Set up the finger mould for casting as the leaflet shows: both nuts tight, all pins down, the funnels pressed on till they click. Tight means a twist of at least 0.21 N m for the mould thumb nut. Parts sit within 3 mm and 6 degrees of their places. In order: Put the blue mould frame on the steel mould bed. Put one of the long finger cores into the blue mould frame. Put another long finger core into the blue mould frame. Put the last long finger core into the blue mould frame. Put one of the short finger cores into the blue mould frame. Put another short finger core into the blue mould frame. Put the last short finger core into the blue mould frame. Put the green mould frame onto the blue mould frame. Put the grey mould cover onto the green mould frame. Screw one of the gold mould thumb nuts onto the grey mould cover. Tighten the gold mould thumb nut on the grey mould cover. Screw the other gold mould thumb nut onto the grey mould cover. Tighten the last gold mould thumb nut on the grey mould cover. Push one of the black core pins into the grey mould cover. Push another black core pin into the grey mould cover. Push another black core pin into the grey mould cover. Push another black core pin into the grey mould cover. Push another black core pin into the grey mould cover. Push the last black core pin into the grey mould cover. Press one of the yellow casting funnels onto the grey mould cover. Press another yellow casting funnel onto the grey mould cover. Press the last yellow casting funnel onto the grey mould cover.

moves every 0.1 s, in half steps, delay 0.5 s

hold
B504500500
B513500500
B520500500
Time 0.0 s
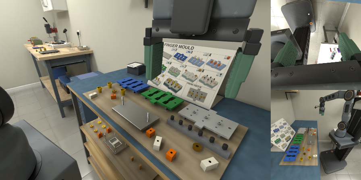C526 R519519296500600500584500446094e435456296

B517500500
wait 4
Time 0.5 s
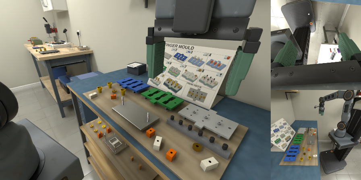C526 R521519298500600500584500446094e436456298

R497504511500500500460
R492508520500502500460
R489514537500502500460
R485520552500502500500
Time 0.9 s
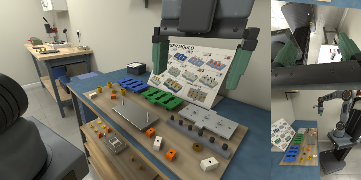C526 R523519301500600500584500446094e439456301

R478530574500504500460
R471536589500506500465
R470538597
R471538595501504501500
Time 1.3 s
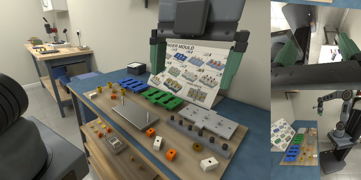C526 R522520305500600500583500445085e438455302

R471540598503506500500
R471540598501506499500
R470538597500506500500
R470538597501506501500
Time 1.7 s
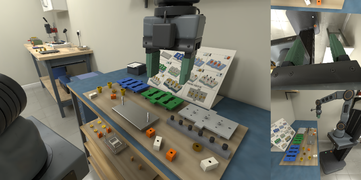C526 R516527323500600500582500442049e437455303

R471540598
R473540596501504501500
R471540598500506500500
R473538596501506499500
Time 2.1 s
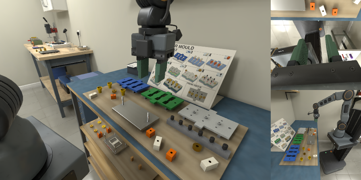C526 R510536344500600499579499439041e440456307

R471538598503506500500
R471538598501506501500
R471540598500506500500
R471540598501504499500
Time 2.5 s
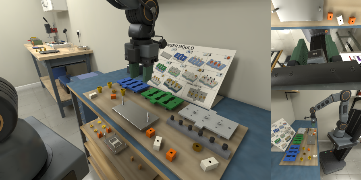C526 R504544364500600499577500436041e445458315

R471538598503504500500
R471538598501506501500
R473540599501506501500
R471540598503506500500
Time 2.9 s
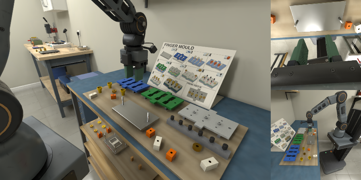C526 R498551383500600499574500433041e449461324

R471540598501506499500
R473538596500504500500
R474538598501504501500
R474538592503506500500
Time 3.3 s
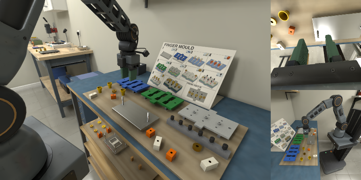C526 R491561406500600500571500430041e453471342

R480530572
R486518548500502500500
R493510530500502500500
R496510521
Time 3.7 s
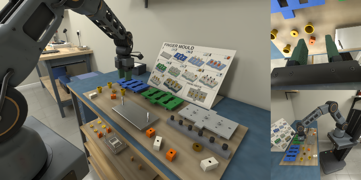C526 R486568424500600499569500428041e454480353

R497506511
R499502504
hold
hold
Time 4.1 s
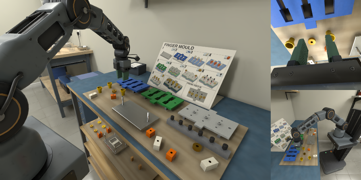C526 R482573438500600499567500426041e453492363

R501516501
R501534501
R501546501
R500548500
R500550500
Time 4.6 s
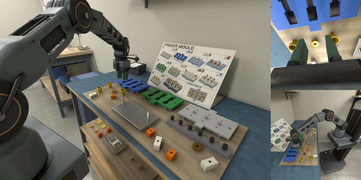C526 R481575440500600500567500425041e453495365

R500546500
R500528500
R500510500
hold
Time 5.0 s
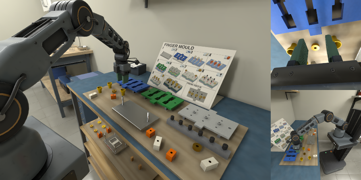C526 R481580440500600500567500425041e454498367

hold
R500500500500500500460
hold
hold
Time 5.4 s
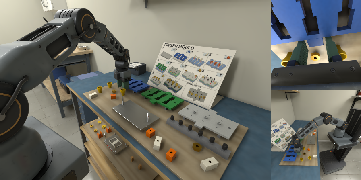C526 R481589440500600500567500425041e454502369

hold
hold
hold
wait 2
R501494499
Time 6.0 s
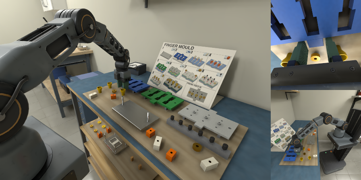C526 R481590440500600500567500425035e454502369

R501474496
R501452487
R507446456
R513456423
R514468405
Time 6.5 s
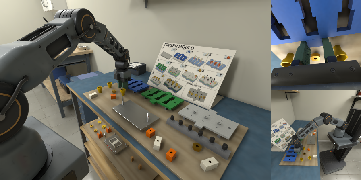C526 R481590440500600500567500425029e454502369

R514476399
R514480397
R516482395500500500500
R516484395
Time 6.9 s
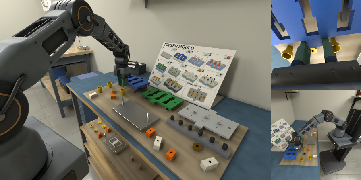C526 R482582436500600500567500425029e454494365

R516484395
R516486395
R516486398
R516488398
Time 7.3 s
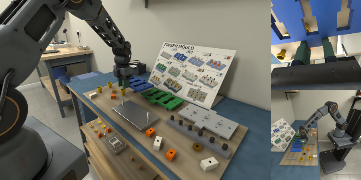C526 R485577415500600500567500425029e454479352

R514488405
R512492425
R509494448
R504496473
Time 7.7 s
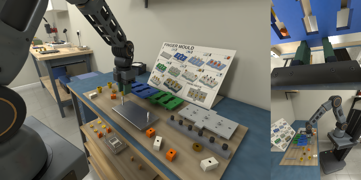C526 R489573390500600501567501425029e453467335

hold
R500500500
R501500501
hold
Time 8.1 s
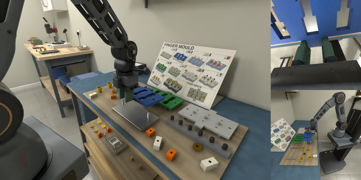C526 R491571373500600501566501425029e451462327

hold
R500498500501500499500
hold
R497500497
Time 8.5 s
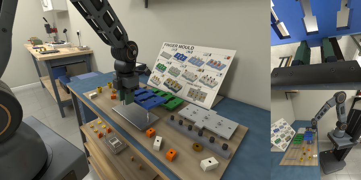C526 R491571370500600500567500425029e451462325

R484506487504500496500
R470510476507500493500
R467510473507500493500
R476508479504500496500
R489510489503500497500
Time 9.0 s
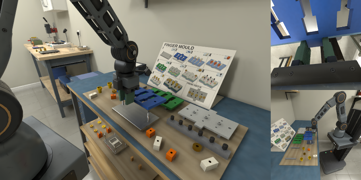C526 R492571370500600500567500425029e450462325

R497512497
R500514500
R500514500
R500514500
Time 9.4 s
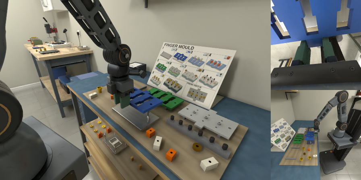C526 R487573366504600504567500425029e447460322

R500512500
R501512501
R500514500
R500514500
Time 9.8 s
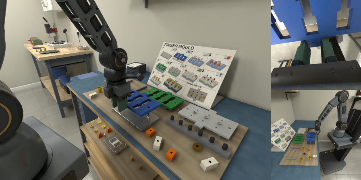C526 R485576365505600505567500425029e447460322

R500514500
R500512500
R500512500
hold
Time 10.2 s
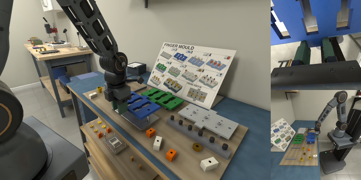C526 R485579365505600505567500425029e449461324

R500502500
hold
hold
R500512500
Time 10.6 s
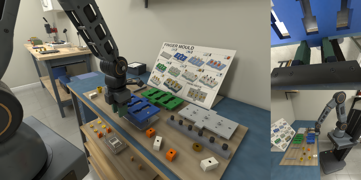C526 R485582365505600505567500425029e451462326

R500526500
R500532500
R500528500
R500516500
hold
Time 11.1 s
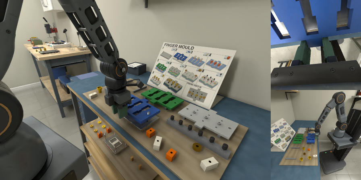C526 R485583365505600505567500425029e452463327

hold
R500500500500500500510
R500500500500500500507
hold
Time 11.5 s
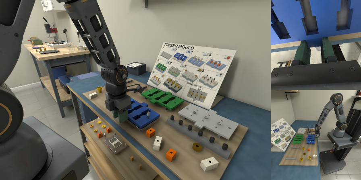C526 R485589365505600505567500425029e455465331

hold
hold
R500494500
R500488500
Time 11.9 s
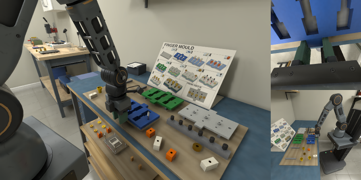C526 R485590365505600504567500425029e455466331

R500480500
R501476499
R507470496
R515468487500498500500
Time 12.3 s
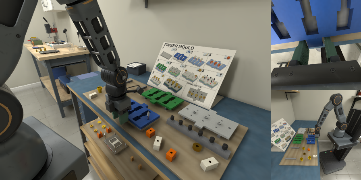C526 R485590365505600505567500425036e455466331

R531476474499488501500
R545488460497480503500
R562492446497474503500
R571494436496470501500
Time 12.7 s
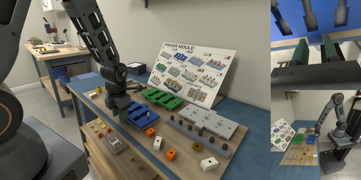C526 R485586365505600505567500425036e453464329

R576494434496468501500
R577494433496468501500
R576494434496470501500
R570494437496474501500
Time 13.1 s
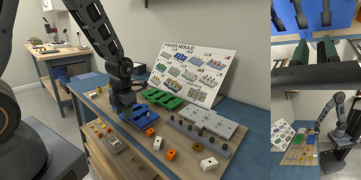C526 R493581358503600504574500433036e455462322

R553496454496480501500
R535498470497486500500
R517498486
R506500494499498499500
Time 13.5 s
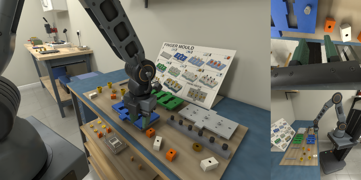C526 R507580345501600503586500449036e460463318

hold
hold
R500512500
R501526499
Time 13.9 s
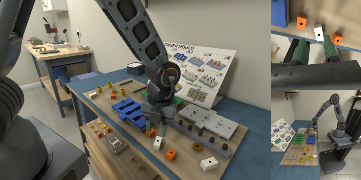C526 R518579335500600501593501463036e466465315

R501534499
R500536500
R500536500
R500534500
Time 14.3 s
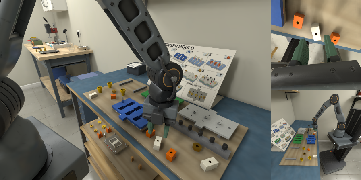C526 R519579334500600500593500464036e466466315

R500522500
R500508500
hold
hold
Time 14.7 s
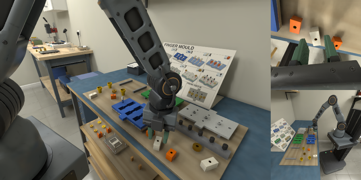C526 R519586334500600500593500464036e471469317

R500500500500500500464
hold
hold
hold
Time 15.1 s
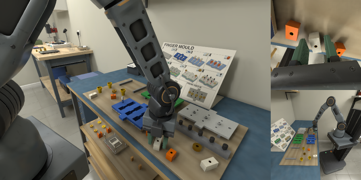C526 R519590334500600500593500464036e473471317

hold
hold
hold
hold
R499484501
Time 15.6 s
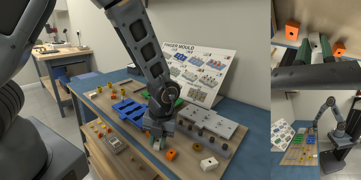C526 R519590334500600500593500464020e473471317

R497460506
R489444526500506500500
R477440555500514500500
R468442578500520500500
R464448588500522500500
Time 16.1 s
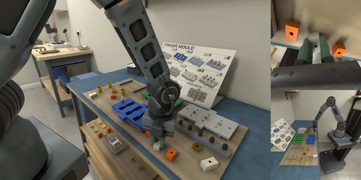C526 R519590334500600500593500464019e473471317

R463462592501522501500
R460482598500522503500
R459500599501522501500
R457510601500524500500
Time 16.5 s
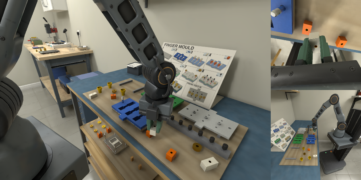C526 R516578342501600500590499457019e465466317

R457512601500526500500
R457512601501526501500
R463512590503522500500
R474510567501516501500
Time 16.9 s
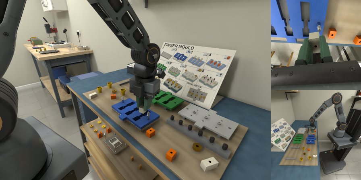C526 R507572365500600500581500441019e458464325

R485506541501510501500
R495502517
R499500504
hold
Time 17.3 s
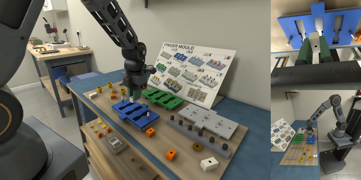C526 R499574383500600500570500429019e457467333

hold
R499514499
R499528499
R499536499499500501500
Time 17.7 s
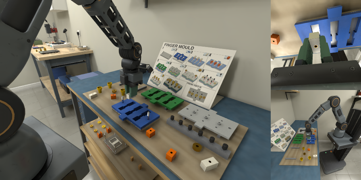C526 R496575391500600500566500425019e457470338

R500538500
R500540500
R500536500
R500522500
hold
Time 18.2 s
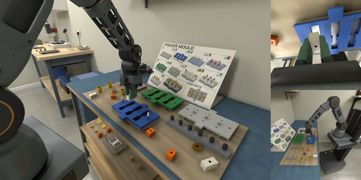C526 R495578391500600500566500425019e458471340

R500502500
hold
R500502500500500500510
R500502500500500500508
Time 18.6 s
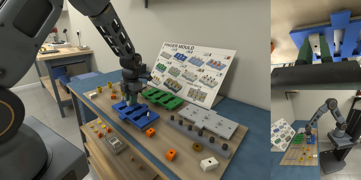C526 R495586391499600500566500425019e460475343

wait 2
R500498500
R500486500
R500470500
R500454500
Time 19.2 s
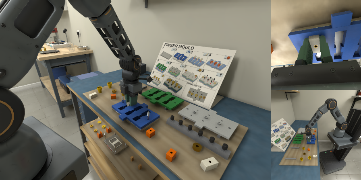C526 R495587391500600500566500425020e461475344

R496446501
R479452510500498500500
R456466522500496500500
R435486535500494500500
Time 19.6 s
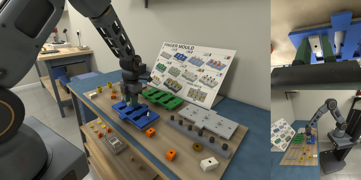C526 R495586391499600500566500425027e460475343

R420500542500494500500
R413510543500494500500
R411510545500494500500
R414510545500492500500
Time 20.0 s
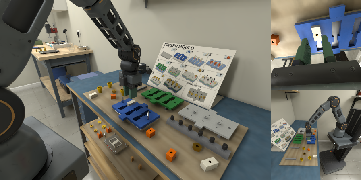C526 R492575392499600500567500426027e455469339

R413510546500492500500
R413510543500494500500
R413508543501494501500
R417508542501494501500
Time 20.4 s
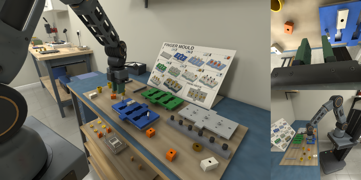C526 R475575401500600500570500429027e447470343

R428508539501494501500
R447506529
R466504517500496500500
R486502509
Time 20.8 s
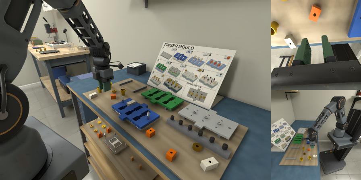C526 R456577411501600500573499432027e440472349

hold
hold
hold
hold
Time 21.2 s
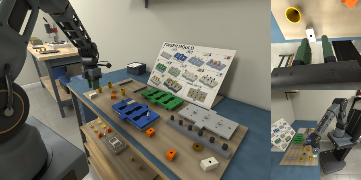C526 R443578417500600500576500435027e435474352

R499512499
R496526499
R496534499
R499536499
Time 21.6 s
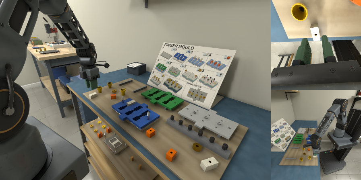C526 R442579418500600500577500436027e434475353

R501536499
R501534499
R501522501
hold
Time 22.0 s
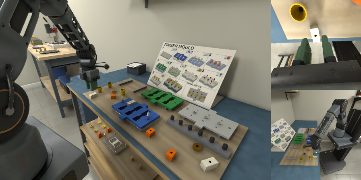C526 R441581418500600500577500436027e434476354

R500500500
hold
R500500500500500500473
R500500500
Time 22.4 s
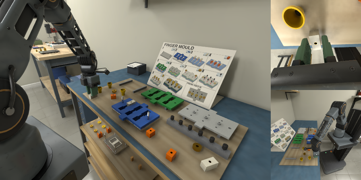C526 R441590418500600500577500436027e435480358

hold
hold
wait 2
R501498499
R515492490
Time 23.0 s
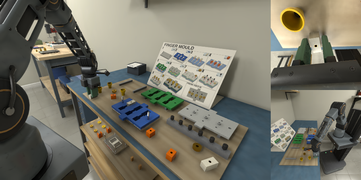C526 R441590418500600500577500436027e435480358

R532484481500502500500
R555474470501504501500
R572466458500506500500
R581460451500506500500
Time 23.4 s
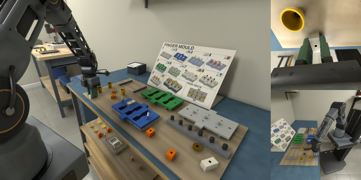C526 R441590418500600500577500436019e435480358

R586460450499506499500
R584462451499506499500
R584462451499506499500
R586462450500506500500
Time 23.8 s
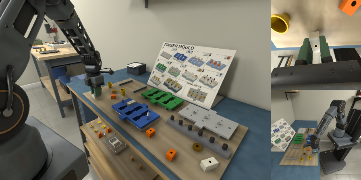C526 R450586413500600501575501434019e438477355

R586466450500506500500
R587482448499506499500
R587500448499506499500
R587518448499506499500
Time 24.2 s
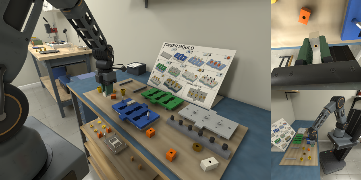C526 R470576401500600500572500431019e446469343

R582530454500506500500
R567532462
R548526474499502499500
R522514486499502499500
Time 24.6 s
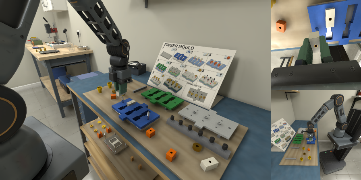C526 R488572390500600501569500427019e452467336

R507504496
hold
hold
hold
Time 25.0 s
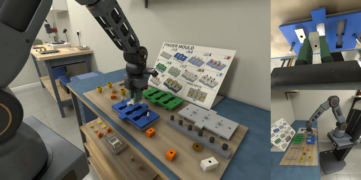C526 R502578382500600501567501426019e459470336

R500506500
R499514499499500501500
R499522499
R500526500
R500528500
R500524500
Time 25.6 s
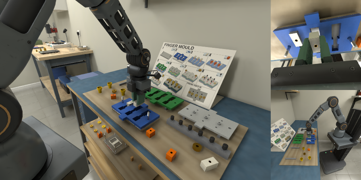C526 R504579381500600500566500425019e461471336

R500516500
hold
hold
R500502500500500500510
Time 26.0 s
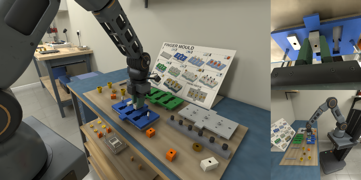C526 R504583381499600499566500425019e463473338

hold
hold
hold
hold
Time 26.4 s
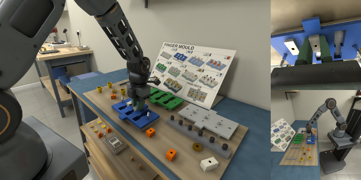C526 R504586381500600500566500425019e464474339

hold
R500492500
R500478500
R504466496
R513456484500504500500
R528456463500508500500
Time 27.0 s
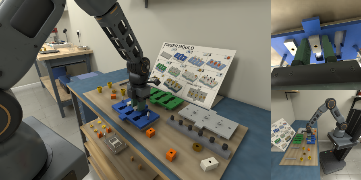C526 R504587381500600499566500425029e464474339

R546464439500510500500
R557478422500514500500
R563490416500516500500
R560498419500516500500
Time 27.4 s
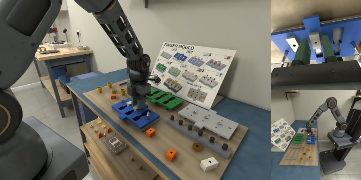C526 R504583381500600500566500425029e463472337

R557502427500514500500
R557504427499514499500
R559506423499514499500
R560508419500514500500
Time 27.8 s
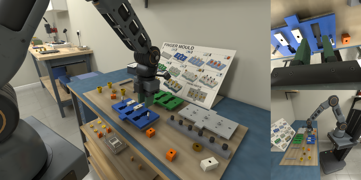C526 R513575369500600500560500420029e463468329

R563508419500514500500
R564508417499516499500
R564508417499516499500
R561508417499516499500
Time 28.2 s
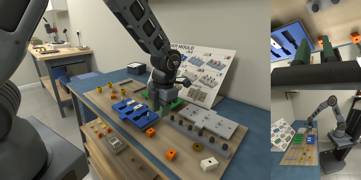C526 R527575351500600500550500413029e470469321

R561508420500514500500
R550506434500512500500
R535506453499508499500
R520502474499504499500
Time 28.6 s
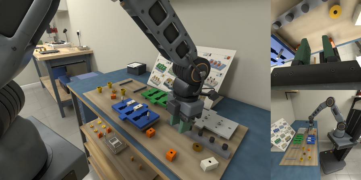C526 R540577333500600500540500408029e478473314

R508500491
hold
hold
hold
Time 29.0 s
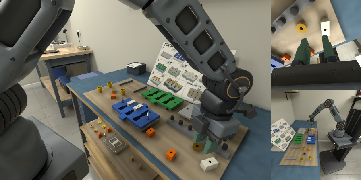C526 R552578317500600501531501405029e484478308

hold
R500512497
R499526496
R500536497
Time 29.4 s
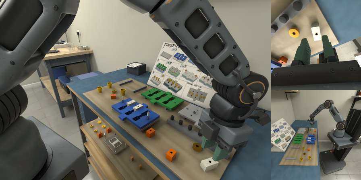C526 R553579315500600500530500405029e485478308

R500536500
R500536500
R500532500
R500522500
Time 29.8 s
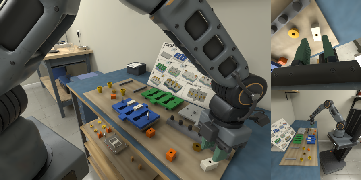C526 R553581315500600500530500405029e486480308

hold
hold
hold
R500500500500502500471
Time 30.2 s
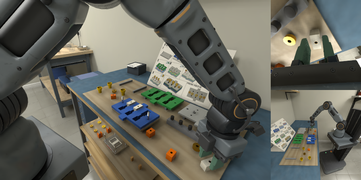C526 R553588314500600500530500405029e489482308

hold
R500500500500500500500
hold
hold
hold
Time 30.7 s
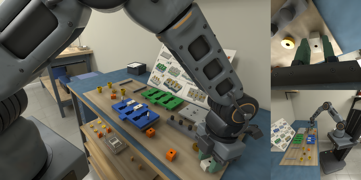C526 R553590314500600500530500405029e490484308

R493490507500498500500
R485476521500496500500
R474464538500492500500
R462460553500488500500
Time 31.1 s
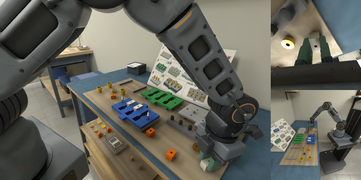C526 R553590314500600500530500404019e490484308

R453466566500486500500
R444472574500484500500
R443476578500484500500
R443476581501482501500
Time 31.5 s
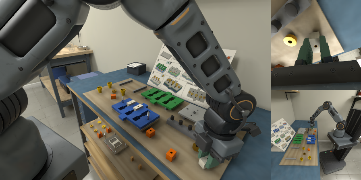C526 R552588316500600500531500405019e488482309

R441476580501482501500
R441476580500484500500
R443476578500484500500
R443478581500482503500
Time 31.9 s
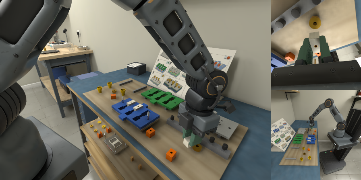C526 R542581330501600500540500408019e480475314

R443482581501480501500
R442488583500482500500
R448502570500486500500
R462518553501490501500
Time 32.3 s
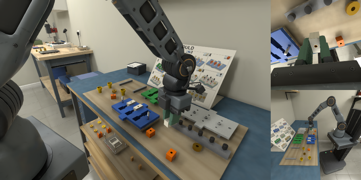C526 R528575349501600500552499415019e469469322

R481522529501494501500
R493512513
hold
hold
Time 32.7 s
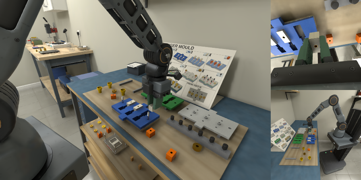C526 R517572364501600500562499422019e464467326

hold
R499512499499500501500
R499526499
R500534500499500501500
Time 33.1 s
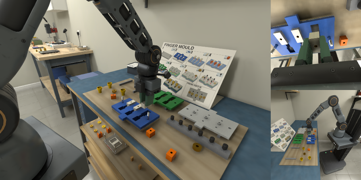C526 R512575372500600500566500425019e463469330

R500536500
R499538499
R500536500
R500524500
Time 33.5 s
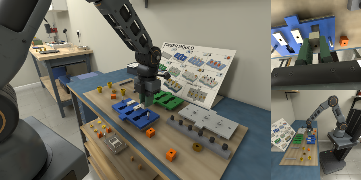C526 R512577372499600499566500425019e464469331

hold
hold
R500500500500500500510
R500500500500500500508
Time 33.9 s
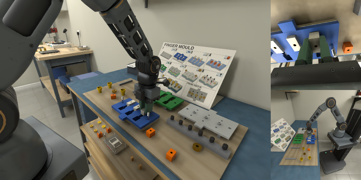C526 R512585372499600499566500425019e468474334

hold
hold
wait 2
R500498500
R500486500
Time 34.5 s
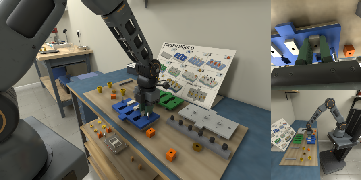C526 R512586372499600499566500425019e468474335

R500472500
R500456500
R501448496
R503450480
R502464460500502500500
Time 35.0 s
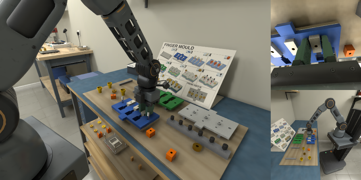C526 R512586372499600499566500425027e468474335

R506484439
R509500425500504500500
R510510418501504499500
R508514424
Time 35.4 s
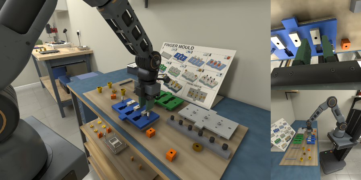C526 R512577371499600499566500425027e463469330

R505520443500502500500
R504526465
R503520483
hold
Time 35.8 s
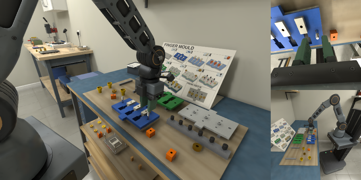C526 R513574359499600500565500424027e462466324

hold
hold
R500512500
R499526499
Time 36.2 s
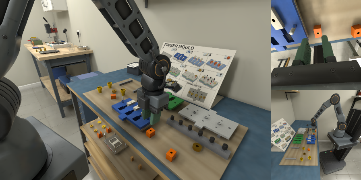C526 R515578346500600500564500423027e464466320

R499534499
R500536500
R500536500
R500532500
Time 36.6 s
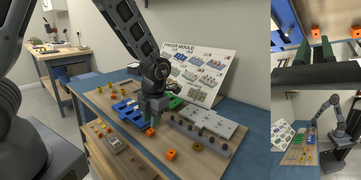C526 R515579346500600500564500423027e465466320

R500520500
hold
hold
R500500500
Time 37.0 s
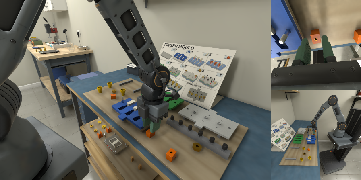C526 R514585346500600500564500423027e468468322

R500500500500500500473
hold
hold
hold
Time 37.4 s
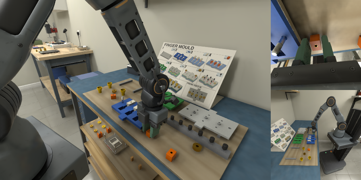C526 R514590346500600500564500423027e471471323

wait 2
R500496500
R499474501
R494448506
R483432520
R469430537
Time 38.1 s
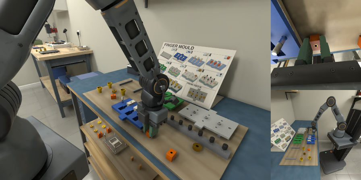C526 R514590346500600500564500423019e471471323

R451456559500498500500
R436484574
R430500580500498500500
R430500583500498500500
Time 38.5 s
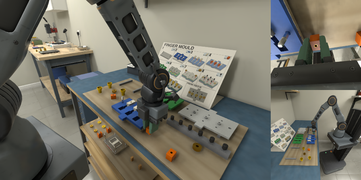C526 R513582347500600500564500423019e464466321

R433500580500496500500
R436502577
R448502561
R461502546
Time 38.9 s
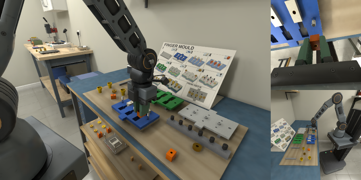C526 R504575358500600500564500423019e457463323

R480502523
hold
hold
hold
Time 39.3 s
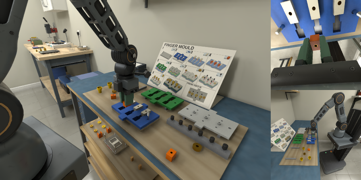C526 R488574377501600499566499425019e451464331

hold
R500514500500500503500
R499526501499500504500
R500534503
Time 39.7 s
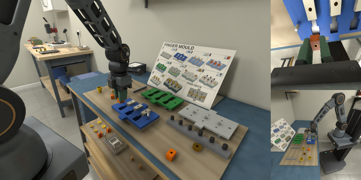C526 R485575381501600500566499425019e450464332

R500536500
R499540499
R500538500
R500524500
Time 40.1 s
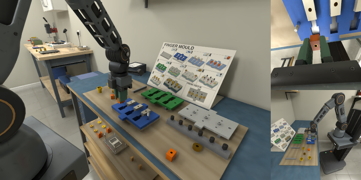C526 R485576381500600500566500425019e451465333

hold
hold
R500502500500500500510
hold
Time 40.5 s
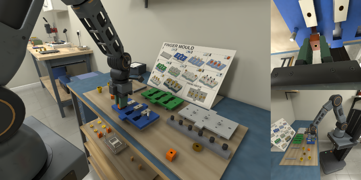C526 R485585381499600499566500425019e455469338

hold
hold
R500498500
hold
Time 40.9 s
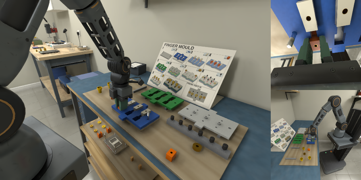C526 R485586381499600499566500425019e455469339

R500492500
R500480500
R500464500
R500452500
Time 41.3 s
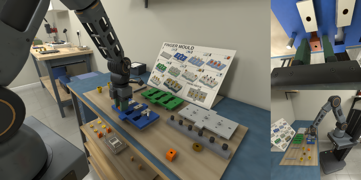C526 R485587381499600499566500425029e455470339

R499452507500502500500
R492466520500506500500
R483482537500514500500
R478494554500522500500
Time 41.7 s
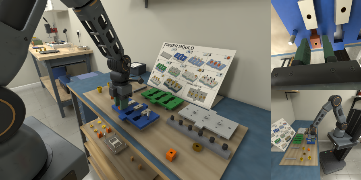C526 R485584381499600499566500425029e454469338

R472500568500528500500
R468504578500532500500
R464508585501534499500
R463514590501534499500
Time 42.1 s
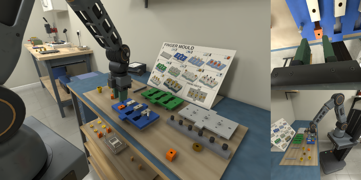C526 R483575385499600500562500421029e450465334

R468516578501530499500
R474516561501524499500
R483510537501516501500
R493504516
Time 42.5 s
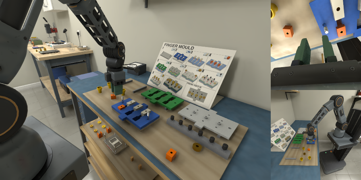C526 R476575402500600500542500409029e449470343

hold
R500500500501500499500
hold
R500500500500500500500
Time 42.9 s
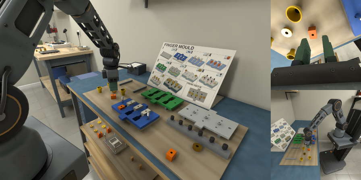C526 R471578414500600500526499404029e448475351

R501508499
R499520499
R499530499
R499534499
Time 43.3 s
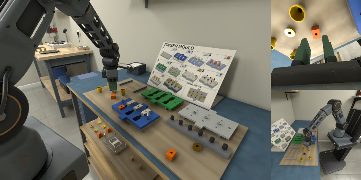C526 R470579415500600500524500403029e447476352

R500536500
R500538500
R500528500
R500514500
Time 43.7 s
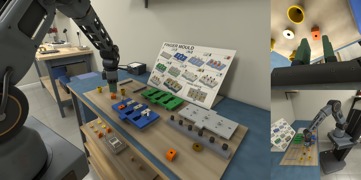C526 R470582415500600500524500403029e448478354

hold
hold
R500500500500500500471
hold
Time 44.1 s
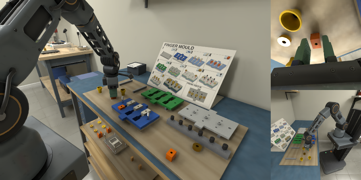C526 R470590415500600500524500403029e449482357

hold
hold
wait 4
R500496497
R507484484500496500500
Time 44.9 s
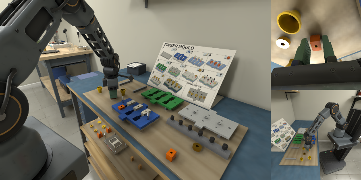C526 R470590415500600500525500403025e449482357

R517468469500490500500
R529450450500484500500
R535438436500480500500
R537434427500478500500
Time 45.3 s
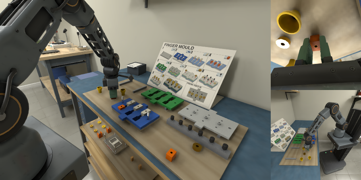C526 R470590415500600500525500403019e449482357

R540442422497476500500
R546464416497474500500
R548492410499472499500
R548516410499472499500
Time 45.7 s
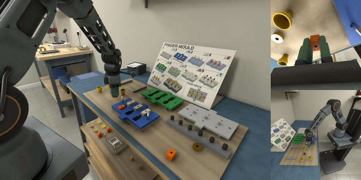C526 R474582407500600501533501406019e449476351

R544530415499472501500
R536532432499478501500
R526528450499484499500
R514514474
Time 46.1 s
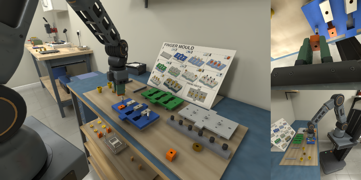C526 R483572390500600501549500413019e450467337

hold
R501500499500500500500
R500500500
hold
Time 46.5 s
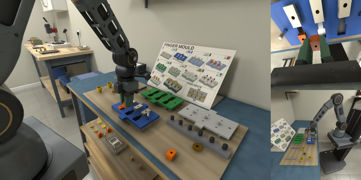C526 R492579373500600500565500424019e455465330

hold
R500506500499500501500
R500514500
R500520500
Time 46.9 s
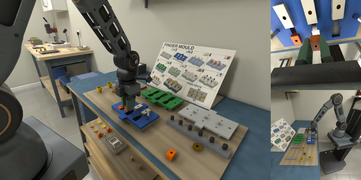C526 R493579372500600500566500425019e455465330

R500524500
R500528500
R500526500
R500516500
hold
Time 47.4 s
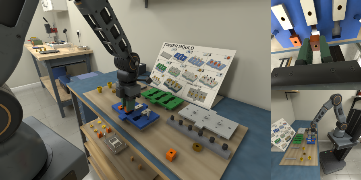C526 R493582372500600499566500425019e457466332

hold
R500502500500500500510
R500502500500500500508
hold
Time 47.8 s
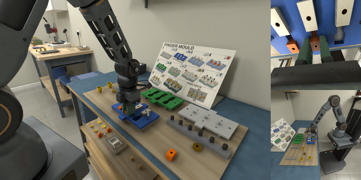C526 R493587372499600499566500425019e459468334

hold
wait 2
R500492500
R500478500
R504468493
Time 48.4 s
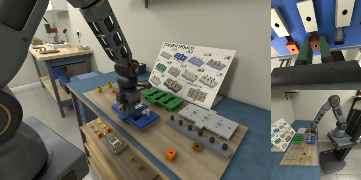C526 R493587372500600499566500425024e459469334

R514464480500498500500
R529472459
R546484436500496500500
R554496422500496500500
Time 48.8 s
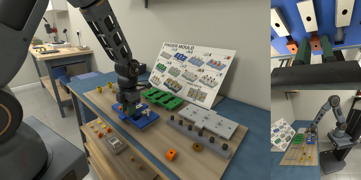C526 R493585372500600499566500425027e458468333

R558500417500496500500
R558500417500496500500
R558500417500496500500
R559500420499496499500
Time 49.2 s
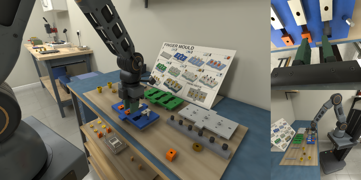C526 R497579366500600500567500426027e457465329

R560500419499494499500
R557500419
R556498423499496499500
R546498436499496499500
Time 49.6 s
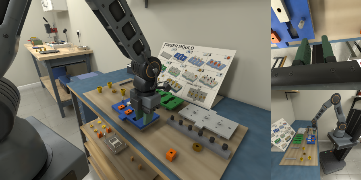C526 R511579346499600500569501428027e463465319

R531500457
R517502477
hold
R501500499
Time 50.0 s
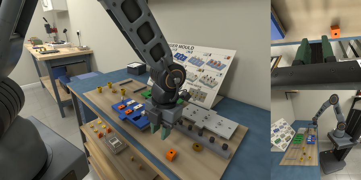C526 R522579330499600500571501430027e467466314

hold
hold
R500512500
R500526500
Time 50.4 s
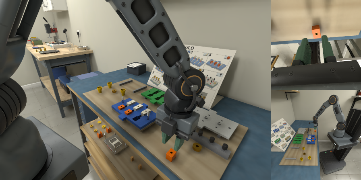C526 R528579322500600500572500431027e470467310

R501534499
R501536499
R500536500
R500534500
R500520500
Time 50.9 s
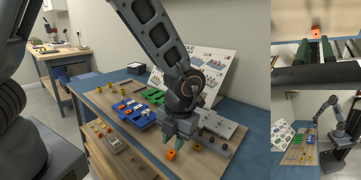C526 R528579322500600500572500431027e471468310

hold
R500500500
hold
R500500500500500500473
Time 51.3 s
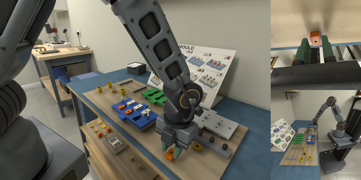C526 R528588322500600500572500431027e477472312

hold
hold
hold
hold
hold
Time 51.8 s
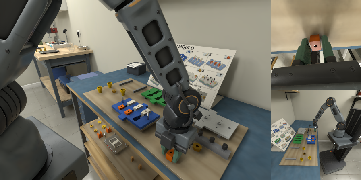C526 R528590322500600500572500431027e478472312

R499500504
R492494514
R481488529
R468480547500504500500
R458472563
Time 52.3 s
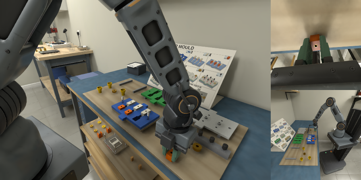C526 R528590322500600500572500431019e477472312

R451468573501504501500
R449468576501506501500
R449468576
R451468576500504500500
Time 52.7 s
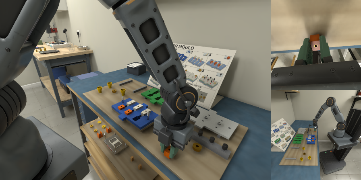C526 R525588326500600499572500431019e474470314

R449470576500506500500
R450474574501506501500
R458482563501504501500
R469492548
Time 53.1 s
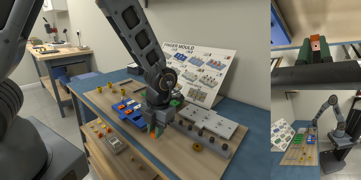C526 R515582342500600500569500428019e465466319

R483498526
hold
hold
hold
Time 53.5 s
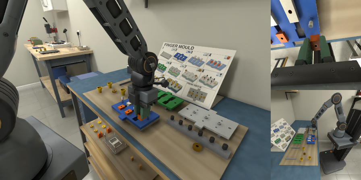C526 R504575358500600500567499426019e457464323

hold
R500512500499502501500
R501526499
R503534500499500501500
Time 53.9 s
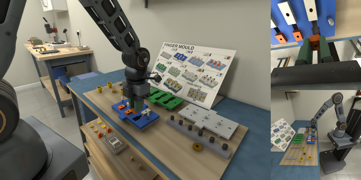C526 R501575362500600500567500425019e456464324

R500536500
R500538500
R500536500
R500522500
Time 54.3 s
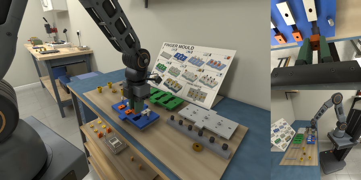C526 R501578362499600499566500425019e458465326

hold
hold
R500500500500500500522
hold
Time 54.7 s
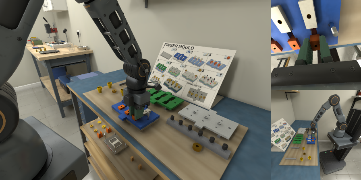C526 R501586362499600499566500425019e462468329

hold
hold
hold
hold
R500494500
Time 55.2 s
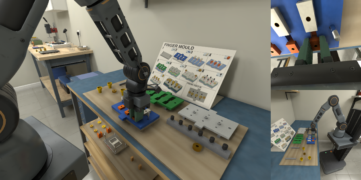C526 R501586362499600499566500425021e463468330

R500480500
R503464503
R504450507
R514452528
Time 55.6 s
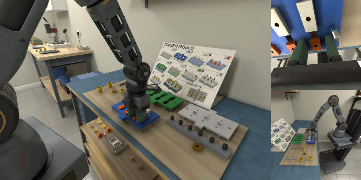C526 R501586362499600499566500425041e463468330

R532466559
R548484583500500500500
R553494591
R553498591
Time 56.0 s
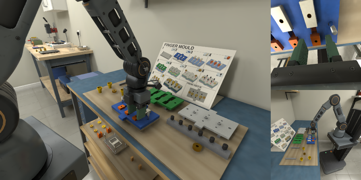C526 R502579363499600499566500425041e459466327

R550500589501500499500
R545502577
R532500556
R519500532
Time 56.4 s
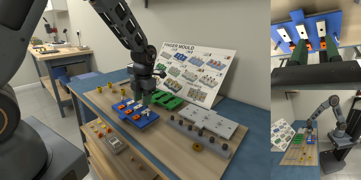C526 R509575376499600499566500425041e461468331

hold
hold
R500498500
hold
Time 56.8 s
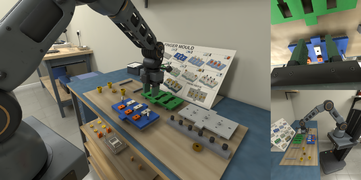C526 R520575394499600499566500425041e469480343

R500510500
R499528499
R499542499
R499548499
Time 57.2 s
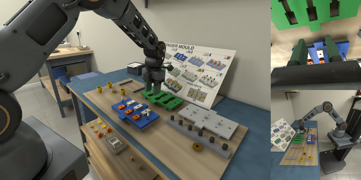C526 R520574396500600499566500425041e470481344

R499548499501500499500
R500548500
R500536500
R500518500
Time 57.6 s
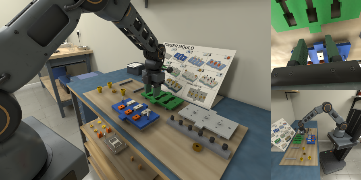C526 R520578396500600499566500425041e470482344

hold
hold
hold
R501500499500500500460
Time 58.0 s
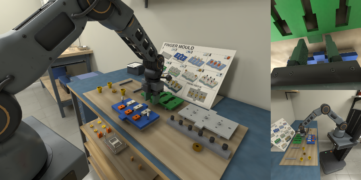C526 R520589396500600500566500425041e473487347

hold
R500500500
hold
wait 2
R496488496
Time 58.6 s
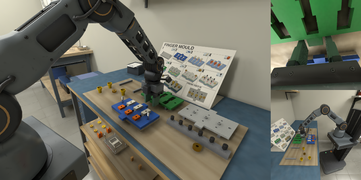C526 R520590396500600500566500425041e473488347

R486468486
R469452472
R449450455
R436454443
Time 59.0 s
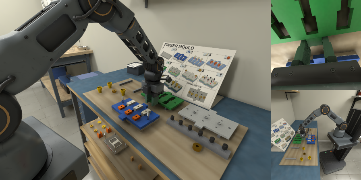C526 R520590396500600500566500425029e473488347

R430458437
R429464436
R429468436
R436474443
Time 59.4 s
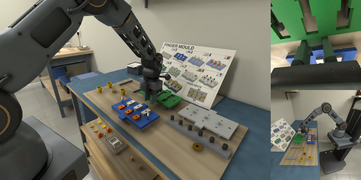C526 R516583391500600500566500425029e468478342

R449480455
R469490472
R487496487
R497498497
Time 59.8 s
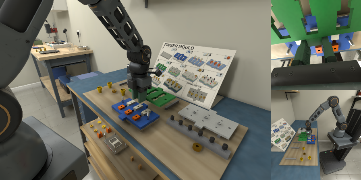C526 R503575380500600500566500425029e459469334

hold
hold
hold
R486504486
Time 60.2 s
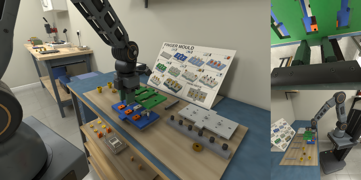C526 R491571370500600500566500425029e451462325

R470510473
R467510471
R476508479
R489510489
R496512496
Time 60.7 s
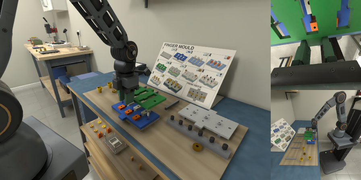C526 R491571370500600500566500425029e451462325

R500514500
R500514500
R500514500
R500512500
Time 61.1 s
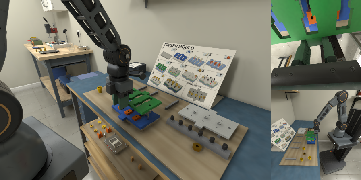C526 R485573365500600500566500425029e448460322

R500512500
R500512500
R500514500
R500514500
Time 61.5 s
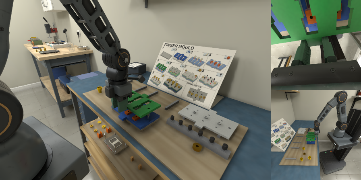C526 R485576364500600500566500425029e449461324

R500514500
R500512500
R500506500
hold
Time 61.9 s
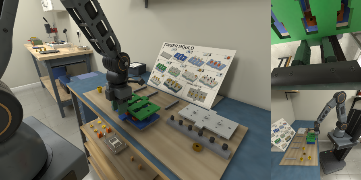C526 R485580364500600500566500425029e451462326

hold
R500514500
R500528500
R500522500
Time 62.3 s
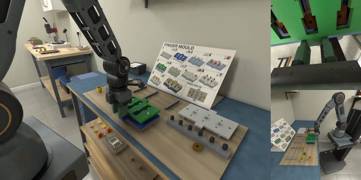C526 R485582364500600500566500425029e452463328

hold
R499500499
hold
hold
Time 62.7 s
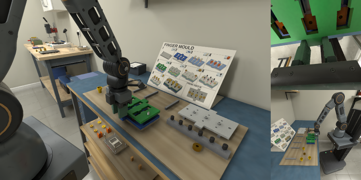C526 R485585364500600500566500425029e454465330

hold
R500500500500500500512
hold
hold
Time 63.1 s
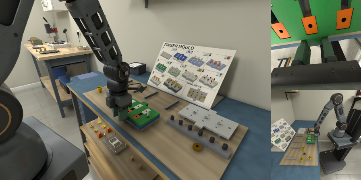C526 R485587364500600500566500425029e455465330

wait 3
R500498500
R500486500
R503472500
R517460497
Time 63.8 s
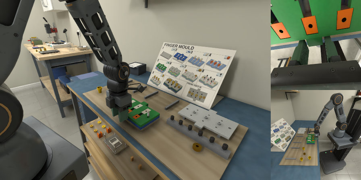C526 R485587364500600500566500425041e454465330

R537456494
R566462489
R590474485
R604486485
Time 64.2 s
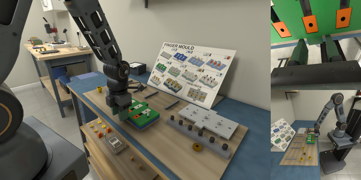C526 R485584364500600500566500425041e453464328

R604492485
R606496483
R607500482
R609502483
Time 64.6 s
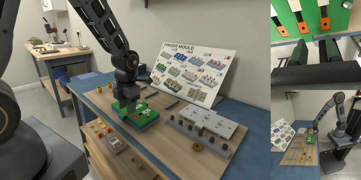C526 R498576362500600500566500425041e455463324

R607500485
R604500485
R606500483
R603500483
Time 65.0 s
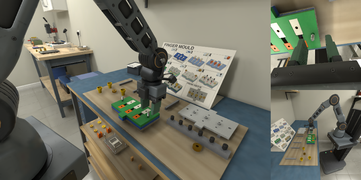C526 R517575359500600500566500425041e463467324

R595500486
R572502489
R545502494
R520500497
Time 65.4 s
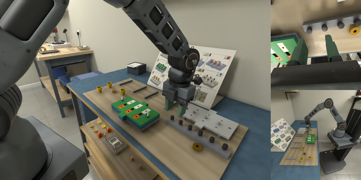C526 R543574355500600500566500425041e479477325

hold
R500500500
hold
R500502500
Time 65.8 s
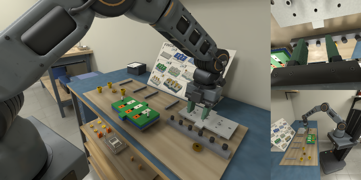C526 R558575352500600500566500425041e487485325

R501518499
R500536497
R500548497
R500548500
R500548500
R500544500
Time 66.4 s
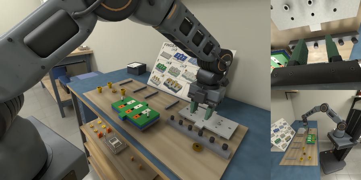C526 R559575352500600500566500425041e488487324

R500528500
hold
hold
hold
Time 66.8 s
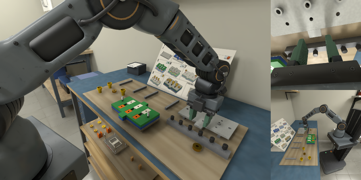C526 R559584351500600500566500425041e491491325

R500500500500500500460
hold
hold
hold
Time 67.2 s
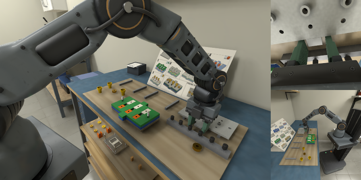C526 R560590351500600500566500425041e493494326

hold
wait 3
R496488501
R487466504
R469448509
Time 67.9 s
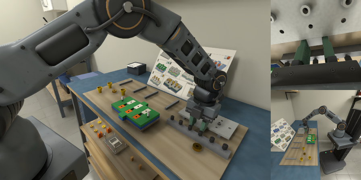C526 R560590351500600500566500425029e493494326

R442442516
R420454522
R406470525
R401482527
R400484528
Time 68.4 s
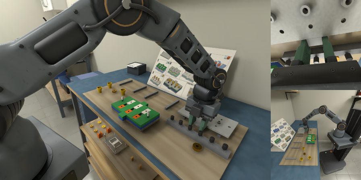C526 R558585352500600500566500425029e489489326

R400484528
R398486527
R398488527
R400488528
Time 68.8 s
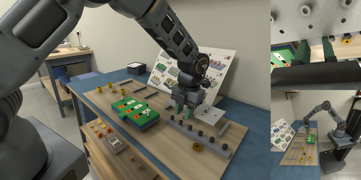C526 R540577357500600500566499425029e477476326

R401488527
R401488527
R415490524
R439492519
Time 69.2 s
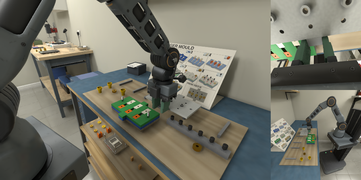C526 R522575362500600500566499425029e467470327

R463496512
R484498504
hold
hold
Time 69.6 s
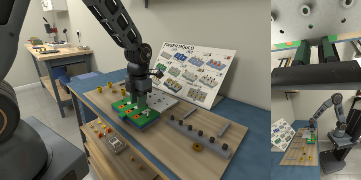C526 R501572368500600499566499425029e455464326

R500498500501500499500
hold
hold
R501500501
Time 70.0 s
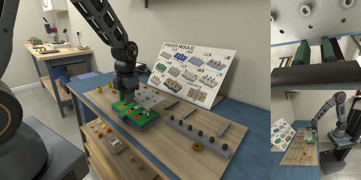C526 R491571370500600499566500425029e451462325

hold
R491502492
R476508479501500499500
R469510472
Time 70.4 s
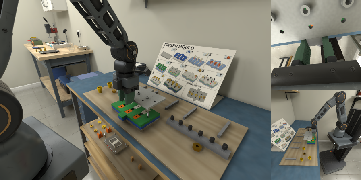C526 R491571370500600500566500425029e451462325

R471508475
R481508482
R491512492
R499514499
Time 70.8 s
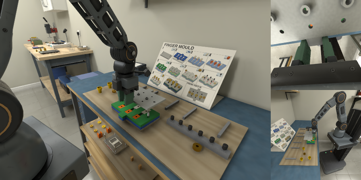C526 R490572369500600500566500425029e450462325

R500514500
R500512500501500499500
R500512500
R500514500
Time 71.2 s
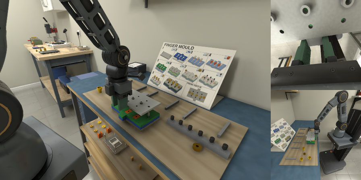C526 R485574364501600500566500425029e448460322

R500514500
R500514500
R500512500
R500512500
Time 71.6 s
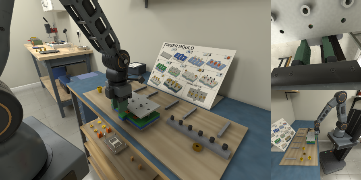C526 R485577364501600501566500425029e449461324

R500512500
R500510500
hold
hold
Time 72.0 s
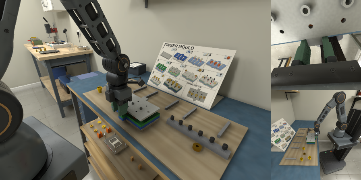C526 R485581364501600501566500425029e451462326

hold
R500506500
R499510499
R499508499
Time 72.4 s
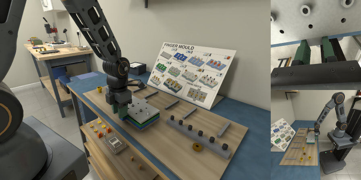C526 R485583365501600501566500425029e452463328

hold
hold
R500502500500498500510
R500502500500498500509
hold
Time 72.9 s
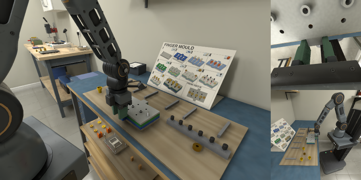C526 R485584364501600501566500425029e453464328

hold
R500492500
R500480500
R499468504500498500500
R497462514500492500500
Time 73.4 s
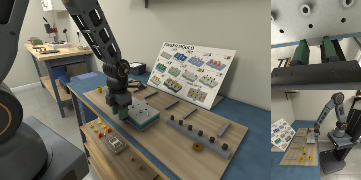C526 R485584364501600501566500425038e453464329

R492468534500478500500
R485480561500460500500
R481490579499448501500
R481492588499440501500
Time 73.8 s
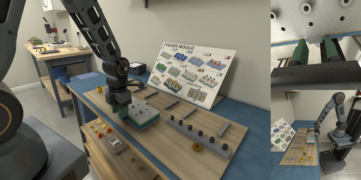C526 R485582364501600501567500425038e452463327

R480494589500440500500
R480496589500442500500
R481498582500448500500
R484500571501456501500
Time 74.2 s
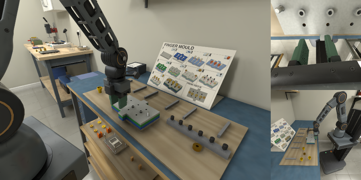C526 R482576376501600500584500446038e449463329

R485502564501460501500
R485508567500456500500
R484512574500450500500
R480516587501444501500
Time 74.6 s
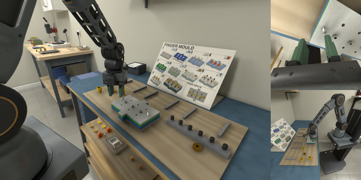C526 R478575395501600500599499485038e449467339

R478518594501440501500
R478518594500438500500
R480514581501446499500
R485510561501460499500
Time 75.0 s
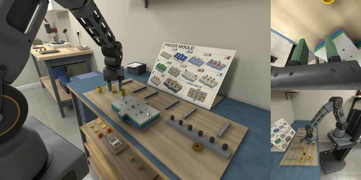C526 R474576409500600500598500519038e448473348

R492506534500478500500
R497502514
R500500503501498501500
hold
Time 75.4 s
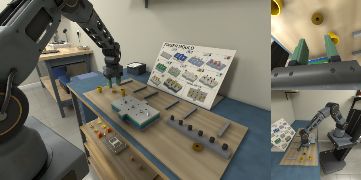C526 R470579427500600499584500555038e448482357

hold
hold
R500508500500492500500
R500516500500482500500
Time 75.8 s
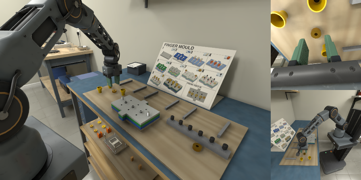C526 R468581433500600499575500566038e447488363

R500518500500482500500
R500514500501486499500
R501522499
R500532500500498500500
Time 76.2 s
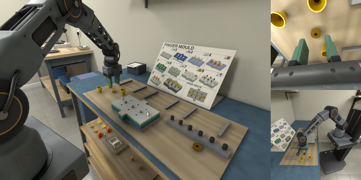C526 R468581433500600500573500568038e447488363

R500538500
R500534500
R500522497
R500506500
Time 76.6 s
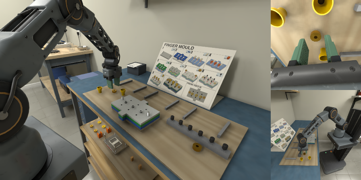C526 R468584433500600501566499575038e448489364

hold
hold
R500500500500500500462
hold
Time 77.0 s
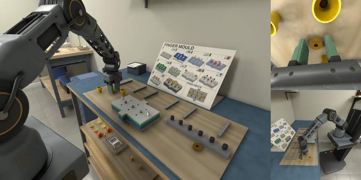C526 R468592433500600500566500575038e448493366

hold
hold
hold
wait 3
R501496499500498500500
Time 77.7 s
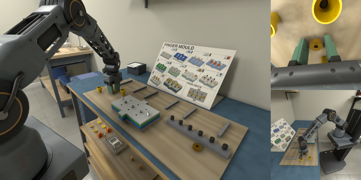C526 R468592433500600500566500575033e448493366

R506478489500492500500
R510458476500484500500
R514446466500478500500
R515448462500476500500
R517462460499476499500
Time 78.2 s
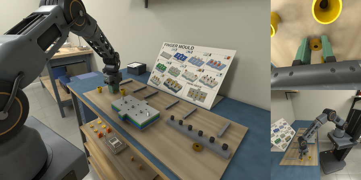C526 R468592433500600500565500576026e448493366

R517476460499474499500
R519484455499470501500
R522484446499466501500
R523482442500464500500
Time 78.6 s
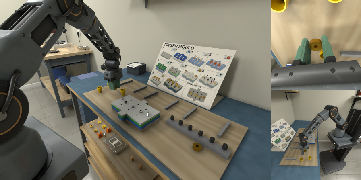C526 R471582427500600501554499584026e449484359

R523482442500462500500
R523482445499464499500
R525482443499464499500
R523482442500462500500
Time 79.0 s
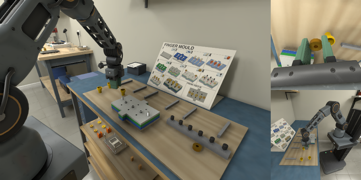C526 R475578418500600500537500593026e449479355

R522484443499464501500
R521486450497468500500
R515488462499474499500
R510492479500486500500
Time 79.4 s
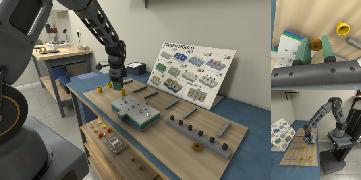C526 R480574406501600500511499599026e450473346

hold
hold
hold
hold
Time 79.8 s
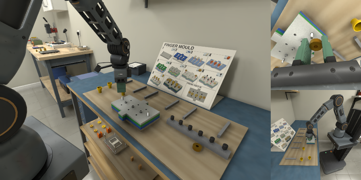C526 R484571394500600500484500599026e450467337

R497510500
R497520500
R497528500
R500530500
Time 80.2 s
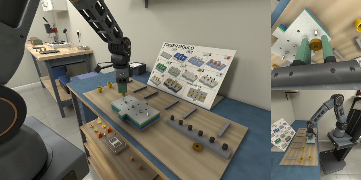C526 R485570393500600500482500598026e451467337

R500534500
R500532500500508500500
R500522500500546500500
R500506500500588500500
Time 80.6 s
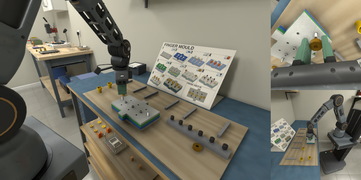C526 R485574393500600500482500598026e451468338

R500504500500610500500
R499502499501614499500
R499502499501614499500
R499502499501614501500
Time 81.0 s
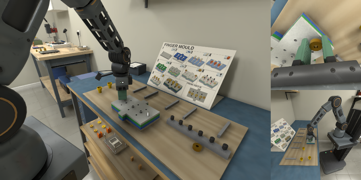C526 R485580393500600500495500600026e453470341

R499502499501616501500
R499502499500616500500
R499502499500616500500
R499502499500616500500
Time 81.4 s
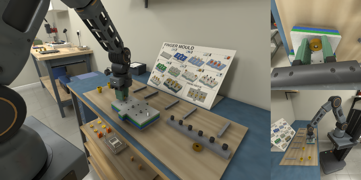C526 R485580393501600500561500579026e453470341

R497502497500614500500
R497502497500614500500
R497502497500612500500
R496502499500614500500
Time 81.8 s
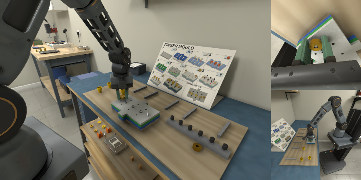C526 R485580393500600500600500496026e453470341

R496502499500616500500
R496502499501616501500
R496502499501616501500
R496502499501616501500
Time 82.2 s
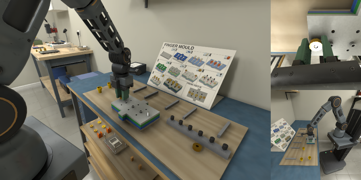C526 R485580393501600500573500431026e453470341

R497502500501616501500
R497502500501616501500
R497502500501616501500
R497502500500614500500
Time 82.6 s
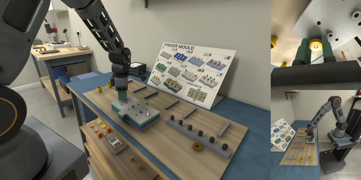C526 R485580393501600500498500400026e453470341

R497502500500612500500
R497502500500606500500
R497500500500568500500
R497500500500528500500
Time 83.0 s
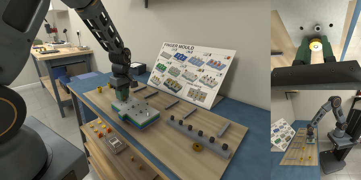C526 R485580393500600500417500444026e453470341

hold
hold
R497502500500500500510
R499502501500500500507
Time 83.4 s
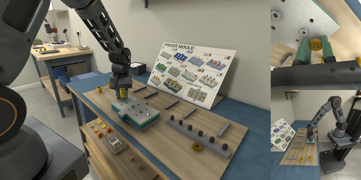C526 R485580393500600500400500507026e453470341

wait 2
R500500500500498500500
R500496500500484500500
R500496500500466500500
R500498500500434500500
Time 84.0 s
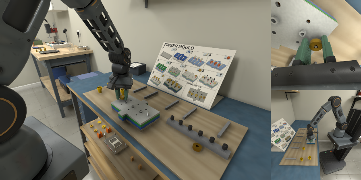C526 R485580393500600500401500513026e453470341

R501500499500404500500
R501500499500392500500
R500500500500390500500
R500500500500390500500
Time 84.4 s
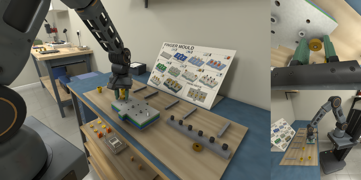C526 R485580393500600500400500505033e453470341

R500500500500390500500
R500500500500388500500
R500500500499388501500
R500500500499390501500
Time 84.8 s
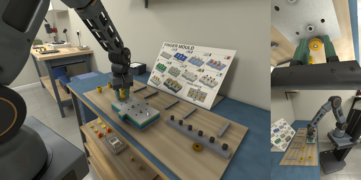C526 R485580393501600500414500449033e453470341

R500500500500390500500
R500500500500390500500
R500500500500392500500
R500500500500390500500
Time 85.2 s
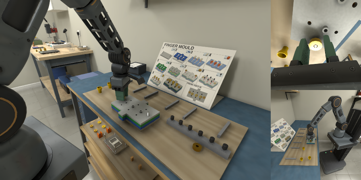C526 R485580393500600501489501401033e453470341

R500500500500388500500
R500500500499390499500
R500500500499390499500
R500500500500388500500
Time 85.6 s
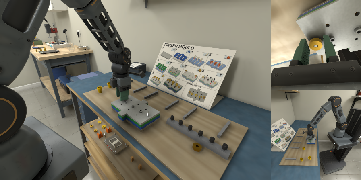C526 R485580393500600500564500423033e453470341

R500500500500390500500
R500500500500390500500
R500500500500388500500
R500498500500388500500
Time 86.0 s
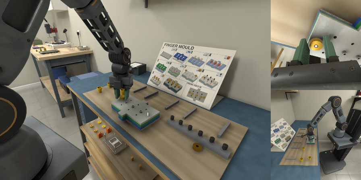C526 R485580393500600500599500484033e453470341

R500498500500390500500
R500500500500388500500
R500500500499390499500
R500500500499390499500
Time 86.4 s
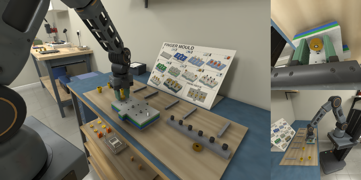C526 R485580393500600500579500561033e453470341

R500500500500398500500
R501500499500434500500
R501500499500476500500
hold
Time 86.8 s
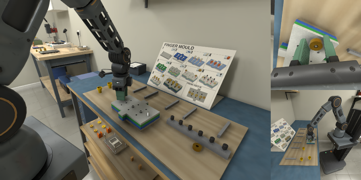C526 R485580393500600501510499600033e453470341

hold
R500500500500500500466
hold
hold
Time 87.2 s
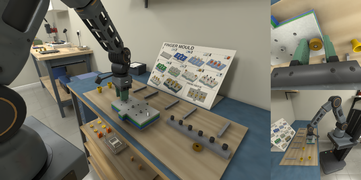C526 R485580393501600500444500583033e453470341

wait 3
R500500500500508500500
R500500500500548500500
R500500500500588500500
R500500500500608500500
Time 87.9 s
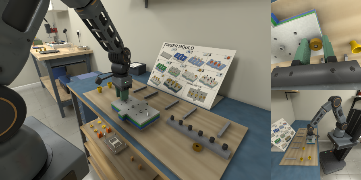C526 R485580393500600500443500582027e453470341

R500500500500612500500
R500500500500614500500
R500500500500614500500
R500500500500616500500
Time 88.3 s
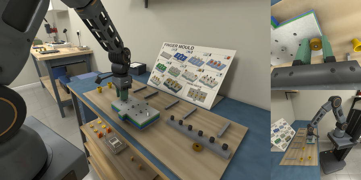C526 R485580393500600500464500593026e453470341

R500500500501614499500
R500500500501614499500
R500500500500614500500
R499500499501614501500
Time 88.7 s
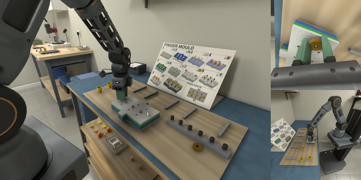C526 R485580393500600500534500594026e453470341

R499500499501614499500
R499500499500612500500
R499500499500612500500
R499500499500612500500
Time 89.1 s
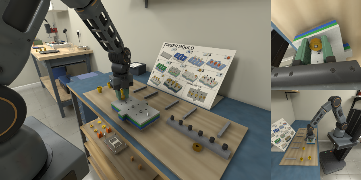C526 R485580393500600500596500528026e453470341

R499500499500614500500
R499500499500614500500
R499500499501614501500
R499500499500612500500
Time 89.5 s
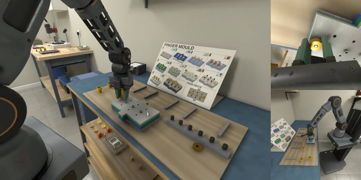C526 R485580393500600500590500456026e453470341

R497498500500614500500
R497498500501616499500
R497498500501614499500
R499498501501612501500
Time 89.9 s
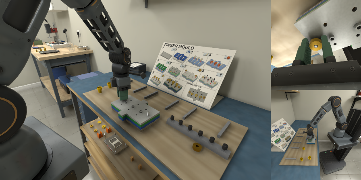C526 R485580393500600500517500402026e453470341

R500498500501614501500
R500498500500614500500
R500498500500608500500
R499498499500566500500
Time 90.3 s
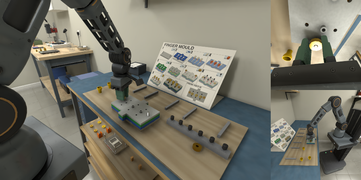C526 R485580393501600500447500415026e453470341

R499498499500526500500
hold
hold
R499498499500498500510
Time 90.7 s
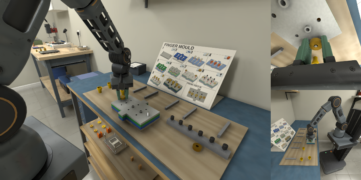C526 R485580393500600500401500483025e453470341

R499498499500498500509
hold
hold
hold
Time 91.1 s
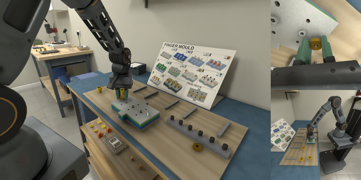C526 R485580393500600500401500513025e453470341

hold
R501500501500492500500
R500500500500454500500
R500500500500412500500
R500500500500390500500
R500500500500386500500
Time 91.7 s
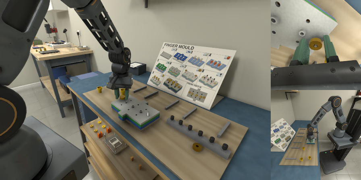C526 R485580393500600500401500513034e453470341

R500500500500386500500
R500500500500386500500
R500500500500388500500
R500500500500386500500
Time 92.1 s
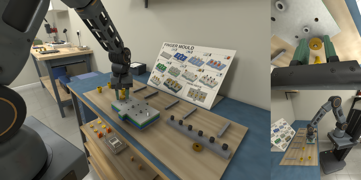C526 R485580393500600500405500470034e453470341

R500500500500386500500
R500500500500388500500
R500500500499386499500
R500500500499388499500
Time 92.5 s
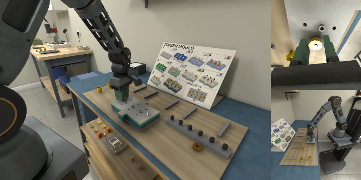C526 R485580393500600500458500409034e453470341

R500500500500386500500
R501500499499386501500
R501500499500386500500
R500500500500388500500
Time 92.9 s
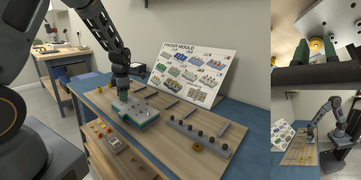C526 R485580393500600501540500408034e453470341

R500500500500386500500
R500500500499386499500
R500500500499386499500
R500500500500386500500
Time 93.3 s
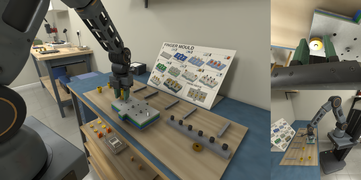C526 R485580393500600500595500468034e453470341

R500500500500386500500
R500500500500386500500
R500500500500386500500
R500500500500386500500
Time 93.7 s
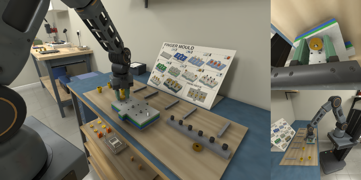C526 R485580393501600500582499558034e453470341

R500500500500386500500
R500500500499394499500
R500500500499434499500
R500500500500476500500
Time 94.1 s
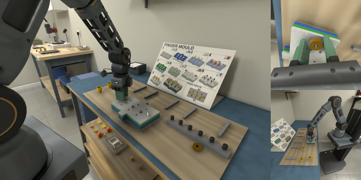C526 R485580393500600500522499597034e453470341

hold
hold
R500498500500500500466
hold
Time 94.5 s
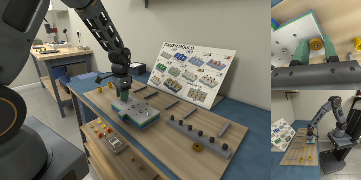C526 R485580393501600500447500585034e453470341

R500500500
hold
hold
hold
R500500500500508500500
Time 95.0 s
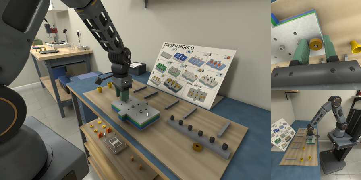C526 R485580393500600500443500582034e453470341

R500500500500546500500
R500500500500588500500
R500500500500608500500
R500500500500614500500
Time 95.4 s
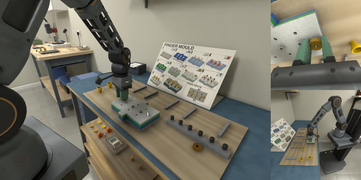C526 R485580393501600500443500582025e453470341

R500500500500614500500
R500500500500614500500
R500500500500614500500
R500500500501614499500
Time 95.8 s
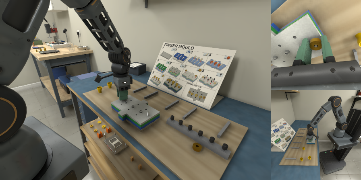C526 R485580393500600500483500599025e453470341

R500500500501614499500
R500500500501614499500
R500500500501614499500
R499498499501612499500
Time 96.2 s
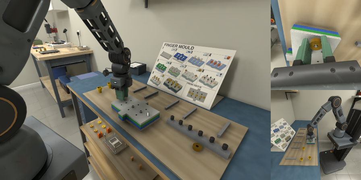C526 R485580393500600500553500585025e453470341

R499498499501614499500
R499498499500612500500
R499498499500612500500
R499498499500614500500
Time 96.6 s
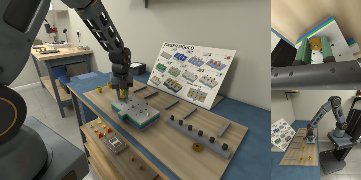C526 R485580393500600500600500506025e453470341

R499498499500616500500
R499498499500614500500
R499498499500612500500
R497498500501614499500
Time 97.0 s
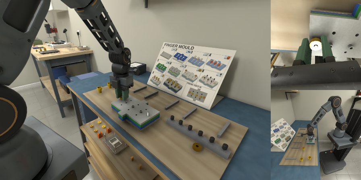C526 R485580393500600500572500431025e453470341

R497498500501614499500
R499498501501612499500
R499498501503614500500
R499498501503612500500
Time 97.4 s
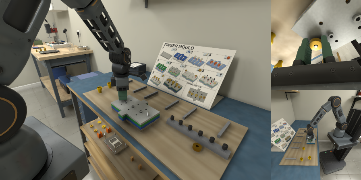C526 R485580393500600500496500400025e453470341

R499498501501614499500
R499498501500606500500
R499498501500568500500
R499498501501526499500
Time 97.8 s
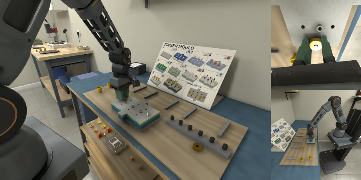C526 R485580393500600500430500428025e453470341

hold
hold
R499498501500498500510
R499498501500498500509
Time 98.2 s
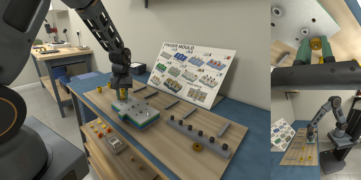C526 R485580393500600500400500501025e453470341

hold
R500498500
R501500499500492500500
R500500500500454500500
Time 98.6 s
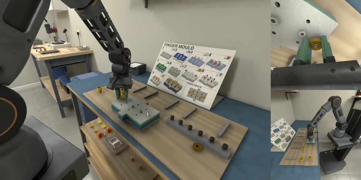C526 R485580393500600500401500513025e453470341

R500500500500412500500
R500500500500390500500
R500500500500386500500
R500500500500388500500
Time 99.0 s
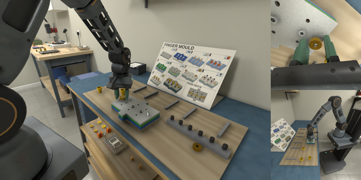C526 R485580393500600500401500512034e453470341

R500500500500386500500
R500500500500386500500
R500500500500386500500
R500500500500386500500
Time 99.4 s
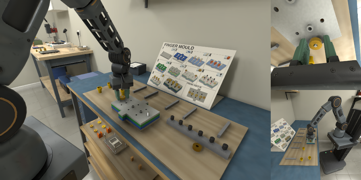C526 R485580393500600500419500442034e453470341

R500500500499386499500
R500500500499386499500
R500500500500386500500
R501500499499386501500
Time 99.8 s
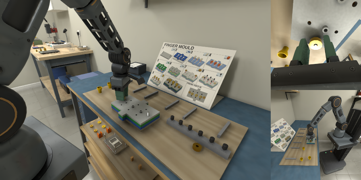C526 R485580393500600501479501402034e453470341

R501500499499386501500
R500500500500386500500
R500500500500386500500
R500498500500386500500
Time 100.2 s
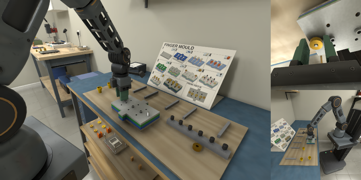C526 R485580393500600501566500425034e453470341

R500500500500386500500
R500500500500386500500
R500500500499388499500
R500500500500388500500
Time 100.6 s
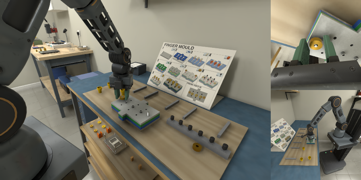C526 R485580393500600500600500499034e453470341

R500500500500386500500
R500500500500386500500
R500500500500386500500
R500500500500388500500
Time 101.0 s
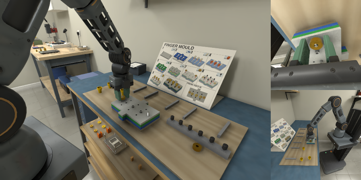C526 R485580393500600500575500566034e453470341

R500500500500394500500
R500500500500434500500
R500500500500476500500
R500500500500496500500
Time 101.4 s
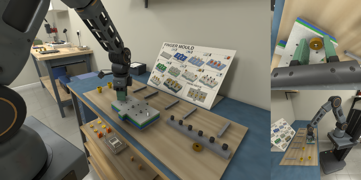C526 R485580393500600500501500600034e453470341

hold
R500500500500500500466
hold
hold
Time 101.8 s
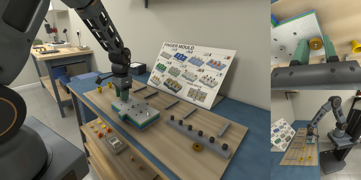C526 R485580393500600500444500583034e453470341

hold
hold
hold
R500498500500508500500
R500498500500548500500
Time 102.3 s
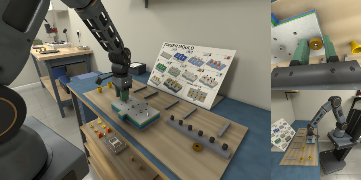C526 R485580393500600500443500582031e453470341

R500498500500588500500
R500498500500608500500
R500498500500612500500
R500498500500616500500
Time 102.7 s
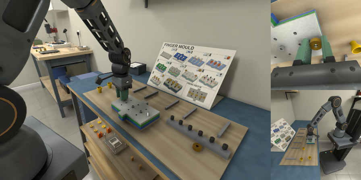C526 R485580393500600500444500583025e453470341

R500498500500612500500
R500498500500614500500
R500498500501614499500
R500498500501614499500
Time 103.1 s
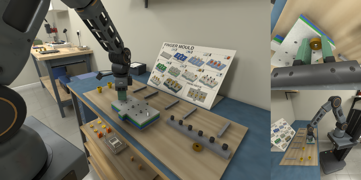C526 R485580393500600500504500600025e453470341

R500498500500614500500
R500498500500614500500
R499498499500612500500
R499498499500612500500
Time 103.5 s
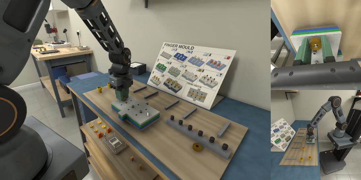C526 R485580393500600500583500556025e453470341

R499498499500614500500
R499498499500614500500
R499498499500614500500
R499498499501614499500
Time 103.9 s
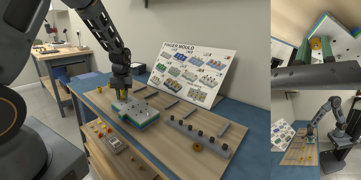C526 R485580393500600500599500486025e453470341

R499498499501616499500
R499498499500614500500
R497498500500614500500
R497498500500612500500
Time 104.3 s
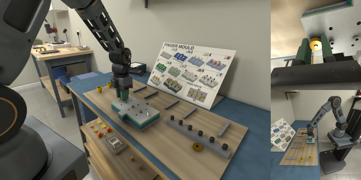C526 R485580393500600500556500417025e453470341

R499498501500614500500
R499498501500614500500
R499498501501614499500
R499498501501614499500
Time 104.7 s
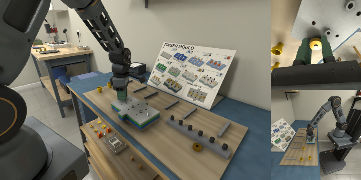C526 R485580393500600500466500406025e453470341

R499496501501606499500
R499496501501568499500
hold
R499496501501504499500
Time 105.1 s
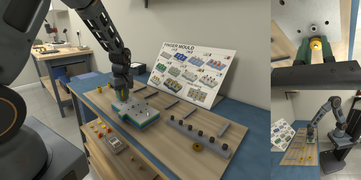C526 R485580393500600500412500453025e453470341

hold
R499496501500500500510
R499496501500498500509
hold
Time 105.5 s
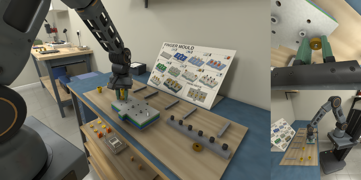C526 R485580393500600500401500512025e453470341

R500498500
R501500499500492500500
R501502499500454500500
R500500500500412500500
R500500500500390500500
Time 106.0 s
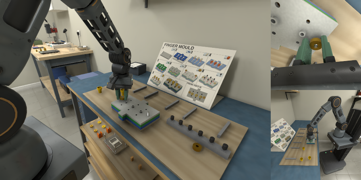C526 R485580393500600500401500513033e453470341

R500500500500388500500
R500500500500386500500
R500500500500384500500
R500500500500386500500
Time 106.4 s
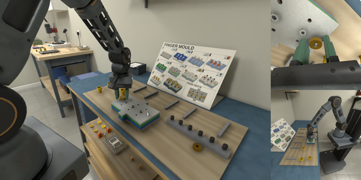C526 R485580393500600500401500490034e453470341

R500500500500388500500
R500500500499386501500
R500500500497388500500
R500500500500386500500
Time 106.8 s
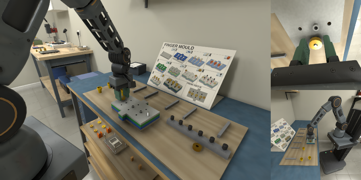C526 R485580393501600500432501426034e453470341

R500500500500386500500
R500500500500386500500
R500500500500386500500
R500500500500388500500
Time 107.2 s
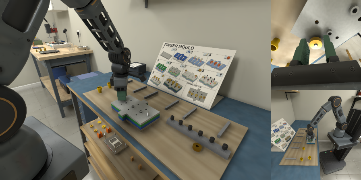C526 R485580393500600500510500400034e453470341

R500500500500386500500
R500500500500388500500
R500500500499386499500
R500498500499386499500
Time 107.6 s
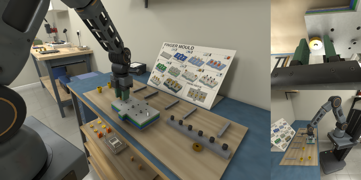C526 R485580393500600500586500449034e453470341

R500498500500386500500
R500500500500386500500
R501500499500386500500
R500500500500386500500
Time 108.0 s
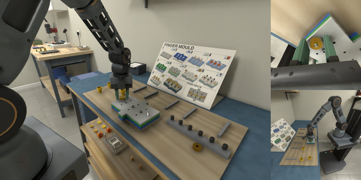C526 R485580393500600500595500530034e453470341

R500500500500386500500
R500500500500388500500
R500500500500396500500
R500500500500434500500
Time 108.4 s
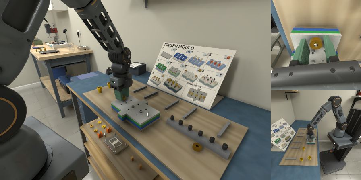C526 R485580393500600500551499586034e453470341

hold
hold
hold
R500500500500500500466
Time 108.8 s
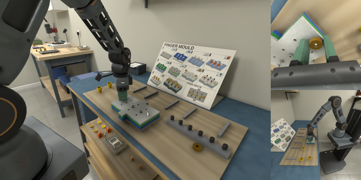C526 R485580393500600500469500595034e453470341

hold
hold
hold
hold
hold
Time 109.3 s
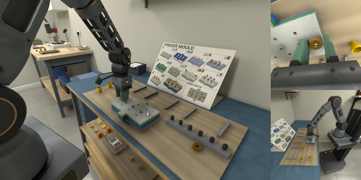C526 R485580393500600500443500582034e453470341

hold
hold
R500500500500524500500
R500500500500568500500
R500500500500598500500
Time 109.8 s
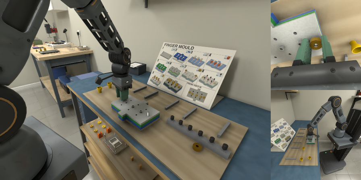C526 R485580393500600500443500582025e453470341

R500500500500608500500
R500500500500610500500
R500500500500610500500
R500500500500610500500
R500500500500610500500
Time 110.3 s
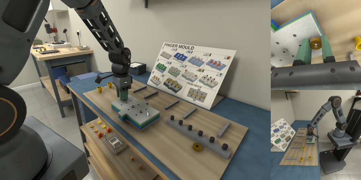C526 R485580393500600500463500593025e453470341

R500500500500610500500
R500500500500610500500
R500500500500610500500
R500498500500612500500
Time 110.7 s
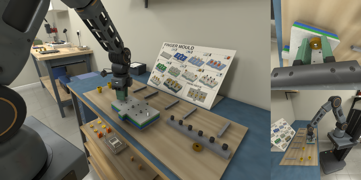C526 R485580393500600500541500591025e453470341

R499498499500610500500
R499498499500612500500
R499498499501610499500
R499498499501610499500
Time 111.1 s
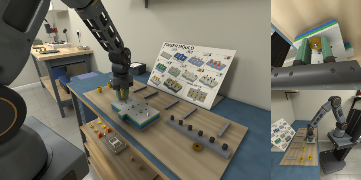C526 R485580393500600500594500534025e453470341

R499498499500610500500
R499498499500610500500
R499498499500608500500
R499498499501608501500
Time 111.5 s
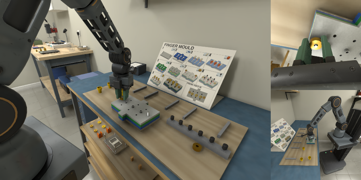C526 R485580393500600500589500454025e453470341

R499498499501610501500
R497498500500612500500
R499498501501612499500
R499498501501610499500
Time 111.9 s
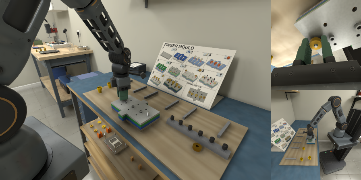C526 R485580393501600500527500404025e453470341

R499498501501612499500
R500498500501612501500
R501498499501590501500
R500498497500548500500
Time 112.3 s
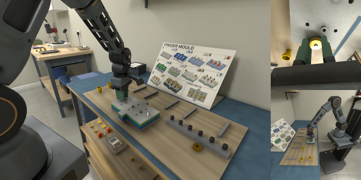C526 R485580393500600500450500414025e453470341

hold
hold
hold
hold
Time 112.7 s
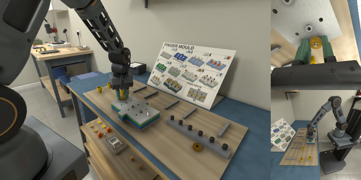C526 R485580393500600500403500475028e453470341

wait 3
R499498501500528500500
R500498500500550500500
R499498499500538500500
R499498499
hold
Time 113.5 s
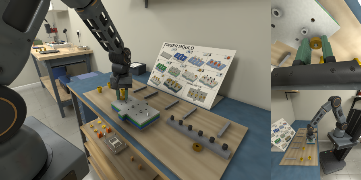C526 R485580393500600500400500496026e453470341

hold
R500498500500504500513
hold
hold
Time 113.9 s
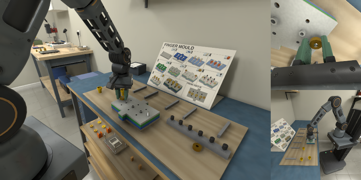C526 R485580393500600500401500517025e453470341

hold
hold
hold
R500492500
R499480499
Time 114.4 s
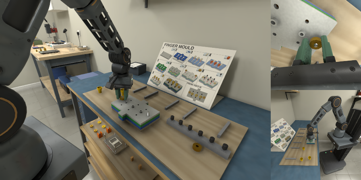C526 R485580393500600500402500519031e453470341

R501470496
R508466491500498500500
R521474481500484500500
R534488469500462500500
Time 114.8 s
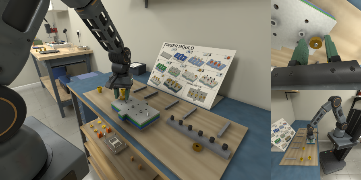C526 R485580393500600500402500519038e453470341

R548500454500442500500
R560504444500430500500
R567504437500426500500
R569504433500424500500
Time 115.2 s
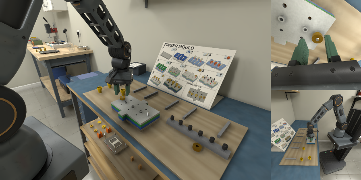C526 R487573391500600500401500515038e452467337

R569504433499424499500
R570504434499424499500
R569504436500424500500
R566506436500424500500
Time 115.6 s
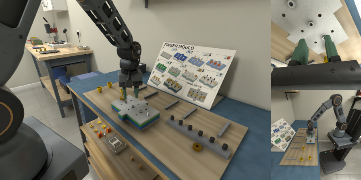C526 R497573381500600501403500475038e455467333

R566506436499424499500
R569508436499426499500
R570510437499426499500
R570512434499424499500
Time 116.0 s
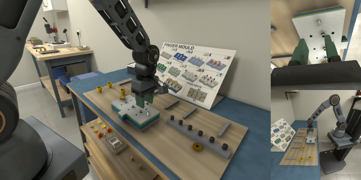C526 R512574367500600501431501428038e461467328

R569512436499426499500
R566512436500426500500
R560510441500430500500
R553508451499436499500
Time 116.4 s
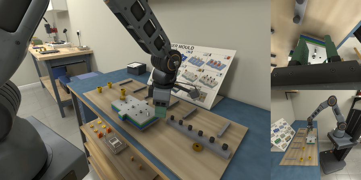C526 R526575353500600501479501402038e468469323

R543510461499448499500
R539512463499460499500
R529510470500474500500
R514504486500488500500
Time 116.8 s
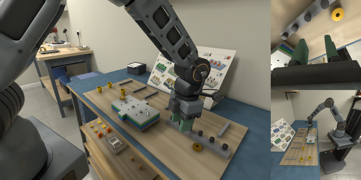C526 R542578338500600501539501408038e479475317

hold
hold
hold
hold
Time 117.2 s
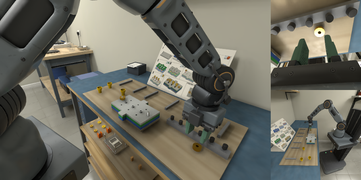C526 R550581330500600501565501424038e484479314

hold
R501500501
hold
hold
hold
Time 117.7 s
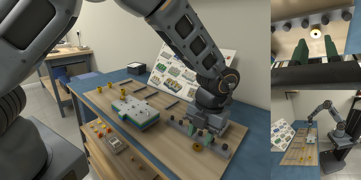C526 R551581330500600500566500425038e485479314

R499510501500490500500
R499516501500482500500
R500518500500482500500
R500516500500486500500
R500522500500492500500
R500530500
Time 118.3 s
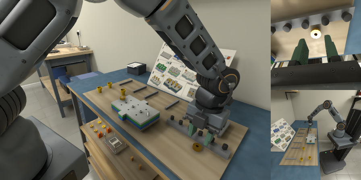C526 R551581330500600500567500425038e485480314

R500536500
R500536500
R500522500
hold
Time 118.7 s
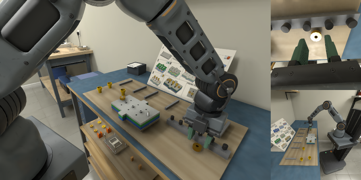C526 R551585330500600500575500434038e487482315

hold
R500500500500500500462
hold
hold
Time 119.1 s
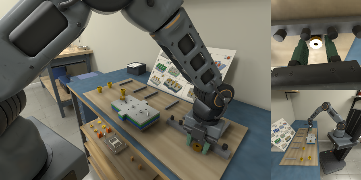C526 R551591330500600500575500434038e489485315

hold
hold
hold
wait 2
R500496500
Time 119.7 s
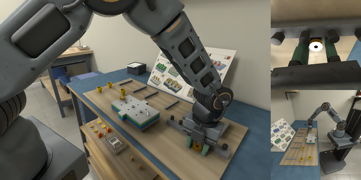C526 R551592330500600500575500434028e490485316

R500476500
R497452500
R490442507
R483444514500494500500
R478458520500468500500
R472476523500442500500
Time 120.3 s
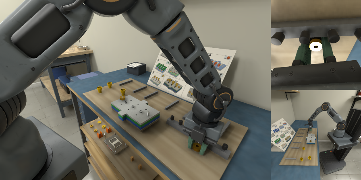C526 R551592330500600500575500434027e489485316

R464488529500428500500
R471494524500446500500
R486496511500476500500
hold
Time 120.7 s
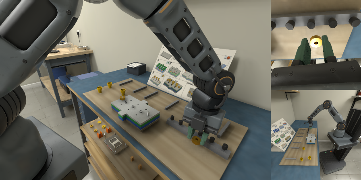C526 R549581331500600500576500435028e484479315

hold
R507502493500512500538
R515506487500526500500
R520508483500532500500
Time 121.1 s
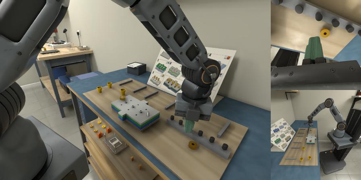C526 R542577337501600500596500473000e479474317

R520506483500532500500
R518506484500530500500
R518506487500528500500
R511504491500518500500
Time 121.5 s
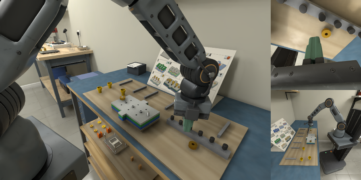C526 R543577336500600500595500470000e479475316

hold
R500500500500500500500
R500500500
R500502500
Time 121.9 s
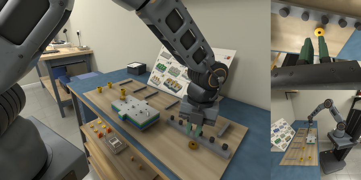C526 R547579333500600500587500451019e482477316

R500512500
R500524500
R500536500
R499542499
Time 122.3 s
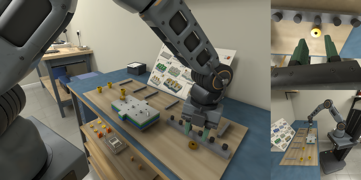C526 R548579332500600500583500445038e483478315

R500544500
R500542500
R500526500
hold
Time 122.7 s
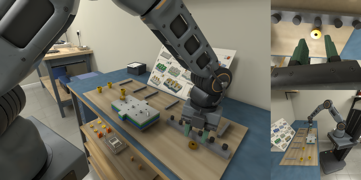C526 R548583332500600500583500445038e485480316

hold
hold
R500500500500500500462
hold
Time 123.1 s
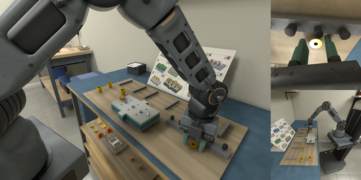C526 R548591332500600500583500445038e488483316

hold
hold
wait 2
R500496500
R500474500
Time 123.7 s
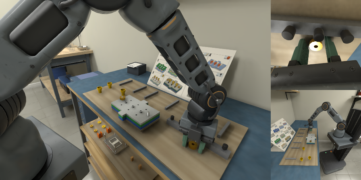C526 R548592332500600500583500445036e488484317

R499450501
R492438509500496500500
R483444514500488500500
R475462520499464501500
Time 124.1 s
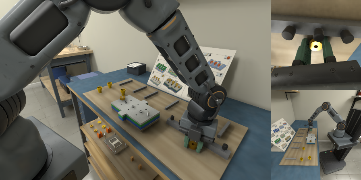C526 R548592332500600500583500445027e488484317

R468478527499438501500
R461486534500426500500
R454488539501422501500
R450486540501422501500
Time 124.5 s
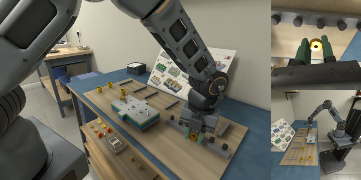C526 R547582333500600500585500447027e484479316

R451488539500422500500
R452488540500424500500
R452488540500422500500
R451488542501422501500
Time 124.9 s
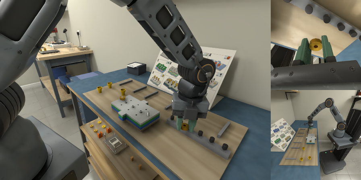C526 R540577339500600500599500489027e478474318

R450488540501422501500
R451488539500424500500
R454486539500426500500
R459488533500434500500
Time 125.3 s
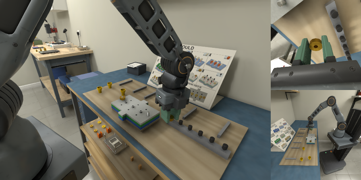C526 R529575348500600500590500544027e471470320

R468492527500448500500
R482496516501470501500
hold
hold
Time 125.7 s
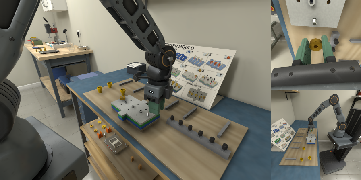C526 R517572357500600500545500589027e463466323

hold
hold
R500508500
R501518499
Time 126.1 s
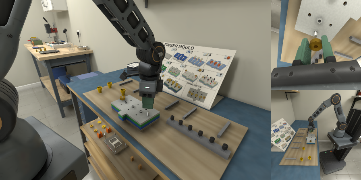C526 R513571361500600500521500598027e460465324

R501526499
R501530499499500499500
R500534500
R499532501500508500500
R500520500500546500500
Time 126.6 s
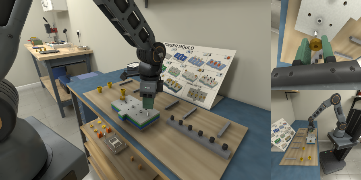C526 R513571361500600501522499598027e461465324

R500506500500588500500
R500502500500608500500
R500502500500614500500
R500502500500614500500
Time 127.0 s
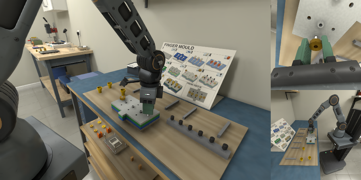C526 R513578361500600500522500598027e464468326

R500502500500614500500
R500502500500614500500
R499502499500614500500
R499502499500614500500
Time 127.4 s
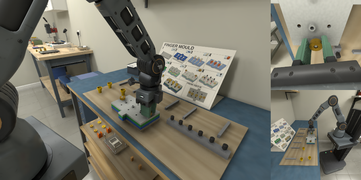C526 R513580361500600500568500573026e465469327

R499502499499616501500
R499502499499612501500
R499502499500614500500
R499502499500614500500
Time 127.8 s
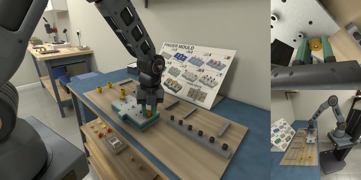C526 R513580361500600500600500498026e465469327

R497502500499616501500
R497502500499616501500
R497502500500612500500
R497502500500612500500
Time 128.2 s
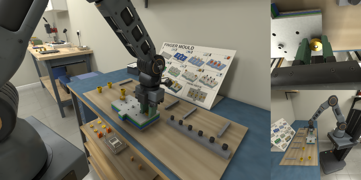C526 R513580361500600500558500418026e465469327

R499502501500612500500
R499500501500614500500
R499500501500614500500
R499500501500612500500
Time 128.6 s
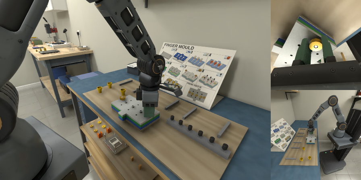C526 R513580361500600500477500403026e465469327

R499500501500612500500
R499500501500614500500
R499500501500606500500
R499500501500568500500
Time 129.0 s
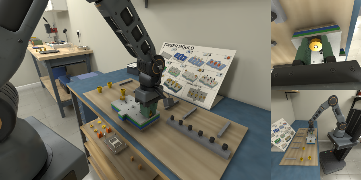C526 R513580361500600500412500452026e465469327

hold
R500500500500504500500
hold
hold
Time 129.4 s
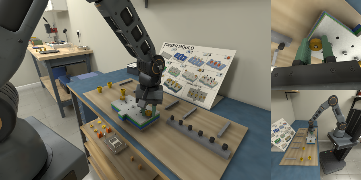C526 R513580361500600500402500522026e465469327

R499500501499500501510
R499500501499500501507
hold
hold
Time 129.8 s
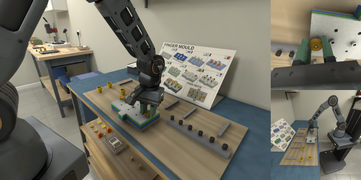C526 R513580361500600500414500551026e465469327

hold
hold
R501500499500496500500
R501498499500484500500
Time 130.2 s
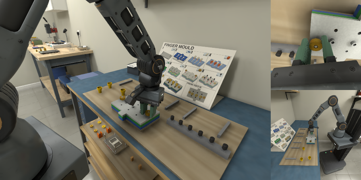C526 R513580361500600500414500551026e465469327

R500498500500466500500
R500498500501434501500
R500500500501406501500
R500500500500392500500
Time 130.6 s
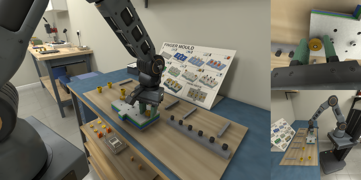C526 R513580361500600500414500550033e465469327

R500500500500390500500
R500500500500390500500
R500500500501390501500
R500500500501388501500
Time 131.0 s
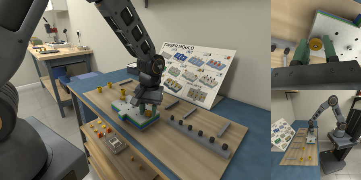C526 R513580361499600500401499516033e465469327

R500500500500390500500
R500500500500390500500
R500498500500390500500
R500498500500390500500
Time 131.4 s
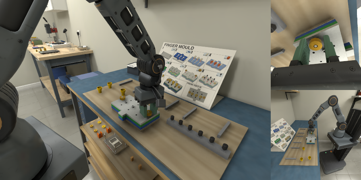C526 R513580361500600500420500440033e465469327

R500500500500388500500
R500500500501390501500
R500500500501390501500
R500500500500390500500
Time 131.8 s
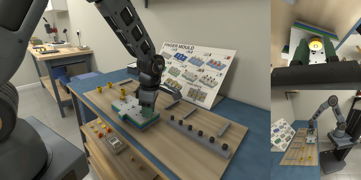C526 R513580361500600500479500402033e465469327

R500500500500390500500
R500500500500390500500
R500500500500390500500
R500500500500390500500
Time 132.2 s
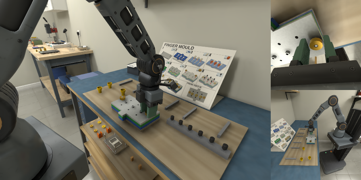C526 R513580361500600500565501424033e465468327

R500500500500388500500
R500500500500388500500
R500500500500390500500
R500500500500390500500
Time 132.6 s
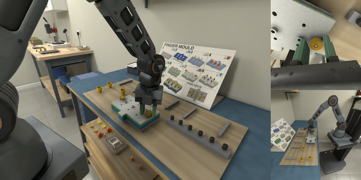C526 R513580361500600500599500485033e465469327

R500500500500390500500
R500500500500388500500
R500500500501398501500
R500500500501436501500
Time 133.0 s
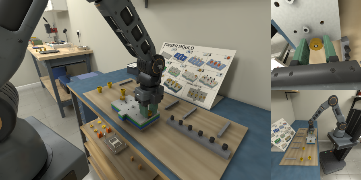C526 R513580361500600500572500569033e465469327

R500500500500476500500
R500500500
hold
R500500500500500500466
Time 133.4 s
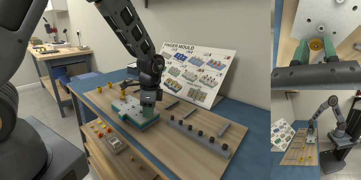C526 R513580361500600500509500600033e465469327

hold
R500500500
hold
hold
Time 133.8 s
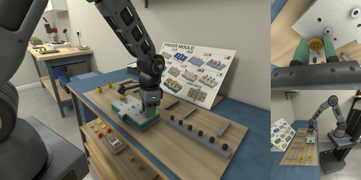C526 R513580361500600500480500598033e465469327

hold
R500500500500508500500
R500500500500546500500
R500500500500588500500
R500500500500610500500
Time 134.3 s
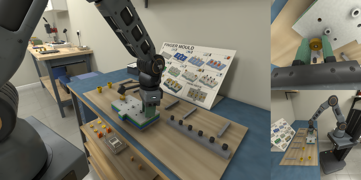C526 R513580361500600500480500598026e465469327

R500500500500612500500
R500500500500614500500
R500500500499616499500
R500500500499614499500
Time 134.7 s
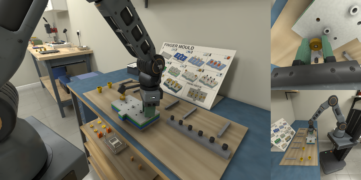C526 R513580361500600500503500600026e465469327

R500500500500614500500
R500500500500616500500
R499500499500614500500
R499500499500612500500
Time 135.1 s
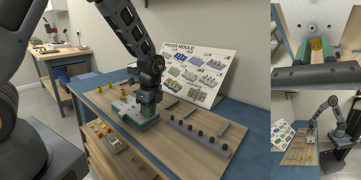C526 R513580361500600500576500565026e465469327

R499500499500612500500
R499498499500614500500
R499498499500612500500
R499498499500614500500
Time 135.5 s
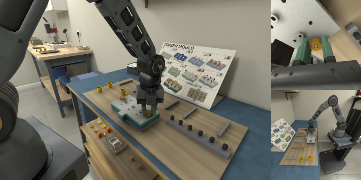C526 R513580361500600500600500498026e465469327

R499498499500614500500
R497498500500612500500
R497498500499612501500
R497498500499612501500
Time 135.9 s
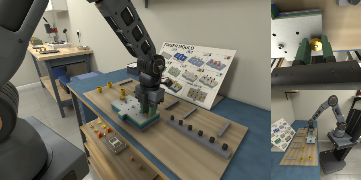C526 R513580361500600500565500424026e465469327

R497498500500614500500
R499498501499614499500
R499498501497612500500
R499498501500614500500
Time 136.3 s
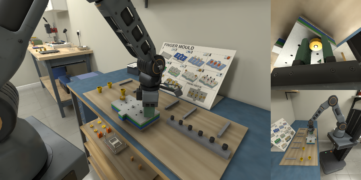C526 R513580361500600500477500403026e465469327

R499498501500614500500
R499498501500616500500
R499498501500606500500
R499498501500566500500
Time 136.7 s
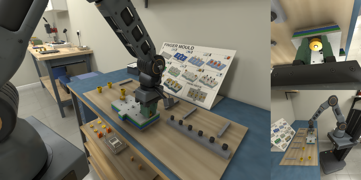C526 R513580361500600500413500451026e465469327

R500498500500526500500
hold
hold
hold
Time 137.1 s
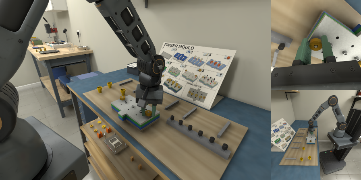C526 R513580361500600500403500523026e465469327

hold
hold
R500496500
hold
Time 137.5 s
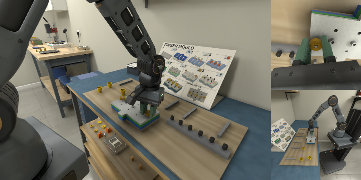C526 R513580361500600500414500551026e465469327

hold
R500496500500500500510
R500496500500500500508
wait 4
R500500500500474500500
R500500500500430500500
R500500500500398500500
R500500500500388500500
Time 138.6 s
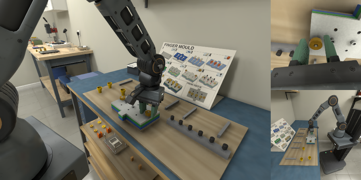C526 R513579361500600500414500551034e465468327

R500500500501386501500
R500500500501386501500
R500500500500386500500
R500500500500388500500
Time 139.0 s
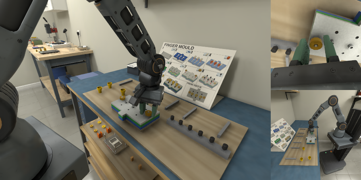C526 R513580361500600500402500520034e465468327

R500500500500386500500
R500500500500386500500
R500500500500388500500
R500500500500384500500
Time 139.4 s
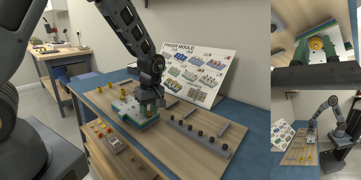C526 R513580361500600500414500449034e465468327

R500500500500384500500
R500500500500388500500
R500500500499388501500
R500500500499386501500
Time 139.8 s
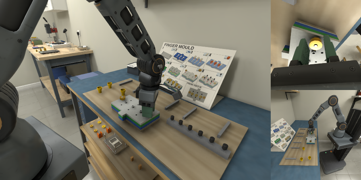C526 R513580361500600500479500402034e465468327

R500500500501388501500
R500500500501386501500
R500500500500388500500
R500500500500388500500
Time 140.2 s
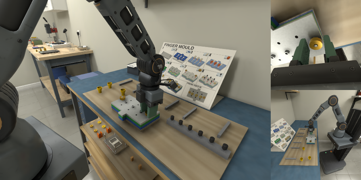C526 R513580361500600500559500419034e465468327

R500500500500386500500
R500500500500386500500
R500500500500384500500
R500500500500388500500
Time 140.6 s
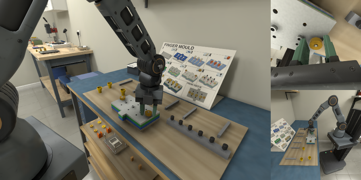C526 R513580361499600500600501490034e465469327

R500500500501388501500
R500500500501388501500
R500500500500410500500
R500500500500456500500
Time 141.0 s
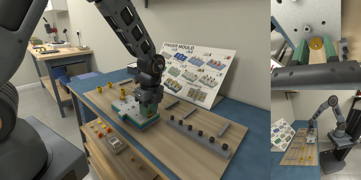C526 R513580361500600500573500568034e465469327

hold
hold
hold
hold
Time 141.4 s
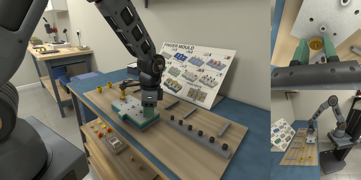C526 R513580361499600500499500600034e465469327

hold
hold
hold
R500500500500500500466
hold
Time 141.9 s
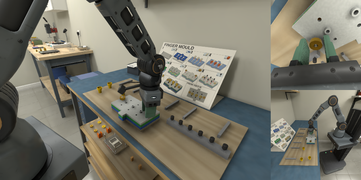C526 R513580361499600500480500598034e465469327

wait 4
R500500500500526500500
R500500500500570500500
R500500500500600500500
R500500500499612499500
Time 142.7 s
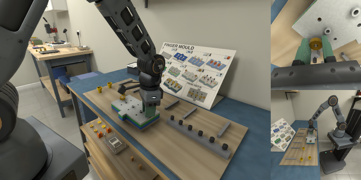C526 R513580361499600500480500598027e465469327

R500500500499614499500
R500500500500612500500
R500500500500614500500
R500500500500614500500
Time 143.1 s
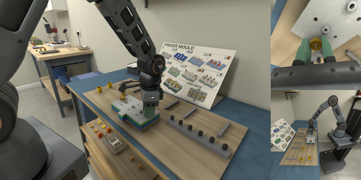C526 R513580361499600500503500600026e465469327

R500500500500614500500
R500500500500614500500
R499500499500614500500
R499500499500612500500
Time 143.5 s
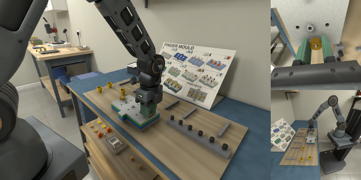C526 R513580361500600500575500566026e465469327

R499500499500614500500
R499500499499612501500
R499500499499614501500
R500500500500614500500
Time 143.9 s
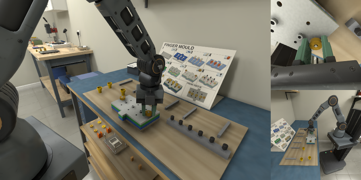C526 R513580361500600500599500487026e465469327

R500500500499614499500
R500500500499614499500
R500500500500614500500
R500500500500614500500
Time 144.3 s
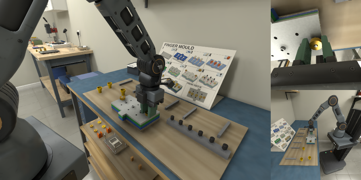C526 R513580361500600500549500413026e465469327

R501500499500612500500
R501500499500614500500
R501500499500614500500
R499498499499614499500
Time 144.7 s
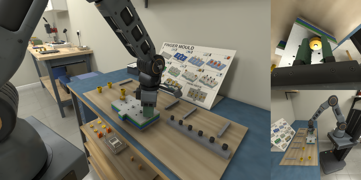C526 R513580361500600500467500406025e465469327

R499498499499614499500
R499498499500614500500
R499498499500590500500
R499498499500544500500
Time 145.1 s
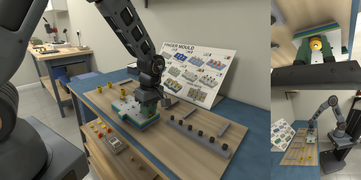C526 R513580361500600500408500461025e465469327

hold
hold
R499498499500500500510
R499498499500500500509
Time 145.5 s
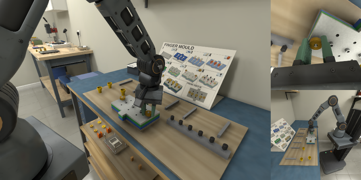C526 R513580361500600500409500540025e465469327

hold
R499498499500498500500
R500500500500490500500
R500500500500452500500
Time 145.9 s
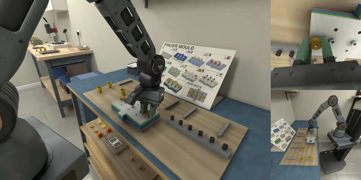C526 R513580361500600500414500551025e465469327

R500500500500412500500
R500500500500390500500
R500500500500388500500
R500500500500386500500
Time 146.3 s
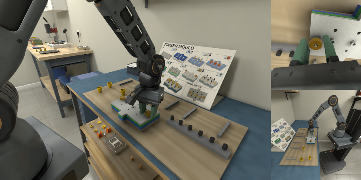C526 R513580361500600500413500550034e465468327

R500500500500386500500
R500500500500386500500
R500500500499386501500
R500500500499388501500
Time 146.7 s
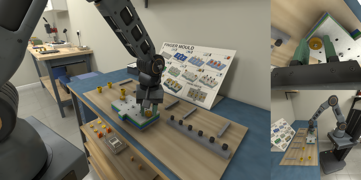C526 R513580361500600500402500478034e465468327

R500500500501386501500
R500500500501388501500
R500500500500386500500
R500500500500386500500
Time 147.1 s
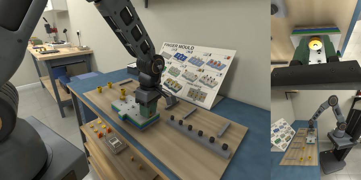C526 R513580361500600500442500419034e465468327

R500500500500386500500
R501500499500386500500
R500500500500386500500
R500500500500386500500
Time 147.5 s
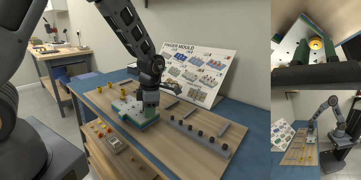C526 R513580361500600500521500402034e465469327

R500500500500386500500
R500500500500388500500
R500500500500386500500
R500500500500386500500
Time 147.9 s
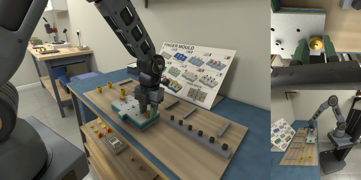C526 R513580361500600500587500450034e465469327

R500500500500386500500
R500500500500386500500
R500500500500386500500
R500500500500386500500
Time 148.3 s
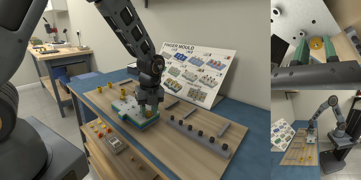C526 R513580361500600500595500531034e465468327

R500500500500394500500
R500500500500434500500
hold
hold
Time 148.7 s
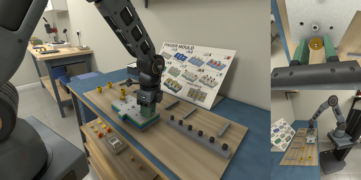C526 R513580361500600500540500592034e465468327

hold
R500498500500500500466
hold
R500500500
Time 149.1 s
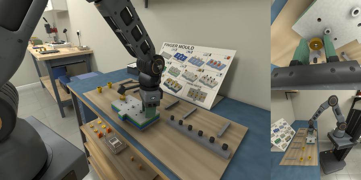C526 R513580361500600500480500598034e465468327

hold
hold
hold
hold
hold
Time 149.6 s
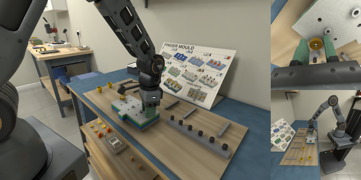C526 R513580361500600500480500598034e465468327

R500500500500526500500
R500500500500570500500
R500500500500602500500
R500500500500612500500
R500500500500614500500
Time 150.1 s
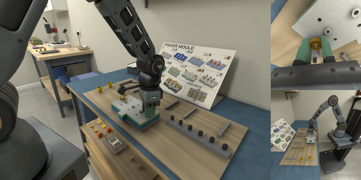C526 R513580361500600500480500598025e465468327

R500500500500614500500
R500500500500612500500
R500500500500612500500
R499500499500616500500
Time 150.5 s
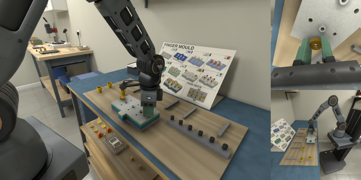C526 R513580361500600500533500594025e465469327

R499500499500614500500
R499498499500612500500
R499498499500612500500
R499498499500612500500
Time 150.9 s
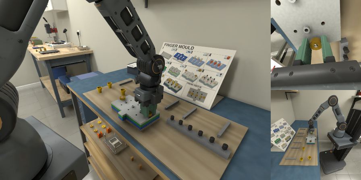C526 R513580361500600500587500549025e465469327

R499498499500614500500
R499498499500614500500
R499498499500614500500
R499498499500612500500
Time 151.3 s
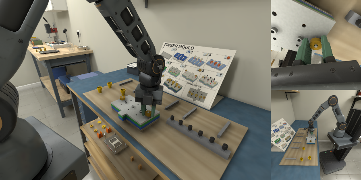C526 R513580361500600500594500467025e465469327

R499498499500614500500
R499498499500614500500
R497498500499614501500
R497498500499614501500
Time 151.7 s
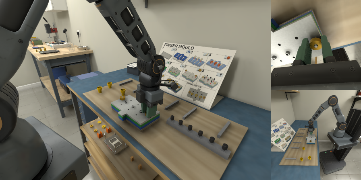C526 R513580361500600500538500408025e465469327

R499498501500614500500
R499498501500614500500
R499498501500614500500
R500498500500612500500
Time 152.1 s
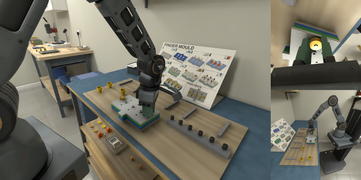C526 R513580361500600500458500409025e465469327

R500498500499612501500
R500498500499590501500
R500498500500546500500
hold
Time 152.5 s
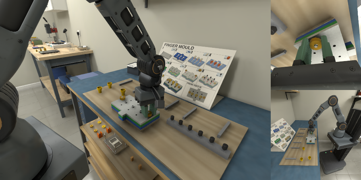C526 R513580361500600500402500482025e465469327

hold
hold
hold
R500496500
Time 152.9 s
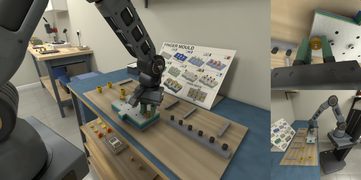C526 R513580361500600500411500545025e465469327

hold
hold
R500496500500500500510
R500496500500500500509
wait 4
R500500500500474500500
R500500500500430500500
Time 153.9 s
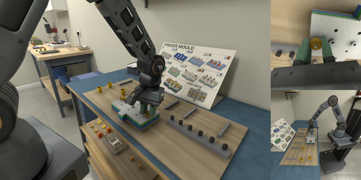C526 R513580361500600500414500551025e465469327

R500500500500398500500
R500500500500388500500
R500500500500386500500
R500500500500388500500
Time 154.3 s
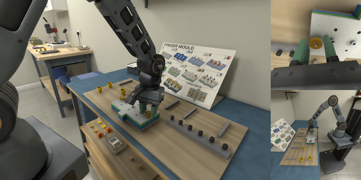C526 R513580361500600500413500549034e465468327

R500500500500388500500
R500500500500386500500
R500500500500386500500
R500500500499386501500
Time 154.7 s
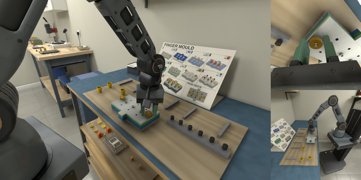C526 R513580361500600500401500488034e465468327

R500500500499388501500
R500500500501386501500
R500500500501386501500
R500500500500388500500
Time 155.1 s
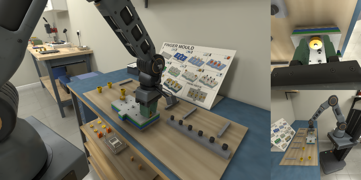C526 R513580361500600500451500413034e465468327

R500500500500386500500
R500500500500386500500
R500500500500388500500
R500500500500386500500
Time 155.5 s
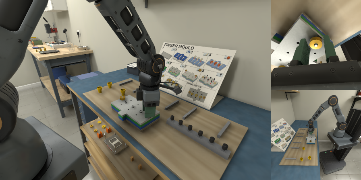C526 R513580361500600500532500405034e465468327

R500500500500386500500
R500500500500386500500
R500500500500386500500
R500500500500388500500
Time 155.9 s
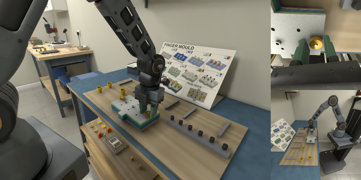C526 R513580361500600500587500450034e465468327

R500500500500388500500
R500500500500386500500
R500500500500386500500
R500498500501386501500
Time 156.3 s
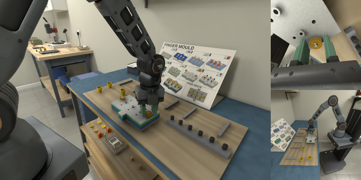C526 R513580361500600500595500532034e465468327

R500498500501410501500
R500500500500456500500
hold
hold
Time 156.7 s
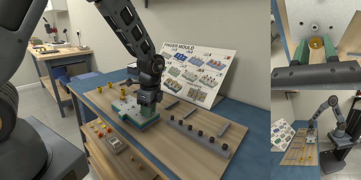C526 R513580361500600500540500592034e465468327

hold
hold
hold
hold
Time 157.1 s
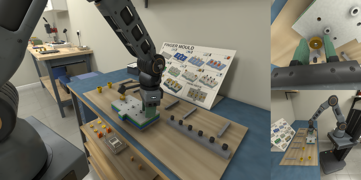C526 R513580361500600500480500598034e465468327

R500502500
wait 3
R500500500500500500466
hold
hold
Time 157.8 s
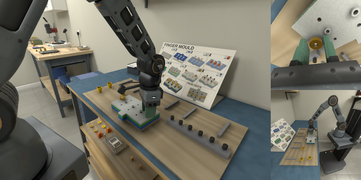C526 R513580361500600500480500598034e465469327

hold
hold
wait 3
R500500500500524500500
R500500500500566500500
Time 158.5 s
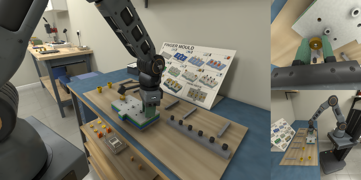C526 R513580361500600500480500598025e465469327

R500500500500600500500
R500498500500608500500
R500498500500610500500
R500498500500610500500
R500498500500612500500
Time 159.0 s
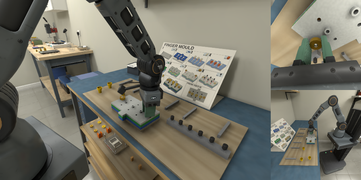C526 R513580361500600500486500599025e465469327

R500498500500612500500
R500498500499610501500
R500498500499610501500
R500498500500610500500
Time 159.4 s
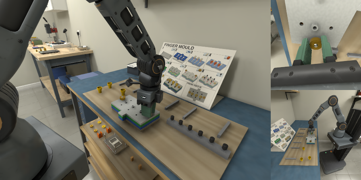C526 R513580361500600500558500581025e465469327

R499498499500610500500
R499498499500608500500
R499498499499610501500
R499498499499610501500
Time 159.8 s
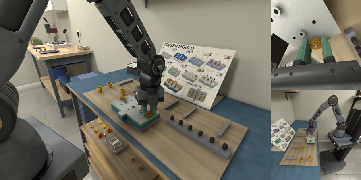C526 R513580361500600500600500504025e465469327

R499498499500610500500
R499498499500612500500
R499498499500610500500
R499498499500610500500
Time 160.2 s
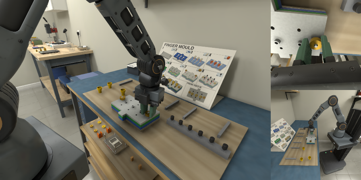C526 R513580361500600500578500438025e465469327

R500498500500612500500
R500498500499612501500
R500498500499608501500
R500498500500610500500
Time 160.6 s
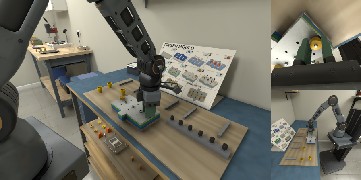C526 R513580361500600500508500400025e465469327

R500498500499612499500
R500498500499612499500
R500498500500614500500
R500498500500592500500
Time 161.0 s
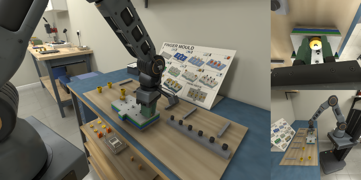C526 R513580361500600500434500425025e465469327

R500498500500546500500
hold
hold
R500498500500526500500
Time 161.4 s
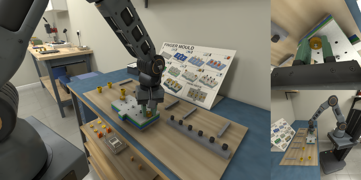C526 R513580361500600500400500494027e465469327

R500498500500548500500
R500498500500538500500
hold
R500500500500506500500
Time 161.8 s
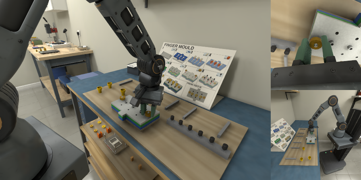C526 R513580361500600500406500535026e465469327

hold
R500500500500504500510
R500500500500504500509
hold
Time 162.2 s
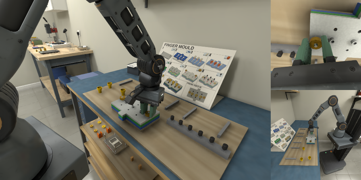C526 R513580361500600500416500555025e465469327

hold
hold
hold
R499498499
R499486499
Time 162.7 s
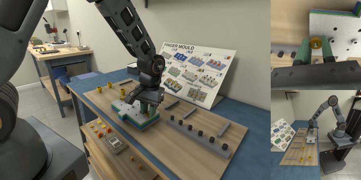C526 R513580361500600500417500556028e465469327

R501474499500498500500
R508468500500494500500
R517470500500486500500
R525480500500462500500
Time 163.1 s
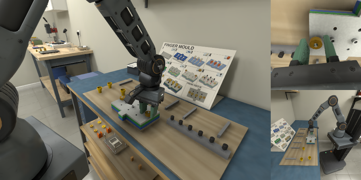C526 R513580361500600500418500557034e465469327

R533492498500436500500
R538502498500424500500
R544504498500422500500
R547504498500422500500
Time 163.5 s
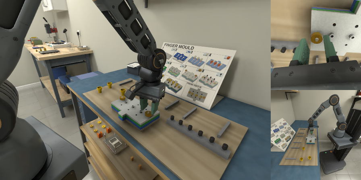C526 R514575361500600500416500554034e463467325

R545504497500422500500
R545504497500422500500
R547502498500422500500
R544502498500426500500
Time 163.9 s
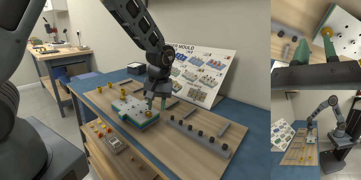C526 R523573360500600500400500503034e467469325

R538502498501434499500
R524502498501460499500
R508502500500486500500
R500500500
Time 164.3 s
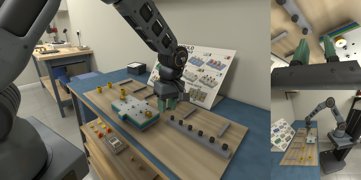C526 R531574360500600500411500455034e472472326

hold
R500500500
R499510501
R499524501
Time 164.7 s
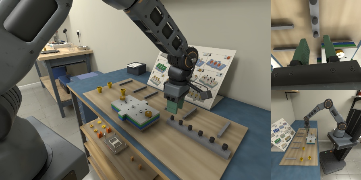C526 R538574359500600500434500425034e476476326

R499532501
R500536500
R500536500
R500536500
R500522500
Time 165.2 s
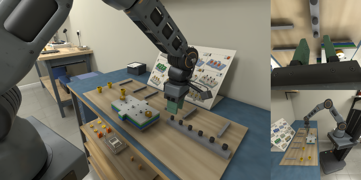C526 R538576359500600500435500424034e477477327

R500508500
hold
hold
R500500500500500500466
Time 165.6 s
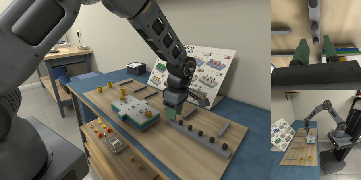C526 R538582360500600500434500424034e479479328

hold
hold
hold
hold
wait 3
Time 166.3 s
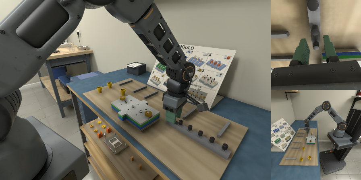C526 R538585360500600500434500424034e481481329

R500498500
R500490500
R500480500
R500470500
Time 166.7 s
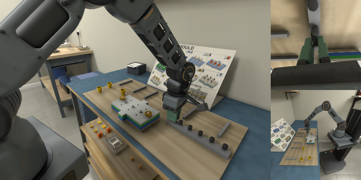C526 R538585360500600500434500424013e480481329

R499462501500498500500
R490456507500492500500
R479456516500482500500
R462466527500468500500
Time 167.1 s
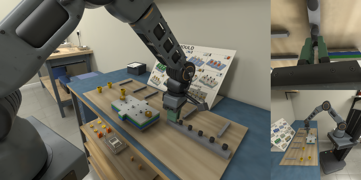C526 R538584360500600500434500424012e480480329

R448476539500456500500
R441488543500444500500
R441494546500434500500
R437498547499430501500
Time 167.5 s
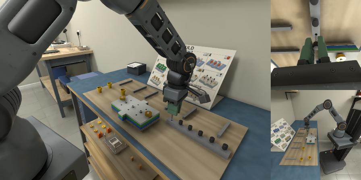C526 R536576361500600500438500422012e475475327

R430500552499428501500
R427500555500428500500
R427500555501426501500
R428498553501428501500
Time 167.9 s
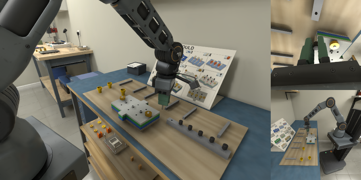C526 R527571368500600500463500407012e470472329

R433498552500432500500
R447498540500448500500
R462500527500464503500
R482500513500482503500
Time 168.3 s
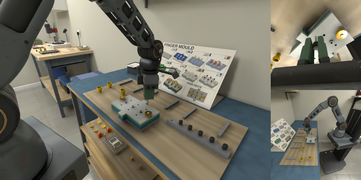C526 R512571379501600500516500401012e463470333

R494500506500492500500
hold
hold
R500506500
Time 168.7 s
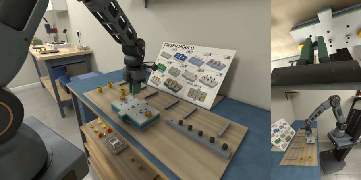C526 R498571390501600500562500422012e456469337

R500512500499502501500
R500526500
R500536500
R500544500
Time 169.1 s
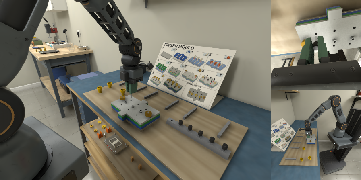C526 R496571391500600500567500426012e456469337

R500540500
R500526500
hold
hold
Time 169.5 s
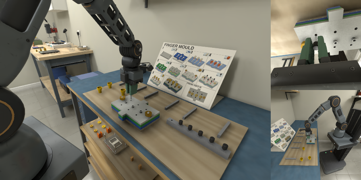C526 R496574391500600499566500425012e457470339

hold
hold
R500502500500500500510
hold
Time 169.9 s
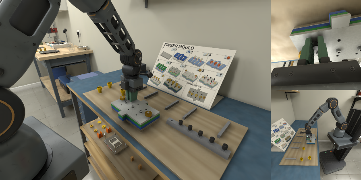C526 R496581391500600499566500425012e459473342

hold
hold
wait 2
R500496500
R500490500
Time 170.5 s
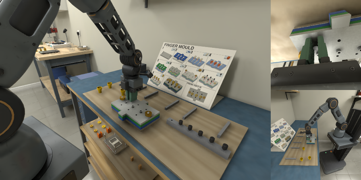C526 R496582391500600499566500425013e459473342

R500484500
R501480499
R506474494
R515466487
R536472471
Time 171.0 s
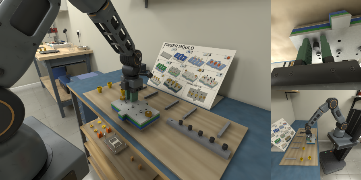C526 R496581391500600499566500425022e459473342

R562486454
R576500440
R580502435
R578502437501500499500
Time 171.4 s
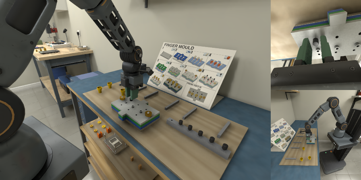C526 R497577391500600499566500425022e458471340

R581502437
R581502437
R580500435
R577500438
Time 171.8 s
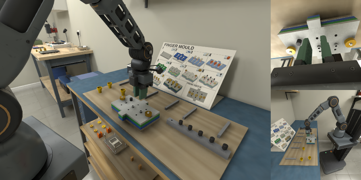C526 R508574382499600499566500425022e462470335

R574500441
R562502451
R542502466
R522500483
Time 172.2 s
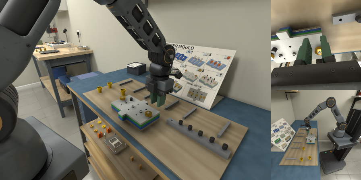C526 R525574368500600500566500425022e470472329

R508500494
hold
hold
hold
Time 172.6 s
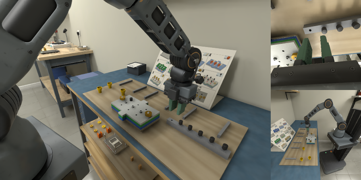C526 R541574354500600500566500425022e478477324

R500512500
R499524499
R499532499
R500536500
R500538500
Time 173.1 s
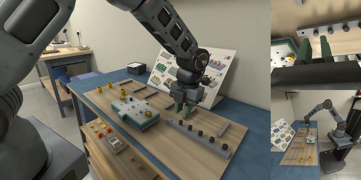C526 R543574353500600500566500425022e479477324

R500536500
R500522500
hold
R500500500
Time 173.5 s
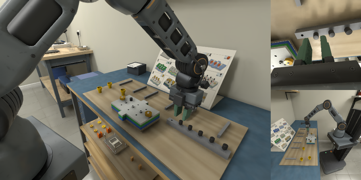C526 R543578353500600500566500425022e480479325

hold
R500500500500500500478
hold
hold
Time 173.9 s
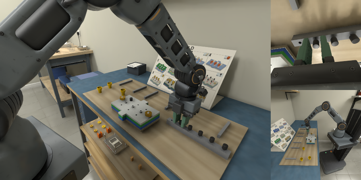C526 R543586353500600500566500425022e483482326

hold
hold
hold
R500498500
R500490500
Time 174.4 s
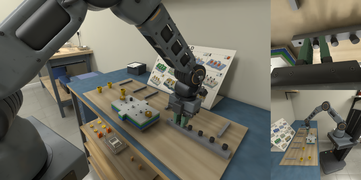C526 R543586353500600500566500425014e483482326

R500482500
R500470500
R499462501
R486458509
R471460519
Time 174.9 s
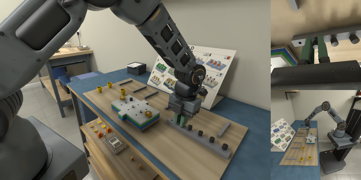C526 R543585353500600500566500425012e483482326

R449468535
R433478549
R424486555
R421490555
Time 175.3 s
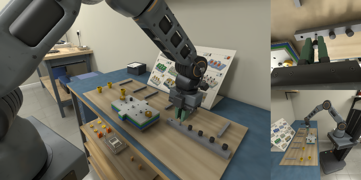C526 R542577354500600500566500425012e479478325

R421494555
R420498556
R424500555
R431498550
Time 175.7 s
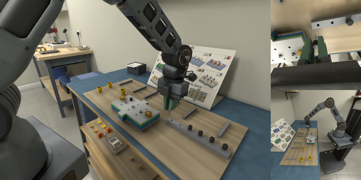C526 R531572361501600500566500425012e473473326

R445498539
R462498527
R482500513
R493500504
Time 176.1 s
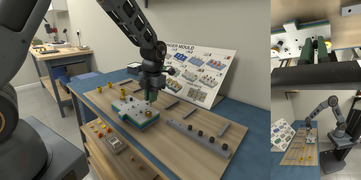C526 R514571373501600500566500425012e464469330

hold
hold
R501506499
R501512499
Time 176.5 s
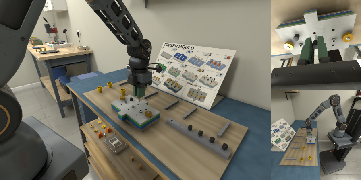C526 R504571381500600500566500425012e458468333

R499520499
R500524500
R500528500
R500530500
R500528500
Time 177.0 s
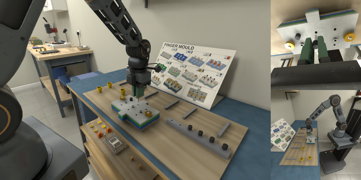C526 R504572381500600500566500425012e459468333

R500526500
R500516500
hold
hold
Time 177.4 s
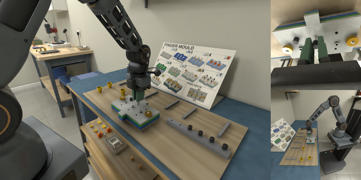C526 R503576381500600500566500425012e460470335

R500502500500500500512
hold
hold
hold
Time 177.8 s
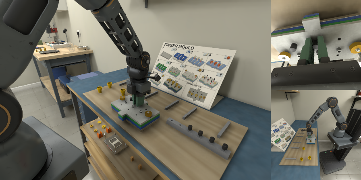C526 R504582381500600500566500425012e462472337

R500500500
hold
R500496500
R500492500
R500484500
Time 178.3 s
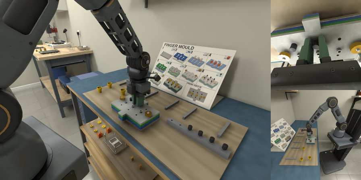C526 R503582381500600500566500425020e462472337

R500478500
R507472496
R517468488
R535474476
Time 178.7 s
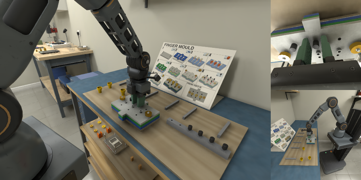C526 R503581381500600500566500425024e462472337

R559486457
R574498444
R580502441
R580502444
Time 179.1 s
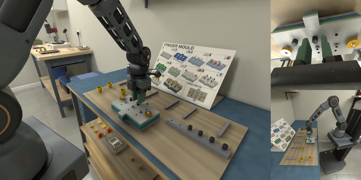C526 R504576380500600500566500425024e461470335

R580502441
R580502441
R580502441
R579502443
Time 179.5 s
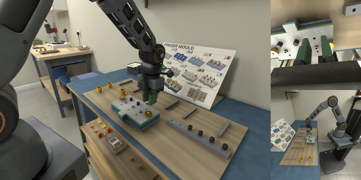C526 R519574369500600500566500425024e466470329

R573500448
R562500457
R542502471
R521502484
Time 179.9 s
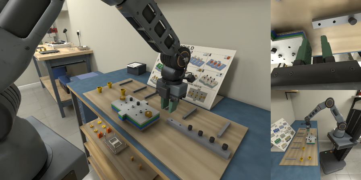C526 R534574358500600500566500425024e473473326

R508500494
R501498499
hold
hold
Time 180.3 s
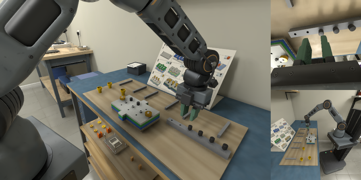C526 R549574348500600500566500425024e481478322

R500512500
R500524500
R500534500
R500536500
R499538501
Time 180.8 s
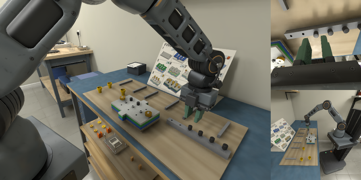C526 R550574346500600500566500425024e483479321

R499536501
R500522500
hold
hold
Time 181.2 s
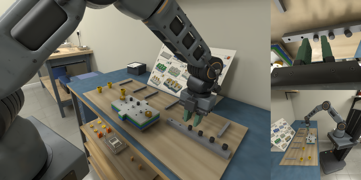C526 R550581346500600500566500425024e485482322

hold
R500498500500500500476
hold
hold
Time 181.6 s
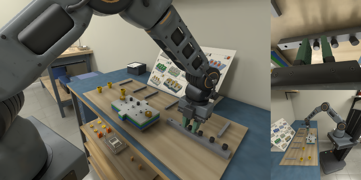C526 R550586347500600500566500425024e487484323

hold
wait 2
R500496500
R500488500
R500476500
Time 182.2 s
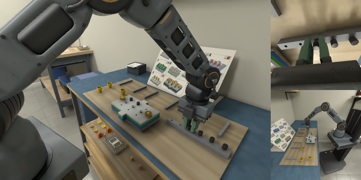C526 R550585346500600500566500425013e487484323

R500466500
R490460507
R473456519
R451460533
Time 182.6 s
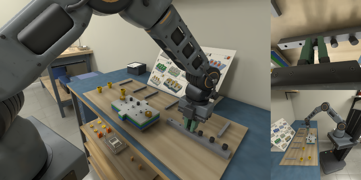C526 R550585346500600500566500425012e487484323

R428470547
R416480558
R409482562
R410482560
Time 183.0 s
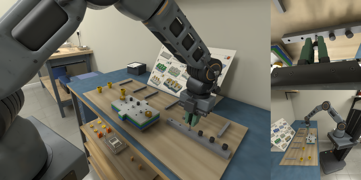C526 R550579347500600500566500425012e484481322

R412484559
R421494555
R438512543
R464518526
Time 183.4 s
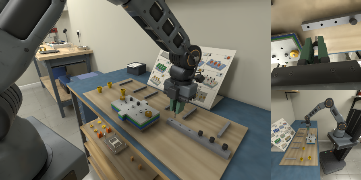C526 R536572356501600500566500425012e474473325

R485512510
hold
hold
hold
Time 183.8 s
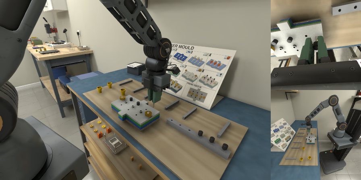C526 R517569369501600500566499425012e463468328

R503504500
R503510500
R500518500
R500526500
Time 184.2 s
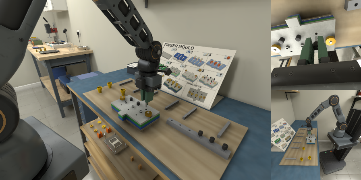C526 R512571372500600500566500425012e462468329

R500528500
R500528500
R500528500500500500500
R500528500
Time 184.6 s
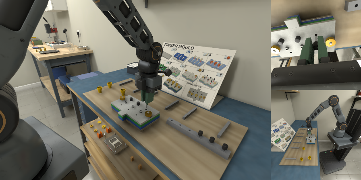C526 R513573372500600500566500425012e463469330

R501516501
hold
R500502500
hold
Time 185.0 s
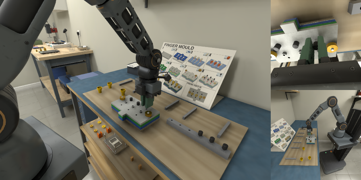C526 R513579372500600500566500425012e465470332

R500502500500500500511
hold
hold
hold
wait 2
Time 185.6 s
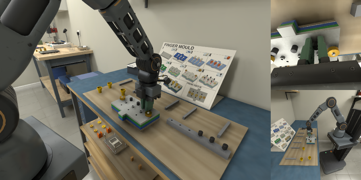C526 R513581372500600500566500425012e466472333

R500498500
R500494500
R500488500
R500482500
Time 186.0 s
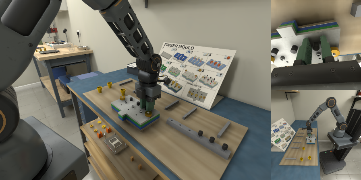C526 R513582372500600500566500425023e467472333

R503476500
R514470491
R529468476
R555480456
R574494441
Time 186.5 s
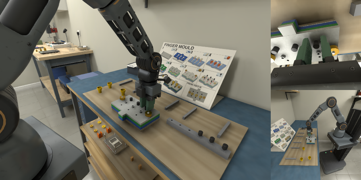C526 R513580372500600500566500425023e466472333

R584502434
R585502430
R585502430
R586502433
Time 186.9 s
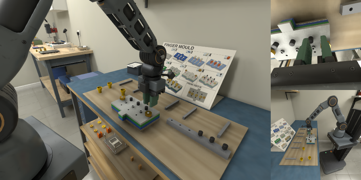C526 R519574367500600500566500425023e466470329

R583502435
R576502440
R557502453
R538500470
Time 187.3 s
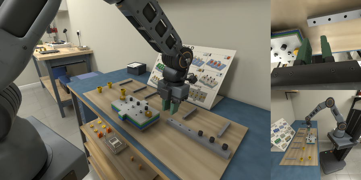C526 R537574353500600500566500425023e475474323

R517500486
R507500496
hold
hold
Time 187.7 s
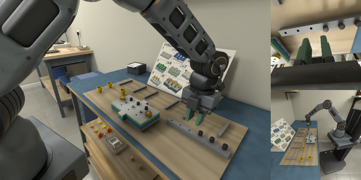C526 R553574340500600500566500425023e484480319

R499512501
R500524500
R500534500
R500536500
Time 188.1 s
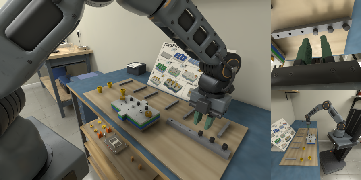C526 R555574338500600500566500425023e485481318

R500538500
R500534500
R500522500
hold
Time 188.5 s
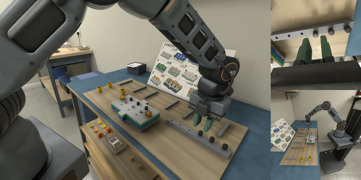C526 R555579338500600500566500425023e487483318

hold
hold
R500500500500500500477
hold
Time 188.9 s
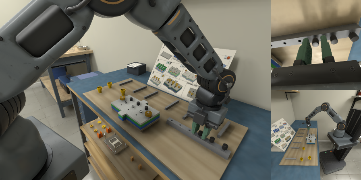C526 R555585338500600500566500425023e489485319

hold
hold
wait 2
R500494500
R499486499
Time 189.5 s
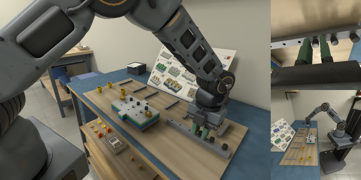C526 R555585338500600500566500425015e489486319

R499476499
R500466500
R489458506
R472454517
R447460532
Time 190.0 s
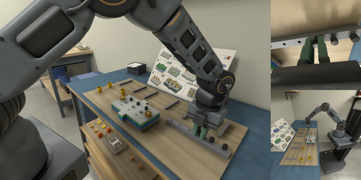C526 R555585338500600500566500425012e489486319

R423470548
R407476555
R403478556
R403480556
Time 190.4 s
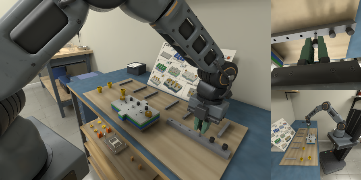C526 R554578338500600500566500425012e486482318

R406482556
R404486558
R403492559
R403500559
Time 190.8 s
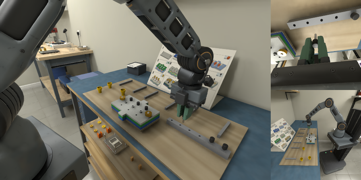C526 R540571347501600500566499425012e475473321

R403506559
R402510558
R406510556
R417508550
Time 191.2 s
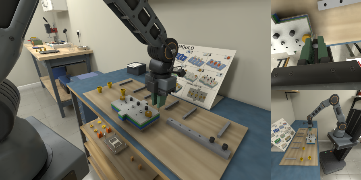C526 R519567360500600500566499425012e462466323

R437506539
R462504524
hold
R497500503
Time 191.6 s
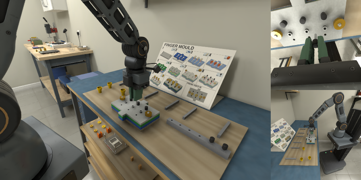C526 R496569373500600499566499425012e451463327

hold
hold
R500508500
R500516500
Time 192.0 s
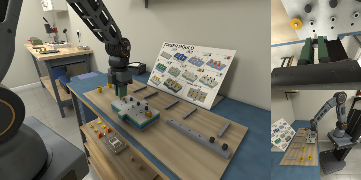C526 R484570381500600500566500425012e448463329

R500530500
R500542500
R500548500
R500544500
R500526500
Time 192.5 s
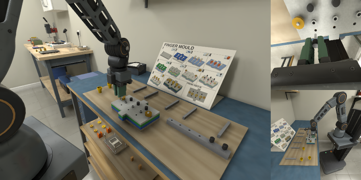C526 R484571381500600500566500425012e449463330

R500510500
hold
hold
R500502500500500500512
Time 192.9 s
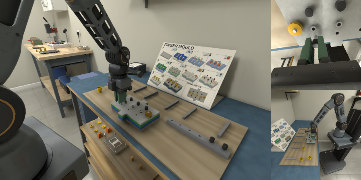C526 R484579381500600500566500425012e452466335

hold
hold
hold
hold
hold
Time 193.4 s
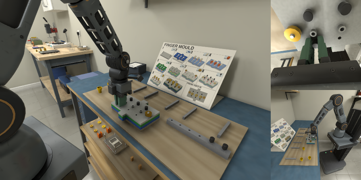C526 R484582381500600500566500425012e453467336

R500496500
R500490500
R500484500
R500480500
R507474496
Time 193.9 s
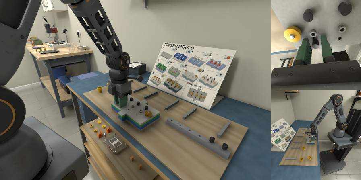C526 R484582381500600500566500425024e453467336

R520468488
R541472476
R565486460
R581498448
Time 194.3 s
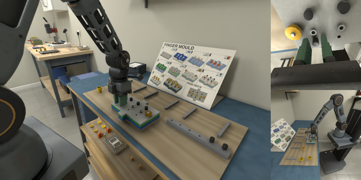C526 R484580381500600500566500425024e452466335

R587502442
R586502444
R587500445
R588502444
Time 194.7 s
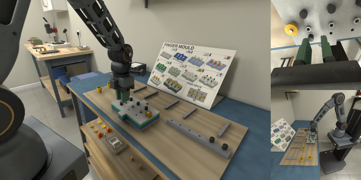C526 R488574378500600500566500425024e452464330

R588502444
R587502445
R587502445
R588502444
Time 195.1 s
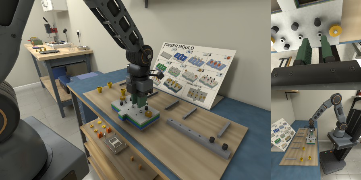C526 R506574367500600500566501425024e459465327

R588500444
R587500445
R587502445
R583502447
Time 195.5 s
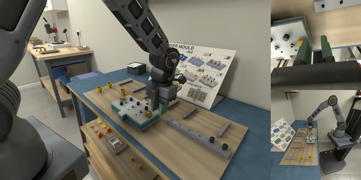C526 R525574355500600500566500425024e468469323

R574502452
R558500464
R537500477
R517500488
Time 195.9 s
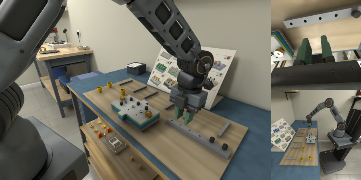C526 R544574342500600500566500425024e478475319

R507500496
hold
hold
R499512501
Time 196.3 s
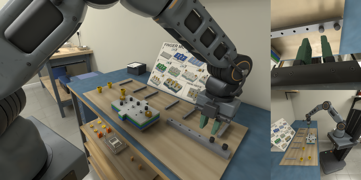C526 R560574332500600500566500425024e488483315

R499524501
R500534500
R500536500
R500538500
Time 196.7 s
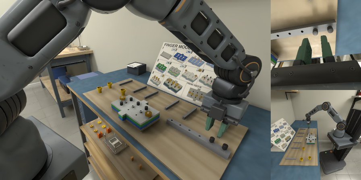C526 R562574331500600500566500425024e489484315

R500534500
R500522500
hold
hold
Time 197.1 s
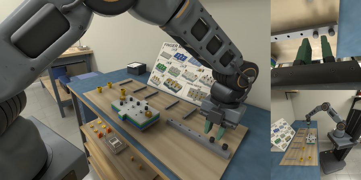C526 R561579331500600500566500425024e490485315

hold
R500498500500500500476
hold
hold
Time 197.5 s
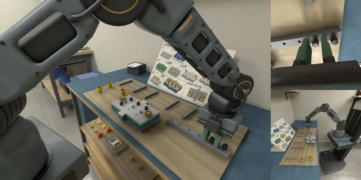C526 R561586331500600500566500425024e492489316

hold
hold
hold
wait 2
R500496500
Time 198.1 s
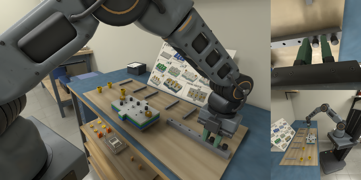C526 R561586331500600500566500425018e492489316

R500488500
R500476500
R500466500
R489462506
R473456516
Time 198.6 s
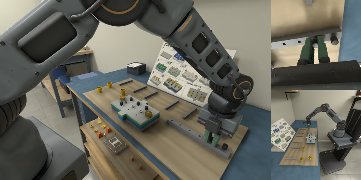C526 R561585331500600500566500425012e492488316

R449462529
R424472543
R410482552
R407484555
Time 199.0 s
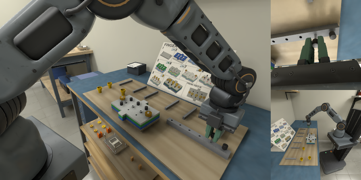C526 R561580331500600500566500425012e491486315

R407484555
R406484553
R406484553
R406484553
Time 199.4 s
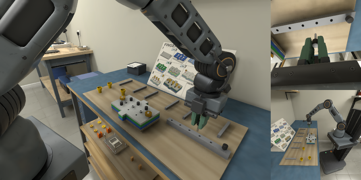C526 R549573338501600500566500425012e482478317

R407488555
R407496555
R409502553
R409508553
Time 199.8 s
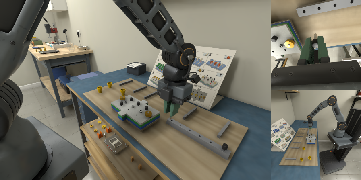C526 R529569350501600500566499425012e469469320

R417512548
R435510537
R459506524
hold
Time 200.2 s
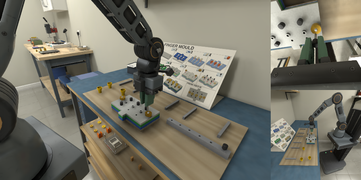C526 R509568361500600500566499425012e458463322

R497502503
hold
hold
hold
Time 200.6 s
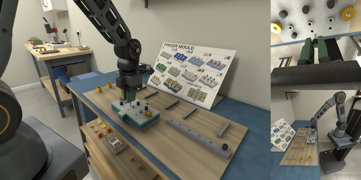C526 R493570371500600500566500425012e451462325

R501506501
R501514501
R501524501
R500528500
R500530500
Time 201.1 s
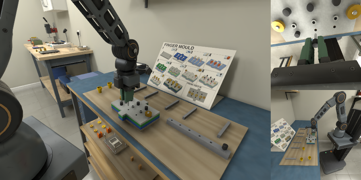C526 R492570371500600500566500425012e451462325

R500530500
R500532500
R500530500
R500518500
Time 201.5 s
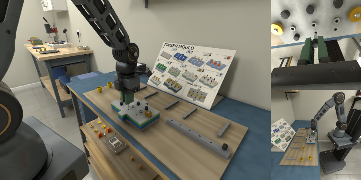C526 R492574371500600500566500425012e452463327

hold
hold
R500500500500500500512
hold
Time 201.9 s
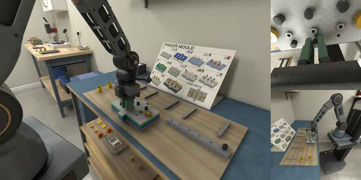C526 R492581371500600500566500425012e456466331

hold
hold
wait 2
R500498500
R500492500
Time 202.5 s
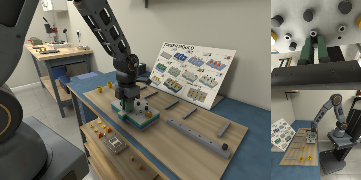C526 R492582371500600500566500425012e456466331

R500484500
R500478500
R510472496
R525468486
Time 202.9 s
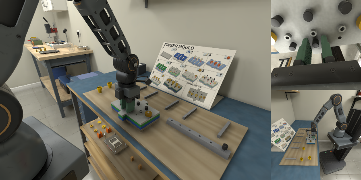C526 R492582371500600500566500425024e456466331

R546474470
R572488455
R590498445
R595502440
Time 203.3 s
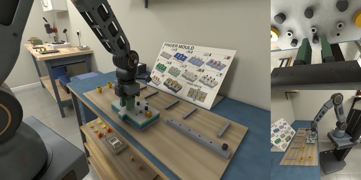C526 R492578371500600500566500425024e455465330

R594502441
R594502441
R594502441
R597500441
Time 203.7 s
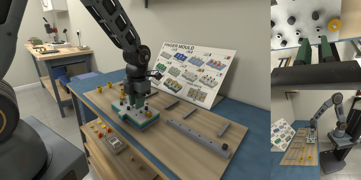C526 R507574362500600500566500425024e459465324

R597500441
R594502441
R595502440
R594502441
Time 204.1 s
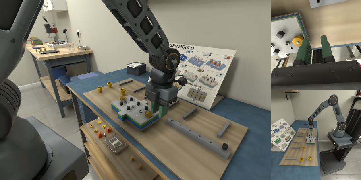C526 R527574349500600500566501425024e469469321

R591502444
R583502450
R567502460
R545500474
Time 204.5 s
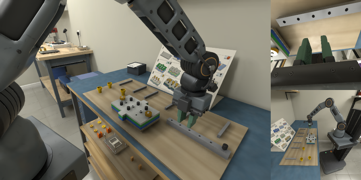C526 R545574338500600500566500425024e478474318

R522500488
R507500496
hold
hold
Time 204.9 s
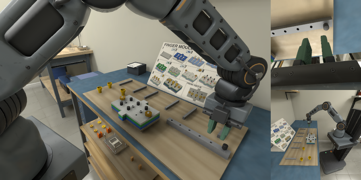C526 R563574326500600500566500425024e489483313

hold
R499512501
R500524500
R500534500
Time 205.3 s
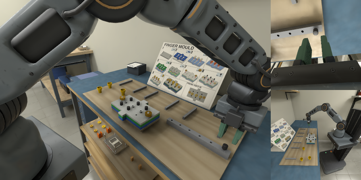C526 R568574324500600500566500425024e492487312

R500536500
R500536500
R500536500
R501522501
hold
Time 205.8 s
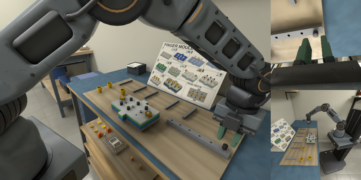C526 R568578324500600500566500425024e493488312

hold
hold
R500500500500500500476
hold
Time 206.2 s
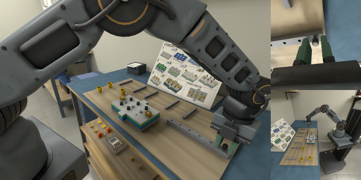C526 R568586324500600500566500425024e495492312

hold
hold
hold
hold
R500498500
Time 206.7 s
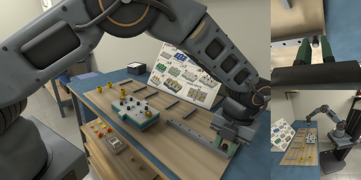C526 R568585324500600500566500425023e495492312

R500490500
R500482500
R499470499
R496462501
R483458509
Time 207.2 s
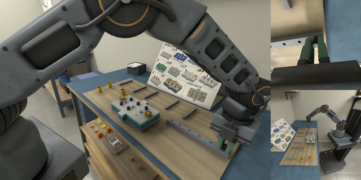C526 R568585324500600500566500425012e495492312

R463460520
R438470535
R418482546
R411486550
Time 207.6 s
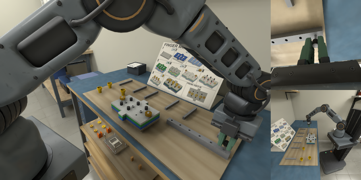C526 R568581324500600500566500425012e494491312

R410486552
R409488551
R409488551
R409486551
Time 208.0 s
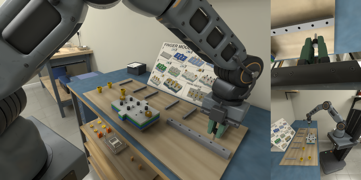C526 R558573329501600500566500425012e487482313

R410486552
R410488552
R410490552
R410494552
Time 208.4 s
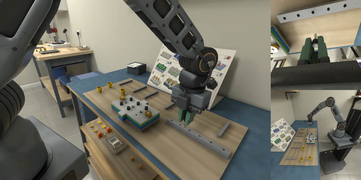C526 R539571340501600500566499425012e475472317

R413498549
R430508540
R449514529
R473512516
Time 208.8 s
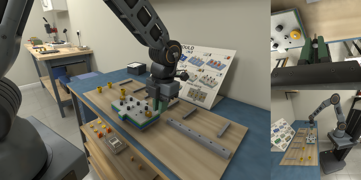C526 R517568352501600500566499425012e460464320

hold
R499500501
hold
hold
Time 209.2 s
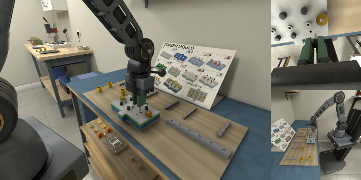C526 R502569361500600500566500425012e453462321

hold
R501506499
R501516499
R500530500
R500542500
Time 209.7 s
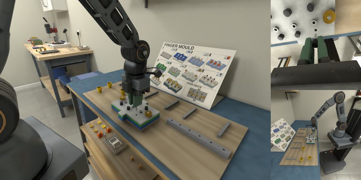C526 R501570362500600500566500425012e453462322

R500548500
R500544500
R500526500
hold
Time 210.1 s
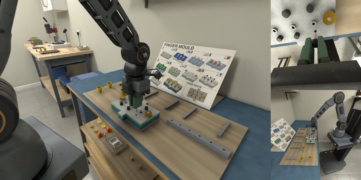C526 R501572362500600500566500425012e454462322

hold
R500500500500500500528
hold
hold
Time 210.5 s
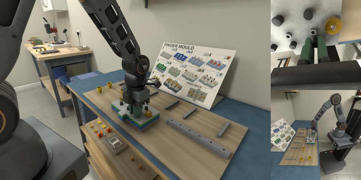C526 R501581362500600500566500425012e460466327

hold
hold
hold
hold
hold
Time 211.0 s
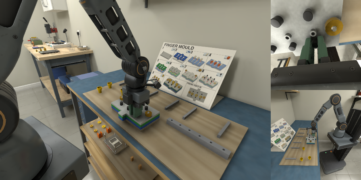C526 R501581362500600500566500425016e460466327

hold
R500494500
R500488500
R500482500
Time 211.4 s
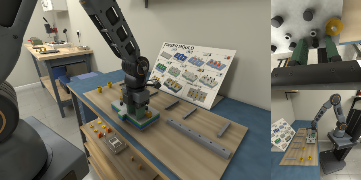C526 R501582362500600500566500425040e460466327

R500476503
R496470516
R490470533
R482482561
R476496588
R473504602
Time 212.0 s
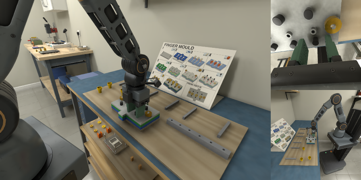C526 R501579362500600500566500425040e458464325

R471504604
R471504601
R471504604
R473504602
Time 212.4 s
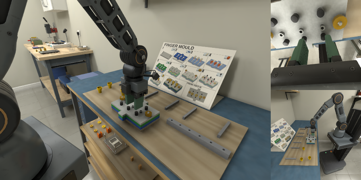C526 R499574369500600500566500425040e455464327

R471506601
R471506601
R474506595
R478506579
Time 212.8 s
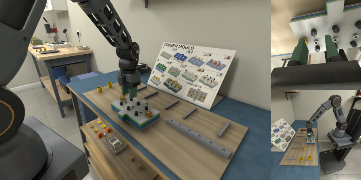C526 R493574391500600500566500425040e455469338

R485506555
R492502528
R499500510
hold
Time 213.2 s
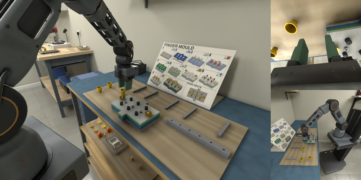C526 R486575415500600499566500425040e454480353

hold
hold
hold
R497510497
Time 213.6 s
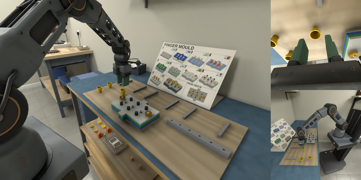C526 R483576425500600500566500425040e453484358

R496524496
R497534497
R500536500501500499500
R500538500
R500536500
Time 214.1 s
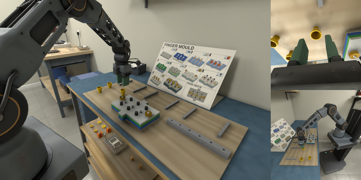C526 R483576425500600500566500425040e453484357

R500522500
R500508500
hold
hold
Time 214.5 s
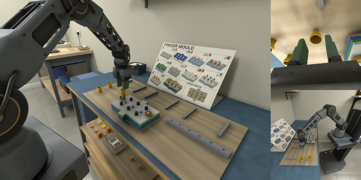C526 R482584425500600500566500425040e454487360

R500500500500500500460
hold
hold
hold
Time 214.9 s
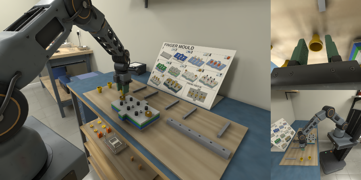C526 R482588425500600500566500425040e455489361

hold
hold
R500496497
R503484483
R507468465
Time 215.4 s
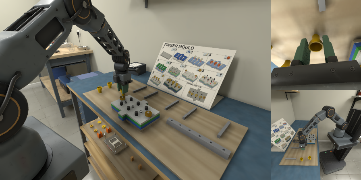C526 R482588425500600500566500425029e455489361

R511450443
R515436428
R515432419
R515438416499500501500
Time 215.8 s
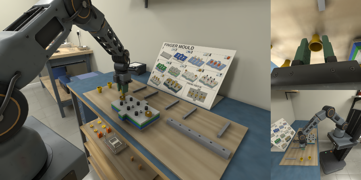C526 R482587424500600500566500425029e455489360

R516462406
R517486399
R515502414
R511506435
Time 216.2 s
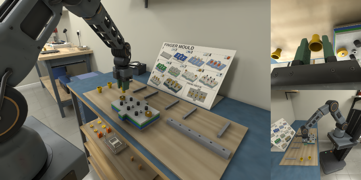C526 R485576411501600501566500425029e454478351

R507506465
hold
hold
hold
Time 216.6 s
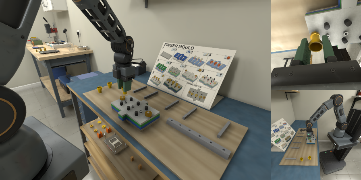C526 R489569390500600501566501425029e452466334

hold
R499506499
R499512499499500499500
R500518500
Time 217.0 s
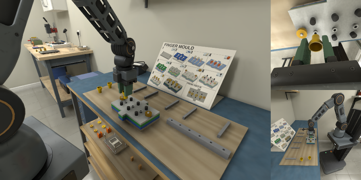C526 R489570385500600501566500425029e452465332

R500520500
R500516500
R500510500
R500506500
R500504500
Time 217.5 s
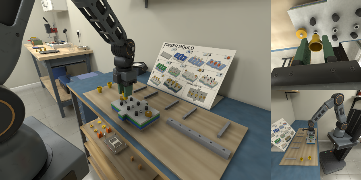C526 R489572385501600500566499425029e452466334

R500506500
hold
hold
R501500501
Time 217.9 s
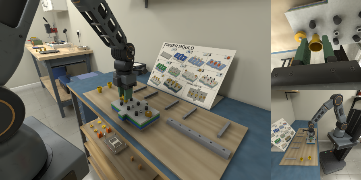C526 R489575385501600500566499425029e453467335

R500498503
hold
hold
R500502500
R501506499
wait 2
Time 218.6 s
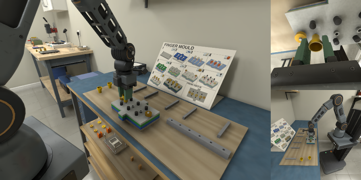C526 R489575385501600500566499425029e453467335

R501500499
R501498499
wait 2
R500504500
R500506500
hold
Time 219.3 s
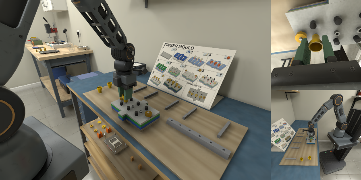C526 R489575385501600500566499425029e453467335

hold
R496498499
R493494499
R497494500
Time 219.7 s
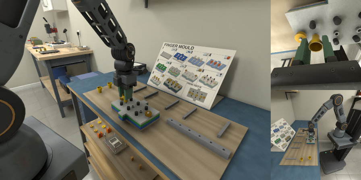C526 R489575385501600500566499425029e453467335

R503500500
hold
R503504500
R500506500
R500508500
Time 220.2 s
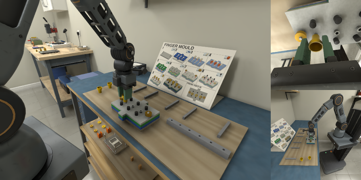C526 R489574385501600500566499425029e452466334

hold
hold
R496498501
R496494501
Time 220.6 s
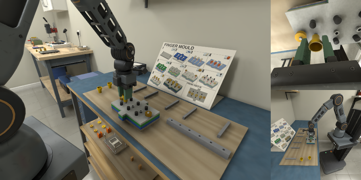C526 R489574385501600500566499425029e453466335

R499494501
R503500500
R506504500
R503504500
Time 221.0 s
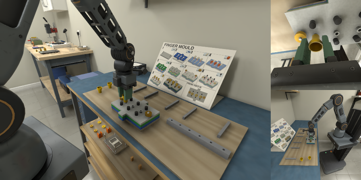C526 R489575385501600500566499425029e453466335

R500504500
R500506500
hold
hold
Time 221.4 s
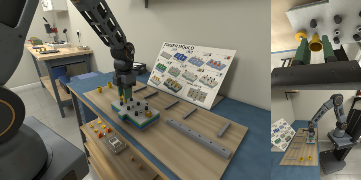C526 R489574385501600500566499425029e453466334

hold
R500506500
R500514500
R500518500
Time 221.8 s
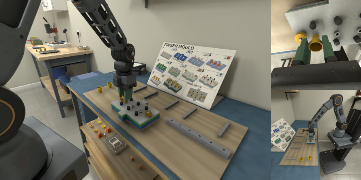C526 R489575385501600500566499425029e453467335

R500520500
hold
R500518500
R500510500
R500504500
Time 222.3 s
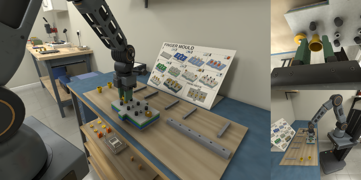C526 R489576385501600500566499425029e454467336

R500498500
R500494500
hold
hold
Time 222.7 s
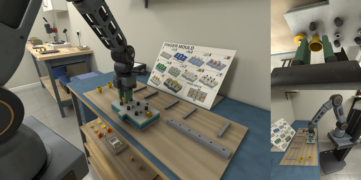C526 R489577385501600500566499425029e454467336

R500494500500500500511
hold
hold
hold
hold
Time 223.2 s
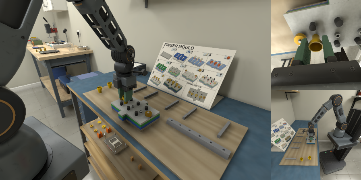C526 R489577385501600500566499425029e454467336

hold
R500494500
R500480500
R493470507
R480468520
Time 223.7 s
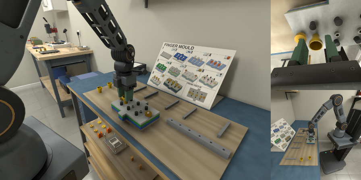C526 R489576385501600500566499425040e453467335

R464480540
R447496563
R436510574
R430514580
R429514579
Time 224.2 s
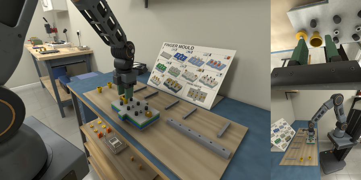C526 R489572386501600500566499425040e452466334

R429514579501500501500
R430514580
R432514579
R432514579
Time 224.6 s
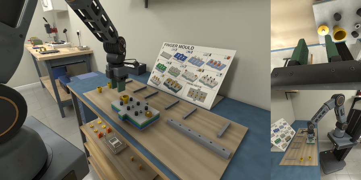C526 R476571400501600500566499425040e447468341

R436514574501500501500
R447510563
R464508540
R482504521
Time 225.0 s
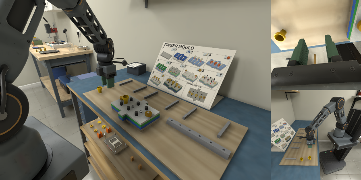C526 R461574417501600500566499425040e442475352

hold
R499500501
hold
hold
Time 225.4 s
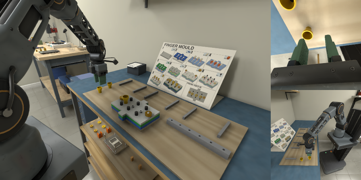C526 R450576430500600500566500425040e438481359

R500512500
R500524500
R500532500
R500536500
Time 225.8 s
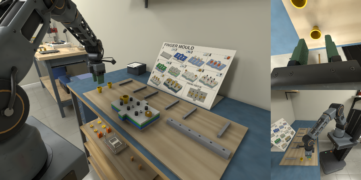C526 R447576433500600500566500425040e437483360

R500538500
R500536500
R500522500
hold
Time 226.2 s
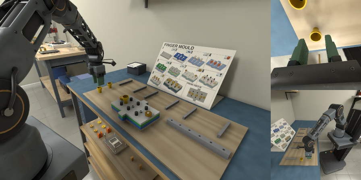C526 R447580433500600500566500425040e437484361

hold
R500500500500500500460
R500500500
hold
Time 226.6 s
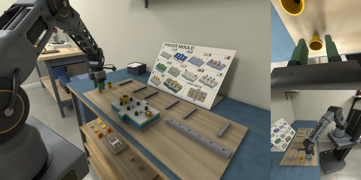C526 R447587433500600500566500425040e438487364

hold
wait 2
R503498497
R511492486
R525484471
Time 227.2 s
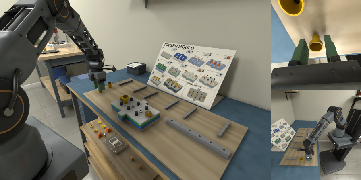C526 R447588433500600500566500425030e438488365

R543472453
R557462436
R564458426
R567458423
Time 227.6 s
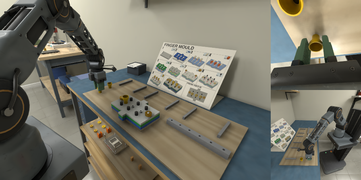C526 R448587432500600500566500425029e438488364

R568458421
R570456423
R570456423
R567458423
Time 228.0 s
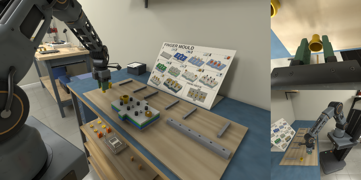C526 R457581421500600501566501425029e441480357

R568464421
R571474421
R574490419
R571504421
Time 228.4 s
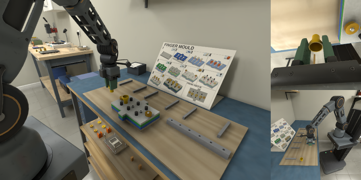C526 R474571403500600501566501425029e447468341

R557520436
R542530454
R520524477
R507510493
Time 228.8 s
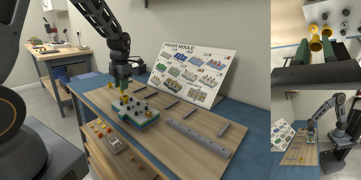C526 R489565386500600501566501425029e450464331

hold
hold
hold
R500504500
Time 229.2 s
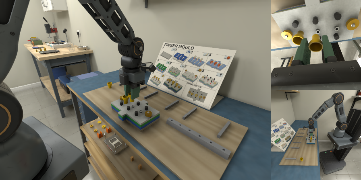C526 R497570376500600501566500425029e454464328

R500512500
R500518500
R500520500
R499514499
R500508500
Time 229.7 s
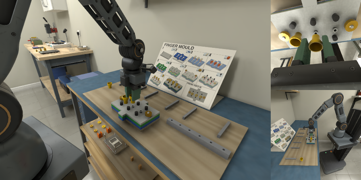C526 R498570376500600500566500425029e454464329

R500506500
R500506500
hold
hold
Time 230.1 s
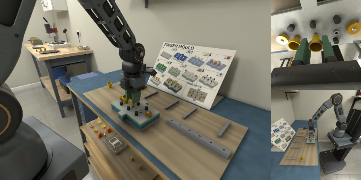C526 R498574376500600500566500425029e456465330

hold
R500508500
R500514500
R500518500
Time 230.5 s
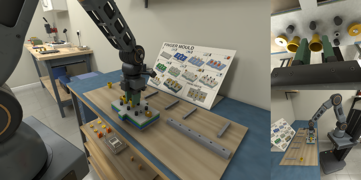C526 R498575376500600500566500425029e456466331

R500520500
R500520500
hold
R500510500
R500502500
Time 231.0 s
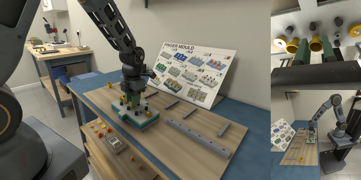C526 R498576376500600501566500425029e457466332

R500498500
R500494500
hold
hold
R500494500500500500511
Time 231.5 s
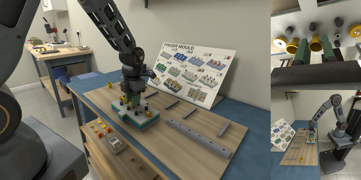C526 R498577376500600501566500425029e457467331

hold
hold
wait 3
R500494500
R500482500
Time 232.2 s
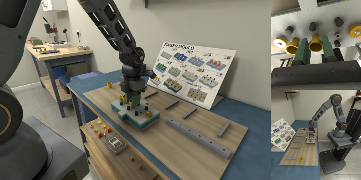C526 R498577376500600500566500425029e457466331

R494472509
R485468527
R472476554
R458494580
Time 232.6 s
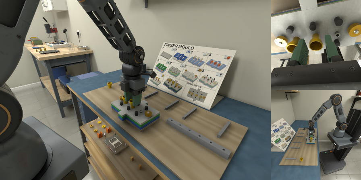C526 R498576376500600500566500425040e457466331

R450506597
R447510600
R447510600
R449510601
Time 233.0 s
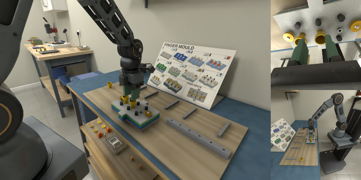C526 R495569382500600501566500425040e453465331

R447512602
R446514601
R446514601
R447512602
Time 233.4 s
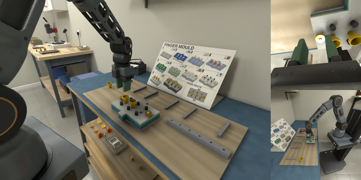C526 R485571400500600500566500425040e452469339

R449512601
R452512598
R457512584
R468510561
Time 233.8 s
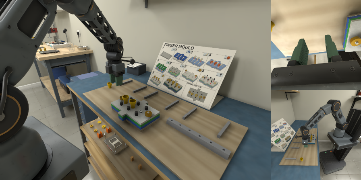C526 R474573421500600500566500425040e449477352

R483504534
hold
R500500503
hold
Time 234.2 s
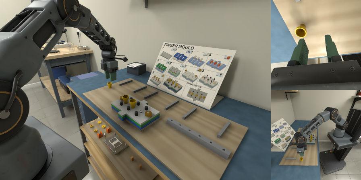C526 R463575442500600500566500425040e445490365

hold
R500512500
R500524500
R500534500
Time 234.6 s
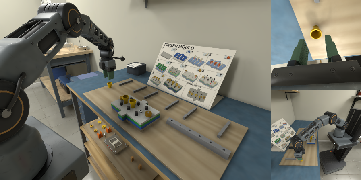C526 R459576449500600500566500425040e443498370

R500536500
R501538499
R500536500
R500524500
hold
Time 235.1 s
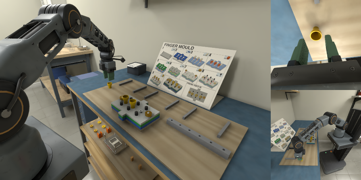C526 R459580449500600500566500425040e443500371

hold
hold
R500500500500500500460
hold
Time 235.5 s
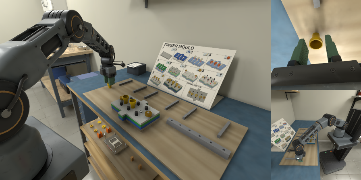C526 R459587449500600500566500425040e444504372

hold
hold
hold
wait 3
R506496491
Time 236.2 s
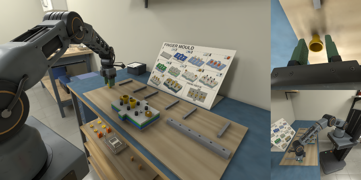C526 R459588449500600500566500425034e444504372

R512490479
R524480459
R535472436
R544466420
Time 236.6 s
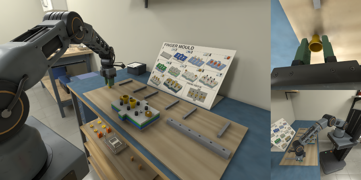C526 R459588449500600500566500425028e443504372

R547462415
R549462413
R550462412
R551462413
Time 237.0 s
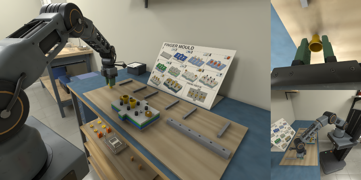C526 R464584440500600501566500425028e446494367

R550462415
R550462412
R550464412
R550470412
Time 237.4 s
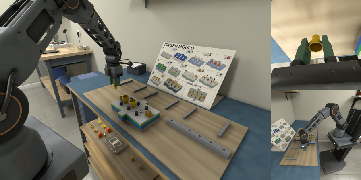C526 R473577424500600501566501425028e448483358

R551480413
R551490410
R554496407
R554500407
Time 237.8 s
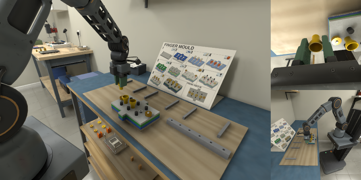C526 R483569406500600501566501425028e451472345

R553502409
R546512422
R532528444
R519530469
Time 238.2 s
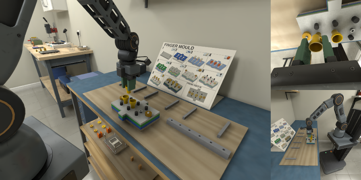C526 R494566387500600501566501425028e452466333

R508516486
hold
hold
R500500503
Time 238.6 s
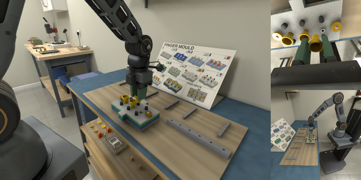C526 R505568368500600501566501425028e456464325

hold
hold
hold
R500506500
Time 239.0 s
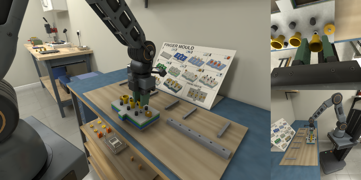C526 R506570366500600500566500425028e457464325

R500512500
R500518500
R500518500
R500514500
R500508500499500499500
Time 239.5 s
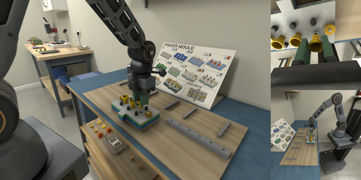C526 R506571366500600500566500425028e457464325

R499506499
R500506500
R501504499
hold
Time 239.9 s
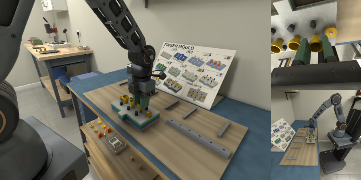C526 R506574367500600500566500425028e459465326

hold
hold
R500508500
R500514500
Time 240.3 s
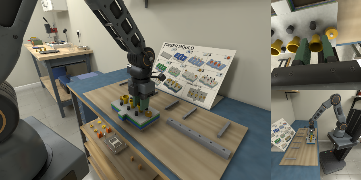C526 R506575367501600500566499425028e459466327

R500518500
R500520500
R500522500
R500518500
R500512500
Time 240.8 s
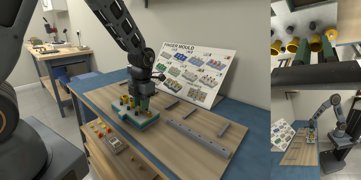C526 R506577366501600500566499425028e460466328

R500504500
R500498500
R500494500
hold
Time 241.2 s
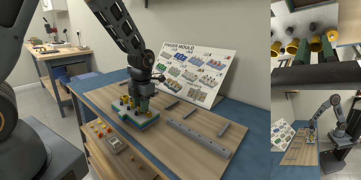C526 R506577366501600500566499425028e460466328

hold
R500494500499500501512
hold
hold
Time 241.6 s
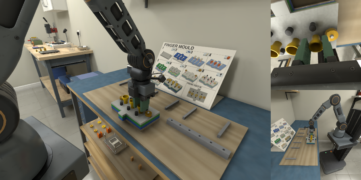C526 R506577366501600500566499425028e460466328

hold
hold
hold
R500494500
R500480500
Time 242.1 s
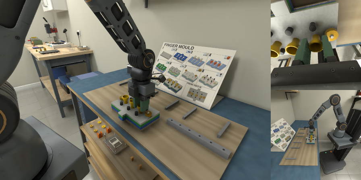C526 R506576367501600499566499425033e460466328

R497464492
R494450480
R485444461
R477442438501500501500
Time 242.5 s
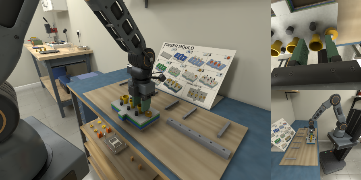C526 R506576366500600499566499425040e460466327

R471442421
R469442417
R474450427
R480464446
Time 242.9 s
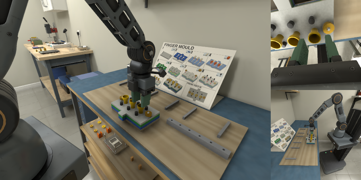C526 R505567364501600499566499425040e454461321

R487478468
hold
hold
hold
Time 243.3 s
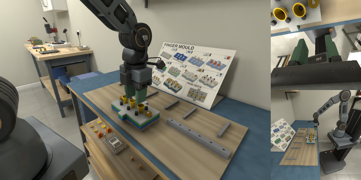C526 R500556349500600501566500425040e443457310

hold
hold
hold
hold
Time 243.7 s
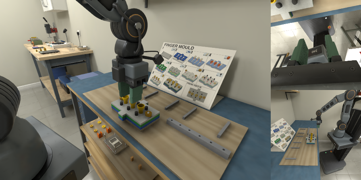C526 R497551342500600500566500425040e435455305

hold
hold
hold
hold
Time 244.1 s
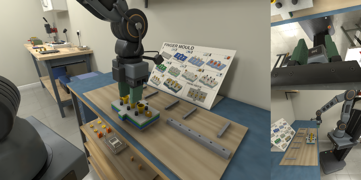C526 R497551342500600500566500425040e435455305

hold
hold
hold
hold
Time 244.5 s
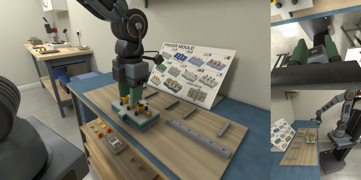C526 R497551342500600500566500425040e435455305

done
